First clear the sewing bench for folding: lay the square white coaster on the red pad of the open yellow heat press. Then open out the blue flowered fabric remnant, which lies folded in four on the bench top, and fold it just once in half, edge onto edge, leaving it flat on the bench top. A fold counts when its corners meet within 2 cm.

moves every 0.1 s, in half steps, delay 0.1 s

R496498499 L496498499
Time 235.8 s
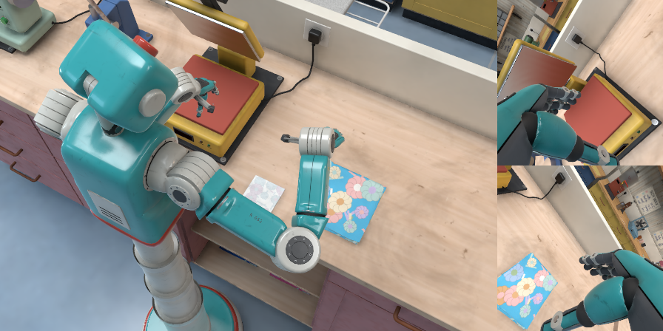C557 R539743419500600500550500587064t510492581i514569582m503570583r492570580l481569568e518725354 L474751459500600500450500413063t510508581i514431582m503430583r492430580l481431568e427753436

hold
Rr500493501l500499501
Ri501500500m501500500r500472496l501484505
Ri502500500r501460481l504464497
Rm501500500r502465465l505459479
Rm501500500r502482467l504472470
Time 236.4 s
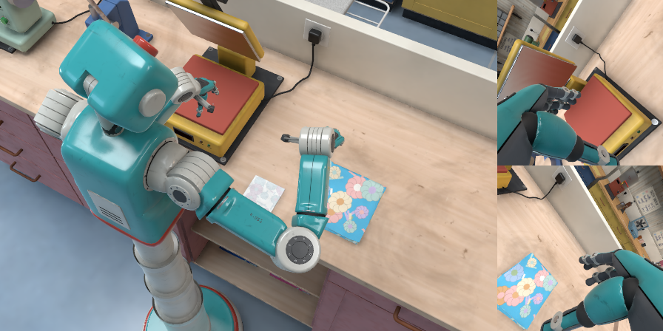C557 R539743419500600500550500587064t510492581i514569582m503570583r492553580l482560571e518725354 L474751459500600500450500413063t510508581i514431582m503430583r492430580l481431568e427753436

Rr501496480l501491475
Rl500500488
Rt500502501i500499501m500499500l500501495
R486504509i500498501m500498500l500500499 L482496510501500499500
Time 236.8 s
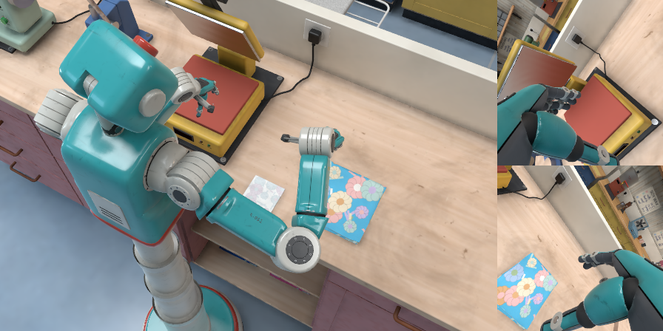C557 R539743419500600500550500587064t510492581i516569582m504570583r494527544l486525542e518725354 L474751459500600500450500413063t510508581i514431582m503430583r492430580l481431568e427753436

R472512526499500501500t500501500i500497501m500499500l500500499 L458490529504500496500
R459518538496500501500t500504500i500497500m500495500l500500499 L438486546507500496500e452500531
R454520544496500501500t500505500m500495500 L428484553507500496500e435492549
R454522544496500501500t500506500i500497499m500495500 L424482554507500496500e431488547
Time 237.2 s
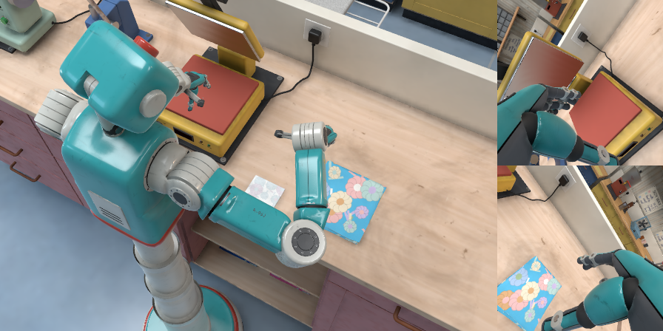C557 R536745422499600499550501587064t510494582i516567583m504568583r494527544l486526540e521721356 L469750463502600502450502413063t510508581i514431582m503430583r492430580l481431568e422753439

R455524543496500501500t500502500i500499500m500499500 L425482553507500496500e437490530
R454522544497500503500t500514501i500493501m500493500r500500499l500500499 L427482551507500496500
R454522544496500504500t500505500i500494500m500495500r499500500l501500500 L428482550507500496500
R452522546t500505500i500496500m500495500r499500500 L427482551508500497500
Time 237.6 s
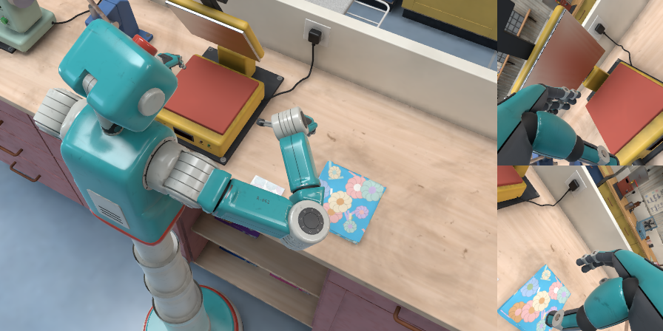C557 R525750433498600496550505586052t510501582i516563583m504563583r494527544l486526539e523726367 L452746476505600508450509414063t510508581i514431582m503430583r492430580l481431568e407752446

R452522546496500501500t500501499i500498499m500495500r500500501 L427482551508500497500
R454522544496500501500t500503500i500496500m500495500 L428482550507500496500
R458520540496500501500m500495500 L434484547507500496500
R469514529t500505500m500498500r500500499 L452488531
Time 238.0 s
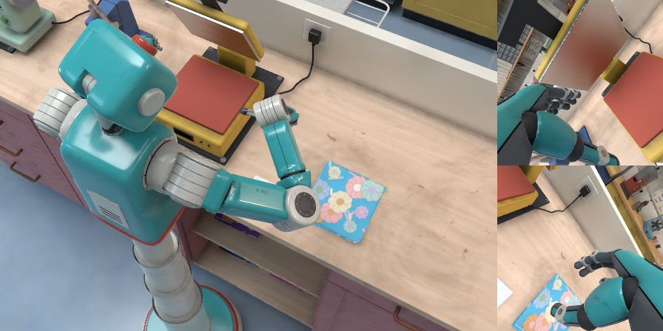C557 R516755443496600492550509586039t510507582i516557583m504556583r493527544l486526539e520735380 L438742488508599513450515415063t510508581i514431582m503430583r492430580l481431568e396749447

Rt501517497i499492499m500492498r500500498l500500499 L477494511
Rt500507499i500496500m500496499r500500499
Rt500496500i500499500m500501500l499500500 L501500496
Ri501503500m500504501r500500501l500500501
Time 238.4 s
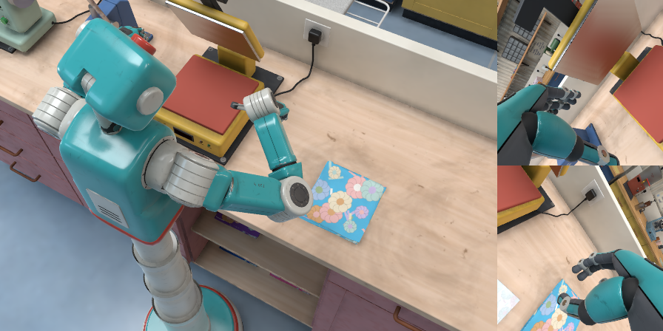C557 R512757447496600491550510586021t511519581i515550582m504549582r493527543l486526539e518737385 L431741492509598515450517415063t510508581i514431582m503430583r492430580l481431568e393748447

hold
Ri500501500
R497498497
L499498496
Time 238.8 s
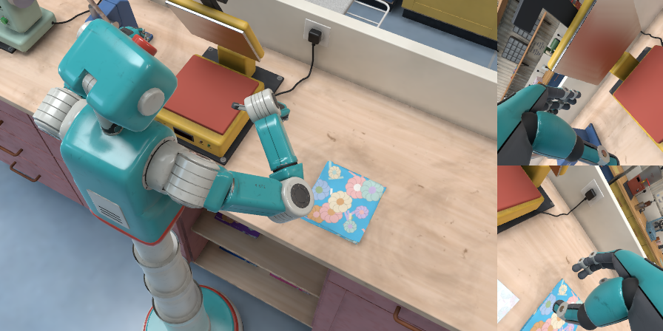C557 R512757447495600491550510586034t510509582i516553582m504553583r493527544l486526540e518737385 L432741492509599515450517415063t510508581i514431582m503430583r492430580l481431568e393748447

R499498496
hold
hold
R497500497 L497500497
R497506497e499508504 L497506497e500506500
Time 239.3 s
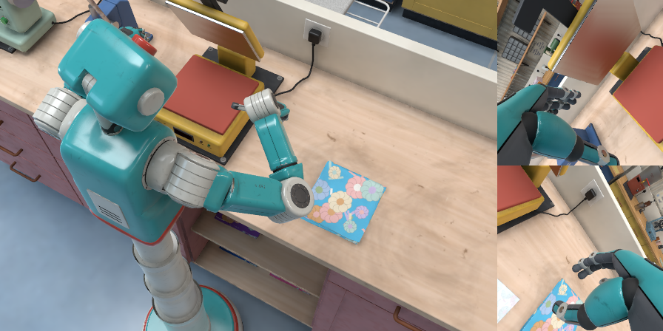C557 R512757447495600491550510586034t510509582i516553583m504553583r493527544l486526540e518737385 L432741492509599515450517415063t510508581i514431582m503430583r492430580l481431568e393748447

R499516499e496520504 L499516499e497514503
R500526497e496532504 L499526499e496524504
R500536497e496542504 L499536499e493532504
R499544499e496548504 L500544497e493540501
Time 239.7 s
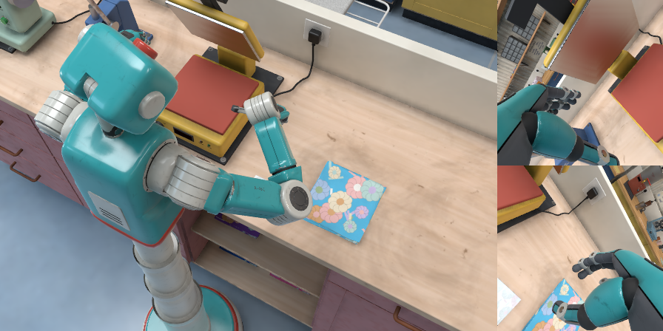C557 R512760447495600491550510586034t510509582i516553583m504553583r493527544l486526540e517741385 L431745492508599515450517415063t510508581i514431582m503430583r492430580l481431568e392751447

R497552497e496550501 L499552496e493544496
R499548496e496548501 L499548496e494542497
R499542496e497544503 L499542499e496538501
R500540497499500501500e499542504 L499540499e497538503
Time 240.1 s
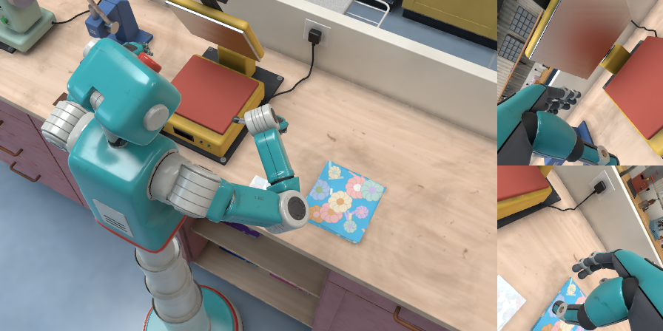C557 R512771447495600491550510586034t510509582i516553583m504553583r493527544l486526540e516751385 L431755492509599515450517415063t510508581i514431582m503430583r492430580l481431568e390760447

R499538499e500542506 L500538497e499538504
R499540499e499544504 L500540497e499538504
R499538499e500544503 L497538497e499538504
R500540497e500544503 L497540497e497540503
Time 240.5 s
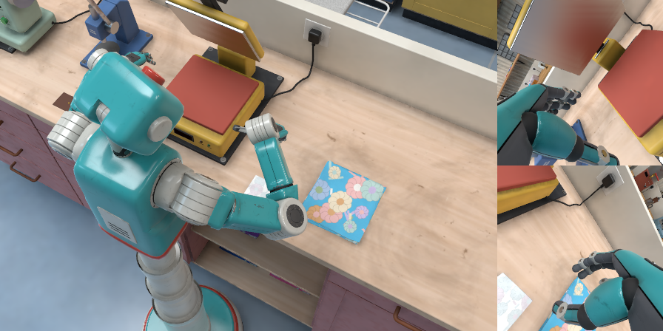C557 R512780447495599491550511586034t510509582i516553583m504553583r493527544l486526540e516761385 L432764492509599515450517415063t510508581i514431582m503430583r492430580l481431568e389768447

R500538497e500544503 L500540497e499540504
R500540497e500544503 L500542497e499540504
R499542499e499546504 L499542499e499540504
R497544497e497546503 L497542497e497540503
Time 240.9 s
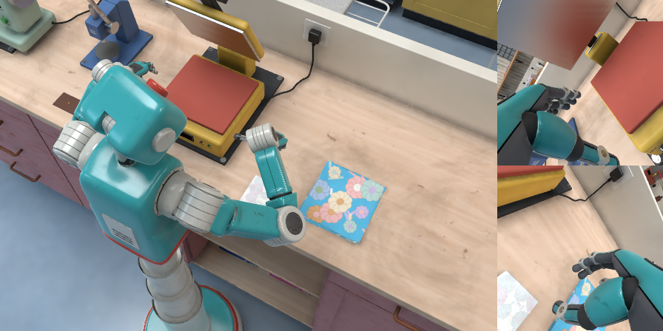C557 R512788447495599491550511586034t510509582i516553583m504553583r493527544l486526540e516770385 L432773492509599515450517415063t510508581i514431582m503430583r492430580l481431568e389777447

R497542497e499544501 L497540497e499540504
R500538497e500544503 L500538497e499538504
R500536497e500542506 L500536497e499538507
R499540499e499544504 L500540497e499538504
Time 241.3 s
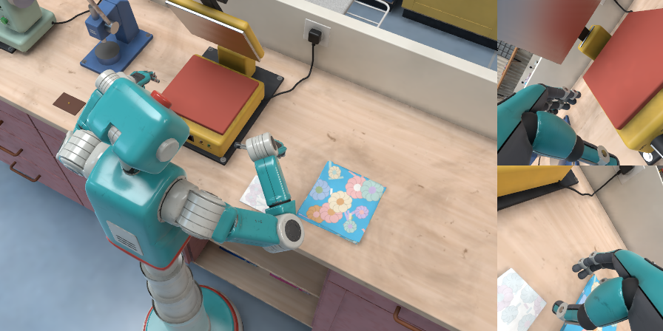C557 R512797447495599491550511586034t510509582i516553583m504553583r493527544l486526540e516779385 L431781492509599515450517415063t510508581i514431582m503430583r492430580l481431568e388785447

R499540499e499544504 L499540499e497538503
R500538497e500544503 L497540497e496536504
R500536497e500544506 L497536497e496536507
R499528499e501542507 L500528497e499534513
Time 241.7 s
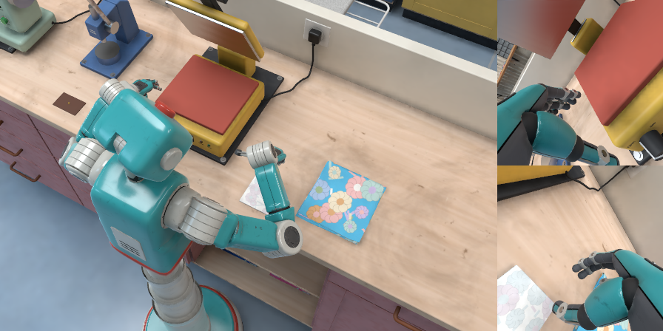C557 R512805447495599491550511586034t510509582i516553583m504553583r493527544l486526540e516789386 L431789492509599515450517415063t510508581i514431582m503430583r492430580l481431568e387793448

R499516499e501530507 L500516497e499520513
R500506497e499514504 Le497506506
hold
hold
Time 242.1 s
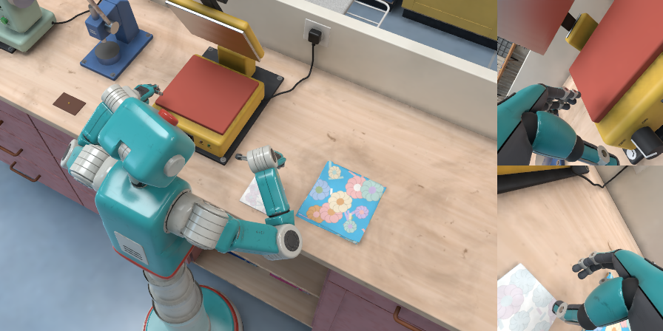C557 R512810447495599491550511586034t510509582i516553583m504553583r493527544l486526540e516795387 L431794492509599515450517415063t510508581i514431582m503430583r492430580l481431568e386798450

hold
hold
R500524500
R501548499501498499500
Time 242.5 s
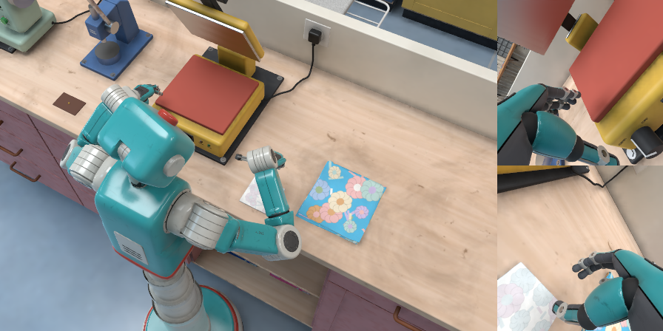C557 R512810447495599491550511586034t510509582i516553583m504553583r493527544l486526540e516795386 L431794492509599515450517415063t510508581i514431582m503430583r492430580l481431568e386798450

R503562497
R503564497
R500556497
R499542496
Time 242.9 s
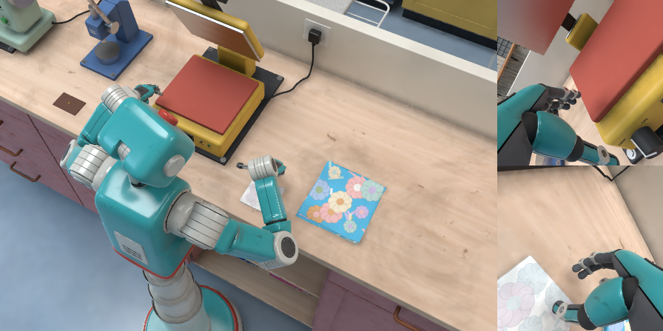C557 R513822447495599491549510586034t510509582i516553583m504553583r493527544l486526540e513798382 L431794492509599515450517415063t510508581i514431582m503430583r492430580l481431568e386798450

R500522497 L499500499
R499510496
R500510497
Rt500501501
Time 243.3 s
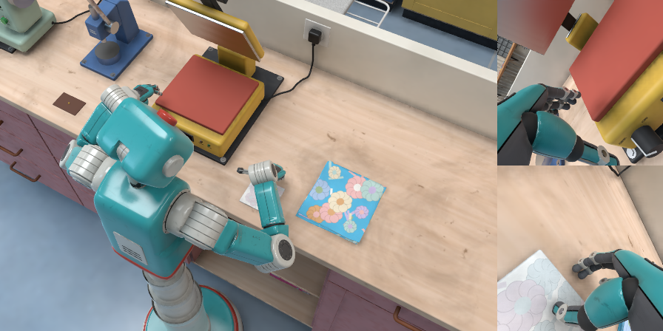C557 R513826447495599491549510586034t510508581i516553583m504553583r493527544l486526540e512799382 L431794492509599515450517415063t510508581i514431582m503430583r492430580l481431568e386798450

hold
R499506496
R499504496
R499502496
R500500494t501502501
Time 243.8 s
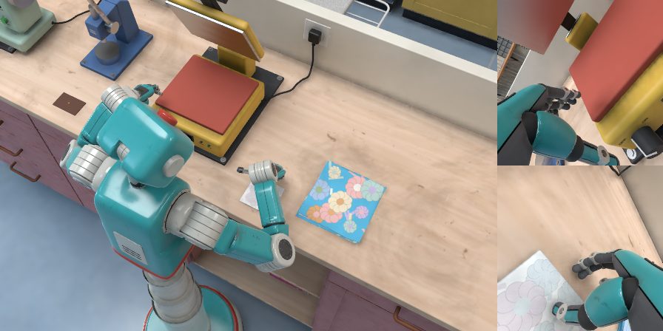C557 R513826447495599490549511586035t509508582i516552583m504553583r493527544l486526540e512799382 L431794492509599515450517415063t510508581i514431582m503430583r492430580l481431568e386798450

hold
hold
hold
R494502489t500501500
R483500472501496501500
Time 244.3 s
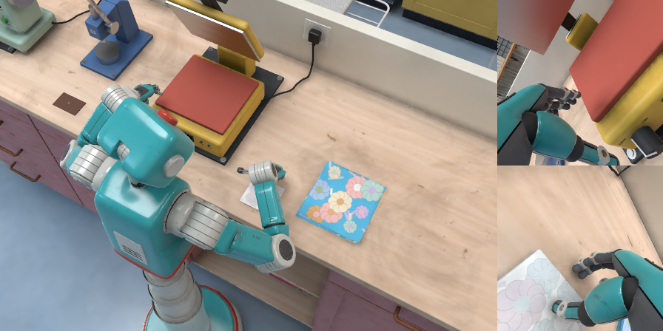C557 R513826446495599491549510586033t510509583i516552583m504553583r493527544l486526540e512799381 L431794492509599515450517415063t510508581i514431582m503430583r492430580l481431568e386798450

R474500455501492501500
R470498448501490499500t500497500
R470496445501488499500t499496499
R471496446500488500500
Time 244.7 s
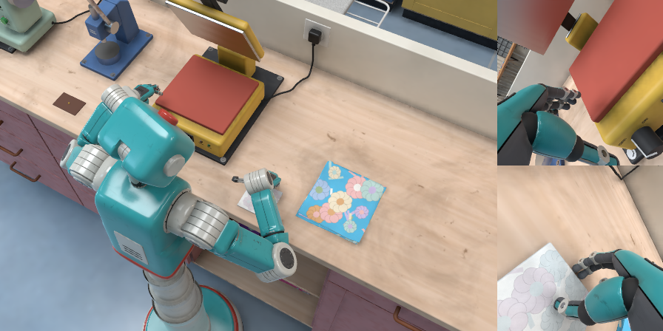C557 R508826439495599491545510589032t510511583i516553583m504553583r493527544l486526540e512798374 L431794492509599515450517415063t510508581i514431582m503430583r492430580l481431568e386798449

R474496449500488500500
R476500451500486500500
R481500462500490500500
R489500480
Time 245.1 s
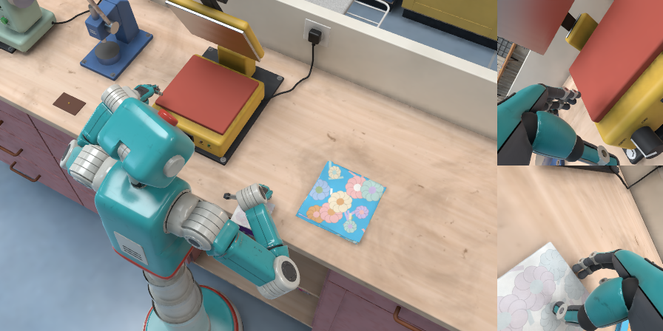C557 R503825429497600491537510593035t510509582i516553583m504553583r493527544l486526540e513793364 L431794492509599515450517415063t510508581i514431582m503430583r492430580l481431568e386798450

R497500494500498500500
hold
hold
hold
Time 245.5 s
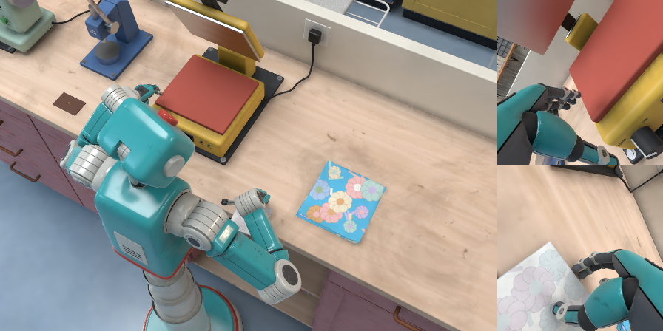C557 R502826426497600491534510593035t510508582i516553583m504553583r493527544l486526540e514792362 L431794492509599515450517415063t510508581i514431582m503430583r492430580l481431568e386798450

R501470496500506506500
R504454496497508509500
R504468496497506506500
hold
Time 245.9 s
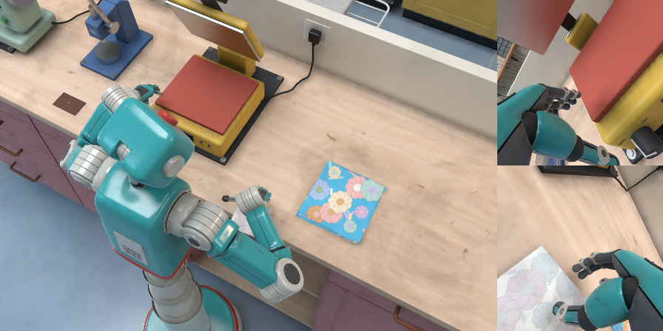C557 R502821426493599490537512592035t510508582i516553583m504553583r493527544l486526540e515790362 L431794492509599515450517415063t510508581i514431582m503430583r492430580l481431568e386798450

hold
hold
R510498493496516518500i500501500m500501500
R524494487492534537500
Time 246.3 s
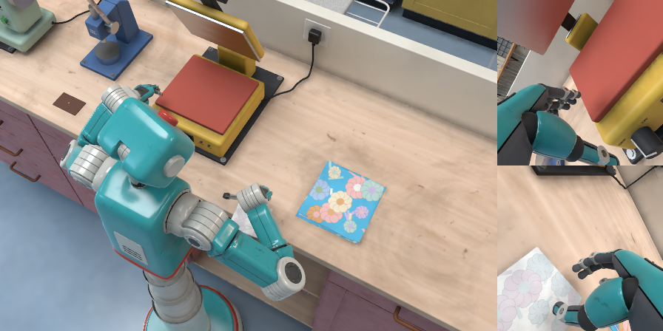C557 R503819426491599490539513591035t510508582i516553583m504553583r493527544l486526540e516790363 L431794492509599515450517415063t510508581i514431582m503430583r492430580l481431568e386798450

R531492483488544544500
R530492479488544544500
R525492474489544545500
R521492470489544545500m500499500
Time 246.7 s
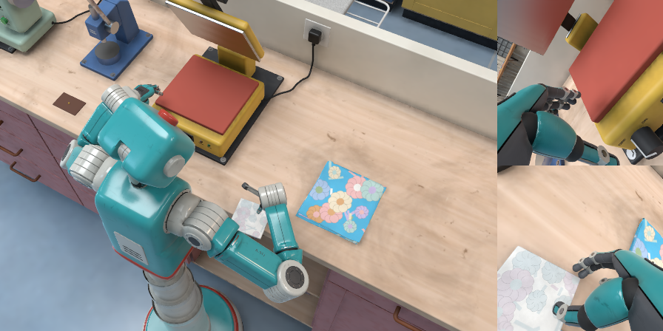C557 R507818423461591489555533577035t510508582i516553583m504554583r493527544l486526540e517786360 L432794492509599515450517415063t510508581i514431582m503430583r492430580l481431568e386798450

R518494465488544544500
R514494460488544544500m500500501
R510494456488544544500m500501500
R507492450488544544500
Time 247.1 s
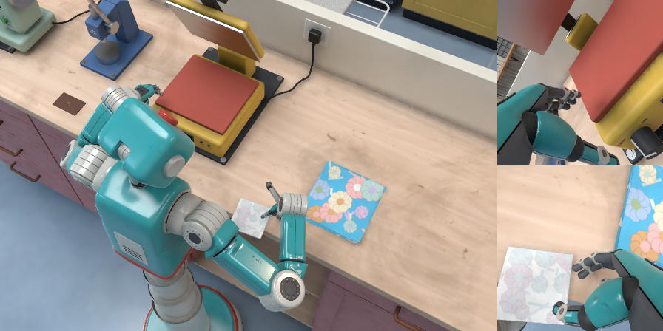C557 R511816416428570502561561550035t510508582i516554583m504553583r493527544l486526540e515784354 L432794492509599515450517415063t510508581i514431582m503430583r492430580l481431568e386798450

R505492449488544544500
R504494450489542545500t500499501i500501500
R504496453489542545500
R504500456488544544500
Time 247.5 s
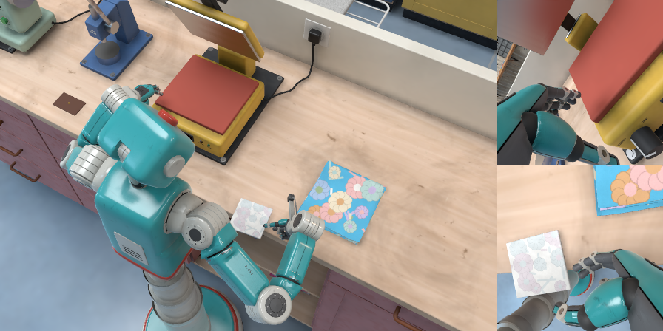C557 R512814407414547520551581528036t509508582i516554583m504554583r493527544l486526540e508786347 L431794492509599515450517415063t510508581i514431582m503430583r492430580l481431568e386798450

R501508462488544544500
R498518467488542544500
R497532477488542544500
R497546486489540543500
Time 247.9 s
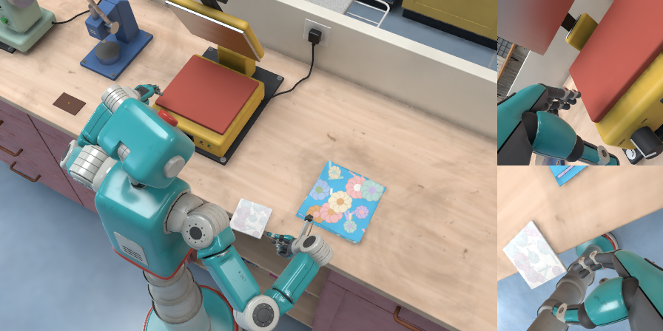C557 R513816399414518548524597505037t509507583i516554583m504554583r493527544l486526540e501788343 L432794492509599515450517415063t510508581i514431582m503430583r492430580l481431568e386798450

R496556493492530531500
R494558497494518517500
R496538499496508507500
hold
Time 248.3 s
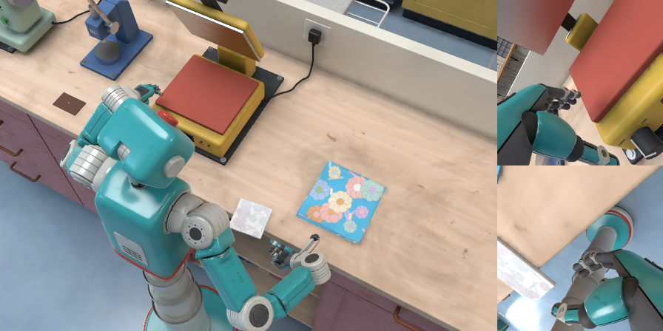C557 R512827398423505564504600497037t509507583i516554583m504554583r493527544l486526540e498792344 L432794492509599515450517415063t510508581i514431582m503430583r492430580l481431568e386798450

R499500499500500500500
hold
R497498500
R485500510
R470500521
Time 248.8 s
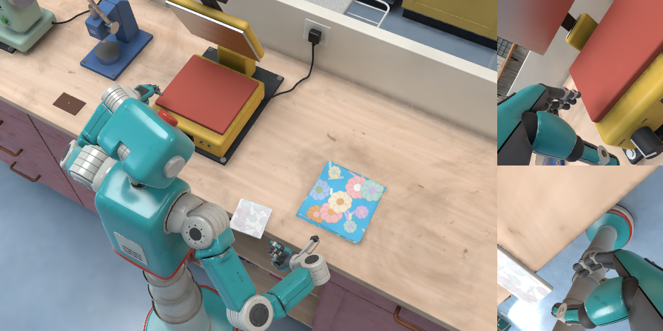C557 R512828399423505564503600497037t509507583i516554583m504554583r493527544l486526540e497793345 L432794492509599515450517415063t510508581i514431582m503430583r492430580l481431568e386798450

R462500530
R461502531501500499500
R462502530
R466502526e484514507
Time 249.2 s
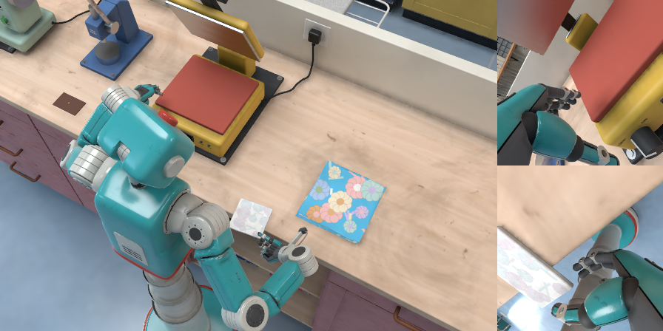C557 R505828405423505564504600497037t509507583i516554583m504554583r493527544l486526540e495795345 L431794492509599515450517415063t510508581i514431582m503430583r492430580l481431568e386798450

R477500514
hold
hold
hold
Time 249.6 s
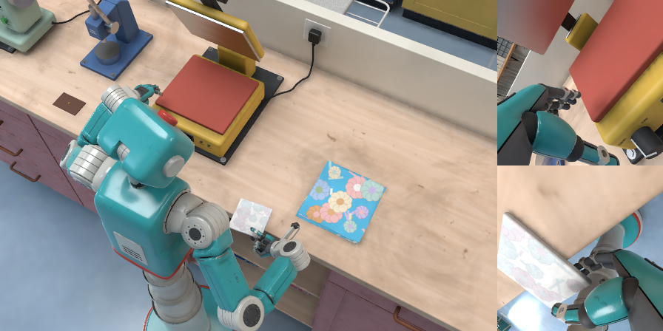C557 R501828408423505564504600497037t509507583i516554583m504554583r493527544l486526540e493796346 L431794492509599515450517415063t510508581i514431582m503430583r492430580l481431568e386798450

Rt500503500i500495500m500495500
hold
Rt500504500i500495500m500495500
Rt500505500i500495500m500495500
Rt500505499i500495500m500495500
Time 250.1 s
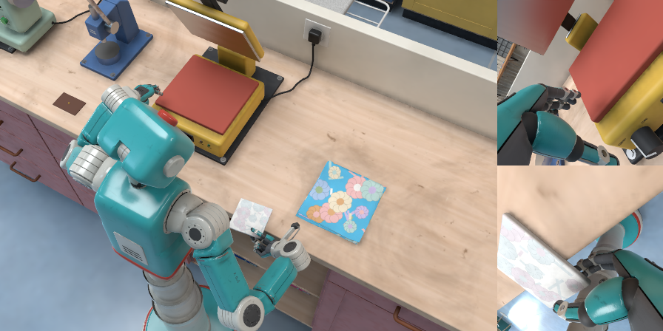C557 R501828408423505564504600497029t510511583i516549583m504549583r493527544l486526540e493796346 L431794492509599515450517415063t510508581i514431582m503430583r492430580l481431568e386798450

Rt500505499i500495500m500495500
Rt500505500i500495500m500495500
Rt500504500i500495500m500495500
Rt500504500i500495500m500495500
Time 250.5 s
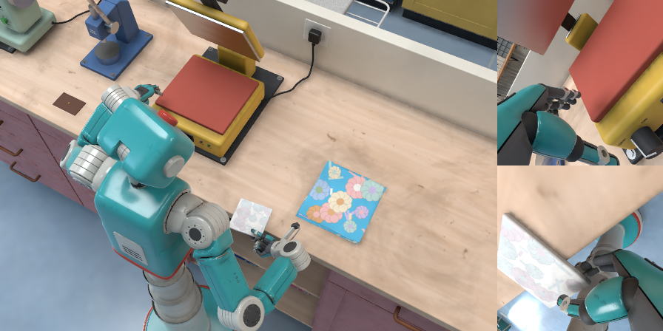C557 R501828408423505564504600497017t510516582i516543583m504543583r493527544l486526540e493796346 L431794492509599515450517415063t510508581i514431582m503430583r492430580l481431568e386798450

Rt500505500i500495500m500495500
Ri500495500m500495500
Rt500504500i500494500m500495500
Rt500505500i500494500m500495500
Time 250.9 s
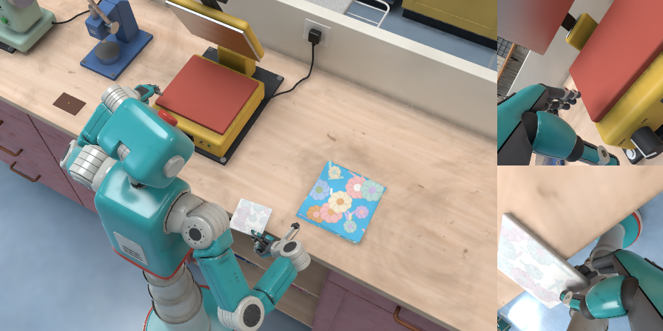C557 R501828408423505564504600497007t510521582i516538583m504537583r493527544l486526540e493796346 L431794492509599515450517415063t510508581i514431582m503430583r492430580l481431568e386798450

Rt500505500m500495500
Rt501507498i499496498m500497498
Rt502519491i497491495m499492494r500500498l500500498
Rt504529482i496486492m499487490
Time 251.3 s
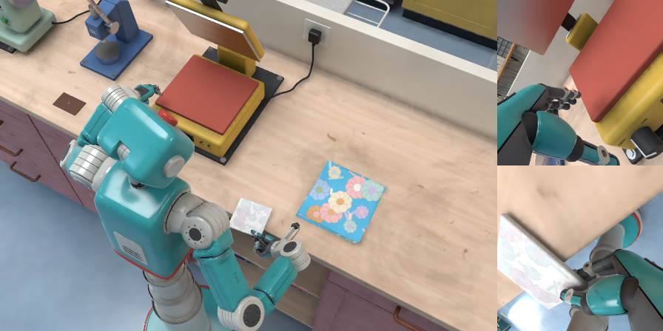C557 R501828408423505564504600497003t510522583i516535583m504535583r493527544l486526540e493796346 L431794492509599515450517415063t510508581i514431582m503430583r492430580l481431568e386798450

Rt505529482i496485492m499486491l501500498
Ri496484492m499486491r500500498l501500498
hold
Rt504527483r500500498
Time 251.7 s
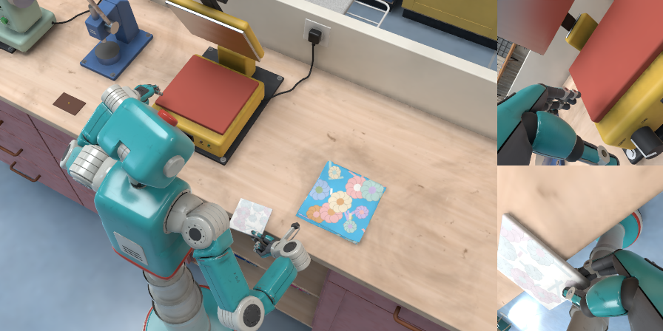C557 R501828408423505564504600497000t510525582i516535583m504535582r494527541l486526537e493796346 L431794492509599515450517415063t510508581i514431582m503430583r492430580l481431568e386798450

Ri495484491r500500498l500500498
hold
R499484499
R499458499
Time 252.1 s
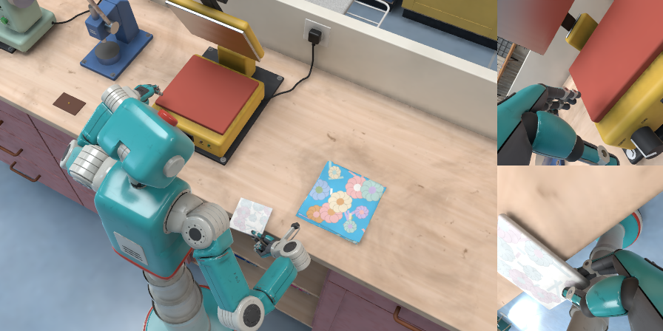C557 R501828408423505564504600497000t510524582i516534583m505535582r494526539l486526535e493796346 L431794492509599515450517415063t510508581i514431582m503430583r492430580l481431568e386798450

R494434506499502499500i495485492r500501499l500501499
R489420523
R482416547497504497500
R475418571496504496500
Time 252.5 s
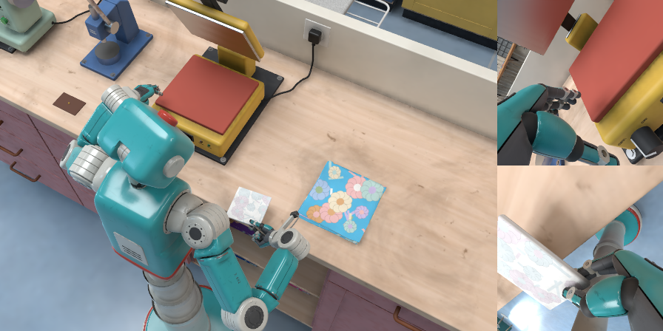C557 R500816410424506565505600496000t510524582i516534583m505535582r494527538l486526534e495794344 L431794492509599515450517415063t510508581i514431582m503430583r492430580l481431568e386798450

R472422582496504496500
R472424585496506496500
R471428584496506496500e580486590
R471432581494506494500e569486607
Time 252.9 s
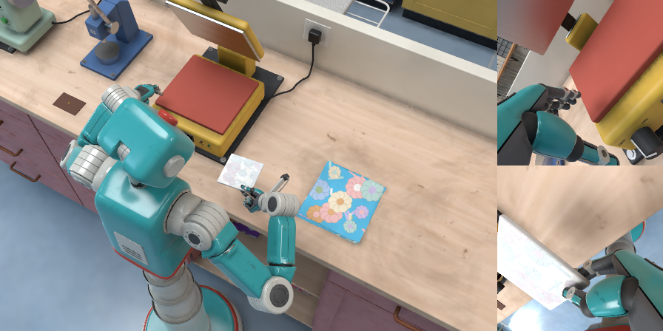C557 R494798429427512567508599492000t510525581i516535583m505535582r494527538l486527534e509792355 L432794492509599515450517415063t510508581i514431582m503430583r492430580l481431568e386798450

R472438582494508494500e546496624
R468446589494508494500e524498641
R461456599493506493500e504494650
R458470605493506490500
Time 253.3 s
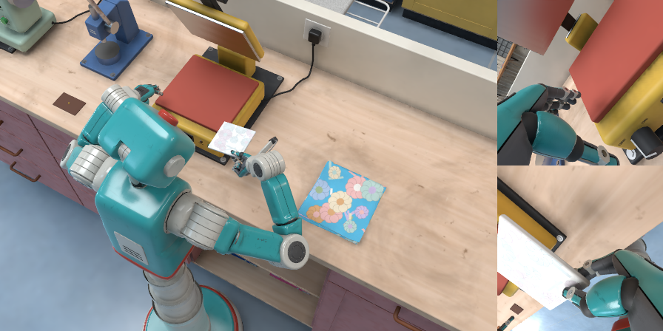C557 R488786448431518570512598487000t510525581i516535583m505535582r494527538l486527534e519791380 L432794492509599515450517415063t510508581i514431582m503430583r492430580l481431568e386798450

R457482606493506490500
R456496605491504492500
R454504604491504492500
R456508605491506492500
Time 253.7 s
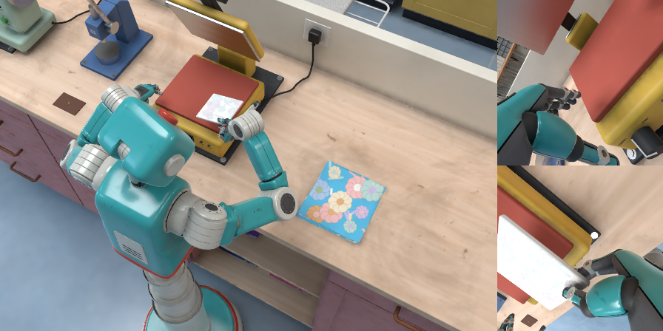C557 R479784471434527570518596479000t510525581i516535583m505535582r494527538l486527534e514787407 L431794492509599515450517415063t510508581i514431582m503430583r492430580l481431568e386798449

R457512604491506492500
R458514602491506492500
R467520585493506493500
R479532550
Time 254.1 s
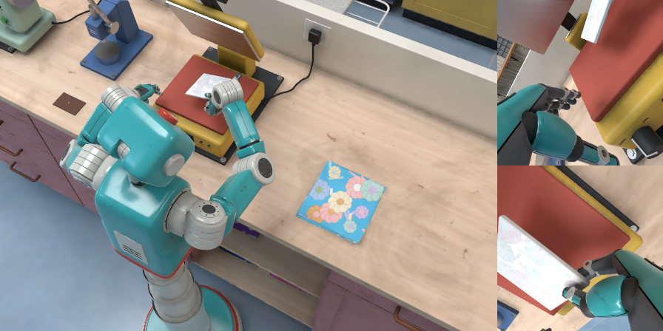C557 R470787493440536571523593472000t510525581i516535583m505535582r494527538l486527534e501778425 L431794492509599515450517415063t510508581i514431582m503430583r492430580l481431568e386798449

R493536518500500497500
R501522501e496500501
R501506496501500501500e501496501
hold
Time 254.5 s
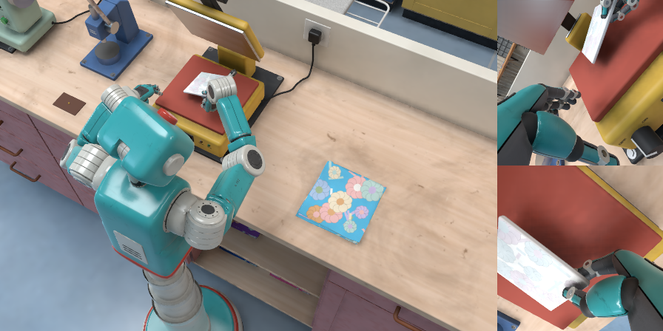C557 R468793498441538571525592471000t510525581i516535583m505535582r494527538l486527534e495776429 L431794492509599515450517415063t510508581i514431582m503430583r492430580l481431568e386798449

hold
hold
hold
R503498494
hold
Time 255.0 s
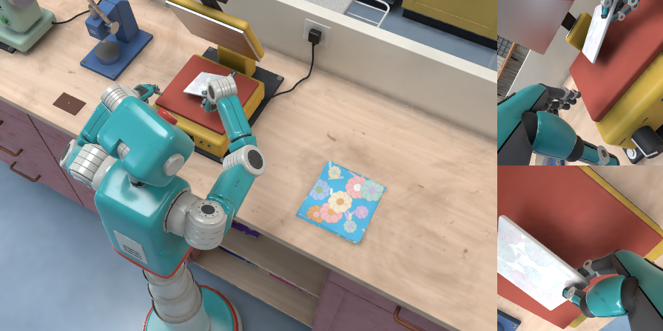C557 R468793498441538571524593471000t510525581i516535583m505535582r494527538l486527534e495776429 L431794492509599515450517415063t510508581i514431582m503430583r492430580l481431568e386798449

hold
hold
hold
R500504494
R500508494
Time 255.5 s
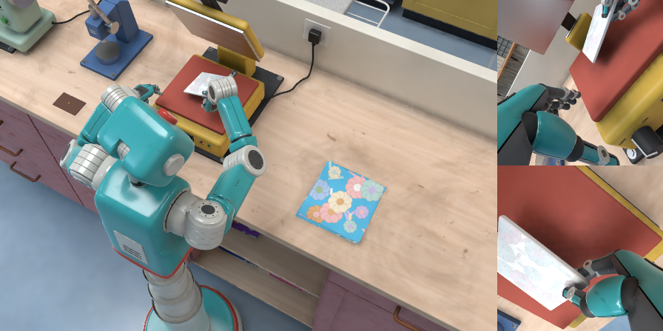C557 R468793498441538571524593471000t510525581i516535583m505535582r494527538l486527534e496776429 L431794492509599515450517415063t510508581i514431582m503430583r492430580l481431568e386798449

R501508496
R501508496
R501508496
R501508496
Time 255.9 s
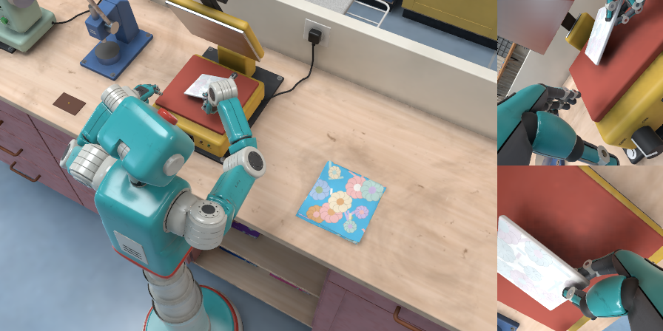C557 R468795498441538571524593471000t510525581i516535583m505535582r494527538l486527534e495777429 L431794492509599515450517415063t510508581i514431582m503430583r492430580l481431568e386798449

R500508494
R500510494
R501508496
R501508496
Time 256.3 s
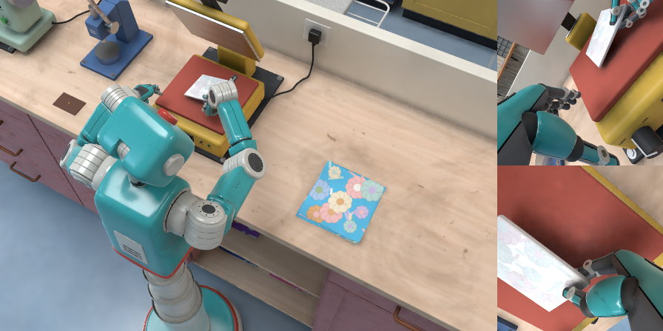C557 R468798498440538571524593471000t510525581i516535583m505535582r494527538l486527534e495778428 L431794492509599515450517415063t510508581i514431582m503430583r492430580l481431568e386798449

R500508497
R500510497
R500510494t506527484i495484491m498484490r500501499l500501500
R501498496
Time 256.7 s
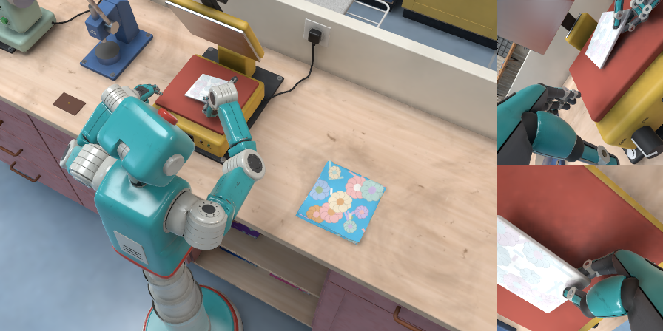C557 R468799498441538571524593471000t509525581i516535583m505535583r494527538l486527534e495779428 L431794492509599515450517415063t510508581i514431582m503430583r492430580l481431568e386798449

hold
hold
R500498494
hold
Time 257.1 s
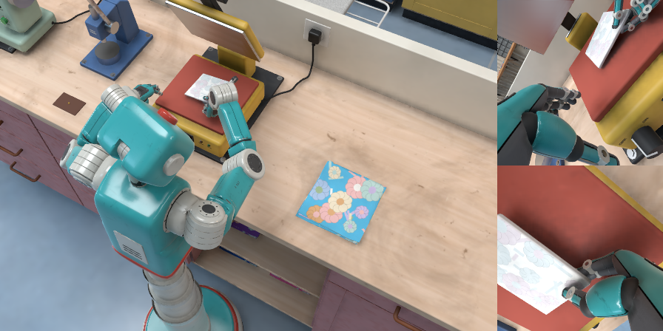C557 R468799498441538571524593471000t510524582i516534583m504534583r494528537l486528534e495779428 L431794492509599515450517415063t510508581i514431582m503430583r492430580l481431568e386798449

hold
Rt505527484i495486492m499486490
R500498494497500497500t502514495i498493497m499493496
R500498494496500496500t500499500i500501500m500501500
R500496494494500494500t500497500i500502500m500502500e497482509
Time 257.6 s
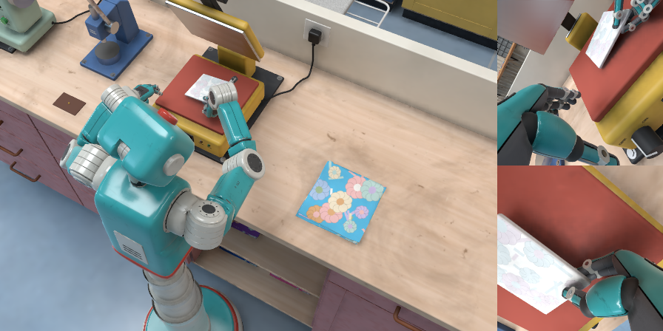C557 R468799498441539571525592470001t510524582i517534583m503535583r494528537l486528534e495779428 L431794492509599515450517415063t510508581i514431582m503430583r492430580l481431568e386798449

R499496496494500494500t501500500i499501500m501500500e499478510
R501496496494500494500t500498500i500502500m500502500e497480509
R503496494493500496500t500498500i500502500e494482509
R506496489489500492500t500492500i501510499m500509499r500499502l500499502e497476509
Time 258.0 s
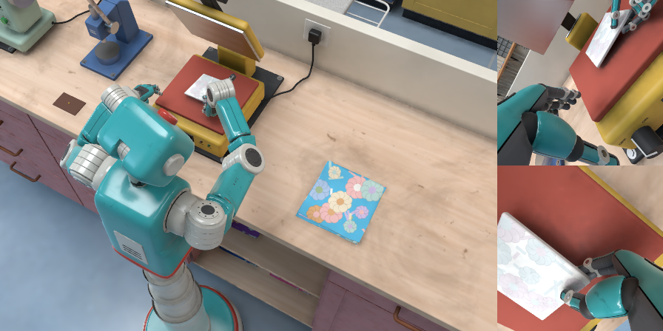C557 R468799498443545569529590466006t510521582i517537583m504537584r494528537l486528534e495776430 L431794492509599515450517415063t510508581i514431582m503430583r492430580l481431568e386798449

R513498482486500489500t500495500i499508499r500499503e504474507
R522496472491500492500t500497500l500499504
R529492462t500498500i499504500m500506500r500499504l500500502
R536476452m501506500l500499503
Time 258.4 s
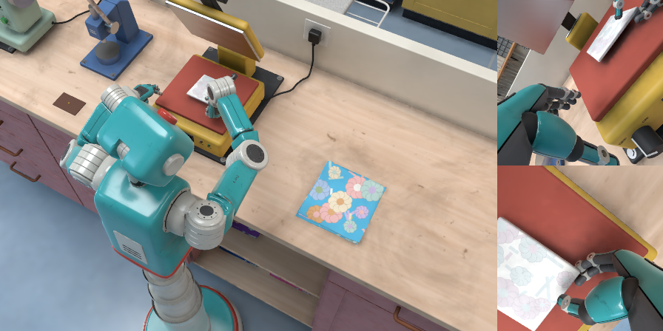C557 R472799494445553565534585460019t510516582i516546582m504544582r494527540l486526537e497772430 L431794492509599515450517415063t510508581i514431582m503430583r492430580l481431568e386798449

R541456447500500500500t500496500i500503500m501507500r500500501l500500501
R538444450m500503500r500500501l500499502
R531444457
R517464474
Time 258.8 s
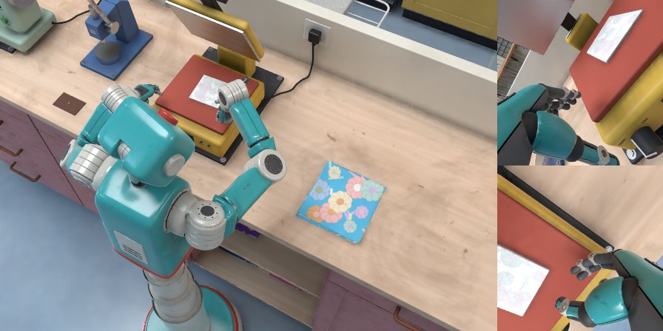C557 R480790484446553565534585459027t510513582i516549582m504550582r494527542l486526539e507772423 L431794492509599515450517415063t510508581i514431582m503430583r492430580l481431568e386798449

R506486489
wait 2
Rr500500501
hold
Ri500501500
Rt500495501i499506502m500503501r500499503
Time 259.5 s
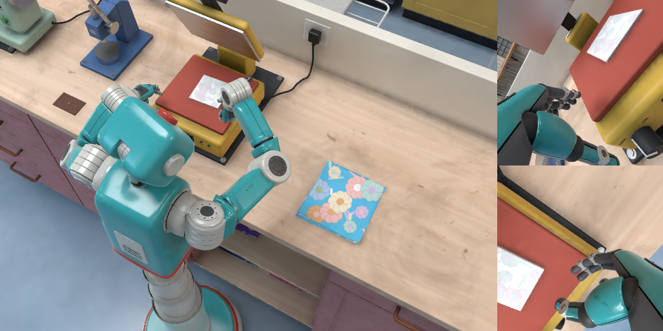C557 R481787482446553565534585459028t510512582i516549582m504550582r494526544l486525540e510771422 L431794492509599515450517415063t510508581i514431582m503430583r492430580l481431568e386798449

Rt500488501i499513501m500509501r499501516l501499509
Rt500483500i498515500m499516501r498518533l500507525
Rt500485498i498514498m499517499r498536534l497528531
Rt500490498m499512499r499542521l494542520
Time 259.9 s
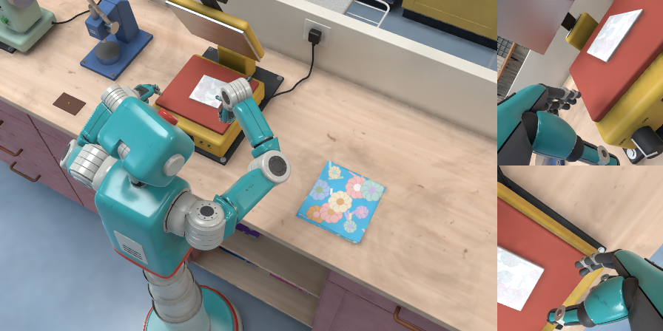C557 R481787482446553565534585459047t510502583i515560584m504558584r493527560l487524549e510771422 L431794492509599515450517415063t510508581i514431582m503430583r492430580l481431568e386798449

Rr500526506l496534506
Ri500502500r500514499l498520496
Rr500506499l500508497
Lm500501500
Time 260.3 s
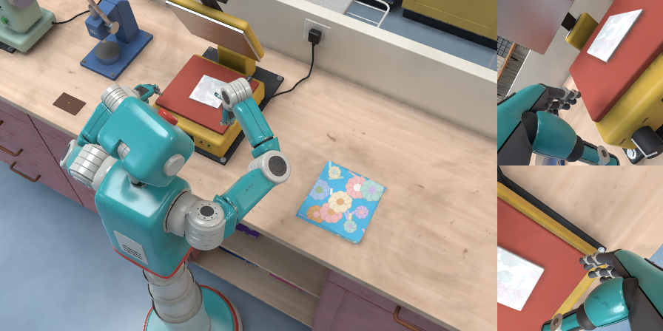C557 R481787482446553565534585459064t510492581i514570582m503570583r492567581l481565569e510771422 L431794492509599515450517415063t510508581i514431582m503430583r492430580l481431568e386798449

Li499500500m500510500r500505501l500501501
Li497500500m500531490r500525498l501513504
Li497500500m501536477r501542480l504534499
Li497500500m501529469r502537467l505542481
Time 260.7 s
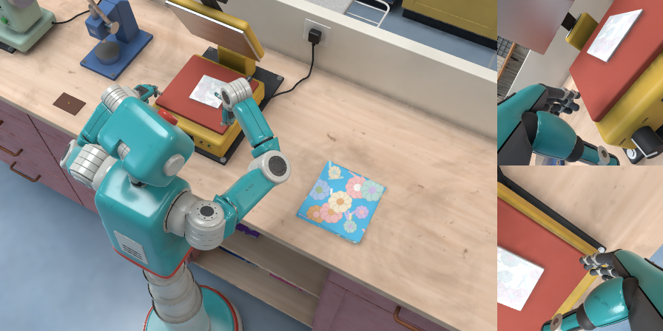C557 R481787482446553565534585459064t510492581i514570582m503570583r492570581l481568568e510771422 L431794492509599515450517415057t510508581i512431582m502450579r492444581l482438571e386798449

Lm502513475r501520469l503529469
Lr501504482l501511473
Ll500500486
Lr500500496
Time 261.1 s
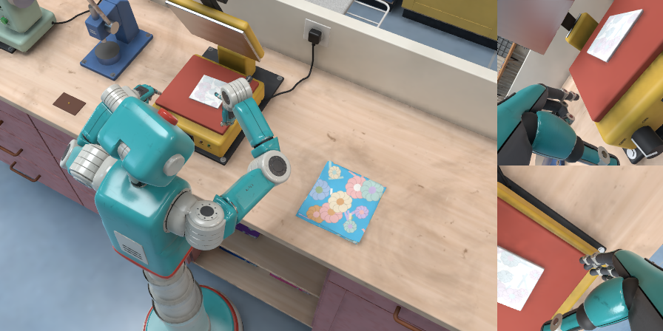C557 R481787482446553565534585459064t510492581i514570582m503570583r492570581l481568568e510771422 L431794492509599515450517415047t510508581i510431582m504471550r493474547l486474542e386798449

R513500490500492494500t500503501i500498501m500497500r500498500l500499501 L510498490499500499500t500494502i500503501r500500497
R535504476503476483500 L528498477494500494500t500487503i500511503m500500498l500500498
R553506463504462476500t500505501i500495501m500495500r500496500l500497502 L542496466491502492500t500495501i500505501m500500499l500500499
R562508457505454472500t500512502i500495501m500498500r500496500 L551496460490502490500t500489501i500511502r500500499
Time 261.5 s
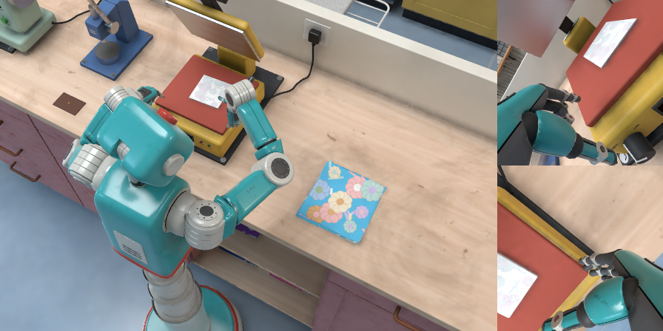C557 R484787481444556561542583463064t510494582i514568582m503568583r492568581l481567568e512770420 L434794490510599513451516415041t510503583i510434583m504471549r493474544l486474540e387798450

R562510457504452470500t500504500i500498500m500495500l500497502 L552496459489502489500t500502499i500498499
R562510457505452469500t500503499i500497499m500496500r500496500l500497502 L551498460489502489500t500501499i500497499
R561510459505452469500t500500499i500497499m500495500r500496500l500496502 L549498461491502489500t500502499i500494498
R562512457504452470500t500503500i500496500m500495500l501496502 L549500461491502489500t500499499i500496498
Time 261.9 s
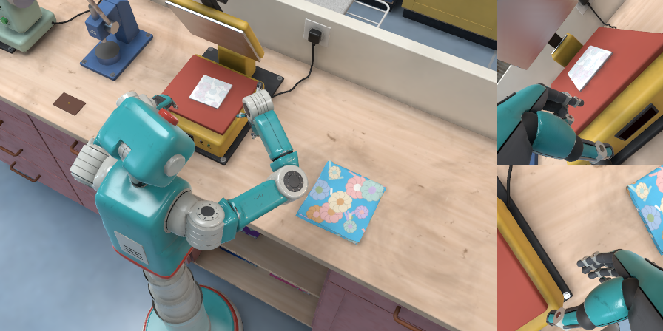C557 R499790471439568541570570488052t510501582i514563583m503562583r492564581l481563570e519770411 L446794481519598504450513414034t510499583i510440584m504471548r493474543l486474539e395800452

R562514457504452470500t500505500i500494500m500495500r500496500l500495501e528490449 L549500461489502489500t500497499i500504498
R563516456505452469500t500505500i500494500m500495500r500496500l500496501 L548502463489502489500t500497500
R563518456507452470500m500495500r500496500l500494500 L548504466490502490500t500495500i500495499
R562522454504452470500t500504500i500495500m500495500r500496500 L546508467490500490500t500494500i500489499
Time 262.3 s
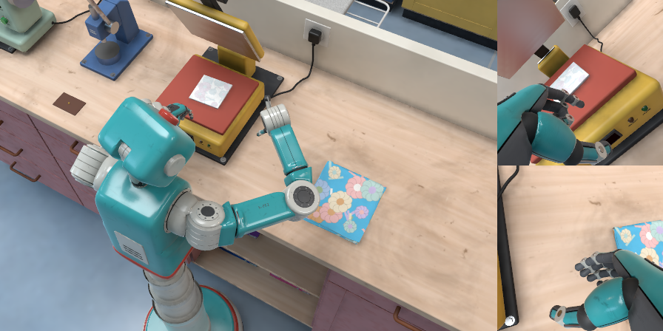C557 R513793461444580523583553518041t510505582i514556583m503557583r492559581l482557572e525768400 L457794474527596497450511414029t510496582i510444583m504471548r493474543l486474539e404803451

R562526454504452470500t500504500i500495500m500495500r500496500l500495500 L544510470490500490500
R565530454504452470500t500504500i500495500m500495500r500495500l500496500 L542512471491502492500t500496500
R566532453505452469500t500504500i500495500m500495500r500493500l500494500 L541514473491502492500t500496500
R566532453505452469500t500504500i500495500m500495500r500495500 L541514473490500490500t500496500
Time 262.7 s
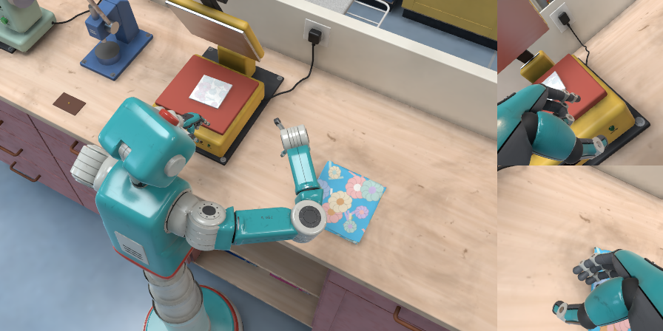C557 R527800452457590508581534548031t510509582i514551583m503551583r492554581l482551572e528769388 L467797467533594490450508414028t510491582i510434583m504471548r493474543l486474539e411805449

R565534451505450469500t500504500i500495500m500495500r500494500l500495500 L542514474490500490500i500503501e518502493
R563534453505450469500t500504500i500495500m500495500r500494500l500496500 L541516476491500492500t501486497i501517502m500500499r500500499e510498501
R563536453505450469500t500509500i500495500m500495500r500494500l500495500 L539516474491502492500t500492500i500509500m500500501r500500501e510496504
R565536451505452469500t500505500i500495500m500495500r500494500l500496500 L539516474491502492500t500493500i500507499e513496504
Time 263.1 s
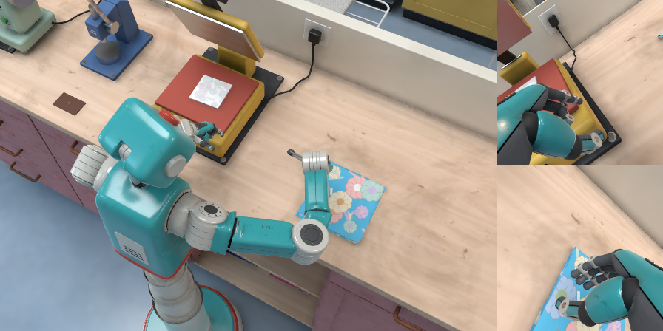C557 R542807441477597500563515576021t510514582i514545583m503545583r492546581l482545572e529768376 L477800462538591483450505413016t511482581i510442585m504471548r493474543l486474539e415806446

R563534453504454470500t500505500i500495500m500495500r500494500l500495500 L538514476491500492500t499501501i499495498r500500501e513496504
R556530457504458473500t500504500i500495500m500495500r500494500l500496500 L537512477491500492500t499499500i499501499e511494506
R539522469503470480500t500505500 L525508483493500493500i500504500e509494506
R518510484500484489500t500504499m500499500 L510504493t500498500i500505500e504498504
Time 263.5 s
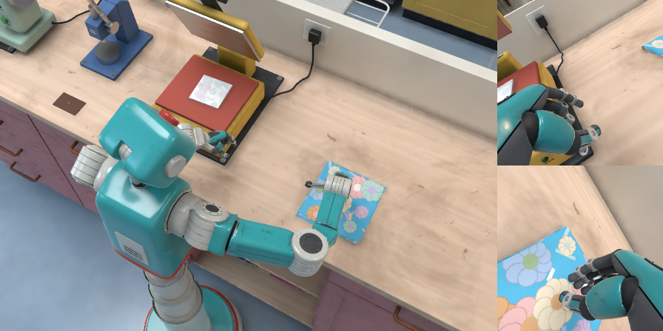C557 R556815432497600500538502592009t510520582i513539583m503539583r492539581l481540572e528767369 L486803457544587478450503413012t510480582i510444583m504471549r493474544l486474539e417805447

Rt501514495i500493497m500496498 Lt500498500i500505500
R494498500501500499500t500501500i500499500m499500500 Lt500498501i500505500
Rt501507498i500496499m500498499 Lt500498500i500505500
R496498499500500500500t501504499m500499500 L497498497t500498500i500505500
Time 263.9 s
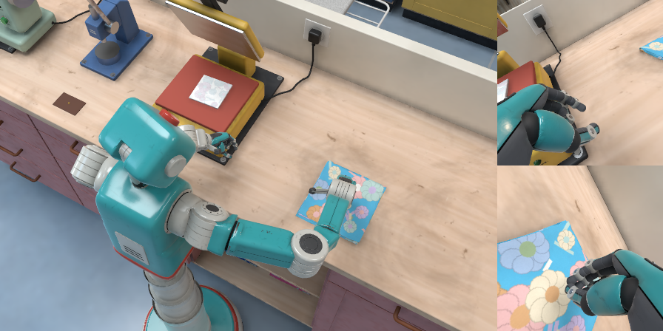C557 R557816431500600500535500594000t510527581i514536582m503536582r492538581l482539572e528767369 L486803456544587477450502413007t510478582i510450583m504471549r493474544l486474539e417805448

Rt500497501i500502500m500501500 Li500505500
Ri500502501 Li500505500
Rm500502501 Li500506500
Li501506500
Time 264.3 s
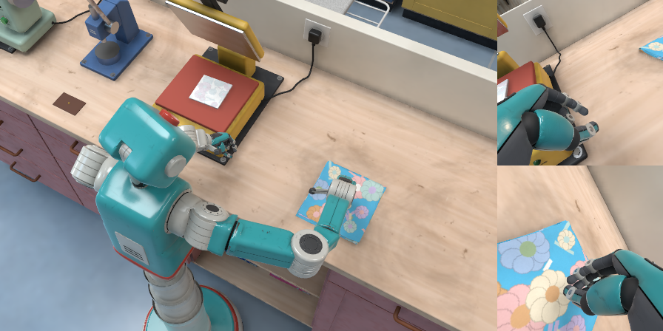C557 R557816431500600500535500594002t510525582i514537583m503537582r492538581l482539572e528767369 L486803456544587477450502413003t510476582i510456583m505471549r493474544l486474539e418805448

Li501505500
R497508500 Lt501487495i502513495m500500499r500500499
R497526500 Lt501495498i501506498
R494538500 Lt500502501i500499501
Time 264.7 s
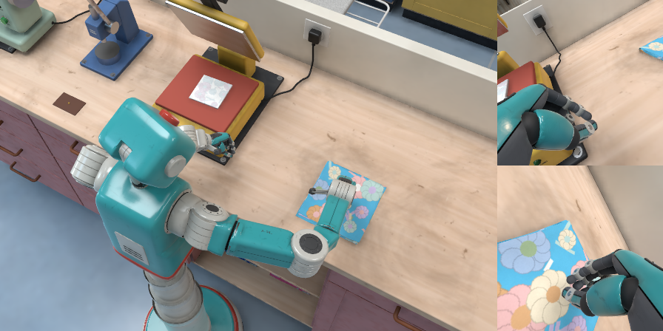C557 R558817431500600500535500594003t510524582i514537583m503538583r492538581l482539572e528767369 L486803456544587477450502413000t510472581i511465581m505471549r493474544l486474539e418805448

R493540501
R494532503 Lm500500501
R497514500
R496502499 Lr500500501
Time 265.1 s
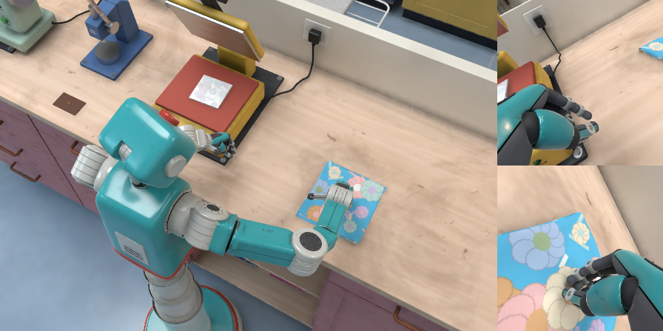C557 R557825432500600500535500594003t510524582i514537583m503538583r492538581l482539572e527771371 L486803456544587477450502413000t510476582i511462583m505471549r493474543l486474539e418805448

hold
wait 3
R494498503
hold
R494496500
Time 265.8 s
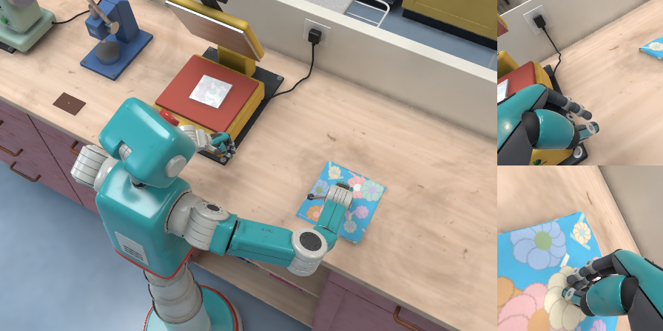C557 R557825432500600500535500594003t510524582i514537583m503538583r492538581l482539572e527771371 L486803456544587477450502413000t510476582i511462583m505471549r494474544l486474539e418805448

hold
R496498499
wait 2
R496500499
hold
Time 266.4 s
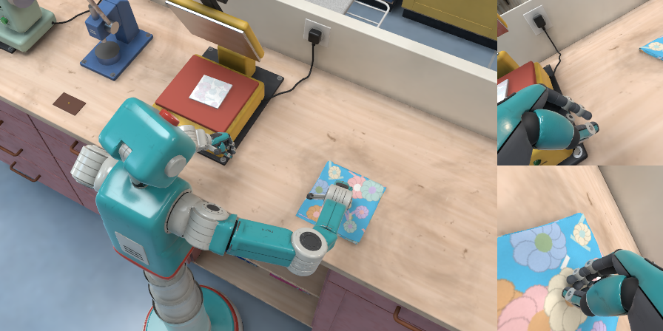C557 R557825432500600500535500594003t510524582i514537583m503538583r492538581l482539572e527771371 L486803456544587477450502413000t510476582i511462583m505471549r494474544l486474539e418805448

R496502499
hold
R497502500
hold
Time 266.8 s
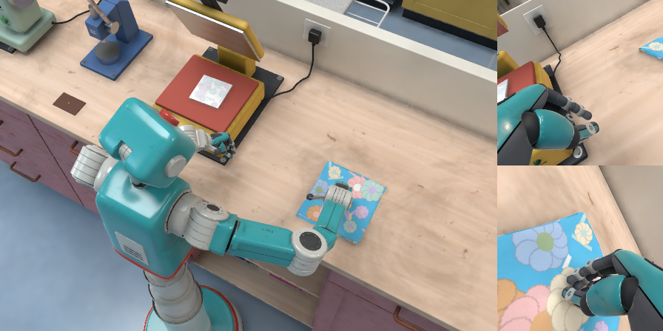C557 R557825432500600500535500594003t510524582i514537583m503538583r492538581l482539572e527771371 L486803456544587477450502413000t510476582i511462583m505471549r494474544l486474539e418805448

hold
hold
R483498509500498500500
R463500523
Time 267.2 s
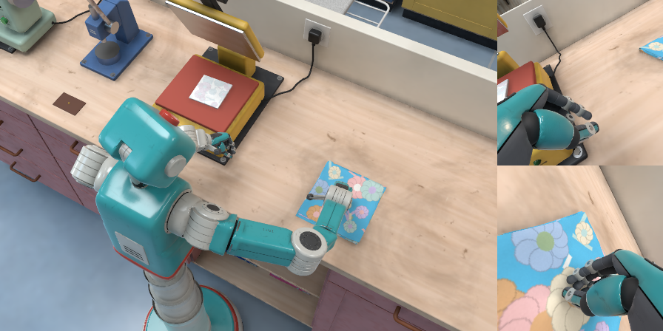C557 R557826432500600500535500594003t510524582i514537583m503538583r492538581l482539572e527772372 L486803456544587477450502413000t510476582i511462583m505471549r494474544l486474539e418805448

R448500536
R442500539
R441502540
R441502540i500501500
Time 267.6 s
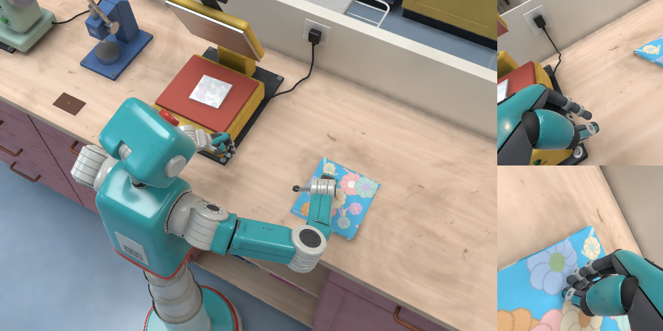C557 R547826440500600500534500594003t510524582i514537583m503538583r492538581l482539572e527773374 L486803456544587477450502413000t510476582i511462583m505471549r494474544l486474539e418805448

R441502540
R441502540
R441502540i501502500
R445502539
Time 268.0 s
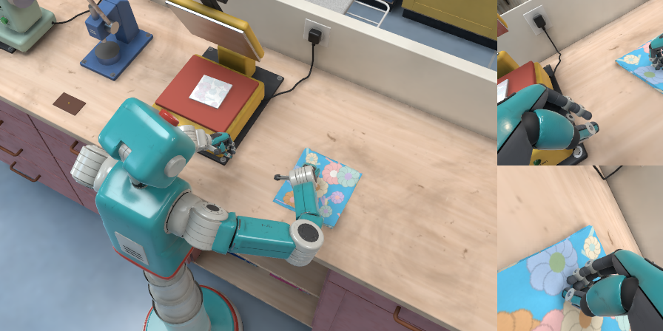C557 R535826449500600500534500594003t510524582i514537583m503537582r492538581l482539572e527777379 L486803456544587477450502413000t510476582i511462583m505471549r494474544l486474539e418805448

R459500527
R479500513
hold
R497502497501500499500
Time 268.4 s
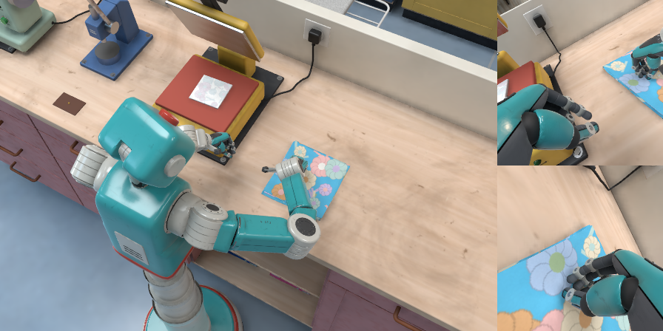C557 R529826454500600500534500594003t509524582i514537582m503537582r492538581l482539572e525780384 L486803456544587477450502413000t510476582i511462583m505471549r494474544l486474539e418805448

hold
Rt501500501i500502501m499501501
L497500500
R499486493503492503500 L499502499
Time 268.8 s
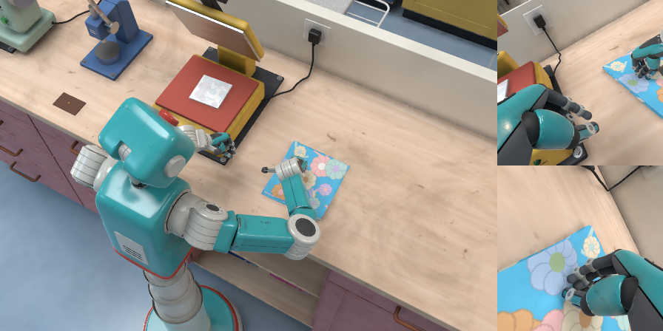C557 R529826454501600501534499594003t509524582i514538583m502537583r492538581l482539572e525780384 L486803456544587477450502413000t510476582i511462583m505471549r494474544l486474539e418805448

R497466486510482504500i499501500 L506504497e501496507
R490462479517470506500t501500500 L516510493e506492511
R481474470523458505500t500500499i500499499m501500499 L524518490e511490511
R476488468527452507500i500499500 L531522488e516490510
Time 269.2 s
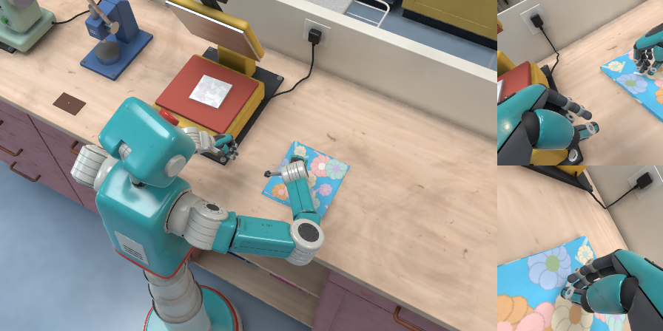C557 R527821451496600509518492598004t511524583i513539583m502538583r492538581l482539572e527776379 L489805455544587477450502413000t510476582i511462583m505471549r494474544l486474539e418804449

R474494469528452508500 L534522488e521492504
R476496470526454508500 L532522490
R479496473524456507500 L532522490
R479496473527456507500 L531522488501500499500
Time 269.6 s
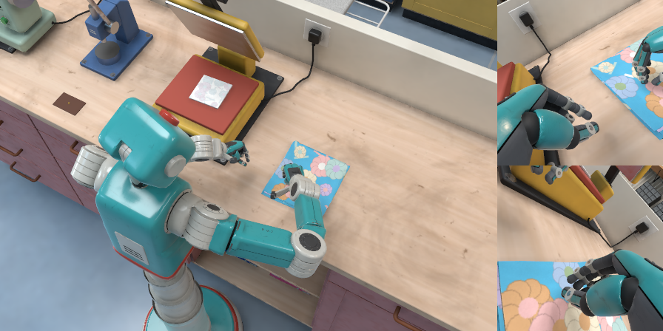C557 R523820445486596523489476596004t510524582i514538583m503538582r492538581l482539572e527772371 L496810454544587477450502413000t510476582i511462583m505471549r494474544l486474539e422803449

R476494473530454507500 L532522490
R474494472531452508500 L534524488
R474496472530450510500 L535524487
R474500475528452508500 L537526486
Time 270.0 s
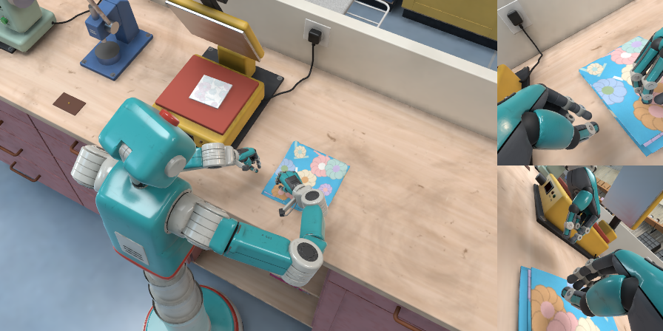C557 R518819439469588536458454578004t510524582i514538583m503538582r492538581l482539572e525776367 L505816451545587477450503413000t510476582i511462583m505471549r494474544l486474539e427803446

R477510483525460505500 L535530484e530488496
R479520493518468504500 L534534483e528484503
R483526500513476504500 L527532484e527484501
R486522503509484503500 L518526487e521488498
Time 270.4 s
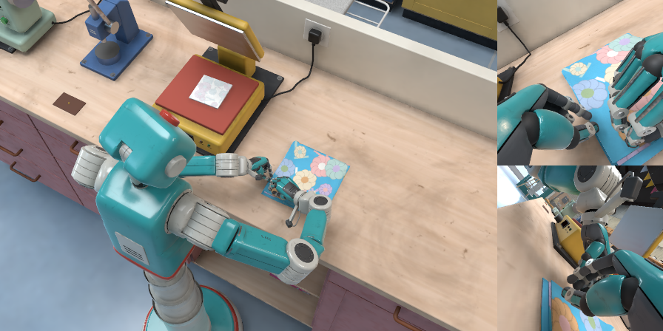C557 R514822437455580539442440556004t510524582i514538583m503538582r492538581l482539572e523783370 L513823448544587477450503413000t510476582i511462583m505471549r494474544l486474539e433801444

R490512501504492501500 L508512491
hold
hold
hold
hold
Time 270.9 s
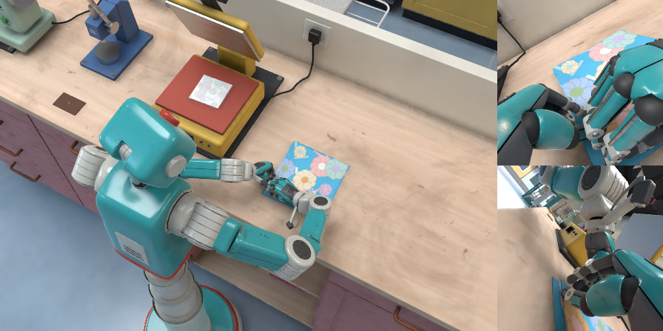C557 R513824437452578539440438551004t510524582i514538583m503538582r492538581l482539572e521787374 L515825447545587477450503413000t510476582i511462583m505471549r494474544l486474539e436800444

R499498499 L496498501
hold
R499498499 L494496500
hold
hold
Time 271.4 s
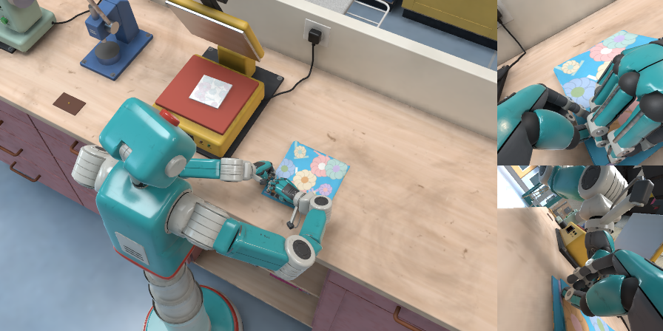C557 R513824437452578539440438551004t510524582i514538583m503538582r492538581l482539572e521787374 L514825447545587477450503413000t510476582i511462583m505471549r494474544l486474539e436800444

hold
hold
R496500499
R496502499
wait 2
R497500500
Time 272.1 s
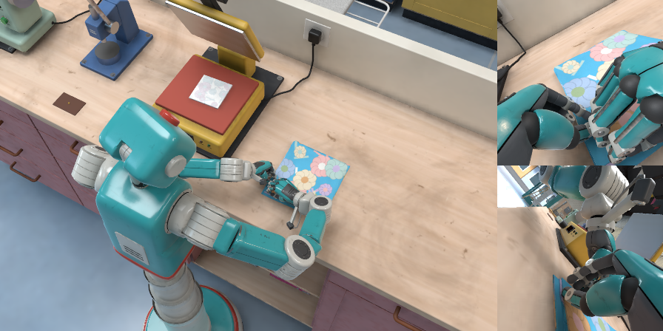C557 R513825437452578539440438551004t510524582i514538583m503538582r492538581l482539572e521787374 L514825447545587477450503413000t510476582i511462583m505471549r494474544l486474539e436800444

R497502500
hold
R497500497
hold
R496500499t499499501
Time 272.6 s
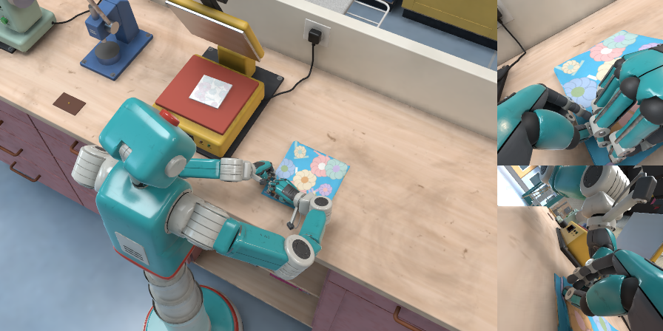C557 R513825437452578539440438551003t510525582i514538583m503538582r492538581l482539572e521787375 L514825447545587477450503413000t510476582i511462583m505471549r494474544l486474539e436800444

hold
Rt499498501
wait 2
Rt499497501 L497500500
Rt499496501 L497504500
R496500499 L497506500
L496506499
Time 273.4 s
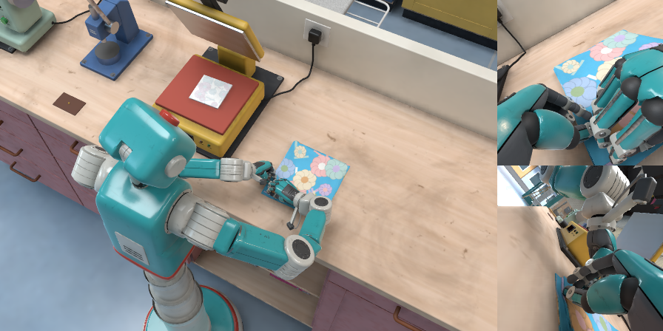C557 R513825437452579539440438551002t510526582i514538583m503538582r492538581l482539572e521787375 L514825447545587477450503413000t510476582i511462583m505471549r494474544l486474539e436800444

Rt500495500 L496506499
L497506500
R497502500t500495501 L499508499
Rt500495501 Li499500499
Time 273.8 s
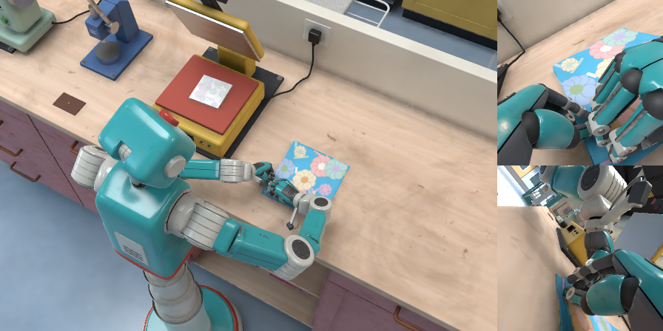C557 R513825437452579539440438551003t509525581i514538583m503538582r492538581l482539572e521787375 L514826447545587477450503413000t511476582i511462583m505471549r494474544l486474539e435800444

Lt497500499
Lt497501500
Rt500494502 L497504500
Lt498497499i500503499
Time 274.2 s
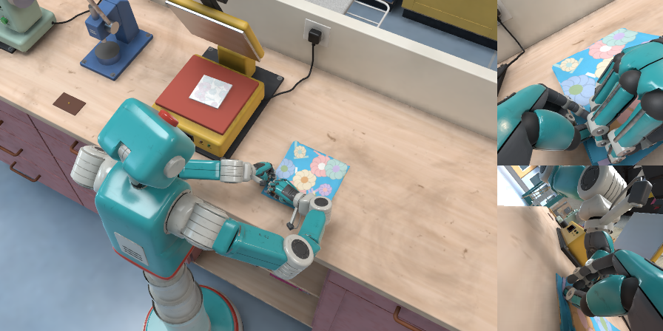C557 R513826437452578539440438551002t510526581i514538583m503538582r492538581l482539572e521787375 L514826447545586477450503413000t512475582i511462582m505471549r494474544l486474539e436800443

Rt500493502 Lt500490496i502510496m500500498r500500498
Lt500482492i503517492l501500498
Rt500492502 Lt501481491i504517491
R496500499 Lt501483491i503514492m500500498r500500498
Lt500484492r500500498l500500498
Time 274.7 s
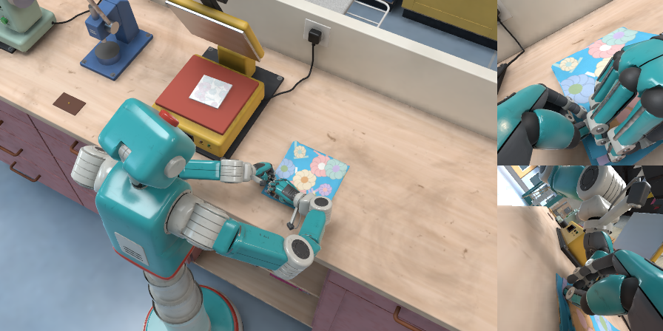C557 R513826437452578539440438551002t510526582i514538583m503538582r492538581l482539572e521787375 L514827447545587477450503413000t513472581i511467581m505471548r494474542l486474537e436800443

Rt500491502 Lt499486493i502512494m500500498
L496502499t498489495i502509496m500500498r500500498
L497504500i502508496l500500498
L499504501t497491496i501507497m500500498r500500498
Rt500491502 L499504501t497492497i501505498m500500498l500499499
Rt500490502 L499506501t497492497r500499499
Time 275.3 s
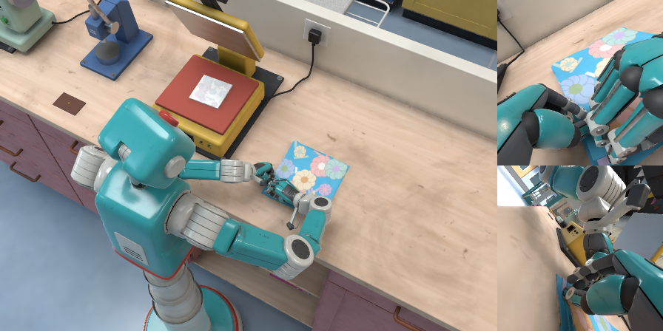C557 R513825437452578539440438551003t510525582i514538583m503538582r492538581l482539572e521787375 L515827447545586477450503413000t514473581i512468580m505471544r494474539l486474534e436800443

R497500500 L500506503t497493497i500503499m500500498r500499499
hold
L499504504t497494498i500501500r500499499l500499500
L499506504500500500500
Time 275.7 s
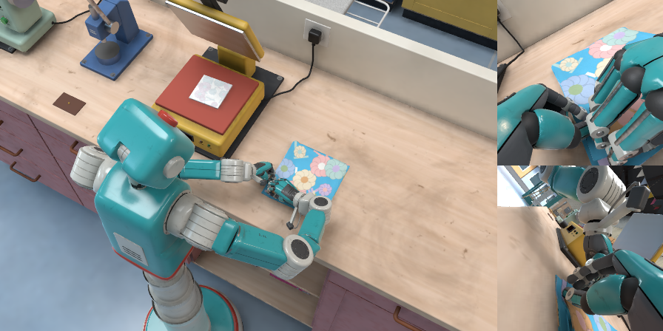C557 R513825437452578539440438551004t509525582i514538583m503538582r492538581l482539572e521787375 L515827447545586477450503413000t514473581i512469580m505471542r494473538l486473534e436800443

L500506503t497493497i500502499
Rt501490501 L500506503t497493497i500501499
L501506504t497493498m500500501r500500501
Lt497491497i501502499
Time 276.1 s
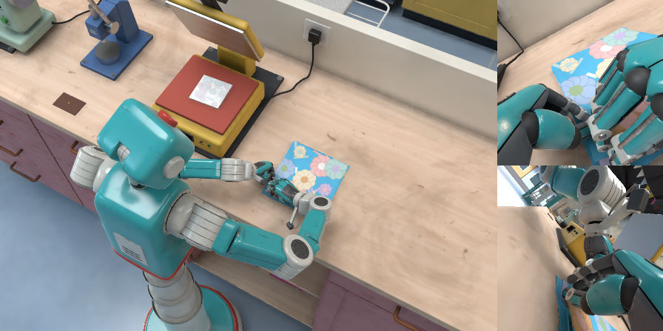C557 R513825437452578539440438551004t509524582i514538583m503538582r492538581l482539572e521787375 L515827448545586477450503414000t514474581i512469580m505471542r494472537l486472534e436800444

L497504503t498485494i502508496
Lt498481491i502511494m500500499r500499499
L499504501t498482491
Rt502492502 Lt497484493i502508496l500500499
Lt496487494i501506497
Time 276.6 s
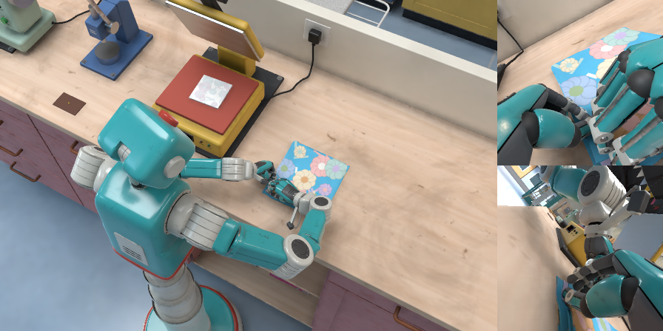C557 R513825437452578539440438551004t509524581i514538583m503538582r492538581l482539572e521787375 L515827448545586477450503414000t515473581i512470580m505471542r494472538l486472534e436799444

Lt495490496i501504498
Lt494495498i500501500
L499504501
Rt502492502 L500504503t493496498i499500500
Rt502493502 L500504506i500499501l500500501
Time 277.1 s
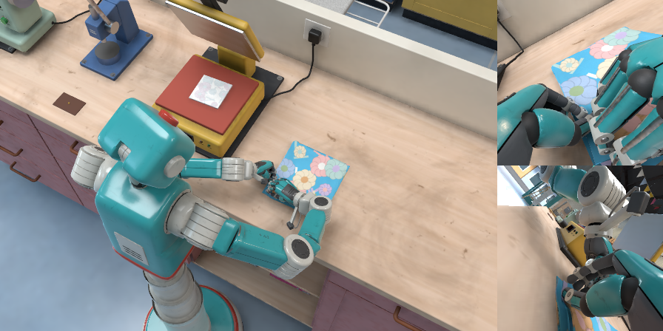C557 R513825437452578539440438551004t510524582i514538583m503538582r492538581l482539572e521787375 L516827449545586477450503414000t517472581i512471579m505471542r494471537l485472534e437799444

L500504506t494495498m500500501r500501501
L500504506t494491497i500501500
L500504506t495487495i501503498
L500504506t495487495m500500499r499499499
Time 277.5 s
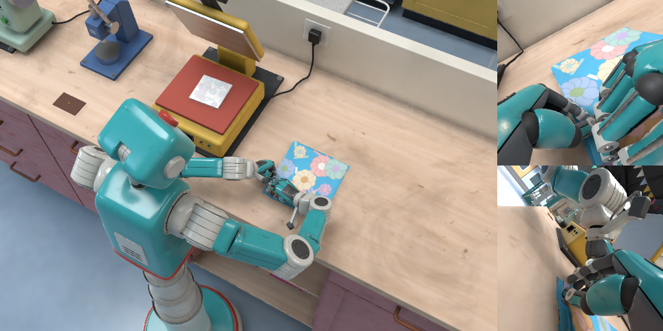C557 R513825437452578539440438551004t509524582i514538583m503538582r492538581l482539572e521787375 L516827449545586477450503414000t517474581i512472579m505471542r494472538l485472534e437799444

L499504507t495489496i500502499l501500499
Rt503493502 L500504506i498502499
L500504506
L499506507t494491497
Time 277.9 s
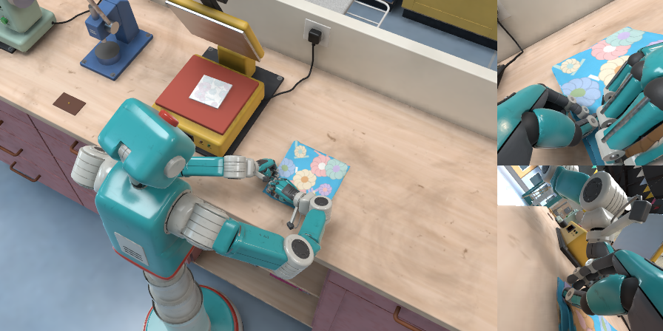C557 R513825437452578539440438551004t509524582i514538583m503538582r492538581l482539572e521787375 L517828450545586477450503414000t518473581i513472579m505471541r493471537l486472534e438799444

Lt494493497i500499500
Li499498501
Rt504492501 Lt493494498
L497504503t494491496i500501500m500500501
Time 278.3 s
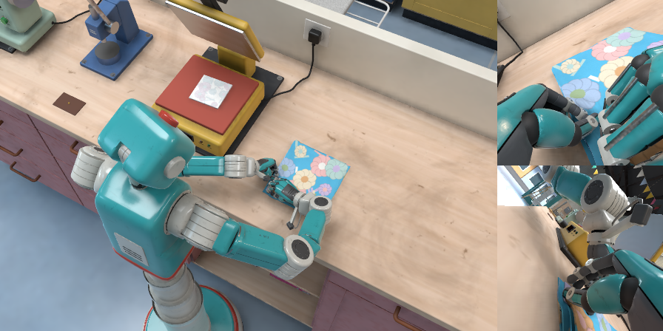C557 R513825437452578539440438551003t509525583i514538583m503538582r492538581l482539572e521787375 L517828451545586477450503414000t518472581i512472578m505471541r493471537l486472534e438798444

Lt495485493i501506497
Lt495484492i501507496
Rt503493501
Lm500500499
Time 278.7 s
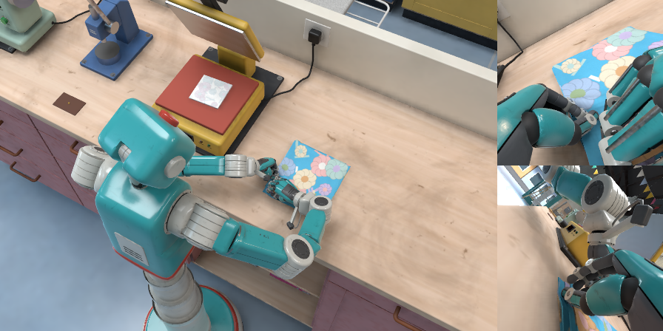C557 R513825438452578539440438551004t510524582i514538583m503538582r492538581l482539572e521787375 L517828451545586477450503413000t518469580i513473578m505471542r493471537l486472534e438798444

Lt494490495
Lt494490495i501506497
R496498499 Lt495487492i502509494
R497496497500500497500t502494501 Lt495486492i502511493
R497494497 Lt495486492
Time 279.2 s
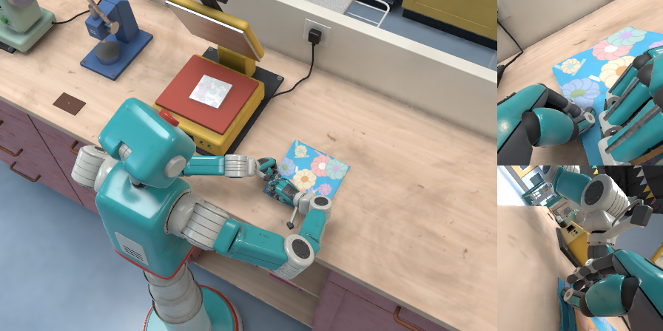C557 R513825438452579539440438551005t511523582i514538583m503538582r492538581l482539572e521787375 L517828451545586477450503413000t518464577i513474577m505471541r493471537l486472534e438798444

R497492497 Lt496486491i503512491
R496492501501500499500t500497501e496506501 Lt496486490i503513490
R494494509t498502500e494510506 Lt495488492i502511492
R490498513t498505500 Lt495489493i502510493
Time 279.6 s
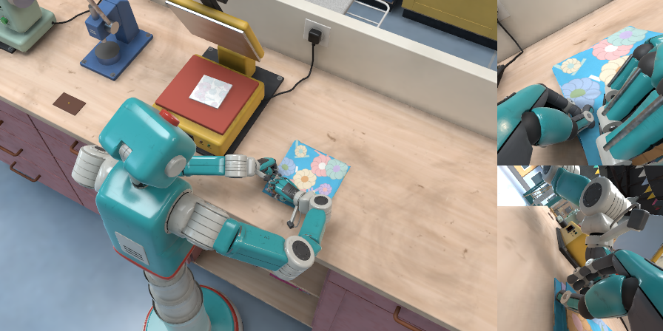C557 R513824438453579540439439550010t512518583i514538583m503538582r492538581l482539572e521787374 L517828451545586477450503413000t519462576i513475577m505471541r493471537l486472534e438798444

R492502509t498505499 Lt495488492i503512491
R494506503t499504499 Lt495485490i503514489
hold
Lt496485490
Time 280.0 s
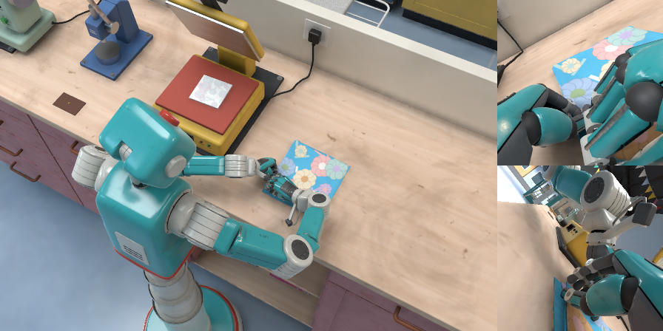C557 R512825439453579539439439550005t510523582i514538583m503538582r492538581l482539572e520789375 L517828451545586477450503413000t519462576i513475577m505471541r493471537l486472534e438798444

R497500497
Lt495488492i503512491
Lt495490493i503511492
Lt494491494i502510493
R497500500
R497502500
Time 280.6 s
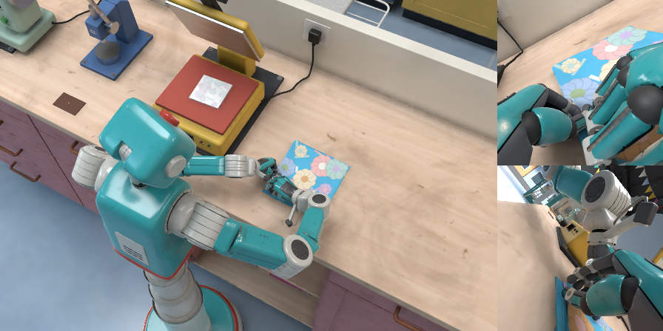C557 R512825439453579540439439550004t510524582i514538583m503538582r492538581l482539572e520789376 L517828451545586477450503413000t519462576i513475577m505471541r493471537l486472534e438798444

Lt495489493
R496500499 Li503511492
R496500499 Lt495488493
hold
R496500499t499498501 Lt495489493
Li502510493
Rt499497501 Lt494491494i502509494
R497500500 Lt494492495i502508495
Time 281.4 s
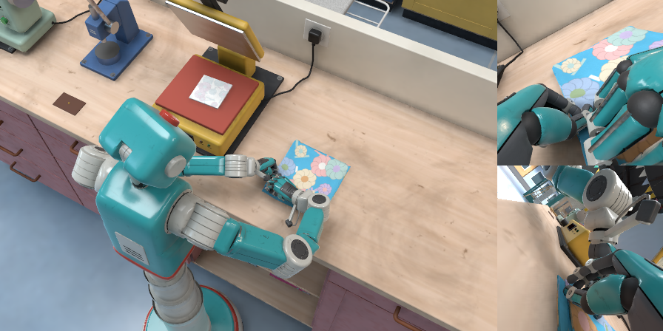C557 R512826439453579540439439550002t510526582i514538583m503538582r492538581l482539572e520789376 L517828451545586477450503413000t519462576i513475577m505471541r493471537l486472534e438798444

hold
Rt499496501
R496500499t499495501 L497502500
hold
Rt499494501
L496500499
R497496500t500494502 L496494499t495490494i502509494
R497492500499502501500t500493502 L497488500499500501500t496491495i502508495e504490510
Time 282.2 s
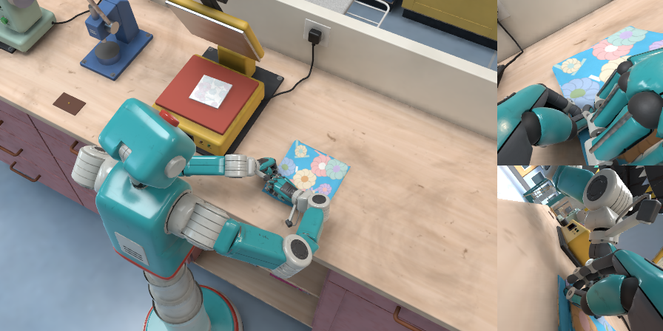C557 R512826439453579539439439550002t510526581i514538583m503538582r492538581l482539572e520789376 L517828451545586477450503413000t519462576i513475577m505471541r493471537l486472534e438798444

R496490499 L497482500t495496498i501503498m500500502r500501501l500500501e504484516
R497488497500500500500 L496480499t493509503i498490503m499500505r500501502l500501503e503486514
R500490497 L497482497t492519506i498483505r500502506l501502504e503488511
R501494499t500502499 L497488497t494520505i498482504m500500504l501501504e504490510
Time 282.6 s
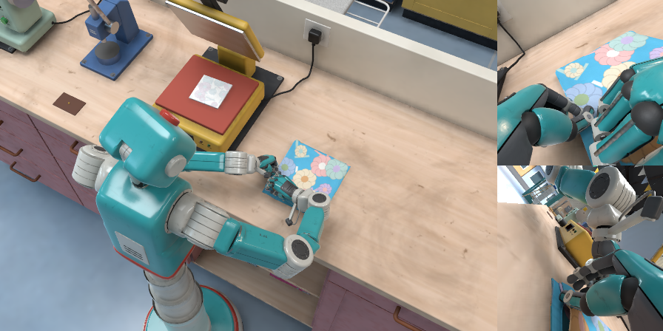C557 R513824440453579539440439551008t510520583i514538583m503538582r492538581l482539572e521788375 L517825452544587477450502413000t518463577i512472579m504471543r493472538l486473534e438796447

R501496499t500504499 L496494501t493523505i498480504l500501503e503490508
Rt500504499 Lt495515502i499488501l500500502e503492508
R497498500 L496502501t497509500i499493500m500500501r500500501
Li500497500m500500502
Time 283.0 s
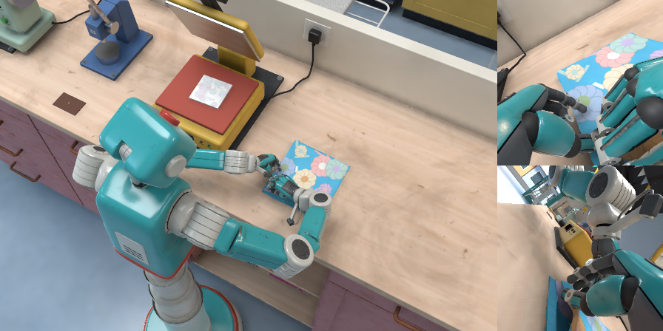C557 R513824439453579539440439551005t510523582i514538583m503538582r492538581l482539572e521788375 L517824452544587477450502413014t512485582i510452583m504471547r493474543l486474539e438795449

L496502499e504492504
Lt500501500
L496498499
hold
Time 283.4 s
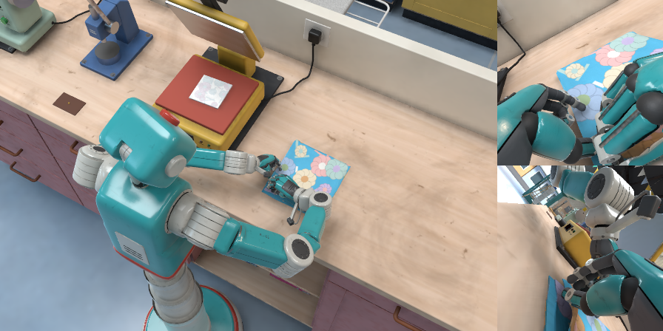C557 R513824440453579539440439551004t510524582i514538583m503538582r492538581l482539572e521788376 L517824452544587477450502413019t510489582i510449583m504471549r493473543l486474539e438794450

hold
L497496500
L494484506493494501500e506488508
L493472510484486502500t500498500i500501500e506478517
L492476511479480502500t500499500e507476518
L492484511477478503500t500498500e506480514
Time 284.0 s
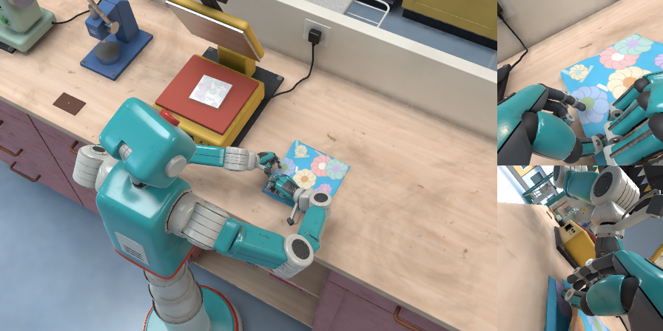C557 R513824440453579539440439551004t510524582i514538583m503538582r492538581l482539572e521788376 L517821453545586474454497411019t510489582i510449583m504471549r493473543l486474539e438792452

L490490510477478503500t500499500e507482513
L492492509477478503500i500501500e506482511
L492494509476478502500e507482510
L490496507475476503500t500499500e506482508
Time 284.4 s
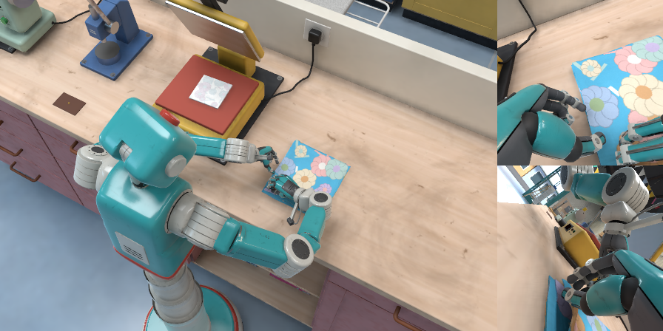C557 R513824440453579539440439551004t510524582i514538583m503538582r492538581l482539572e521788375 L516819455548582467469481407017t510488582i510450583m504471549r493473543l486474539e439788455

L490496507475476503500e506482508
L490496507477478503500i500501500e507484507
L490496507477478503500t500494499i500507499e507488504
L492496506475476503500t499500500i499500500e506490503
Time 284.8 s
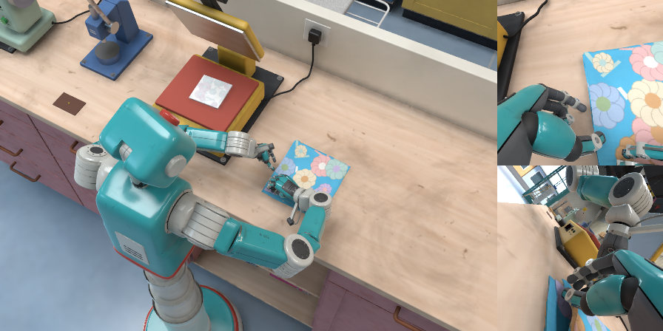C557 R513824440453579539440439551004t510524582i514538583m503538582r492538581l482539572e521788376 L515818457552576462486464408016t510487582i510451583m504471549r493473543l486474539e440785457

L492498506475476503500t500493499i500506499e506494500
L492500506477478503500t500502500i500498500e506492500
L493502504477478503500e504490501
L494504503476478502500e506488503
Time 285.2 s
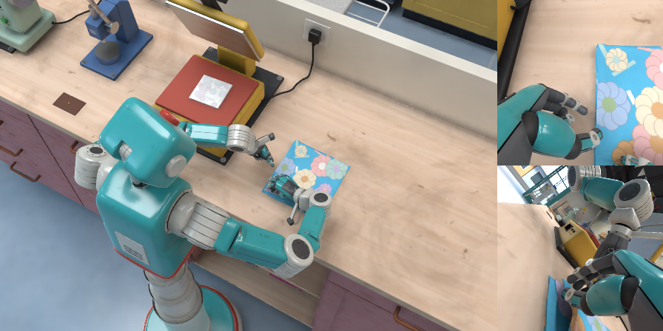C557 R513824440453579539440439551004t510524582i514538583m503538582r492538581l482539572e521788376 L514818458557571458500449414011t510483582i510455582m504471549r493473543l486474539e440783457

L494508500475478503500
L496512499476478504500e507492496
L496516496477476503500e511490497
L496516496479478502500e511492497
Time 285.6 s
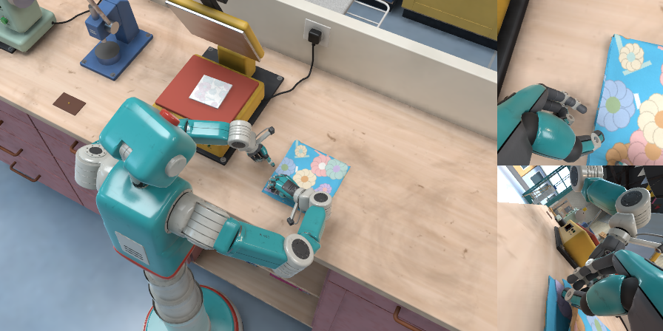C557 R513824440453579539440439551004t510524582i514538583m503538582r492538581l482539572e521788376 L513820459563564455517433427014t510486582i510453582m504471549r493473543l486474539e441782458

L496510496484486502500
hold
L496498499500500500500
hold
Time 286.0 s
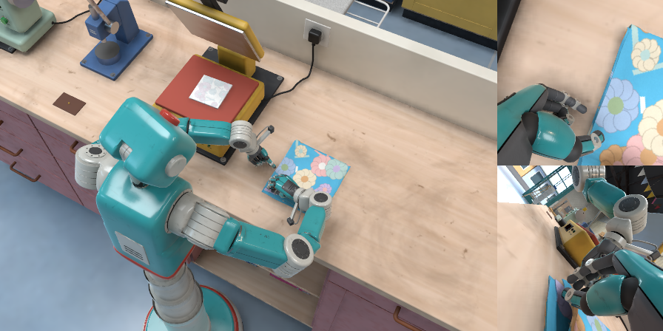C557 R513824440453579539440439551004t510524582i514538583m503538582r492538581l482539572e521788376 L514822458567560456525426438015t510486582i510453582m504471549r493473543l486474539e442781457

L496498499503502500500i500499500
L493496496510508496500
L489492494521516493500t500501500
R496496499 L487490493525520491500
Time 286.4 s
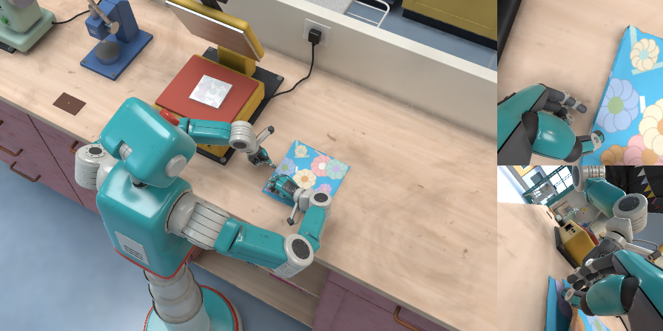C557 R513824440453579539440439551004t510524582i514538583m503538582r492538581l482539572e521788376 L514822458566560456524427436015t510486582i510452582m504471549r493473543l486474539e441781458

L489492494527520490500i500499500
R497496500 L490494493527520490500
L489496492527520490500t500501500i500499500
L489496492527520490500
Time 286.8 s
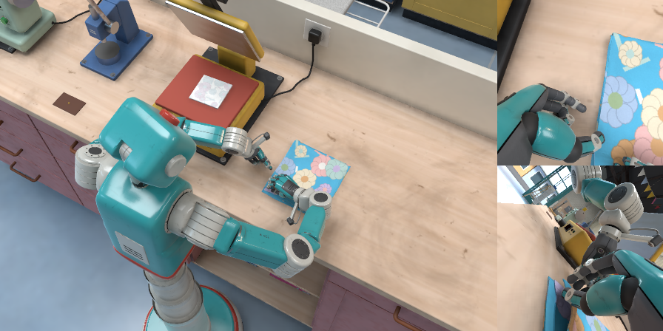C557 R513823440453579539440439551004t510524582i514538583m503538582r492538581l482539572e521788376 L512821457564565459507441420016t510487582i510451582m504471549r493473543l486474539e437781460

R496496499 L490498490525520491500t500502500i500499500
L490500490525520491500
R499496499 L491500489525520491500i500498500e493498504
L490502490525520491500e493498504
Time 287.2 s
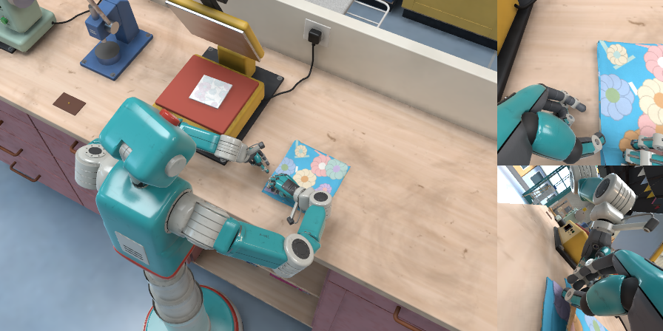C557 R513823440453579539440439551004t510524582i514538583m503538582r492538581l482539572e521788375 L510821456563568462493456411018t510488582i510450582m504471549r493473543l486474539e434782462

L490502490527520490500t500501500e493502504
R496498499 L491502489527520490500
R496496499 L491502492527520490500t500502500
L490502490525520491500
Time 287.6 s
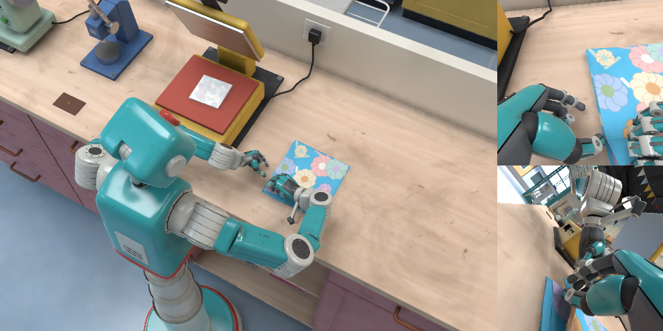C557 R514823440453579539440439551004t510524582i514538583m503538582r492538581l482539572e521788376 L509822454562571466475477406020t510489582i510449582m504471549r493473543l486474539e432783463

R497496500 L491504489525520491500i500499500
L491504489525518491500
L491506489527520490500
R496496499 L494508489527520490500
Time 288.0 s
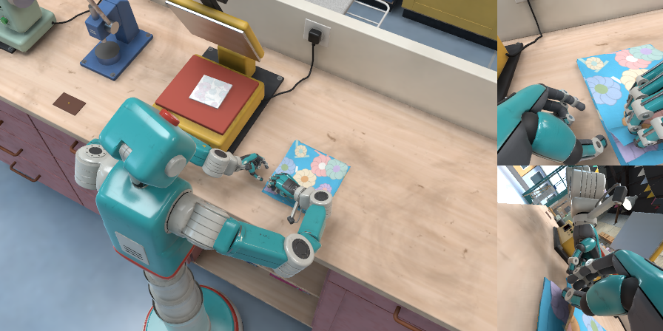C557 R514823440453579539440439551004t510524582i514538583m503538582r492538581l482539572e521788376 L508823452562573471461497408021t510491582i510448582m504471549r493473543l486474539e430785463

L497512489524518493500
L497508492516512496500e504502496
L499502496506504497500e504498499
hold
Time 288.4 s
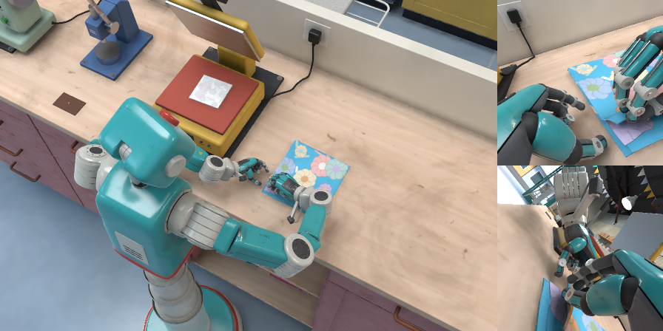C557 R514822440453579539440439551004t510524582i514538583m503538582r492538581l482539572e521787376 L507825450563574475450514415021t510491582i510448582m504471549r493473543l486474539e429786462

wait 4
R496498499
hold
L496500499
hold
hold
L507500493
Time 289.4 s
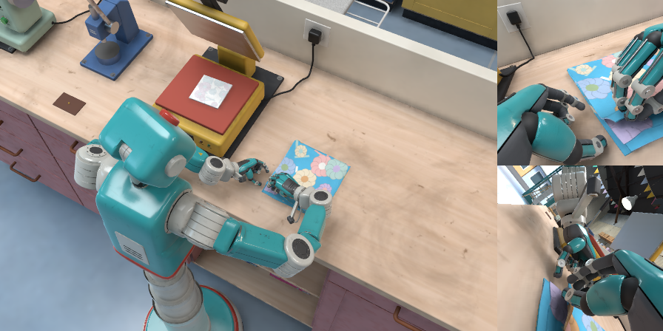C557 R514822440453579539440439551004t510524582i514538583m503538582r492538581l482539572e521787375 L508825450563574476450514415021t510491582i510448582m504471549r493473543l486474539e429787462

L515500490
L517500489
L514500491
R497496500 L510498496
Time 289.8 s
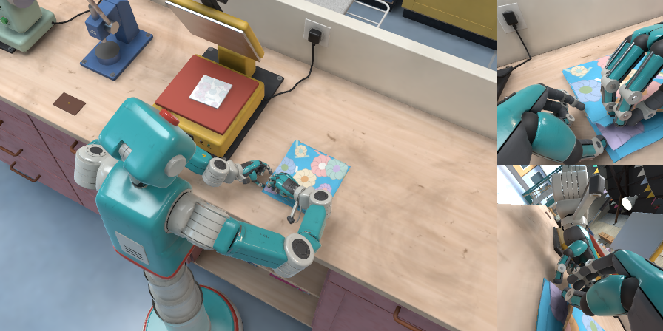C557 R514822440453579539440439551004t510524582i514538583m503538582r492538581l482539572e521787375 L510825448563574475450514415021t510491582i510448582m504471549r493473543l486474539e432787460

R497494500 L506498497
R499492501 L504498499
R499492501 L504498499
R499494501 L504498499
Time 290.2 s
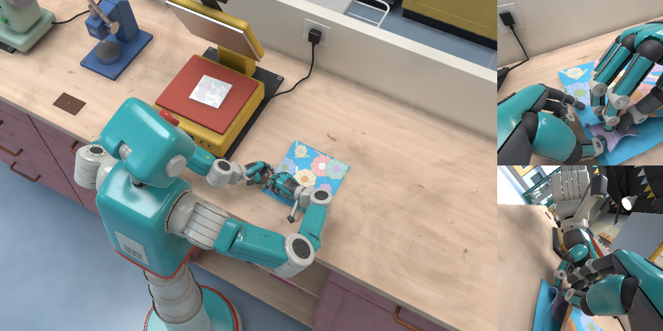C557 R514822440453579539440439551004t510524582i514538583m503538582r492538581l482539572e521787376 L513825448563574475450514414021t510491582i510448582m504471549r493473543l486474539e434787459

R499494501 L507498499
R499494501
L501498499
L501498499
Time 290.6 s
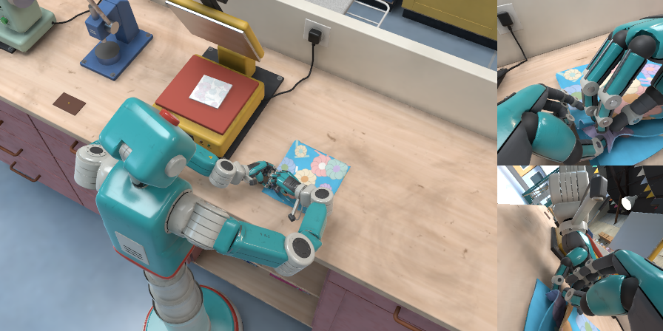C557 R514821441453579539440439551004t510524582i514538583m503538582r492538581l482539572e521787376 L514825448563574476450514414021t510491582i510448582m504471549r493473543l486474539e435787458

hold
hold
hold
L492500500499498501500
L486500500
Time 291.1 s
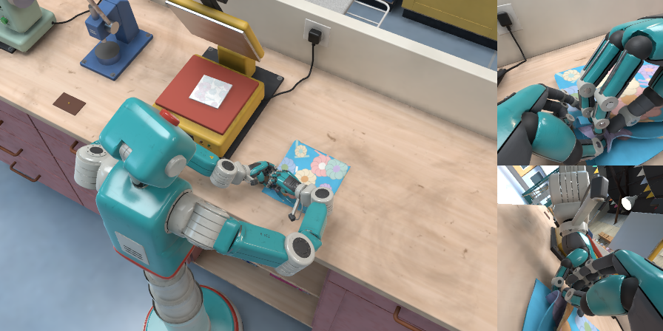C557 R514821441453579539440439551004t510524582i514538583m503538582r492538581l482539572e521787376 L515825448563574475450514415021t510491582i510448582m504471549r493473543l486474539e436787458

L482498502
L479498502e490494510
L477500503
L479500504
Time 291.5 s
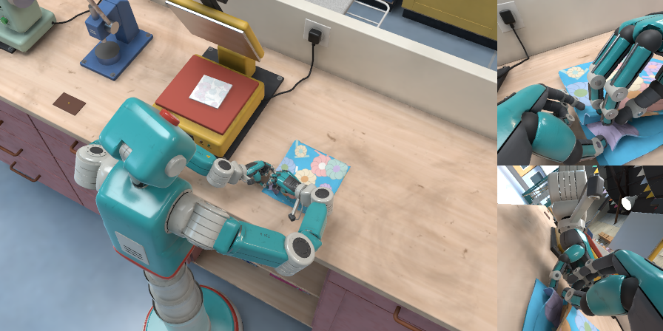C557 R514821441453579539440439551004t510524582i514538583m503538582r492538581l482539572e521787376 L513825448563574475451513414021t510491582i510448582m504471549r493473543l486474539e433787459

L482498507
L486496509
L492492511
L497490511
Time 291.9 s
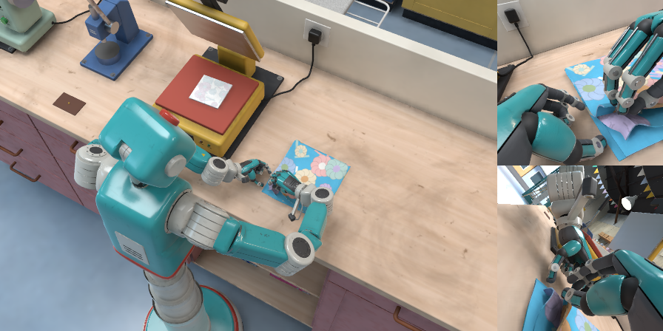C557 R514821441453579539440439551004t510524582i514538583m503538582r492538581l482539572e521787376 L509825450563574476451513414021t510491582i510448582m504471549r493473543l486474539e430787461

hold
L499496501
hold
hold
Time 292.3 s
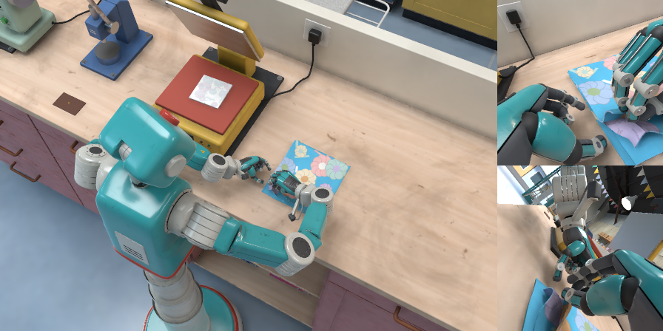C557 R514821441453579539440439551004t510524582i514538583m503538582r492538581l482539572e521787376 L509824451563574475451513414021t510491582i510448582m504471549r493473543l486474539e430786462

hold
R499496499 L504498499
L513498496500500497500
R499496499 L518498493
R499496499 L520498491
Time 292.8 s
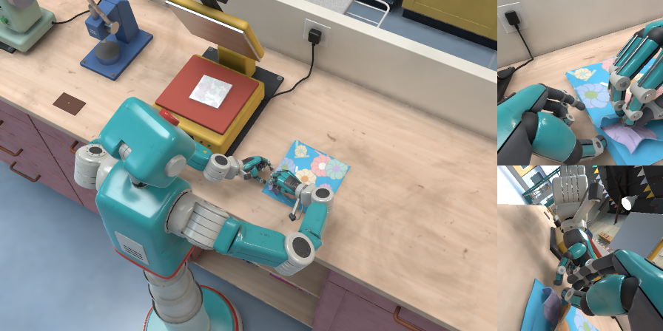C557 R515820441453579539440439551004t510524582i514538583m503538582r492538581l482539572e521787376 L511824451564573475451514414021t510491582i510448582m504471549r493473543l486474539e431786461

L516498493
R497496500 L513498493
R497494500 L510498496
L507498496
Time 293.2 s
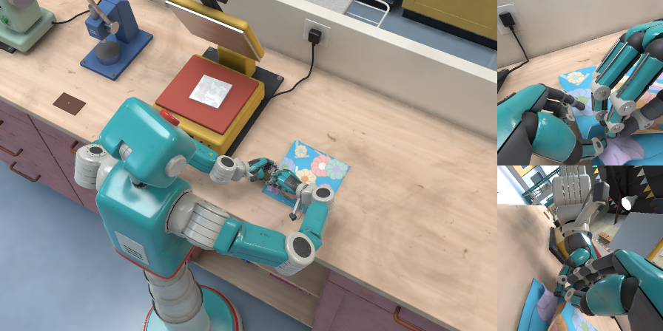C557 R515820441453579539440439551004t510524582i514538583m503538582r492538581l482539572e522787376 L515824450564573475451514414021t510491582i510448582m504471549r493473543l486474539e435786459

L503498497
hold
hold
L494500497501502501500t500498500i500501500
L496500496t501492500i501507500
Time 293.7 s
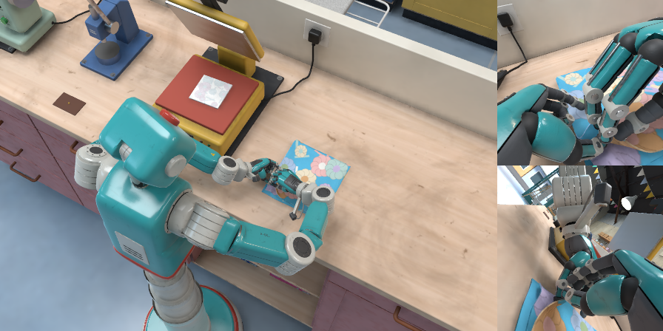C557 R515819441453579539440439551004t510524582i514538583m503538582r492538581l482539572e522787376 L516824449564573475451514414021t510491582i510448582m504471549r493473543l486474539e436786458

L497500494t500495500i500505500
L496498493t500495500i500505500
L496498493t501488497i501512497m500500498r500500498l500500499
L496500493t500497500i500503500m499500500r501500500l501500500
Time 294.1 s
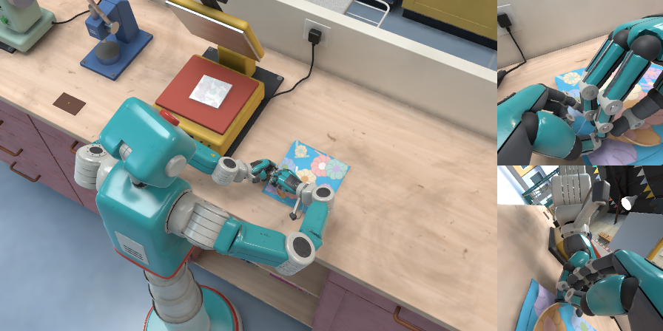C557 R515820441453579539440439551004t510524582i514538583m503538582r492538581l482539572e522787376 L516824448563574475450514415013t510485582i510453582m504471549r493473543l486474539e436786458

L496500493t500498501i500502501l501500500
L496500493t499501502i499499502m500500501r500500501l500500501e506494500
L496498493t500499501i500502501
L493498493t500496500i500505500
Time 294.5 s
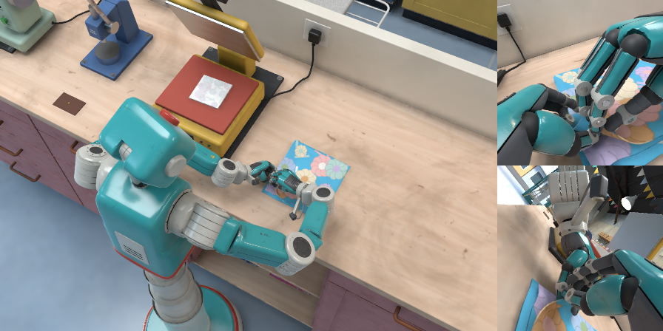C557 R515820441453579539440439551004t510524582i514538583m503538582r492538581l482539572e522787376 L516825447563574475450514414007t510481582i510457583m504471549r494473543l486474539e437786458

L493498493t500494500i501506500
L494500494i501506500
Lt500495500i501506500
Lt500494500i501506499
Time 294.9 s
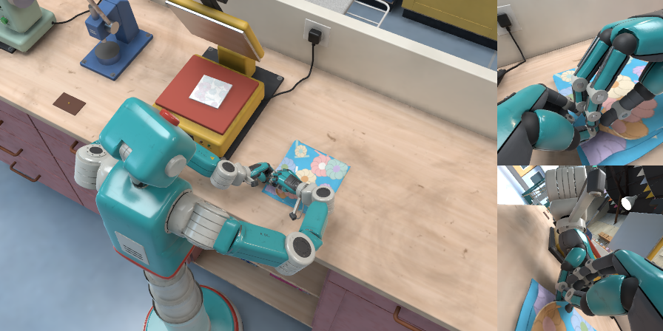C557 R515819441453579539440439551004t510524582i514538583m503538582r492538581l482539572e522787376 L515825446563574475450514415001t510477582i511462583m504471549r493473543l486474540e437786458

L496498499t500494500i501506498
Lt500493499i501506498
Lt500493498
Lt500494499i500504499
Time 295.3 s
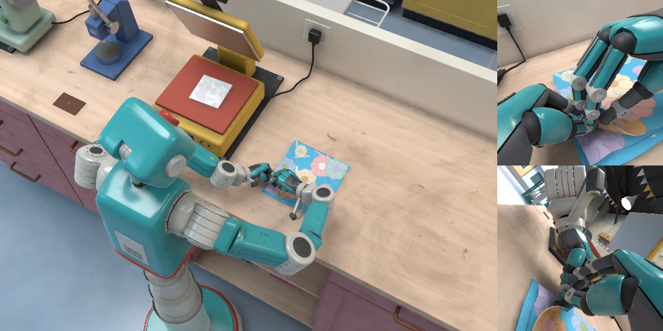C557 R515820441453579539440439551004t510524582i514538583m503538582r492538581l482539572e522787376 L515825446563574475450514415000t510474583i512465583m504471549r493473543l486474540e437786458

Lt501484495i501511496l500500499
Lt503475489i503520490m500500498r500500498l500500498
R499496496t500499500i500501500m500501500r500502500l500502500 Lt504469483i505526483l501500498
R507484479500504503500 L496492499t505469483i506527483m500500498
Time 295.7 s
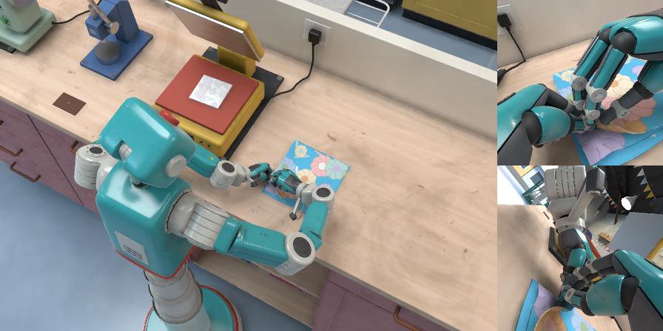C557 R515819441453579539440439551004t510524582i514538583m503538582r492538581l482539572e522787376 L515825446563574475450514415000t509473583i511465583m504470548r493473543l486474538e437786458

R517474463499508504500t500498500i500503500m500502500r500503500l500503500 L497486500m500500498r500500498l501500498
R515476462497516511500 L497484500501500501500m500500498
R511482469496524516500t500498500m500502500r500502500l500502500 L496484501m500500498r500500498
R507486476496530518500m500502500e491496460 L497484503503500500500m500500498r500500498l500500498
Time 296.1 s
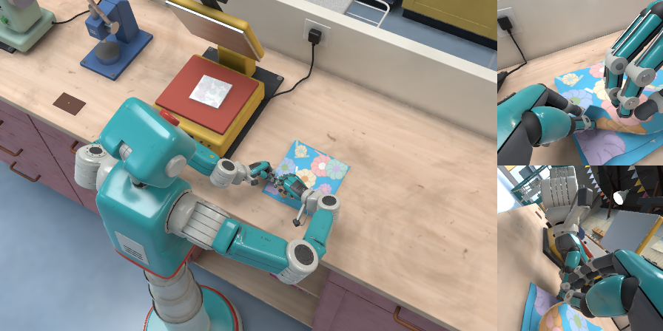C557 R518816436452577542446437555008t510522582i514540583m503540582r492540581l481542572e523783370 L515823446563574476450514415000t509472583i511465583m504471546r493474541l486474537e437785459

R504490479494530520500t500498500i500502500m500502500r500502500l500502500e486502463 L497486503503498500500m500500498
R504492479496530521500e487502468 L499486501503498500500m500500498r500500498
R504492479496530521500t500498500i500502500m500502500r500502500e487498468 L499486501503500500500m500500498l500499499
R503492480494530520500e486498466 L499486501504500501500m500500498r500499499
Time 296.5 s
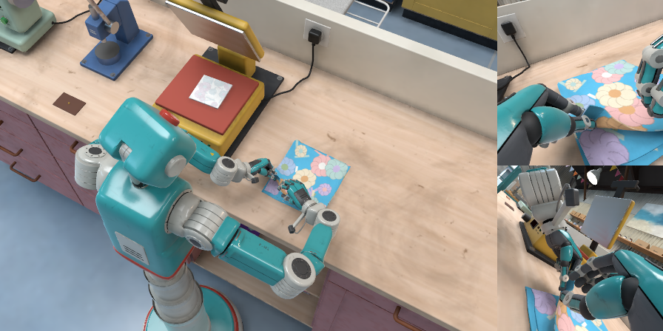C557 R520813431451571551472432568012t510520582i514542583m503542582r492543581l481544572e520782362 L515820447563575478451516414000t509472583i511465583m504470543r494474538l486474535e437784459

R503490480494530520500t500498500i500502500m500502500r500502500l500501500e483500466 L499486501
R503490480496530521500e479502468 L499486501503500500500
R503492480496530521500t500498500i500502500m500502500l500502500e476504468 L499486501503500500500r500499499l500499499
R503492480494530520500e473506468 L499486501503500500500
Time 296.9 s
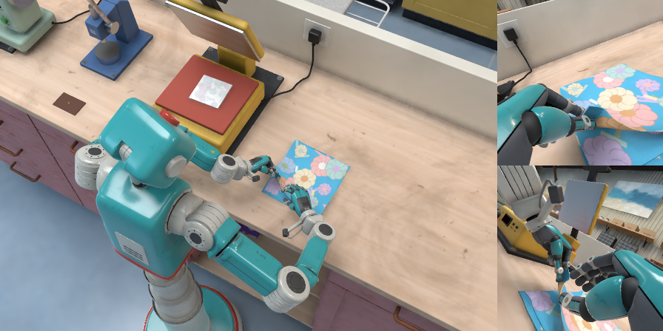C557 R522812428452566558495432573016t509518582i514544583m503544582r492544581l481545572e517781354 L516817447562576479450517415000t509472583i511465583m504470542r494473538l486473534e437782460

R506490480496530518500t500498500i500502500m500502500r500502500l500502500e470510471 L499486501503500500500
R506490480496530518500i500501500e467508471 L499486501
R503492480494530520500t501498500i500502500m500502500l500502500e467508473 L499486501503498500500
R503490480494530520500e466508475 L499486501
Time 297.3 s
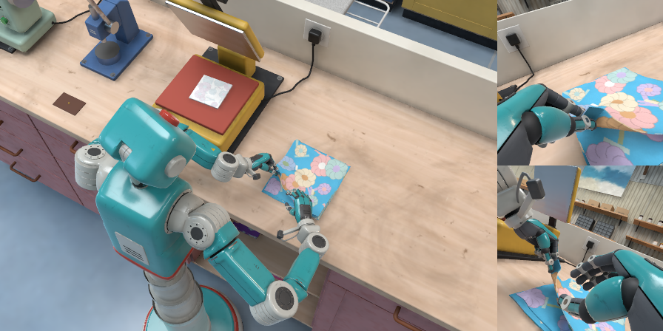C557 R524810424457561566524437574020t509516582i514546583m503546582r492546581l481547572e510782347 L516814448562576481450519415000t509472583i511465583m504470542r494472537l486472533e438780461

R503490480496530521500t500498500i500502500m500502500r500502499l500502500e467506476 L499486501503500500500
R503490480496530521500e469504478 L499486501504500501500
R504492482496528518500t500499500r500501500e472500480 L499486501
R503494489497518511500e484500490
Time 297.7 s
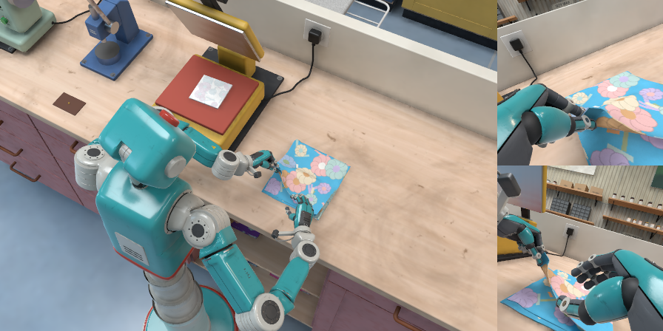C557 R525808420464558573549445568024t510514582i514548583m503548582r492548580l481549572e502784341 L516812448561577483451520415000t509472583i511464583m504470542r494472537l486472533e438779461

R499496496
hold
hold
hold
L503470506503500497500
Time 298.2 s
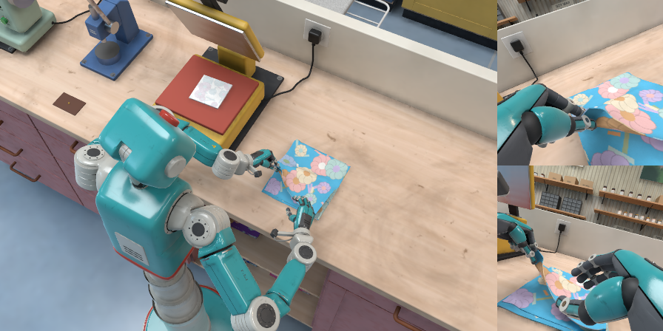C557 R526808419466557575555448565024t510514582i514548583m503548582r492548581l481549572e500783339 L517811448561577483451520415000t509472583i511464583m504470542r494472537l486472533e439778461

L511440514506500494500
L519420521507502493500e510452510
L520410525508502491500e510444510
L520402525510502490500e506444508
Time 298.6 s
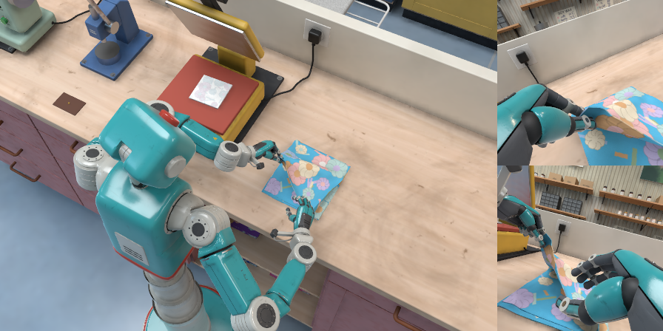C557 R526808419466557574554448565024t510514582i514548583m503548582r492548581l481549572e500783339 L519801451563576485451525416000t509472583i511464583m504470542r494472537l486472533e440772463

L517400523510502490500e507448504
L513400521508502489500e507448501
L511400520508500489500e503448500
L507398518510500490500e501448499
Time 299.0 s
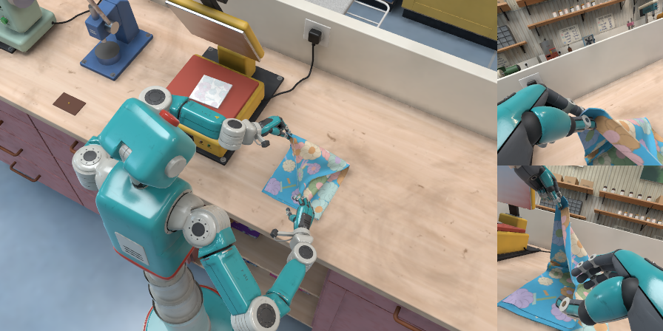C557 R526808419466557574554448565024t510514582i514548583m503548582r492548581l481549572e500783339 L524780457569572489452534419000t509472583i511464583m504470542r494472537l486472533e441761464

L502398516510502490500e497450497
L496398513510502490500e496450496
L494398511510502490500e496452493
L492396511511502489500e494454492
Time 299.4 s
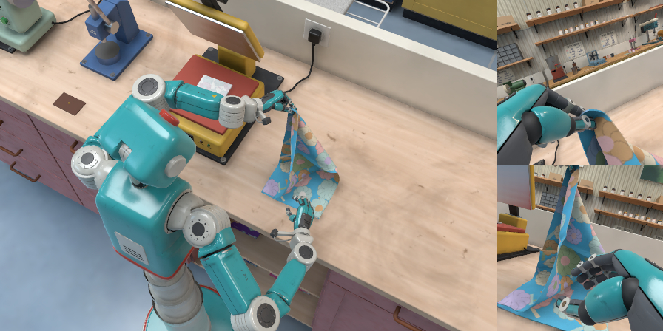C557 R526808419466557574554448565024t510514582i514548583m503548582r492548581l481549572e500783339 L525759460573568494454542422000t510472583i511464583m504470542r494472537l486472533e440749464

L490396510511502489500e494454489
L490398510508500489500e498456484
L492400509508502489500e500456480
L490410507510502490500e501464482
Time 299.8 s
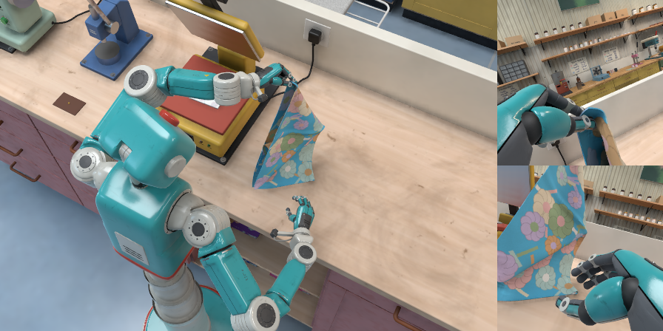C557 R526808419466557574554448565024t510514582i514548583m503548582r492548581l481549572e500783339 L525737463578562497457551426000t509472583i511465583m504470542r494472537l486472533e438739462

L492424506508502491500
L493456504
hold
L496498499
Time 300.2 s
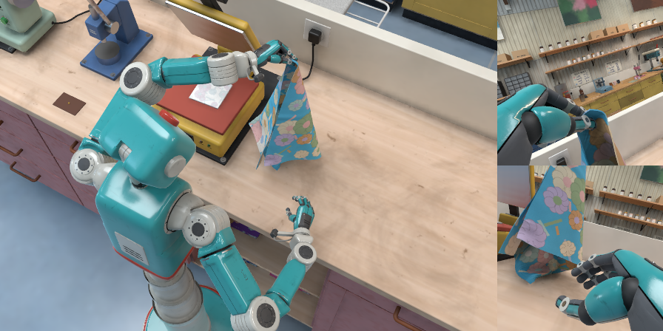C557 R526808419466557574554448565024t510514582i514548583m503548582r492548581l481549572e500783339 L524722464581558499459557429000t509472583i511465583m504470542r494472537l486472533e438733459

hold
hold
hold
hold
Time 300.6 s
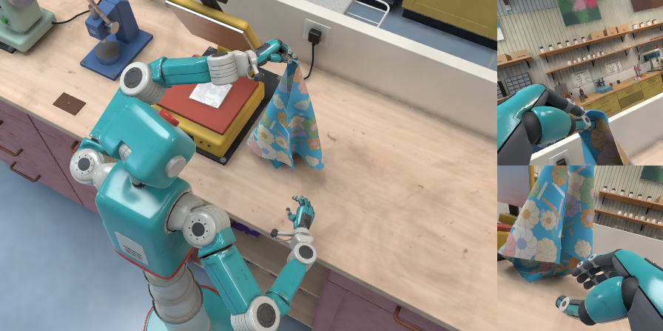C557 R526808419466557574554448565024t510514582i514548583m503548582r492548581l481549572e500783339 L524721465582558499459557429000t509472583i511465583m504470542r494472537l486472533e438733459

hold
L494500497
Li506527483
hold
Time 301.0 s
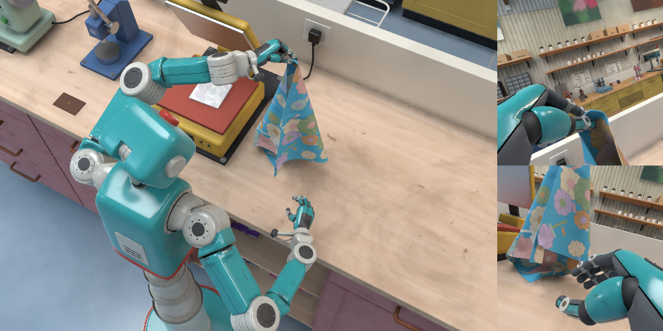C557 R526808419466557574554448565024t510514582i514548583m503548582r492548581l481549572e500783339 L524721464582558499459557429000t509472583i511465583m504470542r494472537l486472533e438733459

hold
hold
hold
hold
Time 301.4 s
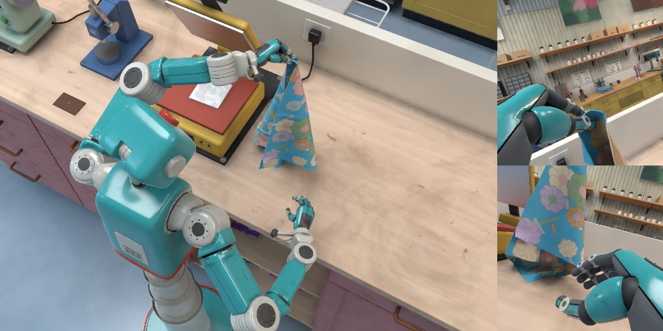C557 R526808419466557574554448565024t510514582i514548583m503548582r492548581l481549572e500783339 L524722464582558499459557429000t509472583i511465583m504470542r494472537l486472533e438733459

hold
hold
hold
hold
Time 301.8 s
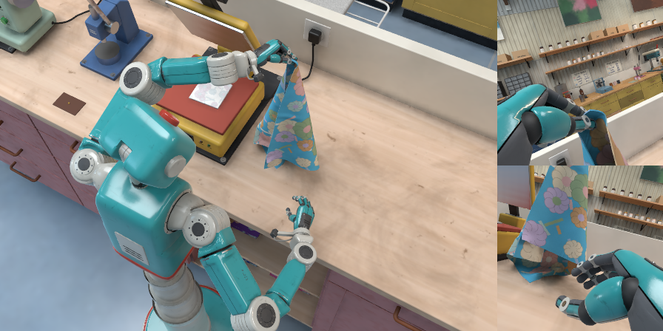C557 R526808419466557574554448565024t510514582i514548583m503548582r492548581l481549572e500783339 L524722464582558499459557429000t509472583i511465583m504470542r494472537l486472533e438733459

hold
hold
hold
hold
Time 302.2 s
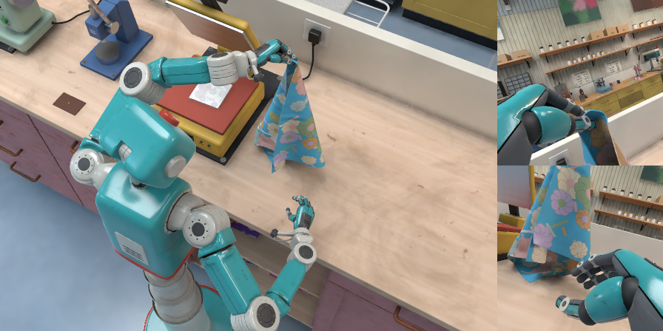C557 R526808419466557574554448565024t510514582i514548583m503548582r492548581l481549572e500783339 L524722464582558499459557429000t509472583i511465583m504470542r494472537l486472533e438733459

hold
hold
hold
hold
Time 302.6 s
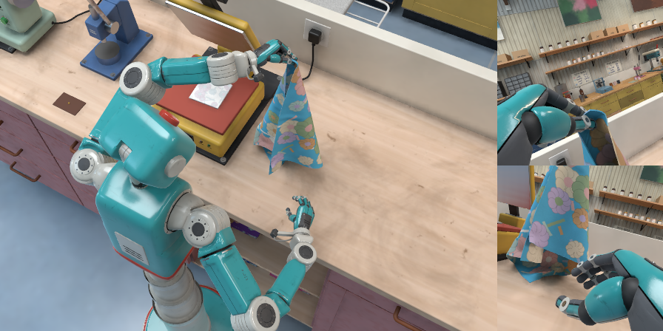C557 R526808419466557574554448565024t510514582i514548583m503548582r492548581l481549572e500783339 L524722464582558499459557429000t509472583i511465583m504470542r494472537l486472533e438733459

hold
hold
hold
hold
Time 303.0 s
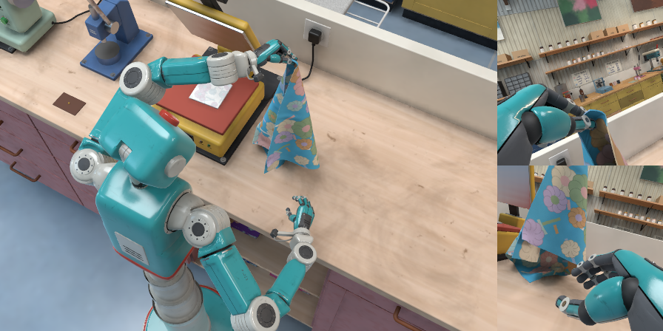C557 R526808419466557574554448565024t510514582i514548583m503548582r492548581l481549572e500783339 L524722464582558499459557429000t509472583i511465583m504470542r494472537l486472533e438733459

hold
hold
hold
hold
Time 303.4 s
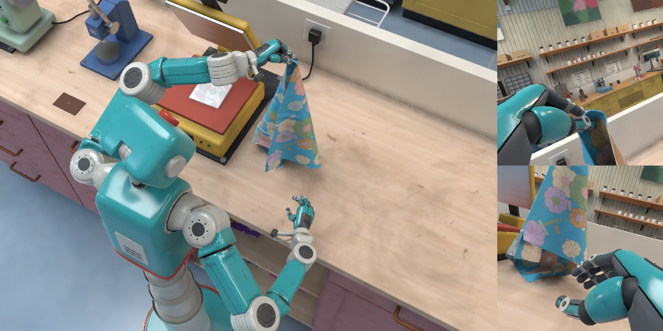C557 R526808419466557574554448565024t510514582i514548583m503548582r492548581l481549572e500783339 L524722464582558499459557429000t509472583i511465583m504470542r494472537l486472533e438733459

hold
hold
hold
hold
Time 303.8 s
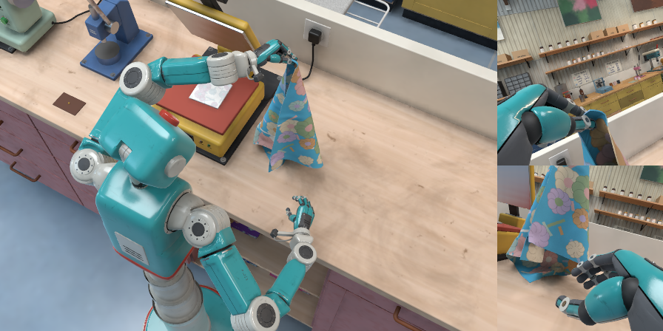C557 R526808419466557574554448565024t510514582i514548583m503548582r492548581l481549572e500783339 L524722464582558499459557429000t509472583i511465583m504470542r494472537l486472533e438733459

hold
hold
hold
R493498501506516508500t500498500i500501500m500501500r500502500l501502500
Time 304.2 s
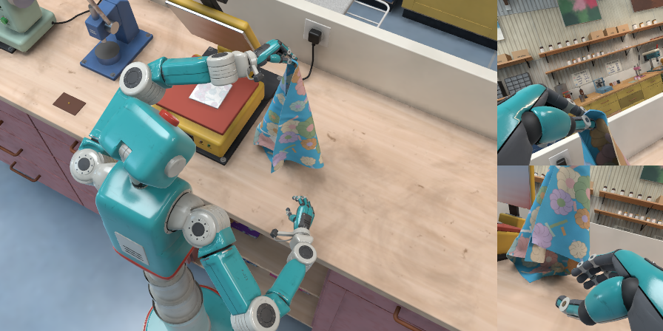C557 R526808419466557574554448565024t510514582i514548583m503548582r492548581l481549572e500783339 L524722464582558499459557429000t509472583i511465583m504470542r494472537l486472533e438733459

R489498506511532517500t500497500i500502500m500502500r500503500l501503500e453538499
R484498507514538520500e441548503
R484498507514540520500t500497500i500503500m500503500r500503500l500503500e442542507
R487498507514540520500e446536512
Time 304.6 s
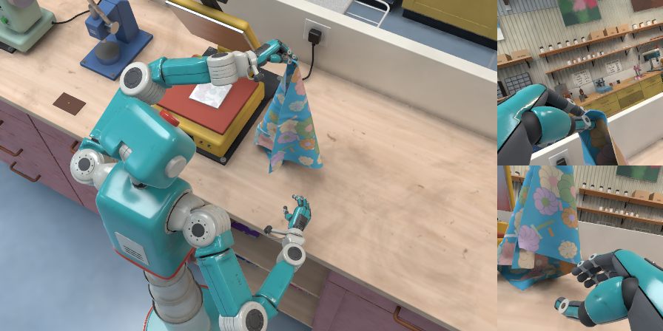C557 R525807420473551582567449554027t510513582i514549583m503549582r492550581l482551572e492789339 L524722464582558499459557429000t509472583i511465583m504470542r494472537l486472533e438733459

R489498509514538520500t500497500i500503500m500503500r500502500l500502500
R489498509514538520500t500498500 L497500500
R487498510514540520500t500498500i500502500m500502500r500502500l500502500
R487498513514540520500
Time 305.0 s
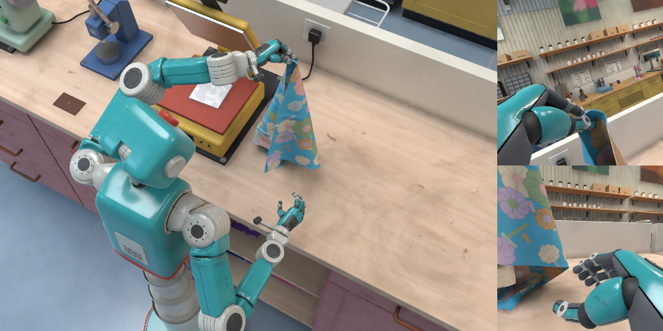C557 R523807422494537593588458523033t510509582i514552583m503553582r492552581l482554572e480796342 L524722464582558499459557429000t509472583i511465583m504470542r494472537l486472533e438733459

R489500514514538520500t500498500i500501500m500501500r500502500l500502500
R490500516514538520500t500499500i500501500e458532546
R492500520514538520500t500499500i500501500m500501500e466528548
R493502524514538520500e474528553
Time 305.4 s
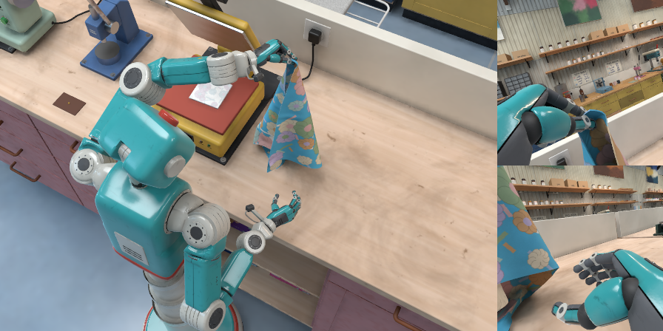C557 R522807426517528594595471492036t510508582i514554583m503554582r492554581l482556572e469803350 L524722465582558499459557429000t509472583i511465583m504470542r494472537l486472533e438733459

R493502527513538518500e479528558
R495502528514538520500e485526564
R497502531514538520500e492524568
R502504538513536518500e502522575
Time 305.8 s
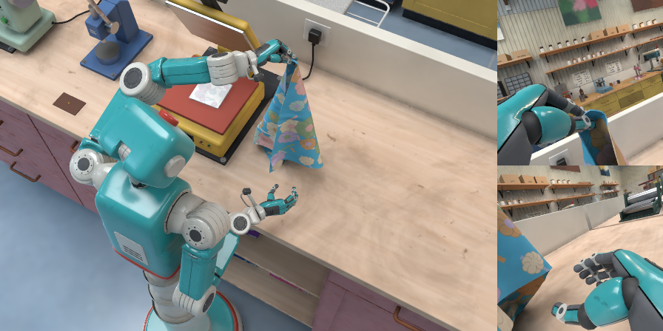C557 R521807431539523589592487463037t510508582i514554583m503554582r492555581l482556572e464809362 L524722465582558499459557429000t509472583i511465583m504470542r494472537l486472533e439733459

R506504542510530515500e513520575
R509504542506516508500e526514559
R506504537e534510539
R493500527500502500500e528504522
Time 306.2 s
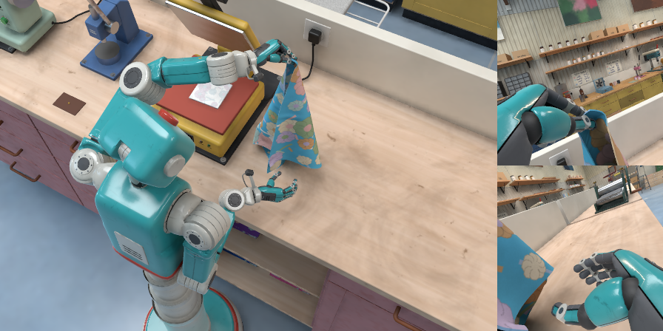C557 R523808439554522581583499445037t510508582i514554583m503554582r492555581l482556572e466812375 L524722465582558499459557429000t509472583i511465583m504470542r494472537l486472533e438733459

R480498520e521502513
R473498516e517502511
R475500514e514502508
R483500509e510502507
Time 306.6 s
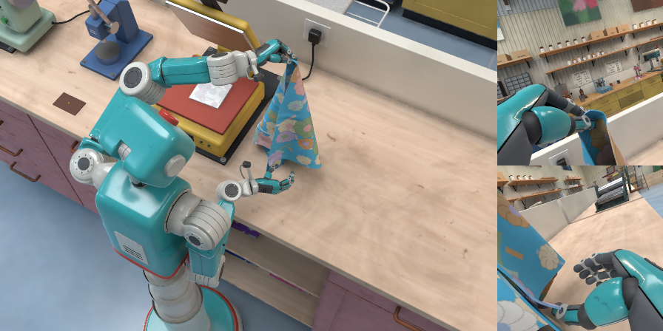C557 R521808445555522580582500443037t510508582i514554583m503554582r492555581l482556572e471813378 L524722464582558499459557429000t509472583i511465583m504470542r494472537l486472533e438733459

hold
hold
hold
hold
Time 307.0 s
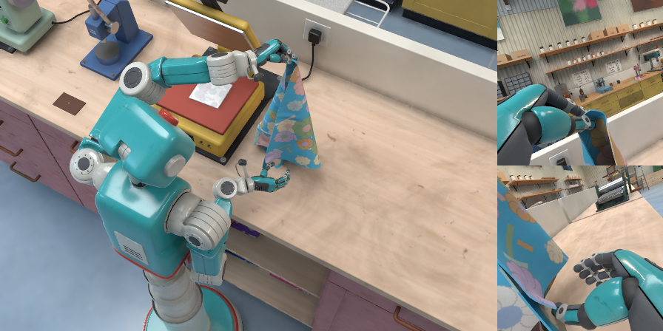C557 R519809446555522580583500443037t510508582i514554583m503554582r492555581l482556572e472813379 L524722465582558499459557429000t509472583i511465583m504470542r494472537l486472533e438733459

hold
R499500499
hold
hold
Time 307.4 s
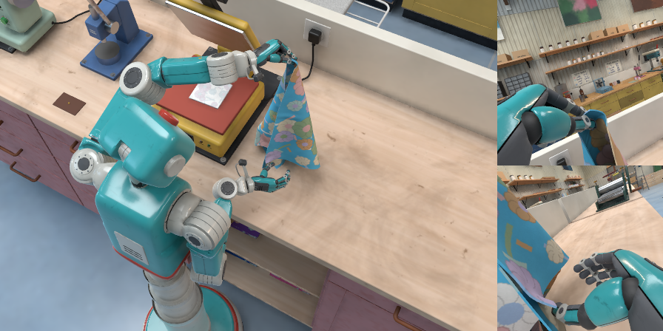C557 R519809446555522580583500444037t510508582i514554583m503554582r492555581l482556572e472813379 L524722465582558499459557429000t509472583i511465583m504470542r494472537l486472533e438733459

hold
hold
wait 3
R491498497
R484496499500498500500e506500500
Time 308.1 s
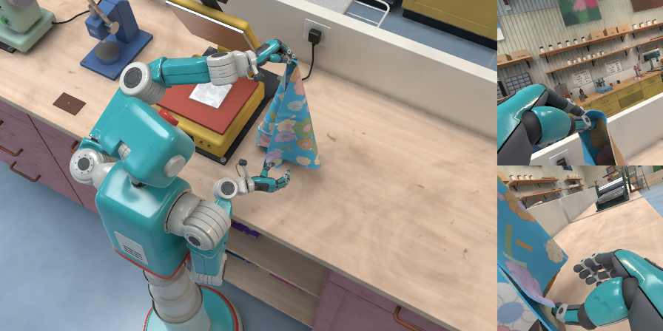C557 R519809446555522580583500444037t510508582i514554583m503554582r492555581l482556572e472813379 L524722465582558499459557429000t509472583i511465583m504470542r494472537l486472533e438733459

R480496500e510500501
R480496503e507500504
R482496504e506500508
R482496504e506500508
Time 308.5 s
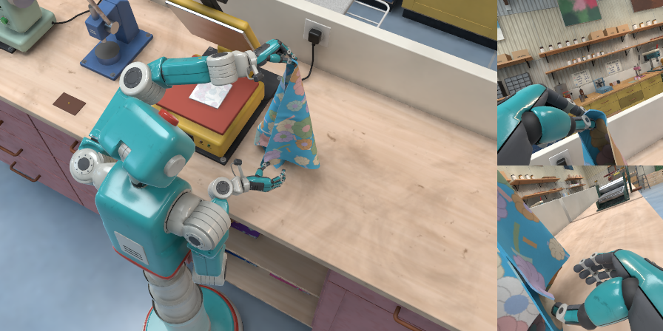C557 R515808447555522581583500444037t510508582i514554583m503554582r492555581l482556572e473813378 L524722464582558499459557429000t509472583i511465583m504470542r494472537l486472533e438733459

Re504500507
R494498500
hold
hold
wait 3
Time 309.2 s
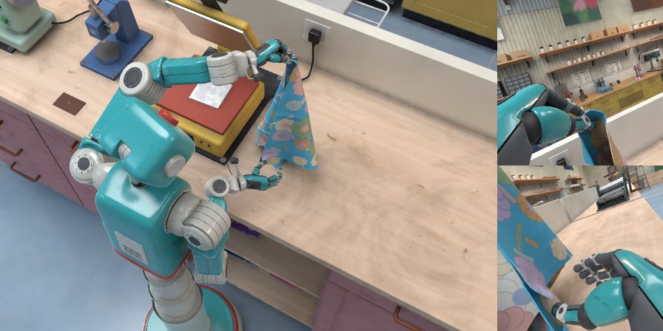C557 R513808447555522581583500444037t510508582i514554583m503554582r492555581l482556572e473813379 L524722465582558499459557429000t509472583i511465583m504470542r494472537l486472533e438733459

hold
hold
hold
hold
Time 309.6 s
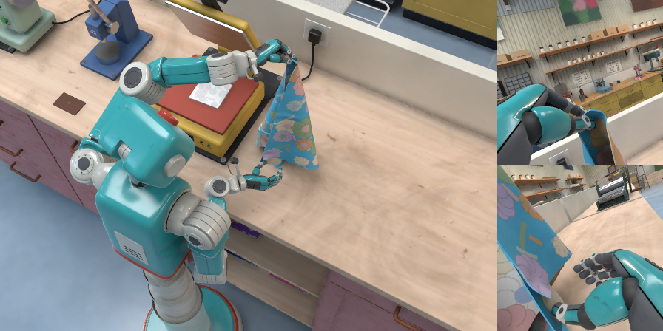C557 R513808447554522581583500444037t510508582i514554583m503554582r492555581l482556572e473813379 L524722465582558499459557429000t509472583i511465583m504470542r494472537l486472533e438733459

hold
hold
hold
R489500486e508500491
R481502473501500501500e515498479
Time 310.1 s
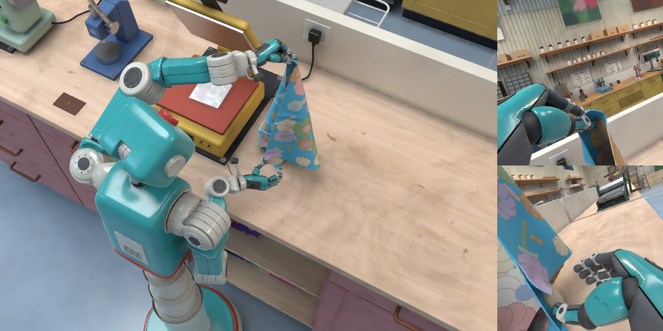C557 R513808447555522581583500444037t510508582i514554583m503554582r492555581l482556572e473813379 L524722465582558499459557429000t509472583i511465583m504470542r494472537l486472533e438733459

R486502466e522498472
R493500465e525496474
R497498477e518496484
Re507498499
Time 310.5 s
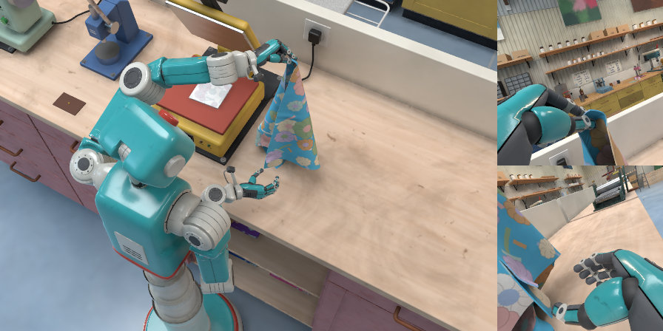C557 R511808440554522581583501444037t510508582i514554583m503554582r492555581l482556572e477813373 L524721464582558499459557429000t509472583i511465583m504470542r494472537l486472533e438733459

hold
hold
hold
hold
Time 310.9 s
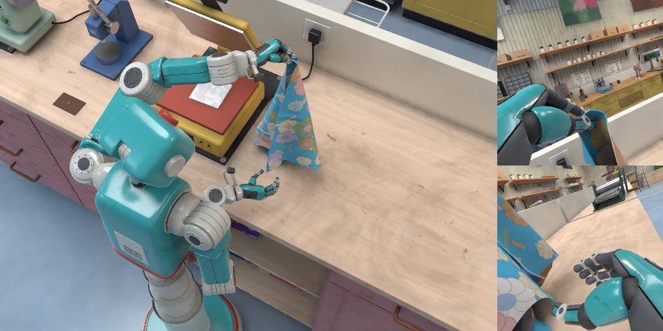C557 R511808440554522581583501444037t510508582i514554583m503554582r492555581l482556572e478812372 L524722465582558499459557429000t509472583i511465583m504470542r494472537l486472533e438733459

R497500497
hold
hold
hold
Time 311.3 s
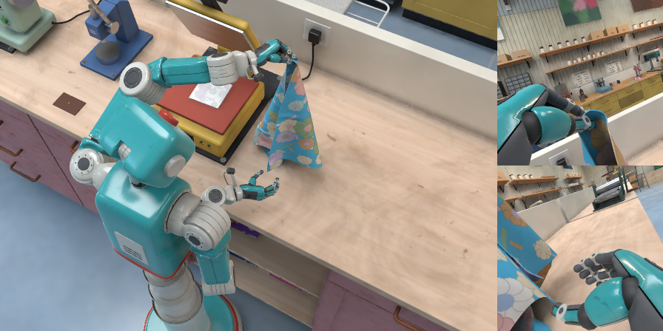C557 R511808440554522581583501444037t510508582i514554583m503554582r492555581l482556572e478812372 L524722464582558499459557429000t509472583i511465583m504470542r494472537l486472533e438733459

Li506527483
hold
hold
hold
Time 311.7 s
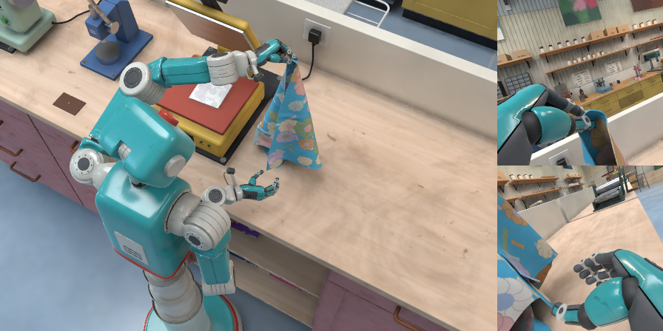C557 R511808440554522581583501444037t510508582i514554583m503554582r492555581l482556572e478812372 L524722465582558499459557429000t509472583i511465583m504470542r494472537l486472533e438733459

R492500511497502500500t500501500r500499500l500498500e509502520
R489500523t501507499i500496500m500498500r500496500l500496500e517504534
R495500528t500504500m500496500e523502537
R504500527t500507499i500496500m500498500r500494500l500495500e526500534
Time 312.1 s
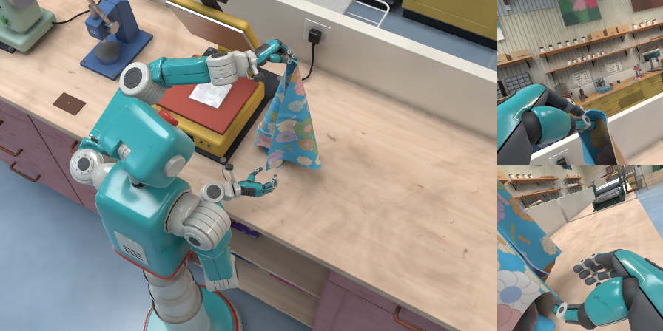C557 R510809443555523580582500443033t510511582i514553583m503554582r492553581l482553572e480813375 L524722465582558499459557429000t509472583i511465583m504470542r494472537l486472533e438733459

R509500525t500502500i500496500m500496500e520498531
R510500521t500506499i500496499m500499500
R507500513t501515496i500491498m500495499
Rt500502500i500498500m500499500
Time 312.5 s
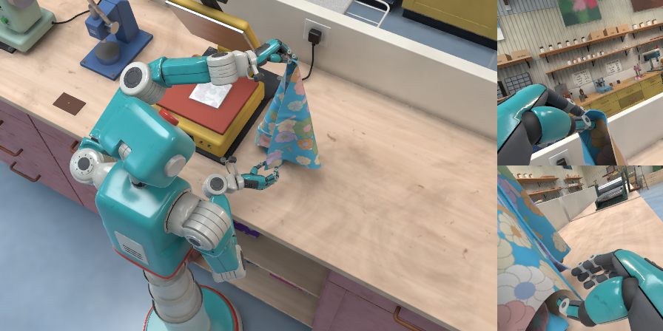C557 R512809449555523580582500443023t510516581i514547582m503550582r492548581l482549572e484813381 L524722465582558499459557429000t509472583i511465583m504470542r494472537l486472533e438733459

Rt501509498i500494499m500496499
Rt499498502i500498501m500496501r500494500l500495500
hold
Rt499498502i500498501m500496501r500494500l500495500
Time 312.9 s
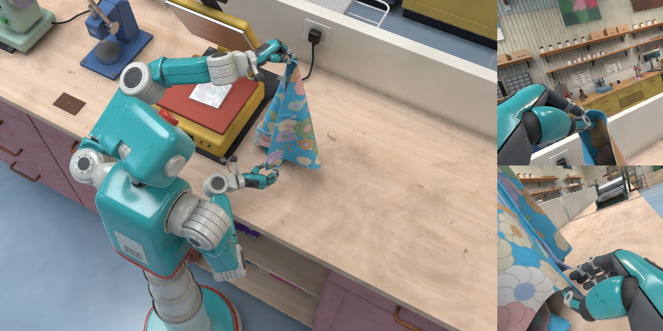C557 R512809449555523580583500443011t510523581i514542582m503546582r492545581l482547572e484813381 L524722464582558499459557429000t509472583i511465583m504470542r494472537l486472533e438733459

Rt500501501i500496500m500495500r500494500l500495500
Rt500503500i500495500m500494500r500494500l500495500
Rt500505500i500495500m500494500r500494500l500495500
Rt500505500i500495500m500495500r500494499l500495500
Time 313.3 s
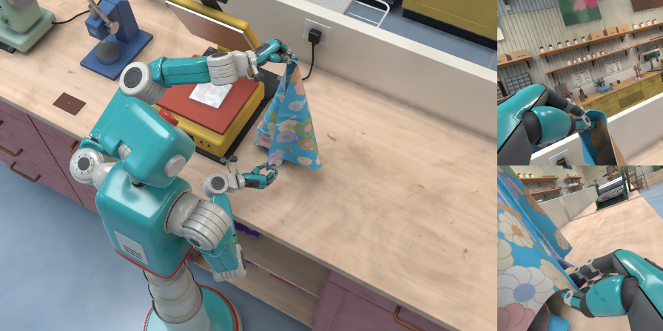C557 R513809449555523580583500443006t510523582i514538583m503540583r492538581l482541572e484813381 L524722465582558499459557429000t509472583i511465583m504470542r494472537l486472533e438733459

Rt500504500i500495500m500494500r500494499l500495500
Rt500505500i500495499m500494500r500494500l500495500
Rt500506499i500494498m500494499r500495500l500494500
Rt500508499i500494498m500493499l501495500
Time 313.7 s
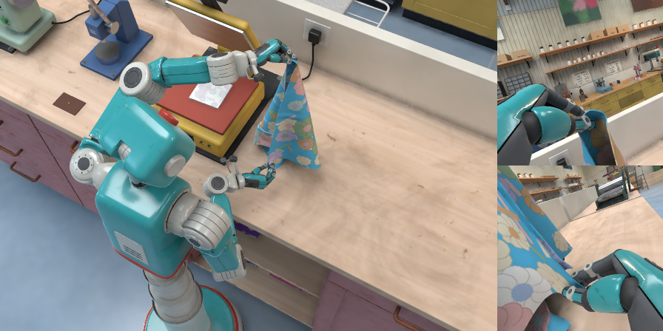C557 R513809449555523580583500443000t510525583i514535583m503535584r492531580l481535572e484813381 L524722465582558499459557429000t509472583i511465583m504470542r494472537l486472533e438733459

Rt500507499i500496499m500496499l501496500
Rt501515494i499493497m501495497
Rt503527488i498486493m501492495
Rt504533482i497482491m501489494
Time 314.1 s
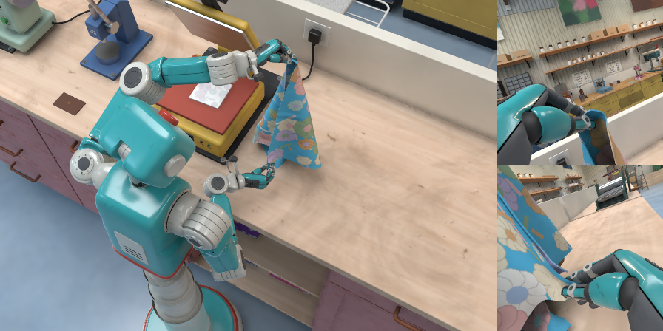C557 R513809449555523580583500443000t510526584i515534583m502532584r492529580l482531573e484813381 L524722465582558499459557429000t509472583i511465583m504470542r494472537l486472533e438733459

hold
hold
hold
hold
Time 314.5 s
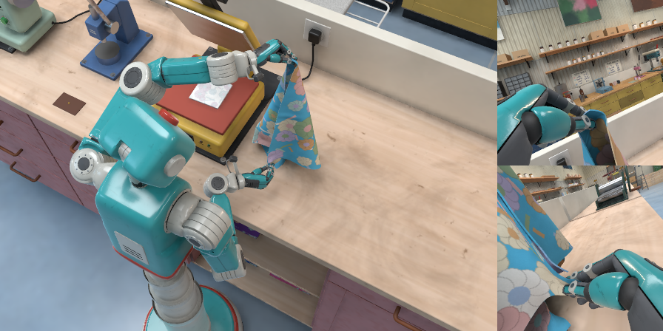C557 R513809449555523580583500443000t510528583i515534583m503529583r492529580l482530572e484813381 L524722465582558499459557429000t509472583i511465583m504470542r494472537l486472533e438733459

hold
Rm501493496
hold
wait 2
R497484480501500499500 L494502503486494494500
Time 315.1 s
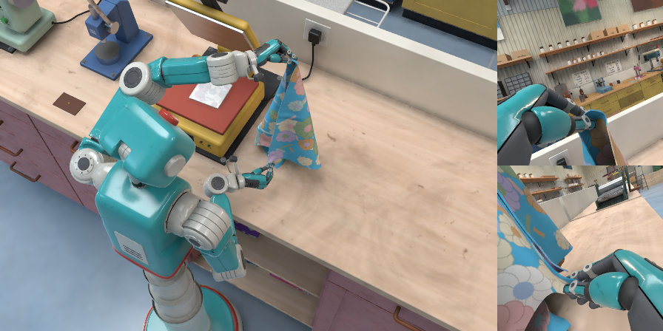C557 R513809449555523580583500443000t510528583i515535583m503527582r492529580l482530572e484813381 L524722465582558499459557429000t509472583i511465583m504470542r494472537l486472533e438733459

R500472460 L492504506470488490500
R510468450501498496500 L492504509459486488500
R521472453500496492500 L492506509455486486500
R531478460500492489500 L492508511455484486500
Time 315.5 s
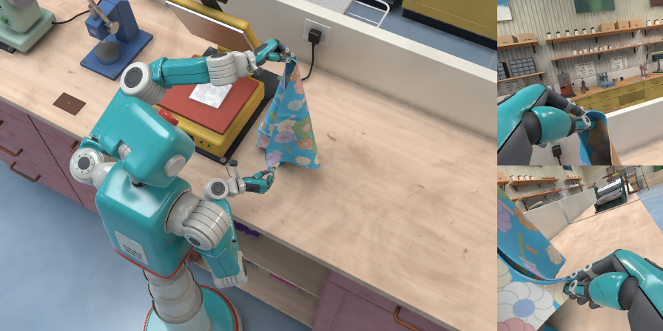C557 R513805442555522581583499444000t510529583i515535583m503527582r492529580l482530572e485812375 L523722466585553495467545417000t509472583i511465583m504470542r494472537l486472533e439735459

R537482466500492486500 L492506511455484486500
R542486469500492486500 L492506511455484486500
R546488470500490486500 L490506510455486486500e501506501
R548488471500490483500 L490506510455486486500
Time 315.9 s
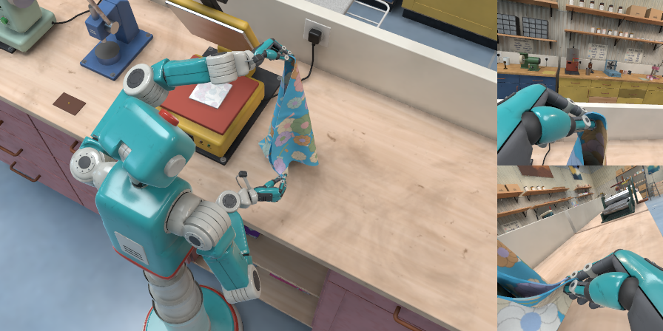C557 R521801435552517584586491449000t510529583i515535583m503527582r492529580l482530572e493807365 L522723468591541489481517403000t509472583i511465583m504470542r494472537l486472533e440737460

R546486473500490483500 L490506510455484486500
R546484476500490483500e546450464 L490506510456484488500
R548482477498488482500 L490506510457484486500
R548478480498488482500t504529483 L490508510455484486500
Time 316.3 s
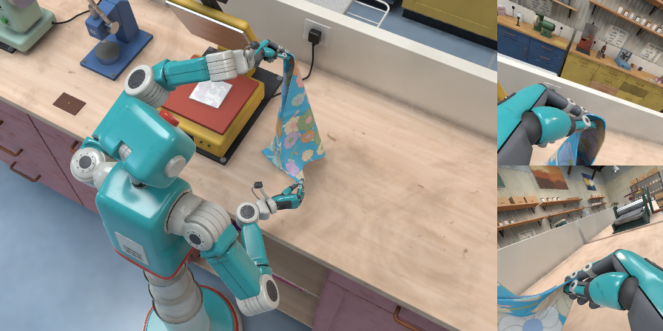C557 R532798430547511588588481456000t510529583i515535584m503527582r492529580l482530572e503798356 L521725471595528488492486401000t509472583i511465583m504470542r494472537l486472533e440738460

R548474483500488480500 L492508509455486486500
R548470486500488480500 L490506507455486486500
R548468486498486479500 L489506509455484486500
R548466488500486477500 L490506510455484486500
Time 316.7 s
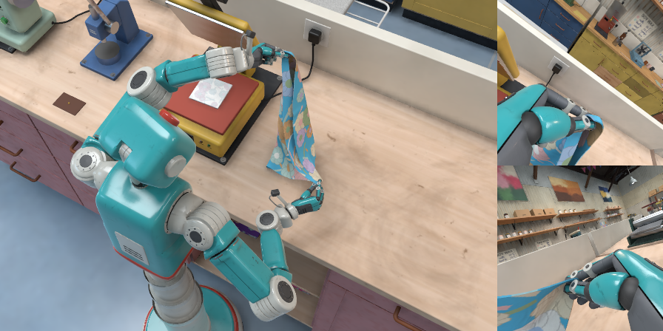C557 R543793426539506592588468464000t510529583i515535584m503527582r492529580l482530572e511787351 L520726473599514492499455411000t509472583i511465583m504470542r494472537l486472533e441741461

R548466488500488477500 L492506509456484485500
R547466490498488479500 L492506509457486486500
R541470490498488482500 L490506507462488488500
R524480493500492489500 L492502503476492493500
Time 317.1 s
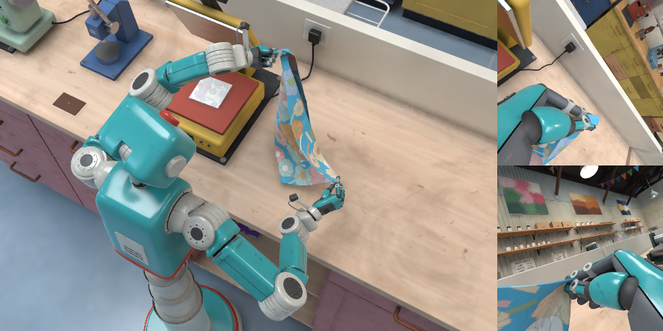C557 R553786424530501595585454474000t510530582i515536584m503527582r492529580l482530572e515778349 L519727475600503500502428430000t508472583i511465583m504470542r494472537l486472533e441743461

Rt504527484
hold
hold
R497498497 L496500499
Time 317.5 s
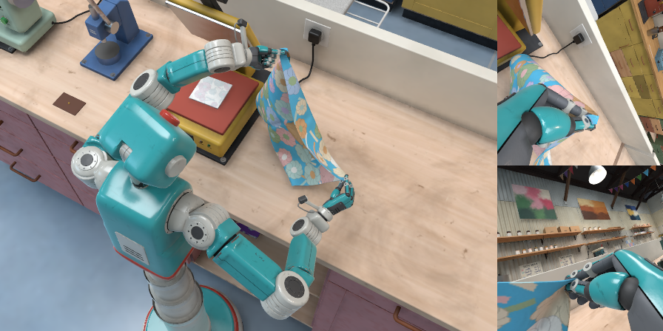C557 R557784424527500596583450477000t510531582i515536584m503527582r492529580l482530572e515776349 L519727476600500504502421439000t508472583i511465583m504470542r494472537l486472533e442743461

hold
hold
hold
hold
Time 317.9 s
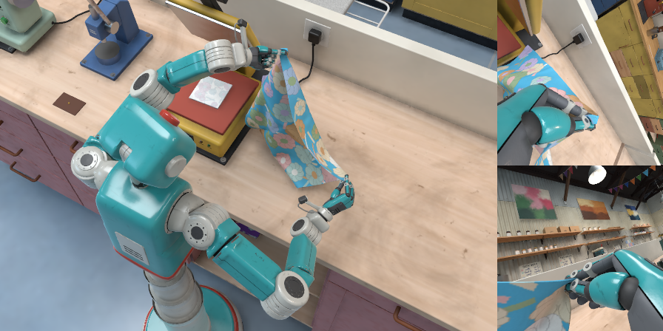C557 R557784424527500596583450477000t510531582i515536584m503527582r492529580l482530572e515776349 L519728476600500504502421438000t508472583i511465583m504470542r494472537l486472533e442743461

hold
hold
hold
hold
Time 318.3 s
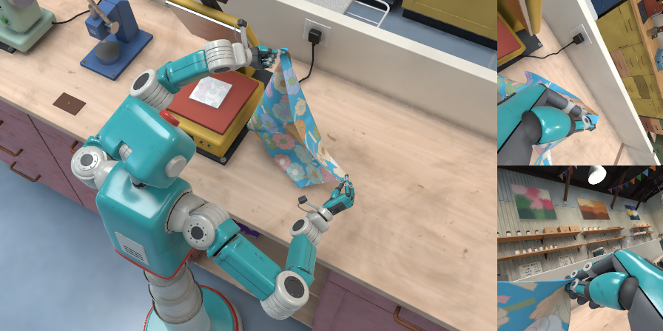C557 R557784424527500596583450477000t510531582i515536584m503527582r492529580l482530572e515776349 L519728476600500504502421438000t508472583i511465583m504470542r494472537l486472533e442743461

hold
hold
hold
Rm501495496
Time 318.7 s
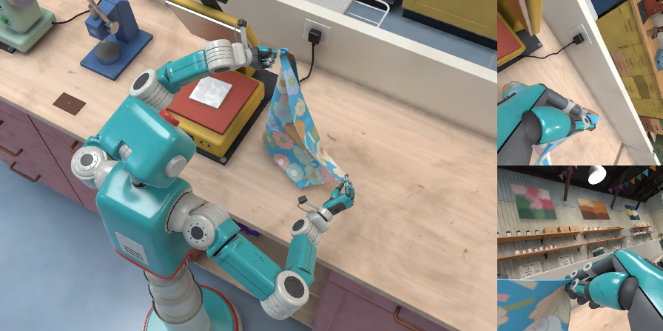C557 R557784424527500596583450477000t510531582i515536584m502527582r492529580l482530572e515776349 L519728476600500504502421438000t508472583i511465583m504470542r494472537l486472533e442743461

hold
hold
hold
hold
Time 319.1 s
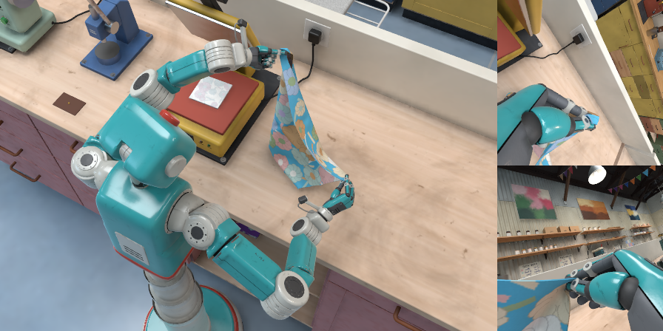C557 R557784424527500596583450477000t510532582i515536584m503528582r492529580l482530572e515776349 L519728476600500504502421438000t508472583i511465583m504470542r494472537l486472533e442743461

hold
hold
hold
hold
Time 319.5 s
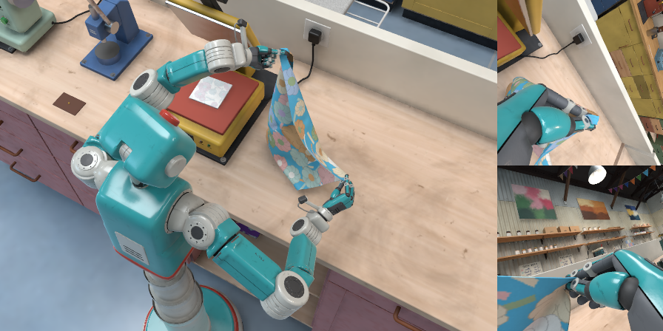C557 R557784424527500596583450477000t511532582i515536584m503529582r492529580l482530572e515776349 L519728476600500504502421438000t508472583i511465583m504470542r494472537l486472533e442743461

hold
hold
hold
hold
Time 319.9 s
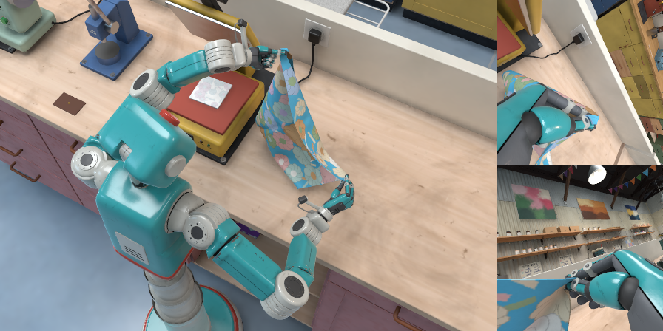C557 R557784424527500596583450477000t511532582i515536584m503529582r492529580l482530572e515776349 L519728476600500504502421438000t508472583i511465583m504470542r494472537l486472533e442743461

hold
hold
hold
hold
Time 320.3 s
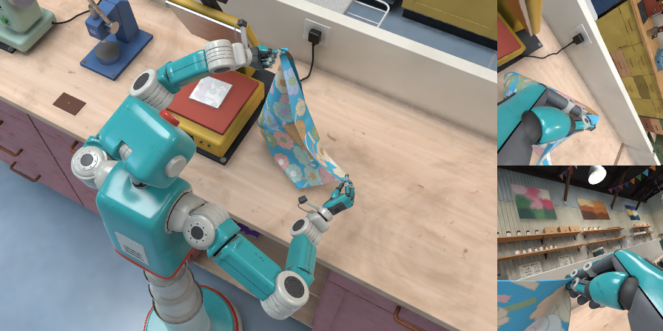C557 R557784424527500596583450477000t511532582i515537584m503529582r492529580l482530572e515776349 L519728476600500504502421438000t508472583i511465583m504470542r494472537l486472533e442743461

hold
hold
hold
hold
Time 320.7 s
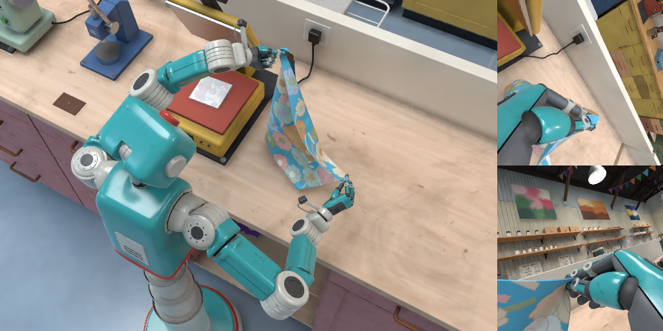C557 R557784424527500596583450477000t511532582i515537584m503529582r492529580l482530572e515776349 L519728476600500504502421438000t508472583i511465583m504470542r494472537l486472533e442743461

hold
hold
hold
hold
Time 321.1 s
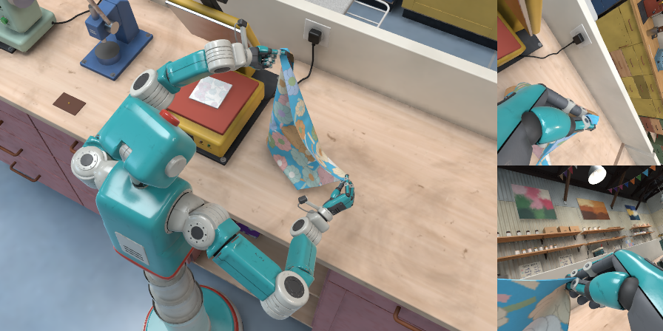C557 R557784424527500596583450477000t511532582i515537584m503529582r492529580l482530572e515776349 L519728476600500504502421438000t508472583i511465583m504470542r494472537l486472533e442743461

hold
hold
hold
hold
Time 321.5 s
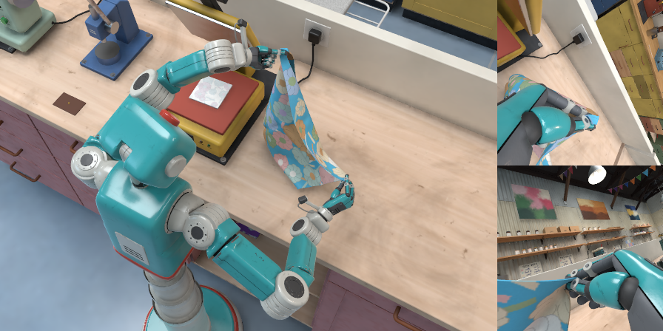C557 R557784424527500596583450477000t511532582i515537584m503529582r492529580l482530572e515776349 L519728476600500504502421438000t508472583i511465583m504470542r494472537l486472533e442743461

hold
Li506527484
hold
hold
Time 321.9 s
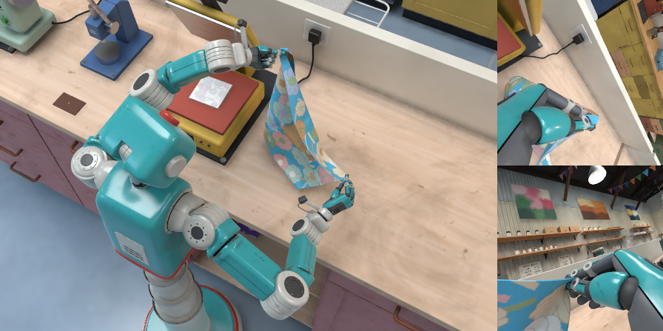C557 R557784424527500596583450477000t511532582i515537584m503529582r492529580l482530572e515776349 L519728476600500504502421438000t508471583i511465583m504470542r494472537l486472533e442743461

hold
hold
hold
hold
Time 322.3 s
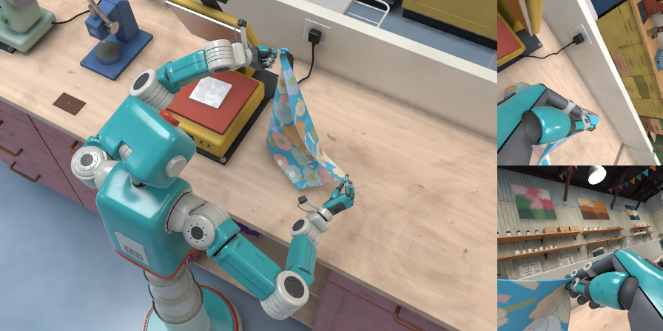C557 R557784424527500596583450477000t511532582i515537584m503529582r492529580l482530572e515776349 L519728476600500504502421438000t508472583i511465583m504470542r494472537l486472533e442743461

hold
hold
hold
hold
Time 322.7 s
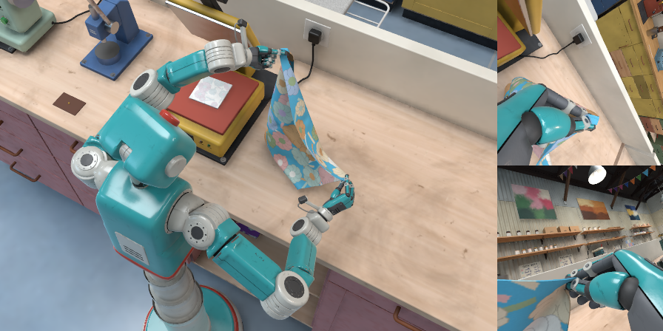C557 R557784424527500596583450477000t511532582i515537584m503529582r492529580l482530572e515776349 L519728476600500504502421438000t508472583i511465583m504470542r494472537l486472533e442743461

hold
hold
hold
hold
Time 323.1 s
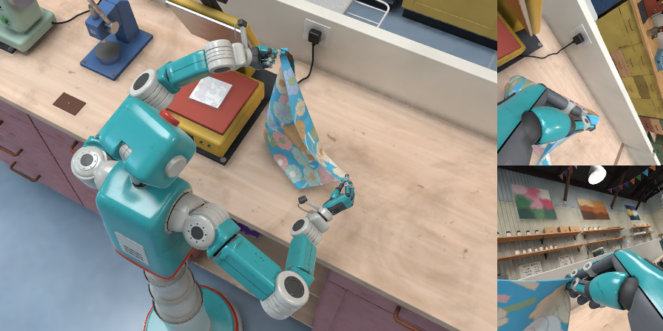C557 R557784424527500596583450477000t511532582i515537584m503529582r492529580l482530572e515776349 L519728476600500504502421438000t508472583i511465583m504470542r494472537l486472533e442743461

hold
hold
hold
hold
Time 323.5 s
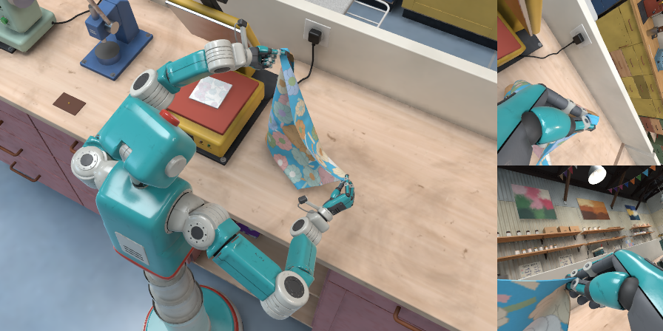C557 R557784424527500596583450477000t511532582i515537584m503529582r492529580l482530572e515776349 L519728476600500504502421438000t508472583i511465583m504470542r494472537l486472533e442743461

hold
hold
hold
hold
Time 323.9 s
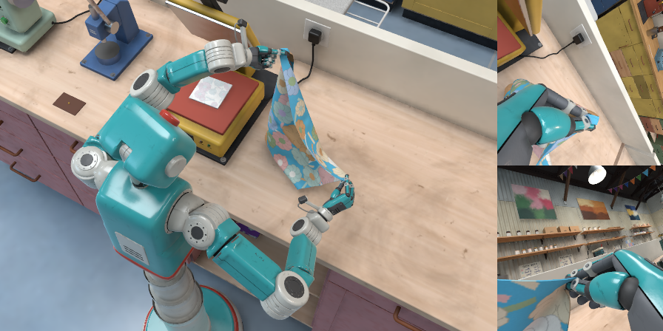C557 R557784424527500596583450477000t511532582i515537584m503529582r492529580l482530572e515776349 L519728476600500504502421438000t508472583i511465583m504470542r494472537l486472533e442743461

hold
hold
hold
hold
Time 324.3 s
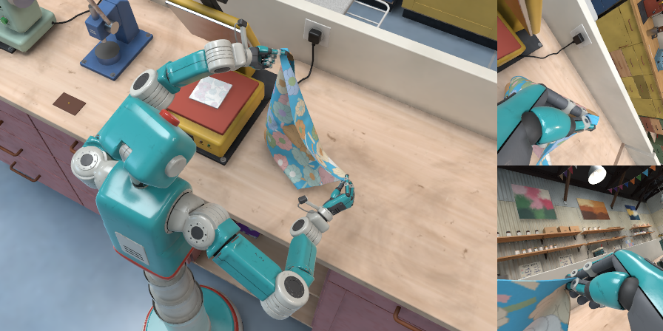C557 R557784424527500596583450477000t511532582i515537584m503529582r492529580l482530572e515776349 L519728476600500504502421438000t508472583i511465583m504470542r494472537l486472533e442743461

hold
hold
hold
hold
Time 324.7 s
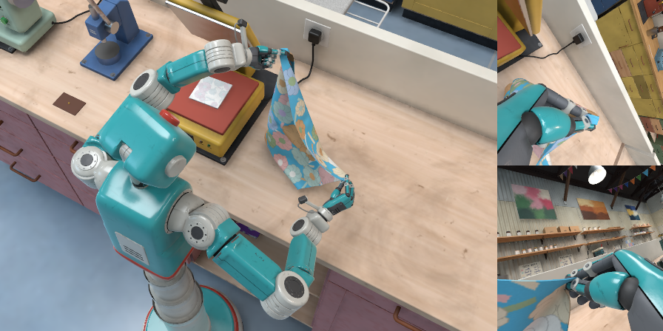C557 R557784424527500596583450477000t511532582i515537584m503529582r492529580l482530572e515776349 L519728476600500504502421438000t508472583i511465583m504470542r494472537l486472533e442743461

R506480511496498487500
R516462524489496475500e528474525
R521454530484496470500e533462529
R524452530483498469500
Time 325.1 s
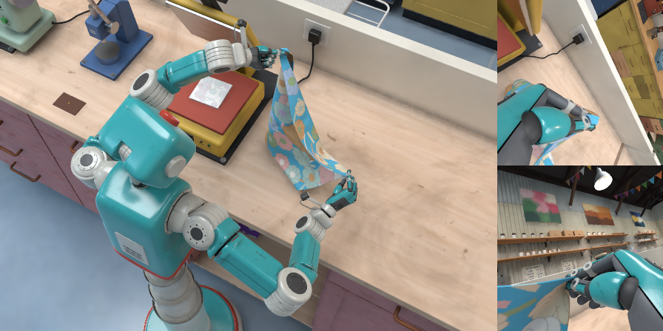C557 R559780426526501597579442480000t511532582i515537584m503529582r492529580l482530572e518774351 L519728476600500504502421438000t508472583i511465583m504470542r494472537l486472533e442743461

R526450525481500468500
R527448524480502469500e519472524
R528446520480504472500
R530444515480506472500
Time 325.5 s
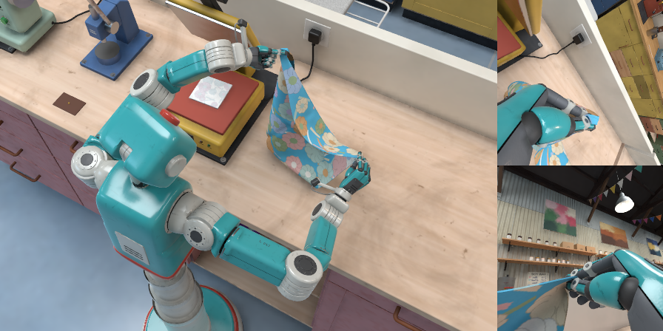C557 R565771433526508596564424489000t510533582i515537584m503529582r492529580l482530572e523767357 L519728476600500504502421438000t508472583i511465583m504470542r494472537l486472533e442743461

R531444511479508473500
R531444508477510475500
R534442505476512476500
R535440501474514478500
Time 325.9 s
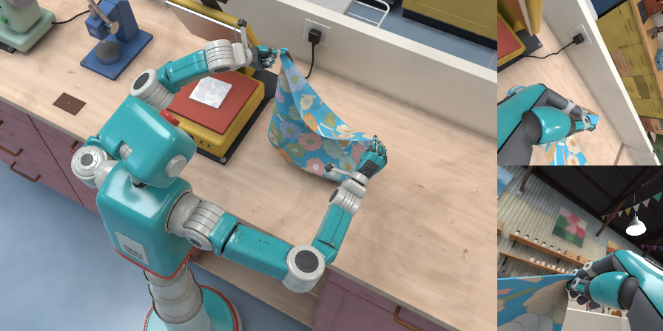C557 R573760436534518592548412499000t510533582i515537584m503529582r492529580l482530572e525767360 L519728476600500504502421438000t508472583i511465583m504470542r494472537l486472533e442743461

R534440497474516483500
R532440496474516486500
R521450496479510490500
R510464493487506493500
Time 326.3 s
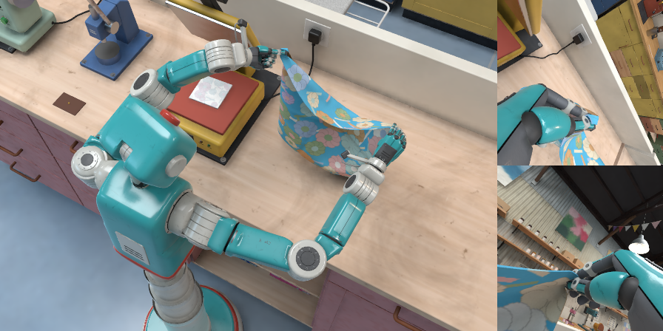C557 R583749437546530583537408512000t510533582i515537584m503529582r492529580l482530572e527766365 L519728476600500504502421438000t508472583i511465583m504470542r494472537l486472533e442743461

R506474491490504496500
R504476493491504497500
R504476493491504497500
R503476494490504499500
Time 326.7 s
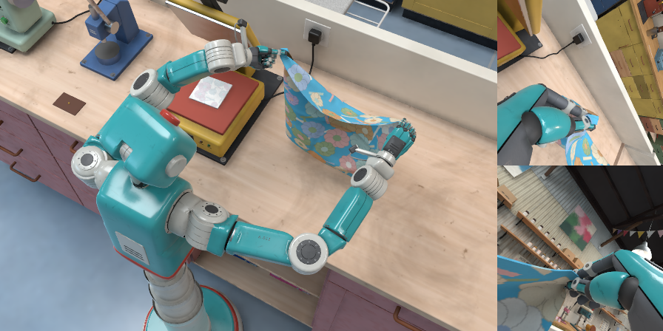C557 R586743435550535579534408519000t510533581i515537584m503529582r492529580l482530572e527760366 L519728476600500504502421438000t508472583i511465583m504470542r494472537l486472533e442743461

R503476494490506499500
R500476497490504499500
R499476493489504500500
R499474490489504500500 Le506500491
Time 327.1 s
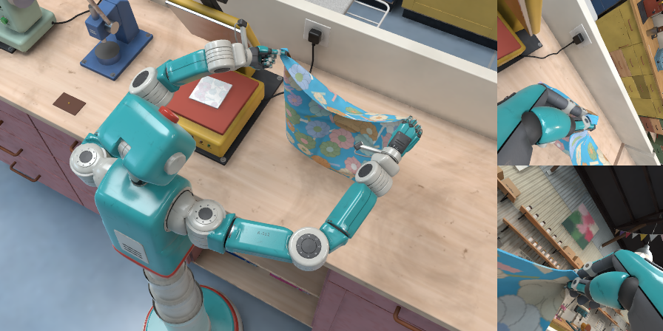C557 R588739434553540575533409525000t510533581i515537584m503530583r492529580l482530572e528754366 L519728476600500504502421438000t508472583i511465583m504470542r494472537l486472533e441743462

R498474487490504501500
R500474486490506501500
R497470486489504500500
R494470486487502499500e496478510
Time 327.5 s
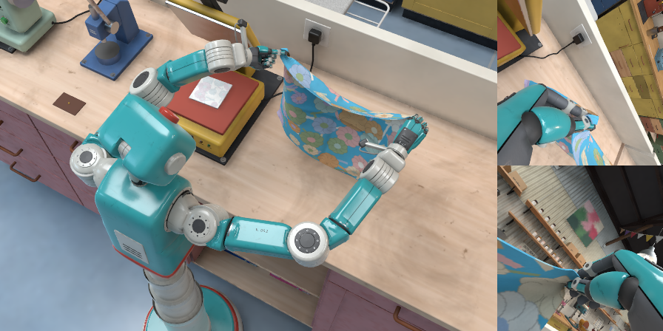C557 R590735432554546571535411531000t510534581i515537584m503530583r492529580l482530572e527749366 L519728476600500504502421438000t508472583i511465583m504470542r494472537l486472533e441743462

R491458477482500502500e486448509 Le503498491
R490448470479500504500e485444510
R489462475484502504500e492470506
Re500494506
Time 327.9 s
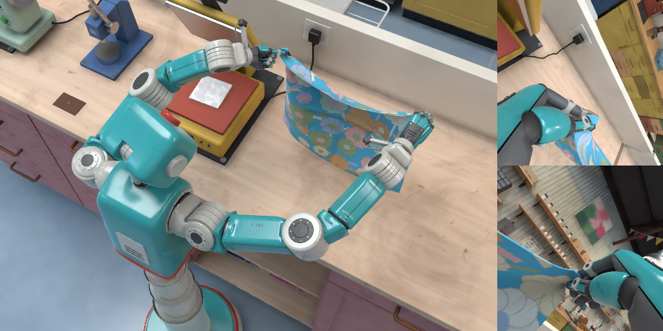C557 R590727428553555564536416542000t510534581i515537584m503530582r492529580l482530572e525741367 L519728476600500504502421438000t508472583i511465583m504470542r494472537l486472533e441742461

hold
hold
hold
hold
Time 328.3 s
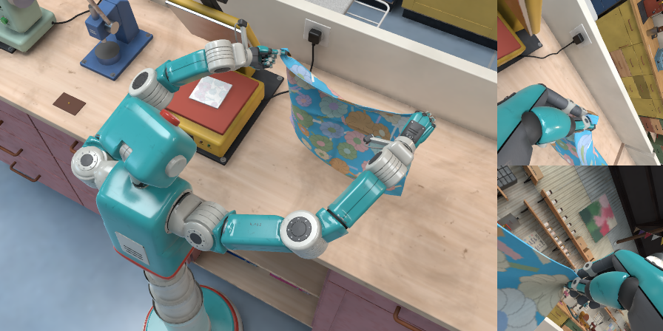C557 R590726427553558562537418544000t510534581i515537584m503530582r492529580l482530572e525740367 L519728476600500504502421438000t508472583i511465583m504470542r494472537l486472533e441742461

R489498497
R486498497
hold
hold
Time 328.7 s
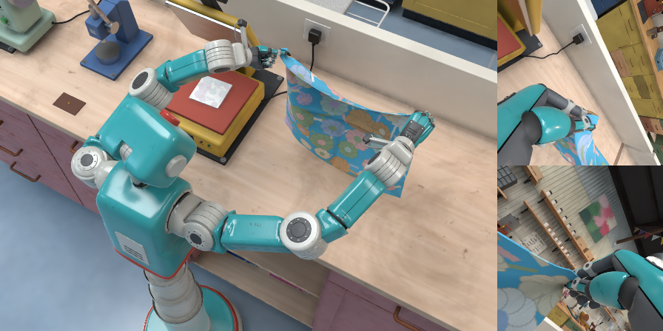C557 R589726427553557563537418544000t510534581i515537584m503529582r492529580l482530572e524740367 L519728476600500504502421438000t508472583i511465583m504470542r494472537l486472533e441742461

hold
hold
hold
hold
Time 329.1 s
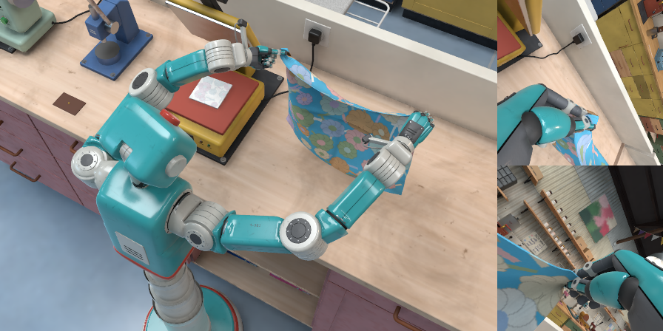C557 R589726427553557563537418544000t510534581i515537584m503529582r492529580l482530572e524740367 L519728476600500504502421438000t508472583i511465583m504470542r494472537l486472533e441742461

hold
hold
hold
hold
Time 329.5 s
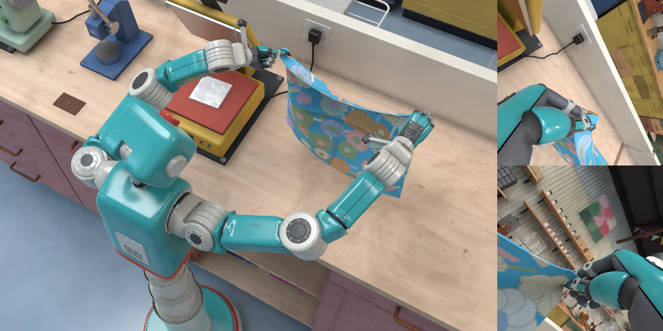C557 R589726426553557563537418544000t510534581i515537584m503529582r492529580l482530572e524740367 L519728476600500504502421438000t508472583i511465583m504470542r494472537l486472533e441742461

hold
hold
hold
hold
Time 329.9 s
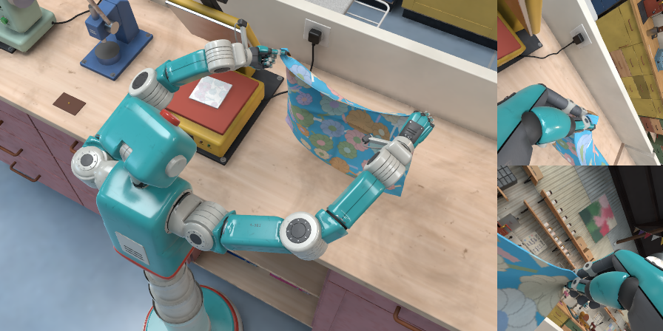C557 R589726427553557563537418544000t510534581i515537584m503529582r492529580l482530572e524740367 L519728476600500504502421438000t508472583i511465583m504470542r494472537l486472533e441742461

hold
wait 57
Re506510506
R492498500
Re509518508
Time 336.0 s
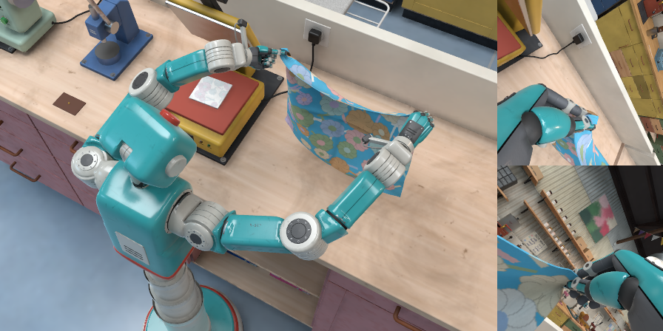C557 R589726427553557563537418544000t511534581i516537584m503529582r492529580l482530572e525741367 L519728476600500504502421438000t508472583i511465583m504470542r494472537l486472533e441742461

hold
Re507520510
hold
Re507516510
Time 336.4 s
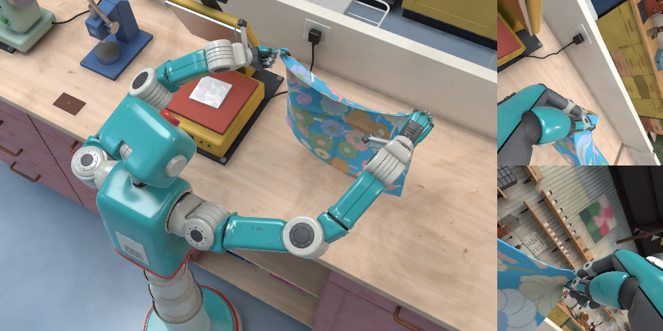C557 R589726427553557562537418544000t511534581i516537584m503529582r492529580l482530572e526744368 L519728476600500504502421438000t508472583i511465583m504470542r494472537l486472533e441742461

Re507518513
hold
Re504512513
R493496499
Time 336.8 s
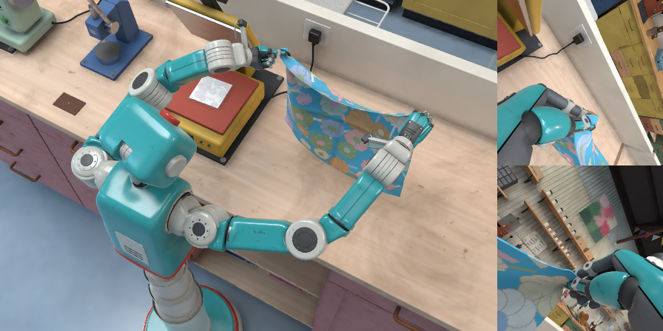C557 R589726427553558562537418544000t511534581i516537584m503529582r492529580l482530572e527747369 L519728476600500504502421438000t508472583i511465583m504470542r494472537l486472533e441742461

Re506514514
Re506516517
Re506514517
Re506514520
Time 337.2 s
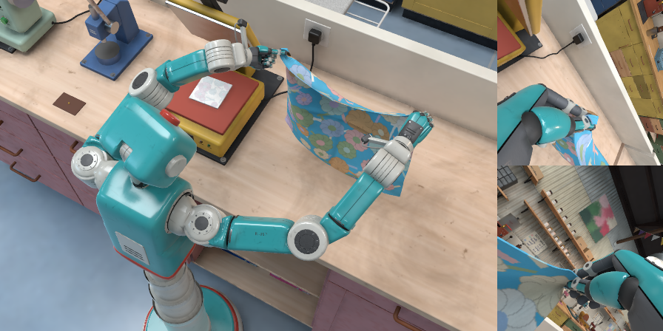C557 R589726426553558562537418544000t511534581i516537584m503529582r492529580l482530572e528750371 L519728476600500504502421438000t508471583i511465583m504470542r494472537l486472533e441742461

Re504518521
Re506514523
Re506514525
Re504516527
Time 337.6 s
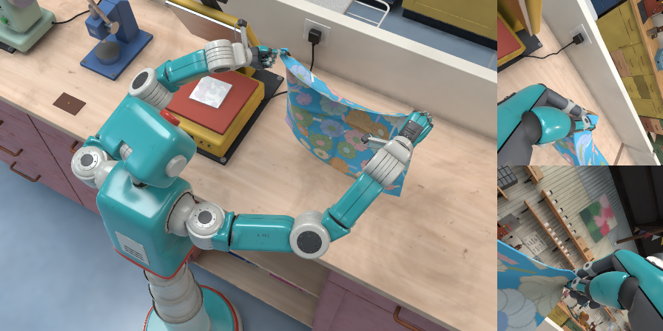C557 R589726427553558562537418544000t511534581i516537584m503529582r492529580l482530572e529753374 L519728476600500504502421438000t508471583i511465583m504470542r494472537l486472533e441742461

Re504516530
hold
hold
R494498497
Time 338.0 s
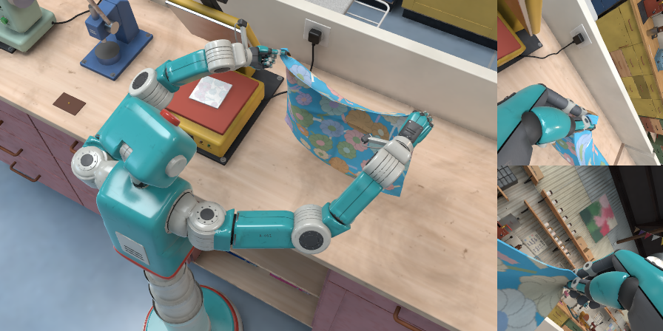C557 R589726427553558562537418544000t511534581i516537584m503529582r492529580l482530572e530756378 L519728476600500504502421438000t508471583i511465583m504470542r494472537l486472533e441742461

hold
hold
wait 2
R510508524506506494500 L504504516501502499500
R524518549511512489500 L514512534503504500500e511494489
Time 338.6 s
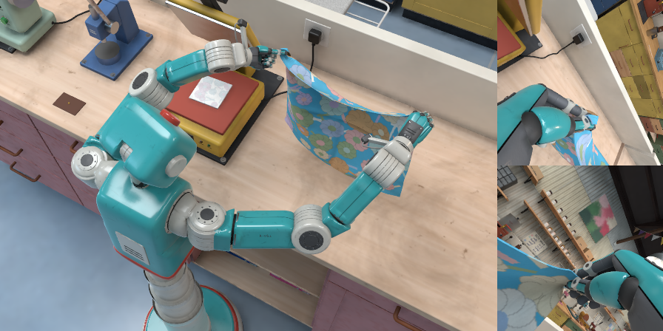C557 R589726426553557562537418544000t511534581i516537584m503529582r492529580l482530572e530756378 L519728476600500504502421438000t508471583i511465583m504470542r494472537l486472533e441742461

R534532565514516486500 L520526545500504500500e513494487
R533546561514518486500 L516538544499504499500e511502491
R516570532508512491500 L504564521490504499500e500526511
R496588501501506499500 L490584496480502500500
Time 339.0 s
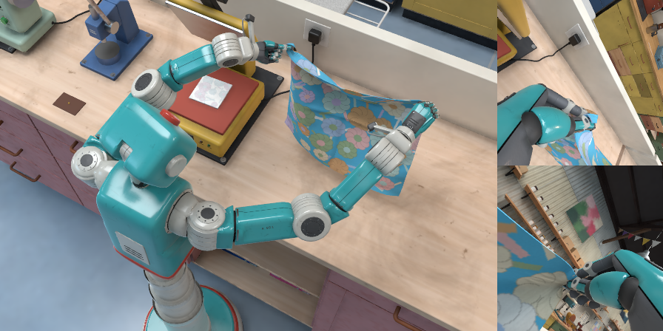C557 R596731437563548561534412534000t511534581i516537584m503529582r492529580l482530572e529759387 L523732484600500501501422438000t508471583i511465583m504470542r494472537l486472533e443742460

R480592475497502506500 L479592473479500502500
R470588462494500509500 L471590461482500504500
R461582451490498510500 L466582449486502509500
R456576445487496513500e478538428 L459574442489502511500e503612494
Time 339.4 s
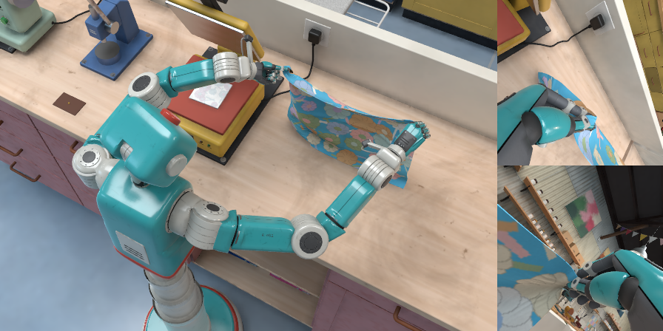C557 R595751436565548559536413532000t511534581i516537584m503529582r492529580l482530572e528771377 L521751481600501500501414449000t508471583i511465583m504470542r494472537l486472533e437753466

R454572441486496514500e471538435 L456568440490502510500e508620477
R454570438486496514500e467536439 L456566442490500510500e503604469
R453568437486498514500 L454566441492500511500e498588465
R454568435486498514500 L454566441492502511500e494582460
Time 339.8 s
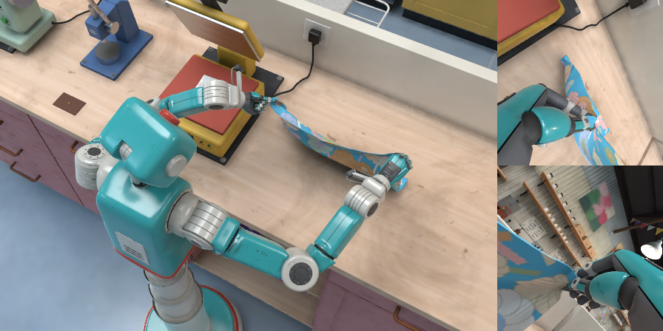C557 R586766424558559556543420541000t511534581i516537584m503529582r492529580l482530572e522779362 L513767469600509498507410456000t508471583i511465583m504470542r494472537l486472533e436776464

R456566437486498514500 L456566440492502511500e490574456
R459568439487496513500 L457568441493502510500e484568456
R459570442487496513500 L459570442496502510500e477562458
R460572444485496513500 L460572444497502511500e471556458
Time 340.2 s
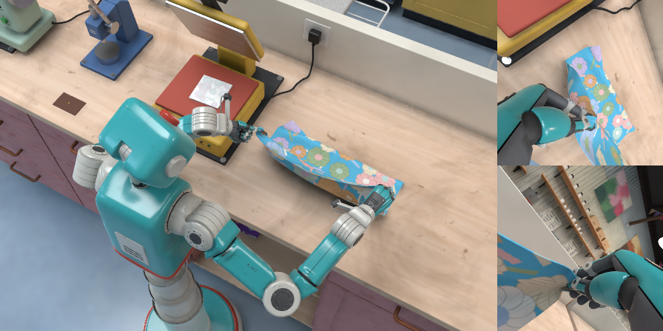C557 R577781411550570551549428550000t511534581i516537584m503529582r492529580l482530572e512785351 L504781457599516497514409461000t508471583i511465583m504470542r494472537l486472533e433792455

R461572445485496513500 L460572444497502511500e466550455
R463574447486496514500 L461572445499504510500e460546455
R461574448486496514500 L460572447499504510500e456542456
R460574447485494513500 L460572447499502510500e453536456
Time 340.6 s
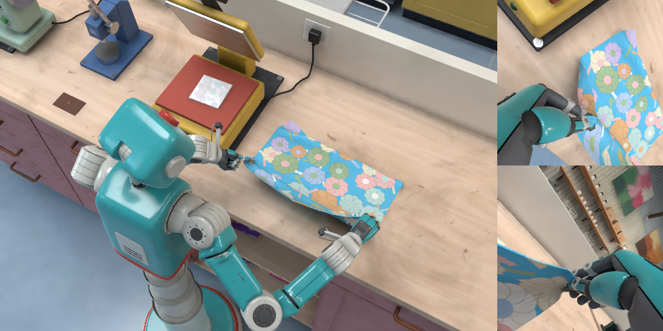C557 R570797399542579544554439558000t511534581i516537584m503529582r492529580l482530572e502787343 L496797445597524495520410462000t508471583i511465583m504470542r494472537l486472533e426804446

R460574447486494511500 L460572447499502510500e452532452
R463574447486496511500 L461572445497502509500e450530440
R466568452487496513500 L463566449497502509500e453524431
R470556459489496511500 L469556458500502508500e459514442
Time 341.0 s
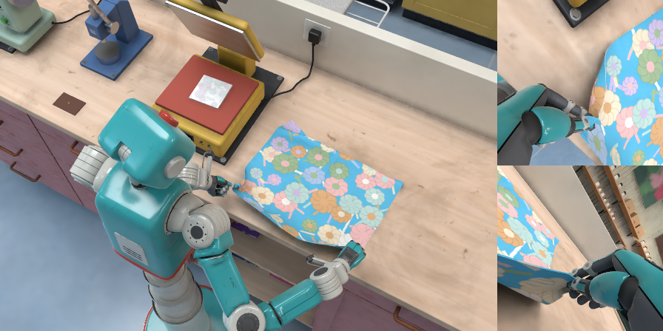C557 R562814387533587537557451566000t511534581i516538584m503528581r492529580l482530572e493790340 L488813433595530493526411463000t508471583i511465583m504470542r494472537l486472533e415811435

R480534475t503523486 L480532475500502506500
R491512492496498501500
L497502500
hold
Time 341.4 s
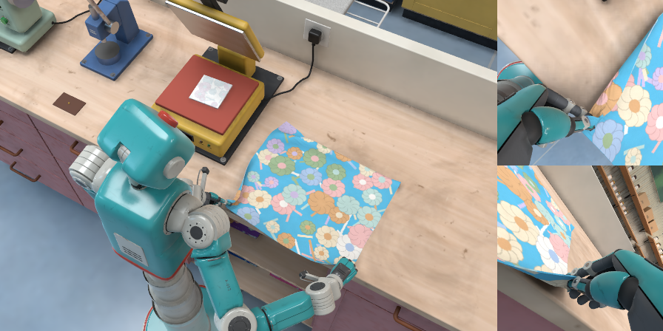C557 R557822382527590533558457569000t511535581i516538584m503528581r492529580l482530572e490791340 L484820427594534492529412463000t508471583i511465583m504470542r494472537l486472533e409813427

hold
hold
R499498499
R503498500 L499498501
R503496500
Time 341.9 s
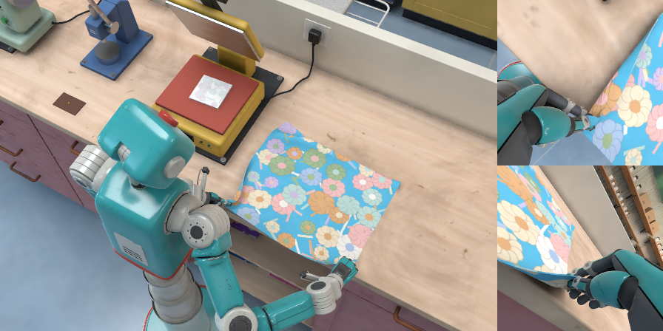C557 R558822382527591533558458570000t511535581i516538584m503527581r492529580l482530572e490791340 L484821428594534492529412463000t508471583i511465583m504470542r494472537l486472533e409813427

hold
R499498499
hold
hold
hold
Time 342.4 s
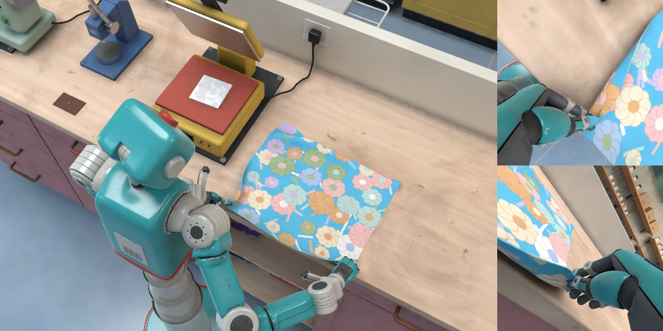C557 R558822382527591533558458570000t511535581i516537584m503527581r492529580l482530572e490791340 L484821428594534492529412463000t508471583i511465583m504470542r494472537l486472533e410813427

hold
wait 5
Re494524517
Re489546537
Re488552550
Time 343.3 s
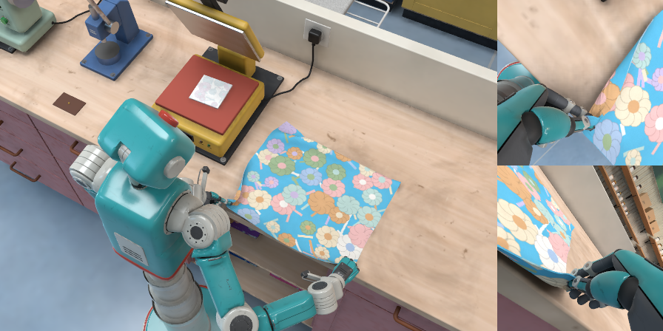C557 R559822382527591533558458570000t511535581i516537584m503527581r492529580l482530572e490793341 L484821428594534492529412463000t508471583i511465583m504470542r494472537l486472533e410813427

Re493548555
Re499544561
Re503540565
R497498500e509532568
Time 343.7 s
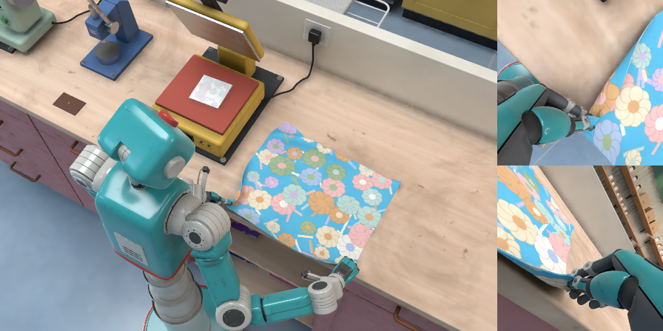C557 R559822382527590533558457570000t511535581i516537584m503527581r492529580l482530572e488803353 L484821428594534492529412463000t508471583i511465583m504470542r494472537l486472533e410813427

Re513526569
R500486506e520514556 L500486503501502496500
R507458516e526502531 L506460514507506490500e511500494
R516430527 L513434524513510482500
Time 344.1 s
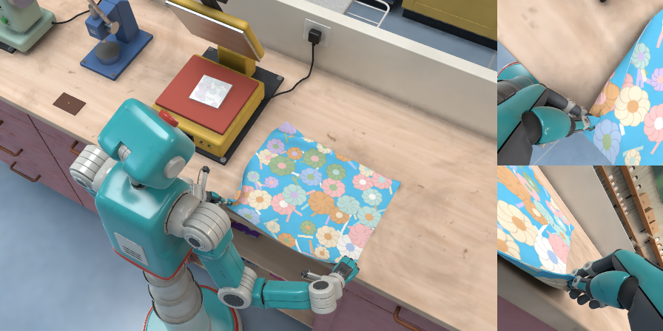C557 R559821382527590533558457570000t511535581i516537584m503527581r492529580l482530572e491809366 L484820428594533491528412463000t508471583i511465583m504470542r494472537l486472533e410813427

R523410534 L516418530515512479500
R526400539500502500500 L516408535518514476500
R524396541 L519404538518514476500e540484548
R521394538501500499500 L517402534517514477500e546476559
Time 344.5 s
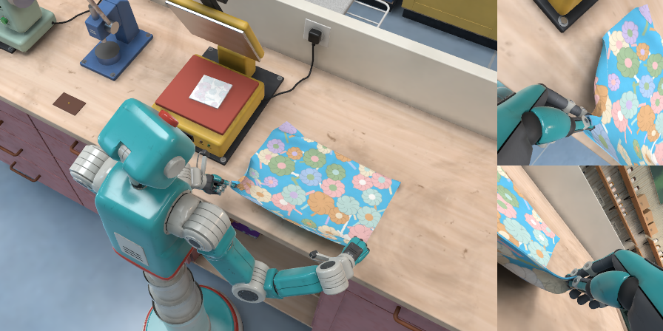C557 R564804389527591532558458570000t511535581i516537584m503527581r492529580l482530572e500805368 L488803434597521486512413452000t508471583i511465583m504470542r494472537l486472533e415812431

R519392530506500497500 L513396527515512479500e553468558
R511390520508500494500 L507392518513510482500e563462548
R503388508511500491500 L503390511510508487500e571448548
R499388504514500489500 L500388506508506491500e568426562
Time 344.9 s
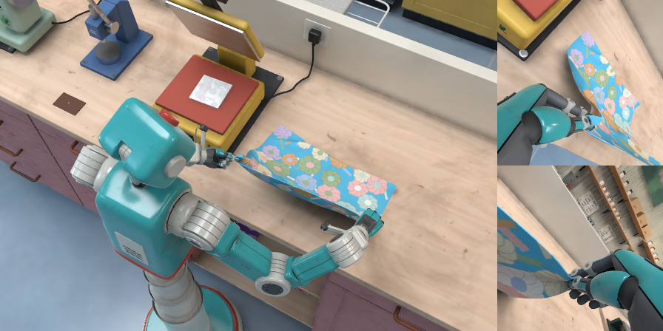C557 R568781396529589535558455568000t511535581i516537584m503527581r492529580l482530572e513796368 L491781440597508479494419442000t508471583i511465583m504470542r494472537l486472533e426805442

R499388501515500487500 L497386503508504491500e560404570
R496388501514500486500 L497386503508504491500e546392568
R494386500513500487500 L497386503507504493500e533384558
R497386500514500489500 L499386501507504493500e517380548
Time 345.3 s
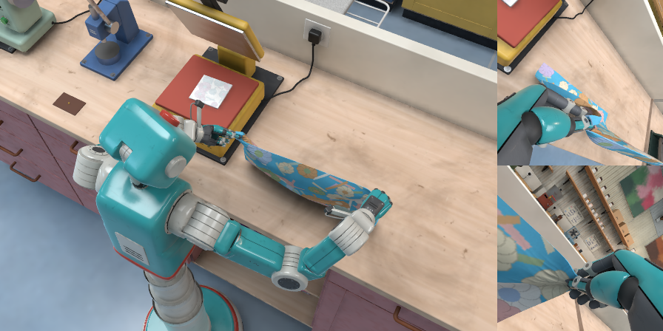C557 R569757397537583543553444563000t511535581i516537584m503527581r492529580l482530572e522783367 L492758442597504476488423437000t508471583i511465583m504470542r494472537l486472533e439787456

R497388500515500487500 L497386500510504493500e505380538
R501404510514500489500 L501402510506500494500e493398527
R513436530511500491500 L513434532497494500500e485430518
R527480549 L526478551492490506500e482466513
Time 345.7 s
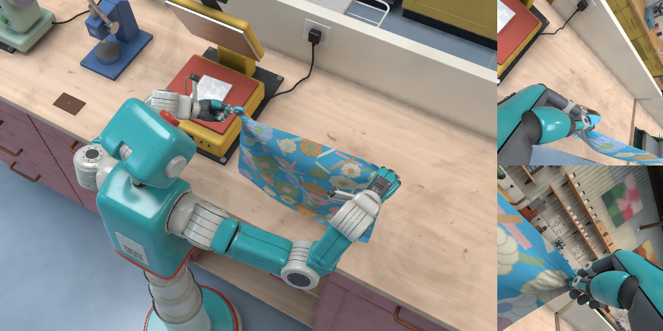C557 R569735398543575551548433557000t511535581i516537584m503527581r492529580l482530572e526768363 L493735443597502474484427434000t508471582i511465583m504470542r494472537l486472533e441762464

R534532562500500500500 L533530561486486511500e486512509
R536570566496500501500 L534568565483482511500e490542504
R534584565496500501500 L534584562480482509500e490552501
R530586561497500503500 L532586559480484506500
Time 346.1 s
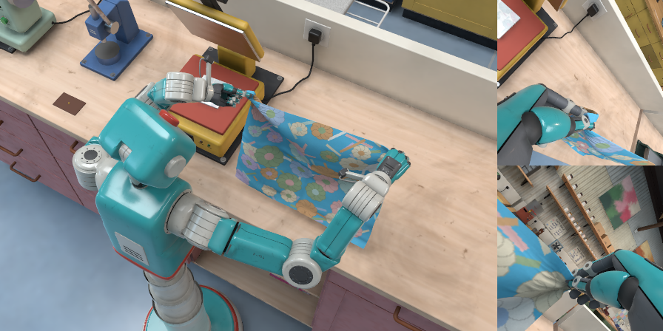C557 R577739411544574551548433556000t511535581i516537584m503527581r492529580l482530572e526766363 L500739455598506483495420440000t508471583i511465583m504470542r494472537l486472533e438762466

R529586556497500503500 L529588556482486504500
R527588555497500503500 L527590555482486502500
R527588555497500503500 L529590554483486500500
R529590556496500501500 L529590554483486500500
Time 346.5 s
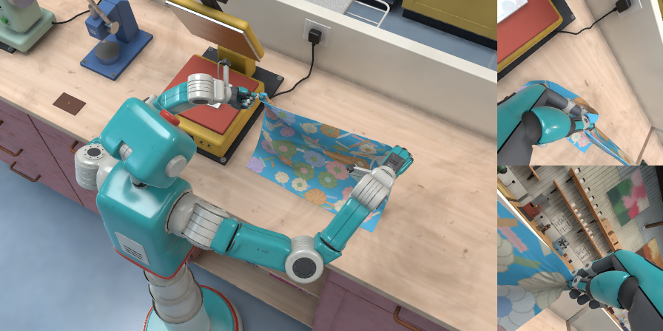C557 R583755422542576550549435558000t511535581i516537584m503527581r492529580l482530572e526772368 L507755466599508492503413451000t508471583i511465583m504470542r494472537l486472533e435774465

R529588556496500501500 L530590555482488502500
R526582554 L527584552483488500500
R523572548499500501500 L523572545486488500500
R514552534499500501500 L516552532489490500500
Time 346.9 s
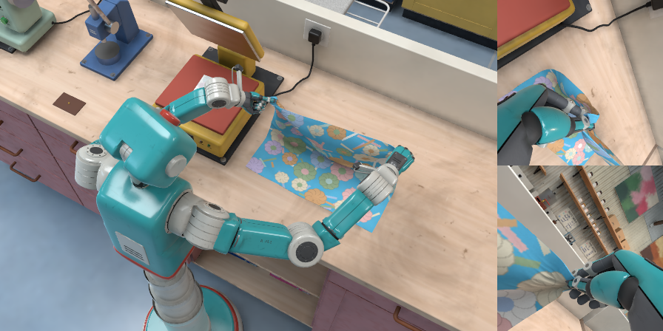C557 R591776435541578548550437559000t511535581i516537584m503527581r492529580l482530572e526777380 L514777480600508501508407464000t507471583i511465583m504470542r494472537l486472533e436781462

R502524516499500501500 L506526514
hold
R493498496
hold
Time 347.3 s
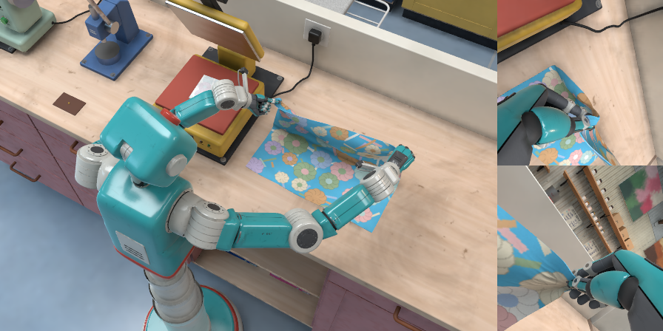C557 R594784440540579547551438560000t511535581i516537584m503527581r492529580l482530572e526777386 L517784485600508505509405470000t507471582i511465583m504470542r494472537l486472533e437782460

hold
hold
hold
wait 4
R484516485501498499500 L489516489501496507500
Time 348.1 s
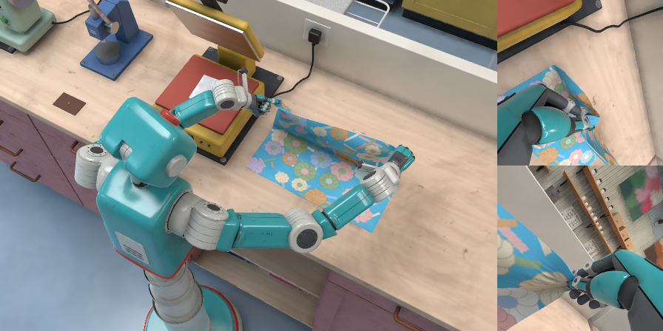C557 R594784440540579547551438560000t511535581i516537584m503527581r492529580l482530572e526777386 L517784484600508505509405469000t507471582i511465583m504470542r494472537l486472533e437782460

R477534469501496499500 L481534479502492513500
R471546458501494499500 L476544470502490516500
R469550455501494499500 L473548465502490518500
R467552454501494499500 L470550462500490520500
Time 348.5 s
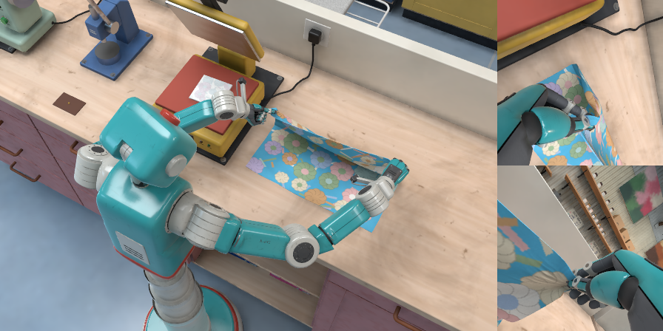C557 R590792434539578549549437561000t511535581i516537584m503527581r492529580l482530572e524782380 L514792480598517511520407469000t507471582i511465583m504470542r494472537l486472533e436786459

R469552452503494497500 L469550458499488518500
R469552452503494497500 L469548455497488520500
R469550452503496497500 L469546452496490518500
R471548455501496499500 L470548456494490517500
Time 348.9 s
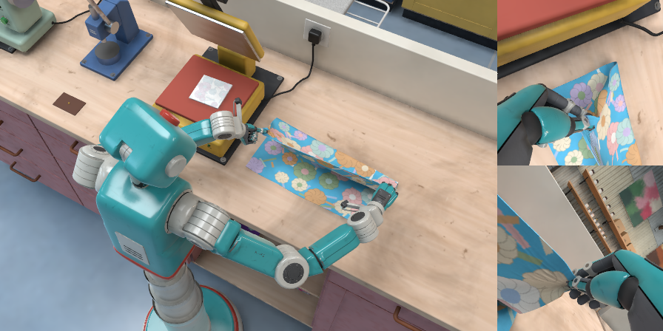C557 R585803424538576552545435562000t511535581i516537584m503527581r492529580l482530572e519790370 L508803471593531518536411473000t507471582i511465583m504470542r494472537l486472533e435794453

R474550461501496499500 L471548461496488516500
R477550469501496499500 L476546468494488514500
R480550475501496499500 L480546472492490511500
R483548480501498499500 L483546477492490509500
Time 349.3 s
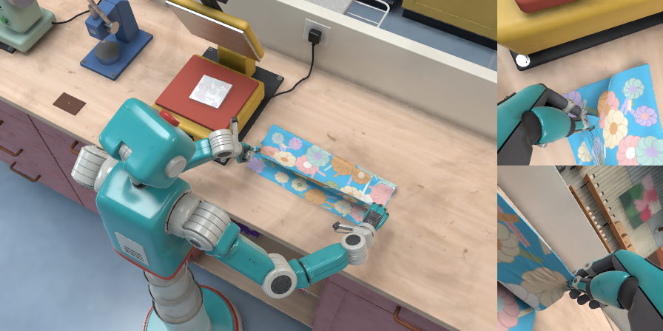C557 R580814417538575554543434562000t511535581i516537584m503527581r492529580l482530572e512796367 L503813464587542524547414480000t507471582i511465583m504470542r494472537l486472533e434801443

R486546483501498499500 L486544480493490507500
R489538486 L489536486496494504500
R491528492 L491528492
R494514497 L493516496
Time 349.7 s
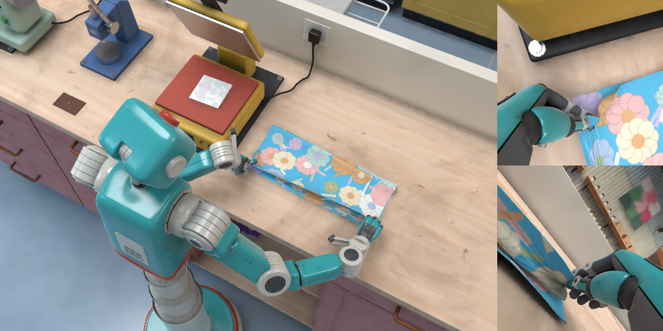C557 R578823413537574555541433562000t511535581i516536584m503527581r492529580l482530572e509800370 L501822460584547527552416486000t507471582i511465583m504470542r494472537l486472533e433805436

R496504499 L496504499
hold
hold
hold
R497494500t503522486 Lt507471484i506526484
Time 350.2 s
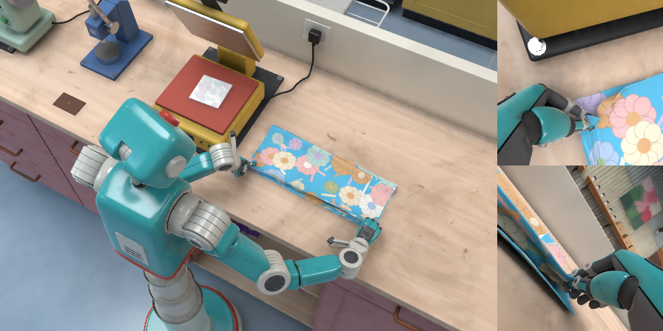C557 R578825413537575555541433562000t511535581i516536584m503527581r492529580l482530572e509800371 L500824460584547527552416486000t507471582i511465583m504470542r494472537l486472533e433806435

R497492500t502515491i497484493m500498499r500502500l500502500 L496496499503502500500t505478489i504520489m500500501r500500501l500500501
R496492499t500498499i498497498m500508502r499508501l499508500 L496494499504504501500t503495497i501505497m500501504r500501503l500501502
R496492499t499492501i498499499m500509502r499508500l499507500 L496494499t503503499i500499499m500500505r500501505l501502505
R496492499t500481501i499510499m499517502r500512500l499512500 L497494500503502500500t503512499i499490499m500500503l500501503
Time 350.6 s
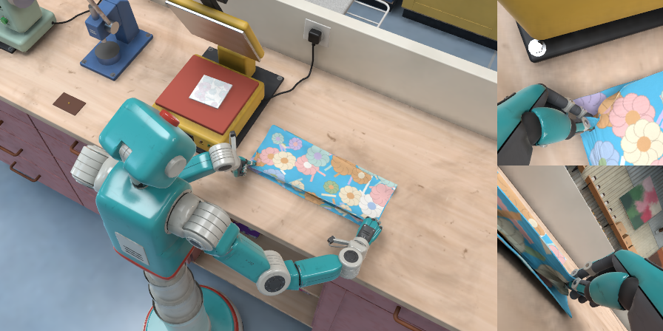C557 R578824413537575555541433562000t510535580i515537584m503528580r491532580l482534572e509800370 L500823460584547526552416484000t507472582i511465583m504471544r494473538l486473535e433806435

R496492499t500484502i499504499m499513503r501505500l500505500 L496494499503504500500t504509499i499493500m500500504
R493492490t499475502i499508498m500521503r501509500l500506500 L487494493504508501500t502511499i499489500m500501503r500500501l500500501
R490490482t500491500i499503499m501508500r500505500l501505500 L482492485509512503500t500505500i499495500r500500502l500501502e483504509
R489486475t500497500i500503500m501504500r500505500l500506500 L476488479511516503500e476504516
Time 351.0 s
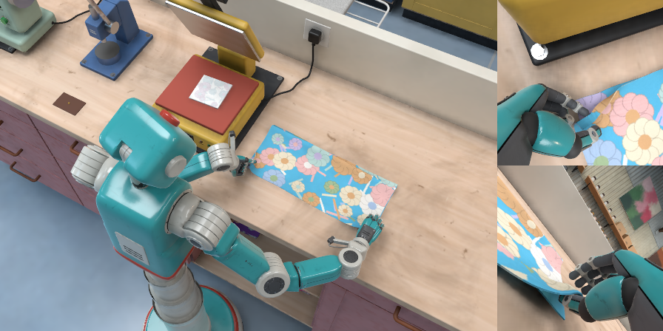C557 R578823412537575555541433562018t510516582i514544582m502545583r492542580l481542572e509800369 L499822459585547524552417479009t511482581i510456582m504471549r494473542l486474538e432806436

R488482472t500501500i500501500r500503500 L474480478514520503500t499501501e476504516
R491470475499498501500 L480466483518524501500e485500516
R496458482497498503500t500499500i500501500m500501500r500502500l500502500 L489450489520526500500t500501500i500499500e494492520
R500454486494498503500 L493440493521526498500t500501500e502488524
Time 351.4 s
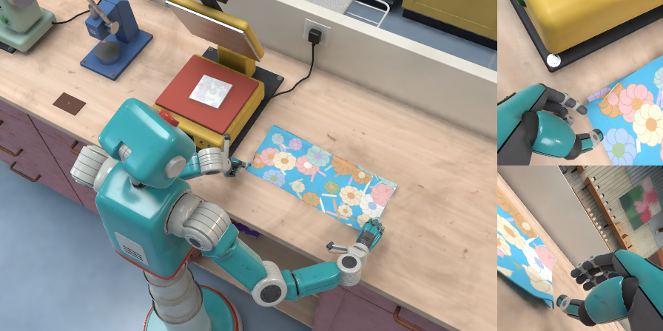C557 R576819407537575555541434563021t510515582i514546582m503546583r492546580l481547572e507799364 L495818455587546518550421464012t510484582i510454582m504472549r494473543l486475539e427807439

R501452484494496503500i500502500m500502500r500502500l500502500 L491436497523526500500t500502500i500498500e506486528
R501450484494496503500 L490432504523526500500e507480532
R501448484494496503500t500498500i500502500r500502500l500502500 L489424511524524498500t500502500i500498500e509474537
R503448483494496503500m500501500 L486416523524522498500e510468541
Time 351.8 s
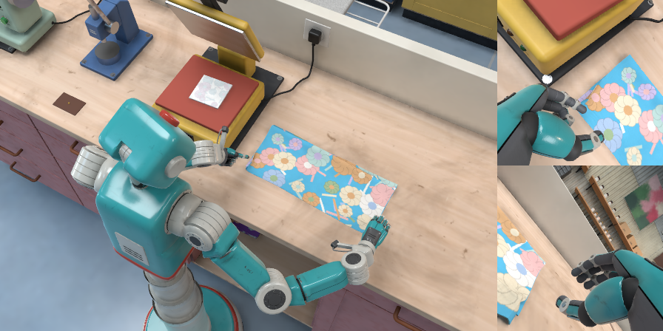C557 R577808404533578553541438567024t510514582i514548582m503548583r492548580l481549572e509794358 L494803455589544507539429441014t510486582i510452582m504472549r494473544l486475539e427804445

R504450482494496503500 L485414530523520500500e510464544
R504456484494496503500i500501500r500501500 L485420530521518498500e510462541
R503464486497498503500 L486432526517514497500e503462540
R500478492499500501500 L489460514510508499500e502474527
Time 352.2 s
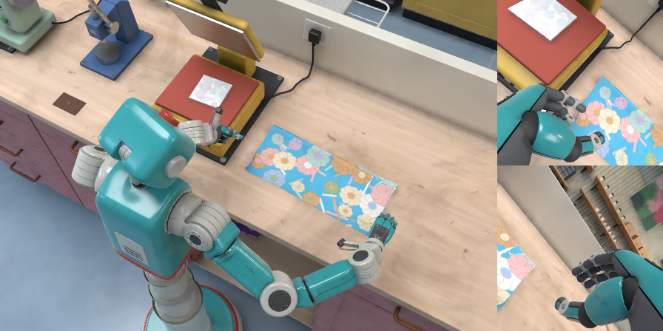C557 R578800401530581550541441570026t510513582i514549582m503549583r492549580l481550572e512788354 L492787460590543502530439427016t510487582i510451582m504472549r494473544l486475539e429797453

R497490497 L493484504
hold
hold
L508526489499496510500t500499500
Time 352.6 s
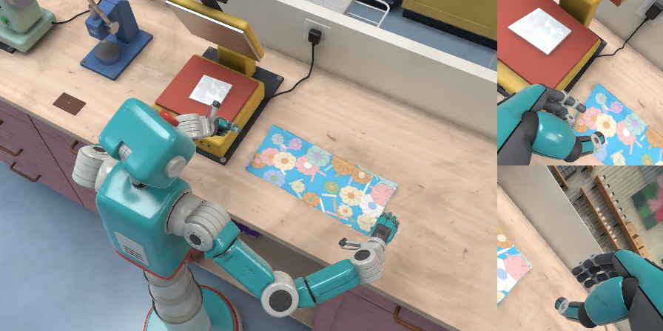C557 R579797400529582550541442570027t510513582i514549582m503549583r492550580l481550572e513786353 L491782462590543500527442423016t510487582i510451582m504472549r494473544l486475539e429793457

L520552480499494518500t501493499i501506499
L525568474497492525500t500495500i500504500
L525574472499490530500t500496500
L521576473497488531500t500497501i500502501e530500476
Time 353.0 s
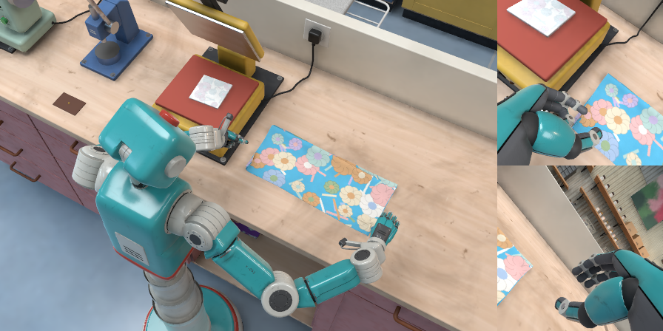C557 R579797400529582550541442570027t510513582i514549582m503549583r492550580l481550572e513786353 L495794458583555503539446425009t510482582i510455582m504472549r494473544l486475539e432795454

L517576474497488531500t500497500i500503500e527490487
L508572480496488530500t500497500i500504500e525486494
L503566483495486528500t500496500i500504500e527484496
L500560486496486527500i500504500e528482494
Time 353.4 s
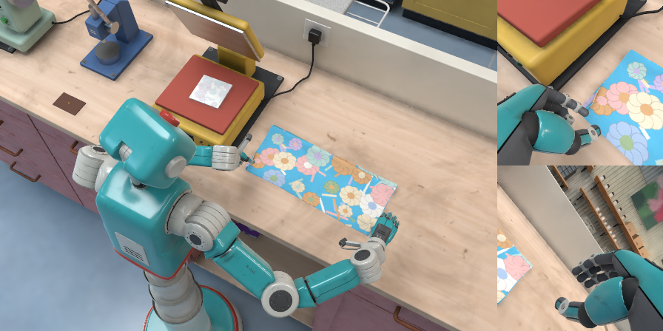C557 R579797400529582550541442570027t510513582i514549582m503549583r492550580l481550572e513786353 L498808454570571508555454430006t510480582i510457582m504472549r494473544l486475539e437794450

L498552487496488524500t500498500i500501500e528482491
L497530492499494516500t501490497i502510497m500500499r500500499e518488493
L497510497t500495498i501505498m500499500r499500500
L497500500500500500500t501487495i502512495m500500498r500500499l501499499
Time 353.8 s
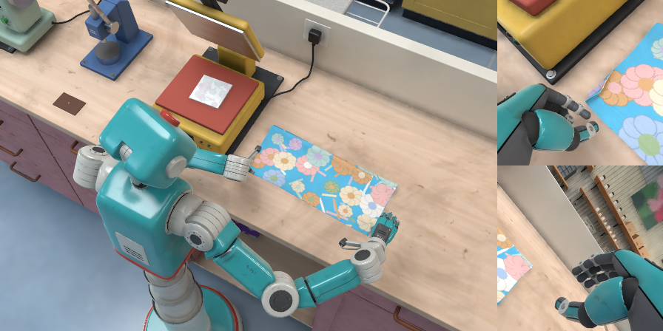C557 R579797400529582550541442570027t510513582i514549582m503549583r492550580l481550572e513786353 L499820452556582512567463436000t510474581i511464582m504472549r494473543l486475539e442791449

Lt499504501i499496501m500500501r500500501l501500500
L496500501t500499500i500500501m500500499r500500499
L500508511m500500499l500500499e503492506
L504518524t501495498i501505498m500500498r500500498e503486511
L500522525t500504501i499498501m500500501r500500501l500500501e502486513
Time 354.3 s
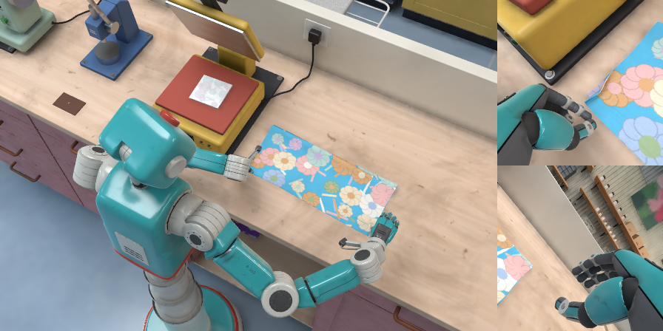C557 R579797400529582550541442570027t510513582i514549582m503549583r492550580l481550572e513786353 L499821453556582512567463436000t510473581i511464582m504471548r493473543l486474539e442791449

L496520521l500500501e499488513
L489516514e496494510
L485512510i500499500
L483506506
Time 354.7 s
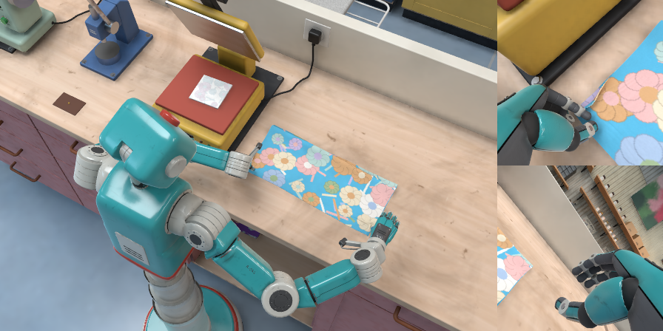C557 R579797400529582550541442570027t510513582i514549582m503549583r492550580l481550572e513786353 L499825458556582512567463436000t510476582i510462583m504471549r493473543l486474539e441789452

L482502504
L486502503
L493502501
L497502500
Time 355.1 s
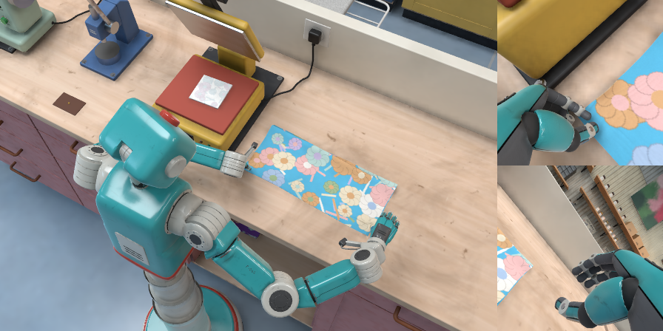C557 R579797400529582550541442570027t510513582i514549582m503549583r492550580l481550572e513786353 L496826459556582512567463436000t510476582i511462582m504471549r493473544l486474539e438790454

Li499498501
Li499497501
Li499496501
hold
Li499495501
hold
Li499494502
L496496499
L497474497i499494502
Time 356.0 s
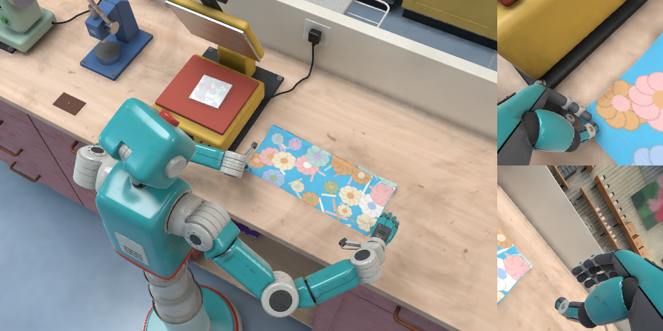C557 R579797400529582550541442570027t510513582i514549582m503549583r492550580l481550572e513786353 L496827459556582512567463436000t510476582i511464582m504471549r493473544l486474539e438790454

L496450496500500497500t500502500i499492501
L489430494500506486500i500498500
L480424494500512477500t500504500i500499499
L476426496503514472500e465486533
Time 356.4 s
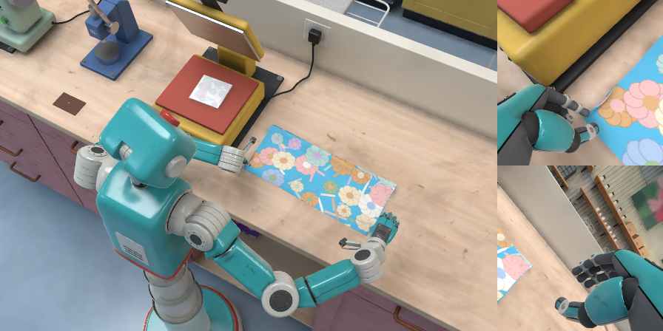C557 R579797400529582550541442570027t510513582i514549582m503549583r492550580l481550572e513786353 L496818458560580511565460435004t510478582i510457584m504471549r493473544l486474539e437788456

L475432497503514469500t500505500i500498499e462486533
L475434497501516467500
L475436497503516466500t500505500i500496500
L476436496503516466500
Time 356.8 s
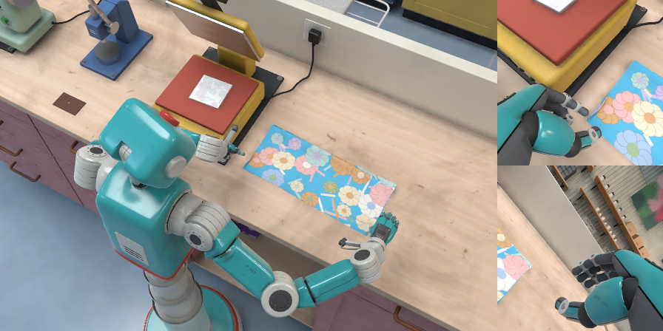C557 R579797400529582550541442570027t510513582i514549582m503549583r492550580l481550572e513786353 L491802458576564504547449428009t510482582i510456583m504471549r493473544l486474539e429785463

L476436496501516467500t500504500i500495500
L476436496503516469500t500503500e463502509
L477442497503514472500e470512499
L486464497501510482500e484512496
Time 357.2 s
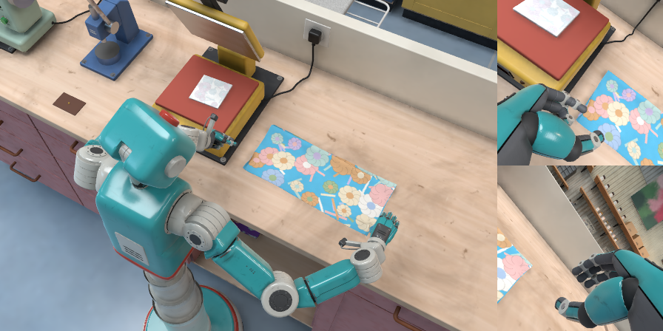C557 R579797400529582550541442570027t510513582i514549582m503549583r492550580l481550572e513786353 L487788457589544495525441423015t510486582i510451583m504471549r493473544l486474539e420785466

hold
hold
L497500500
hold
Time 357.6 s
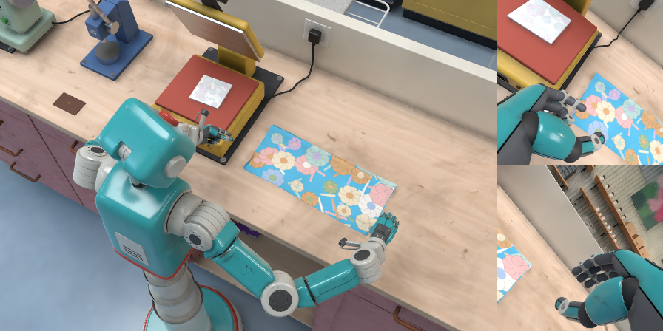C557 R579797400529582550541442570027t510513582i514549582m503549583r492550580l481550572e513786353 L486784456592537491517440422017t510487582i510450583m504471549r493473544l486474539e418786466

hold
hold
hold
hold
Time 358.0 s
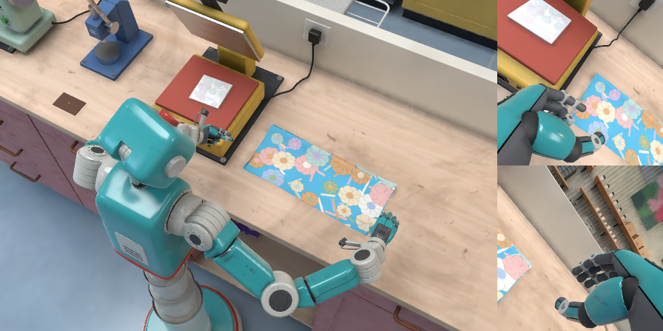C557 R579797400529582550541442570027t510513582i514549582m503549583r492550580l481550572e513786353 L486784456592537492517440422017t510487582i510450583m504471549r493473544l486474539e418786466

hold
hold
hold
hold
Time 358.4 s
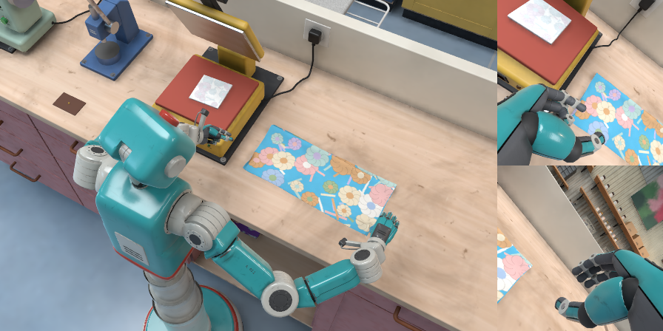C557 R579797400529582550541442570027t510513582i514549582m503549583r492550580l481550572e513786353 L486784456592537492517440422017t510487582i510450583m504471549r493473544l486474539e418786466

done
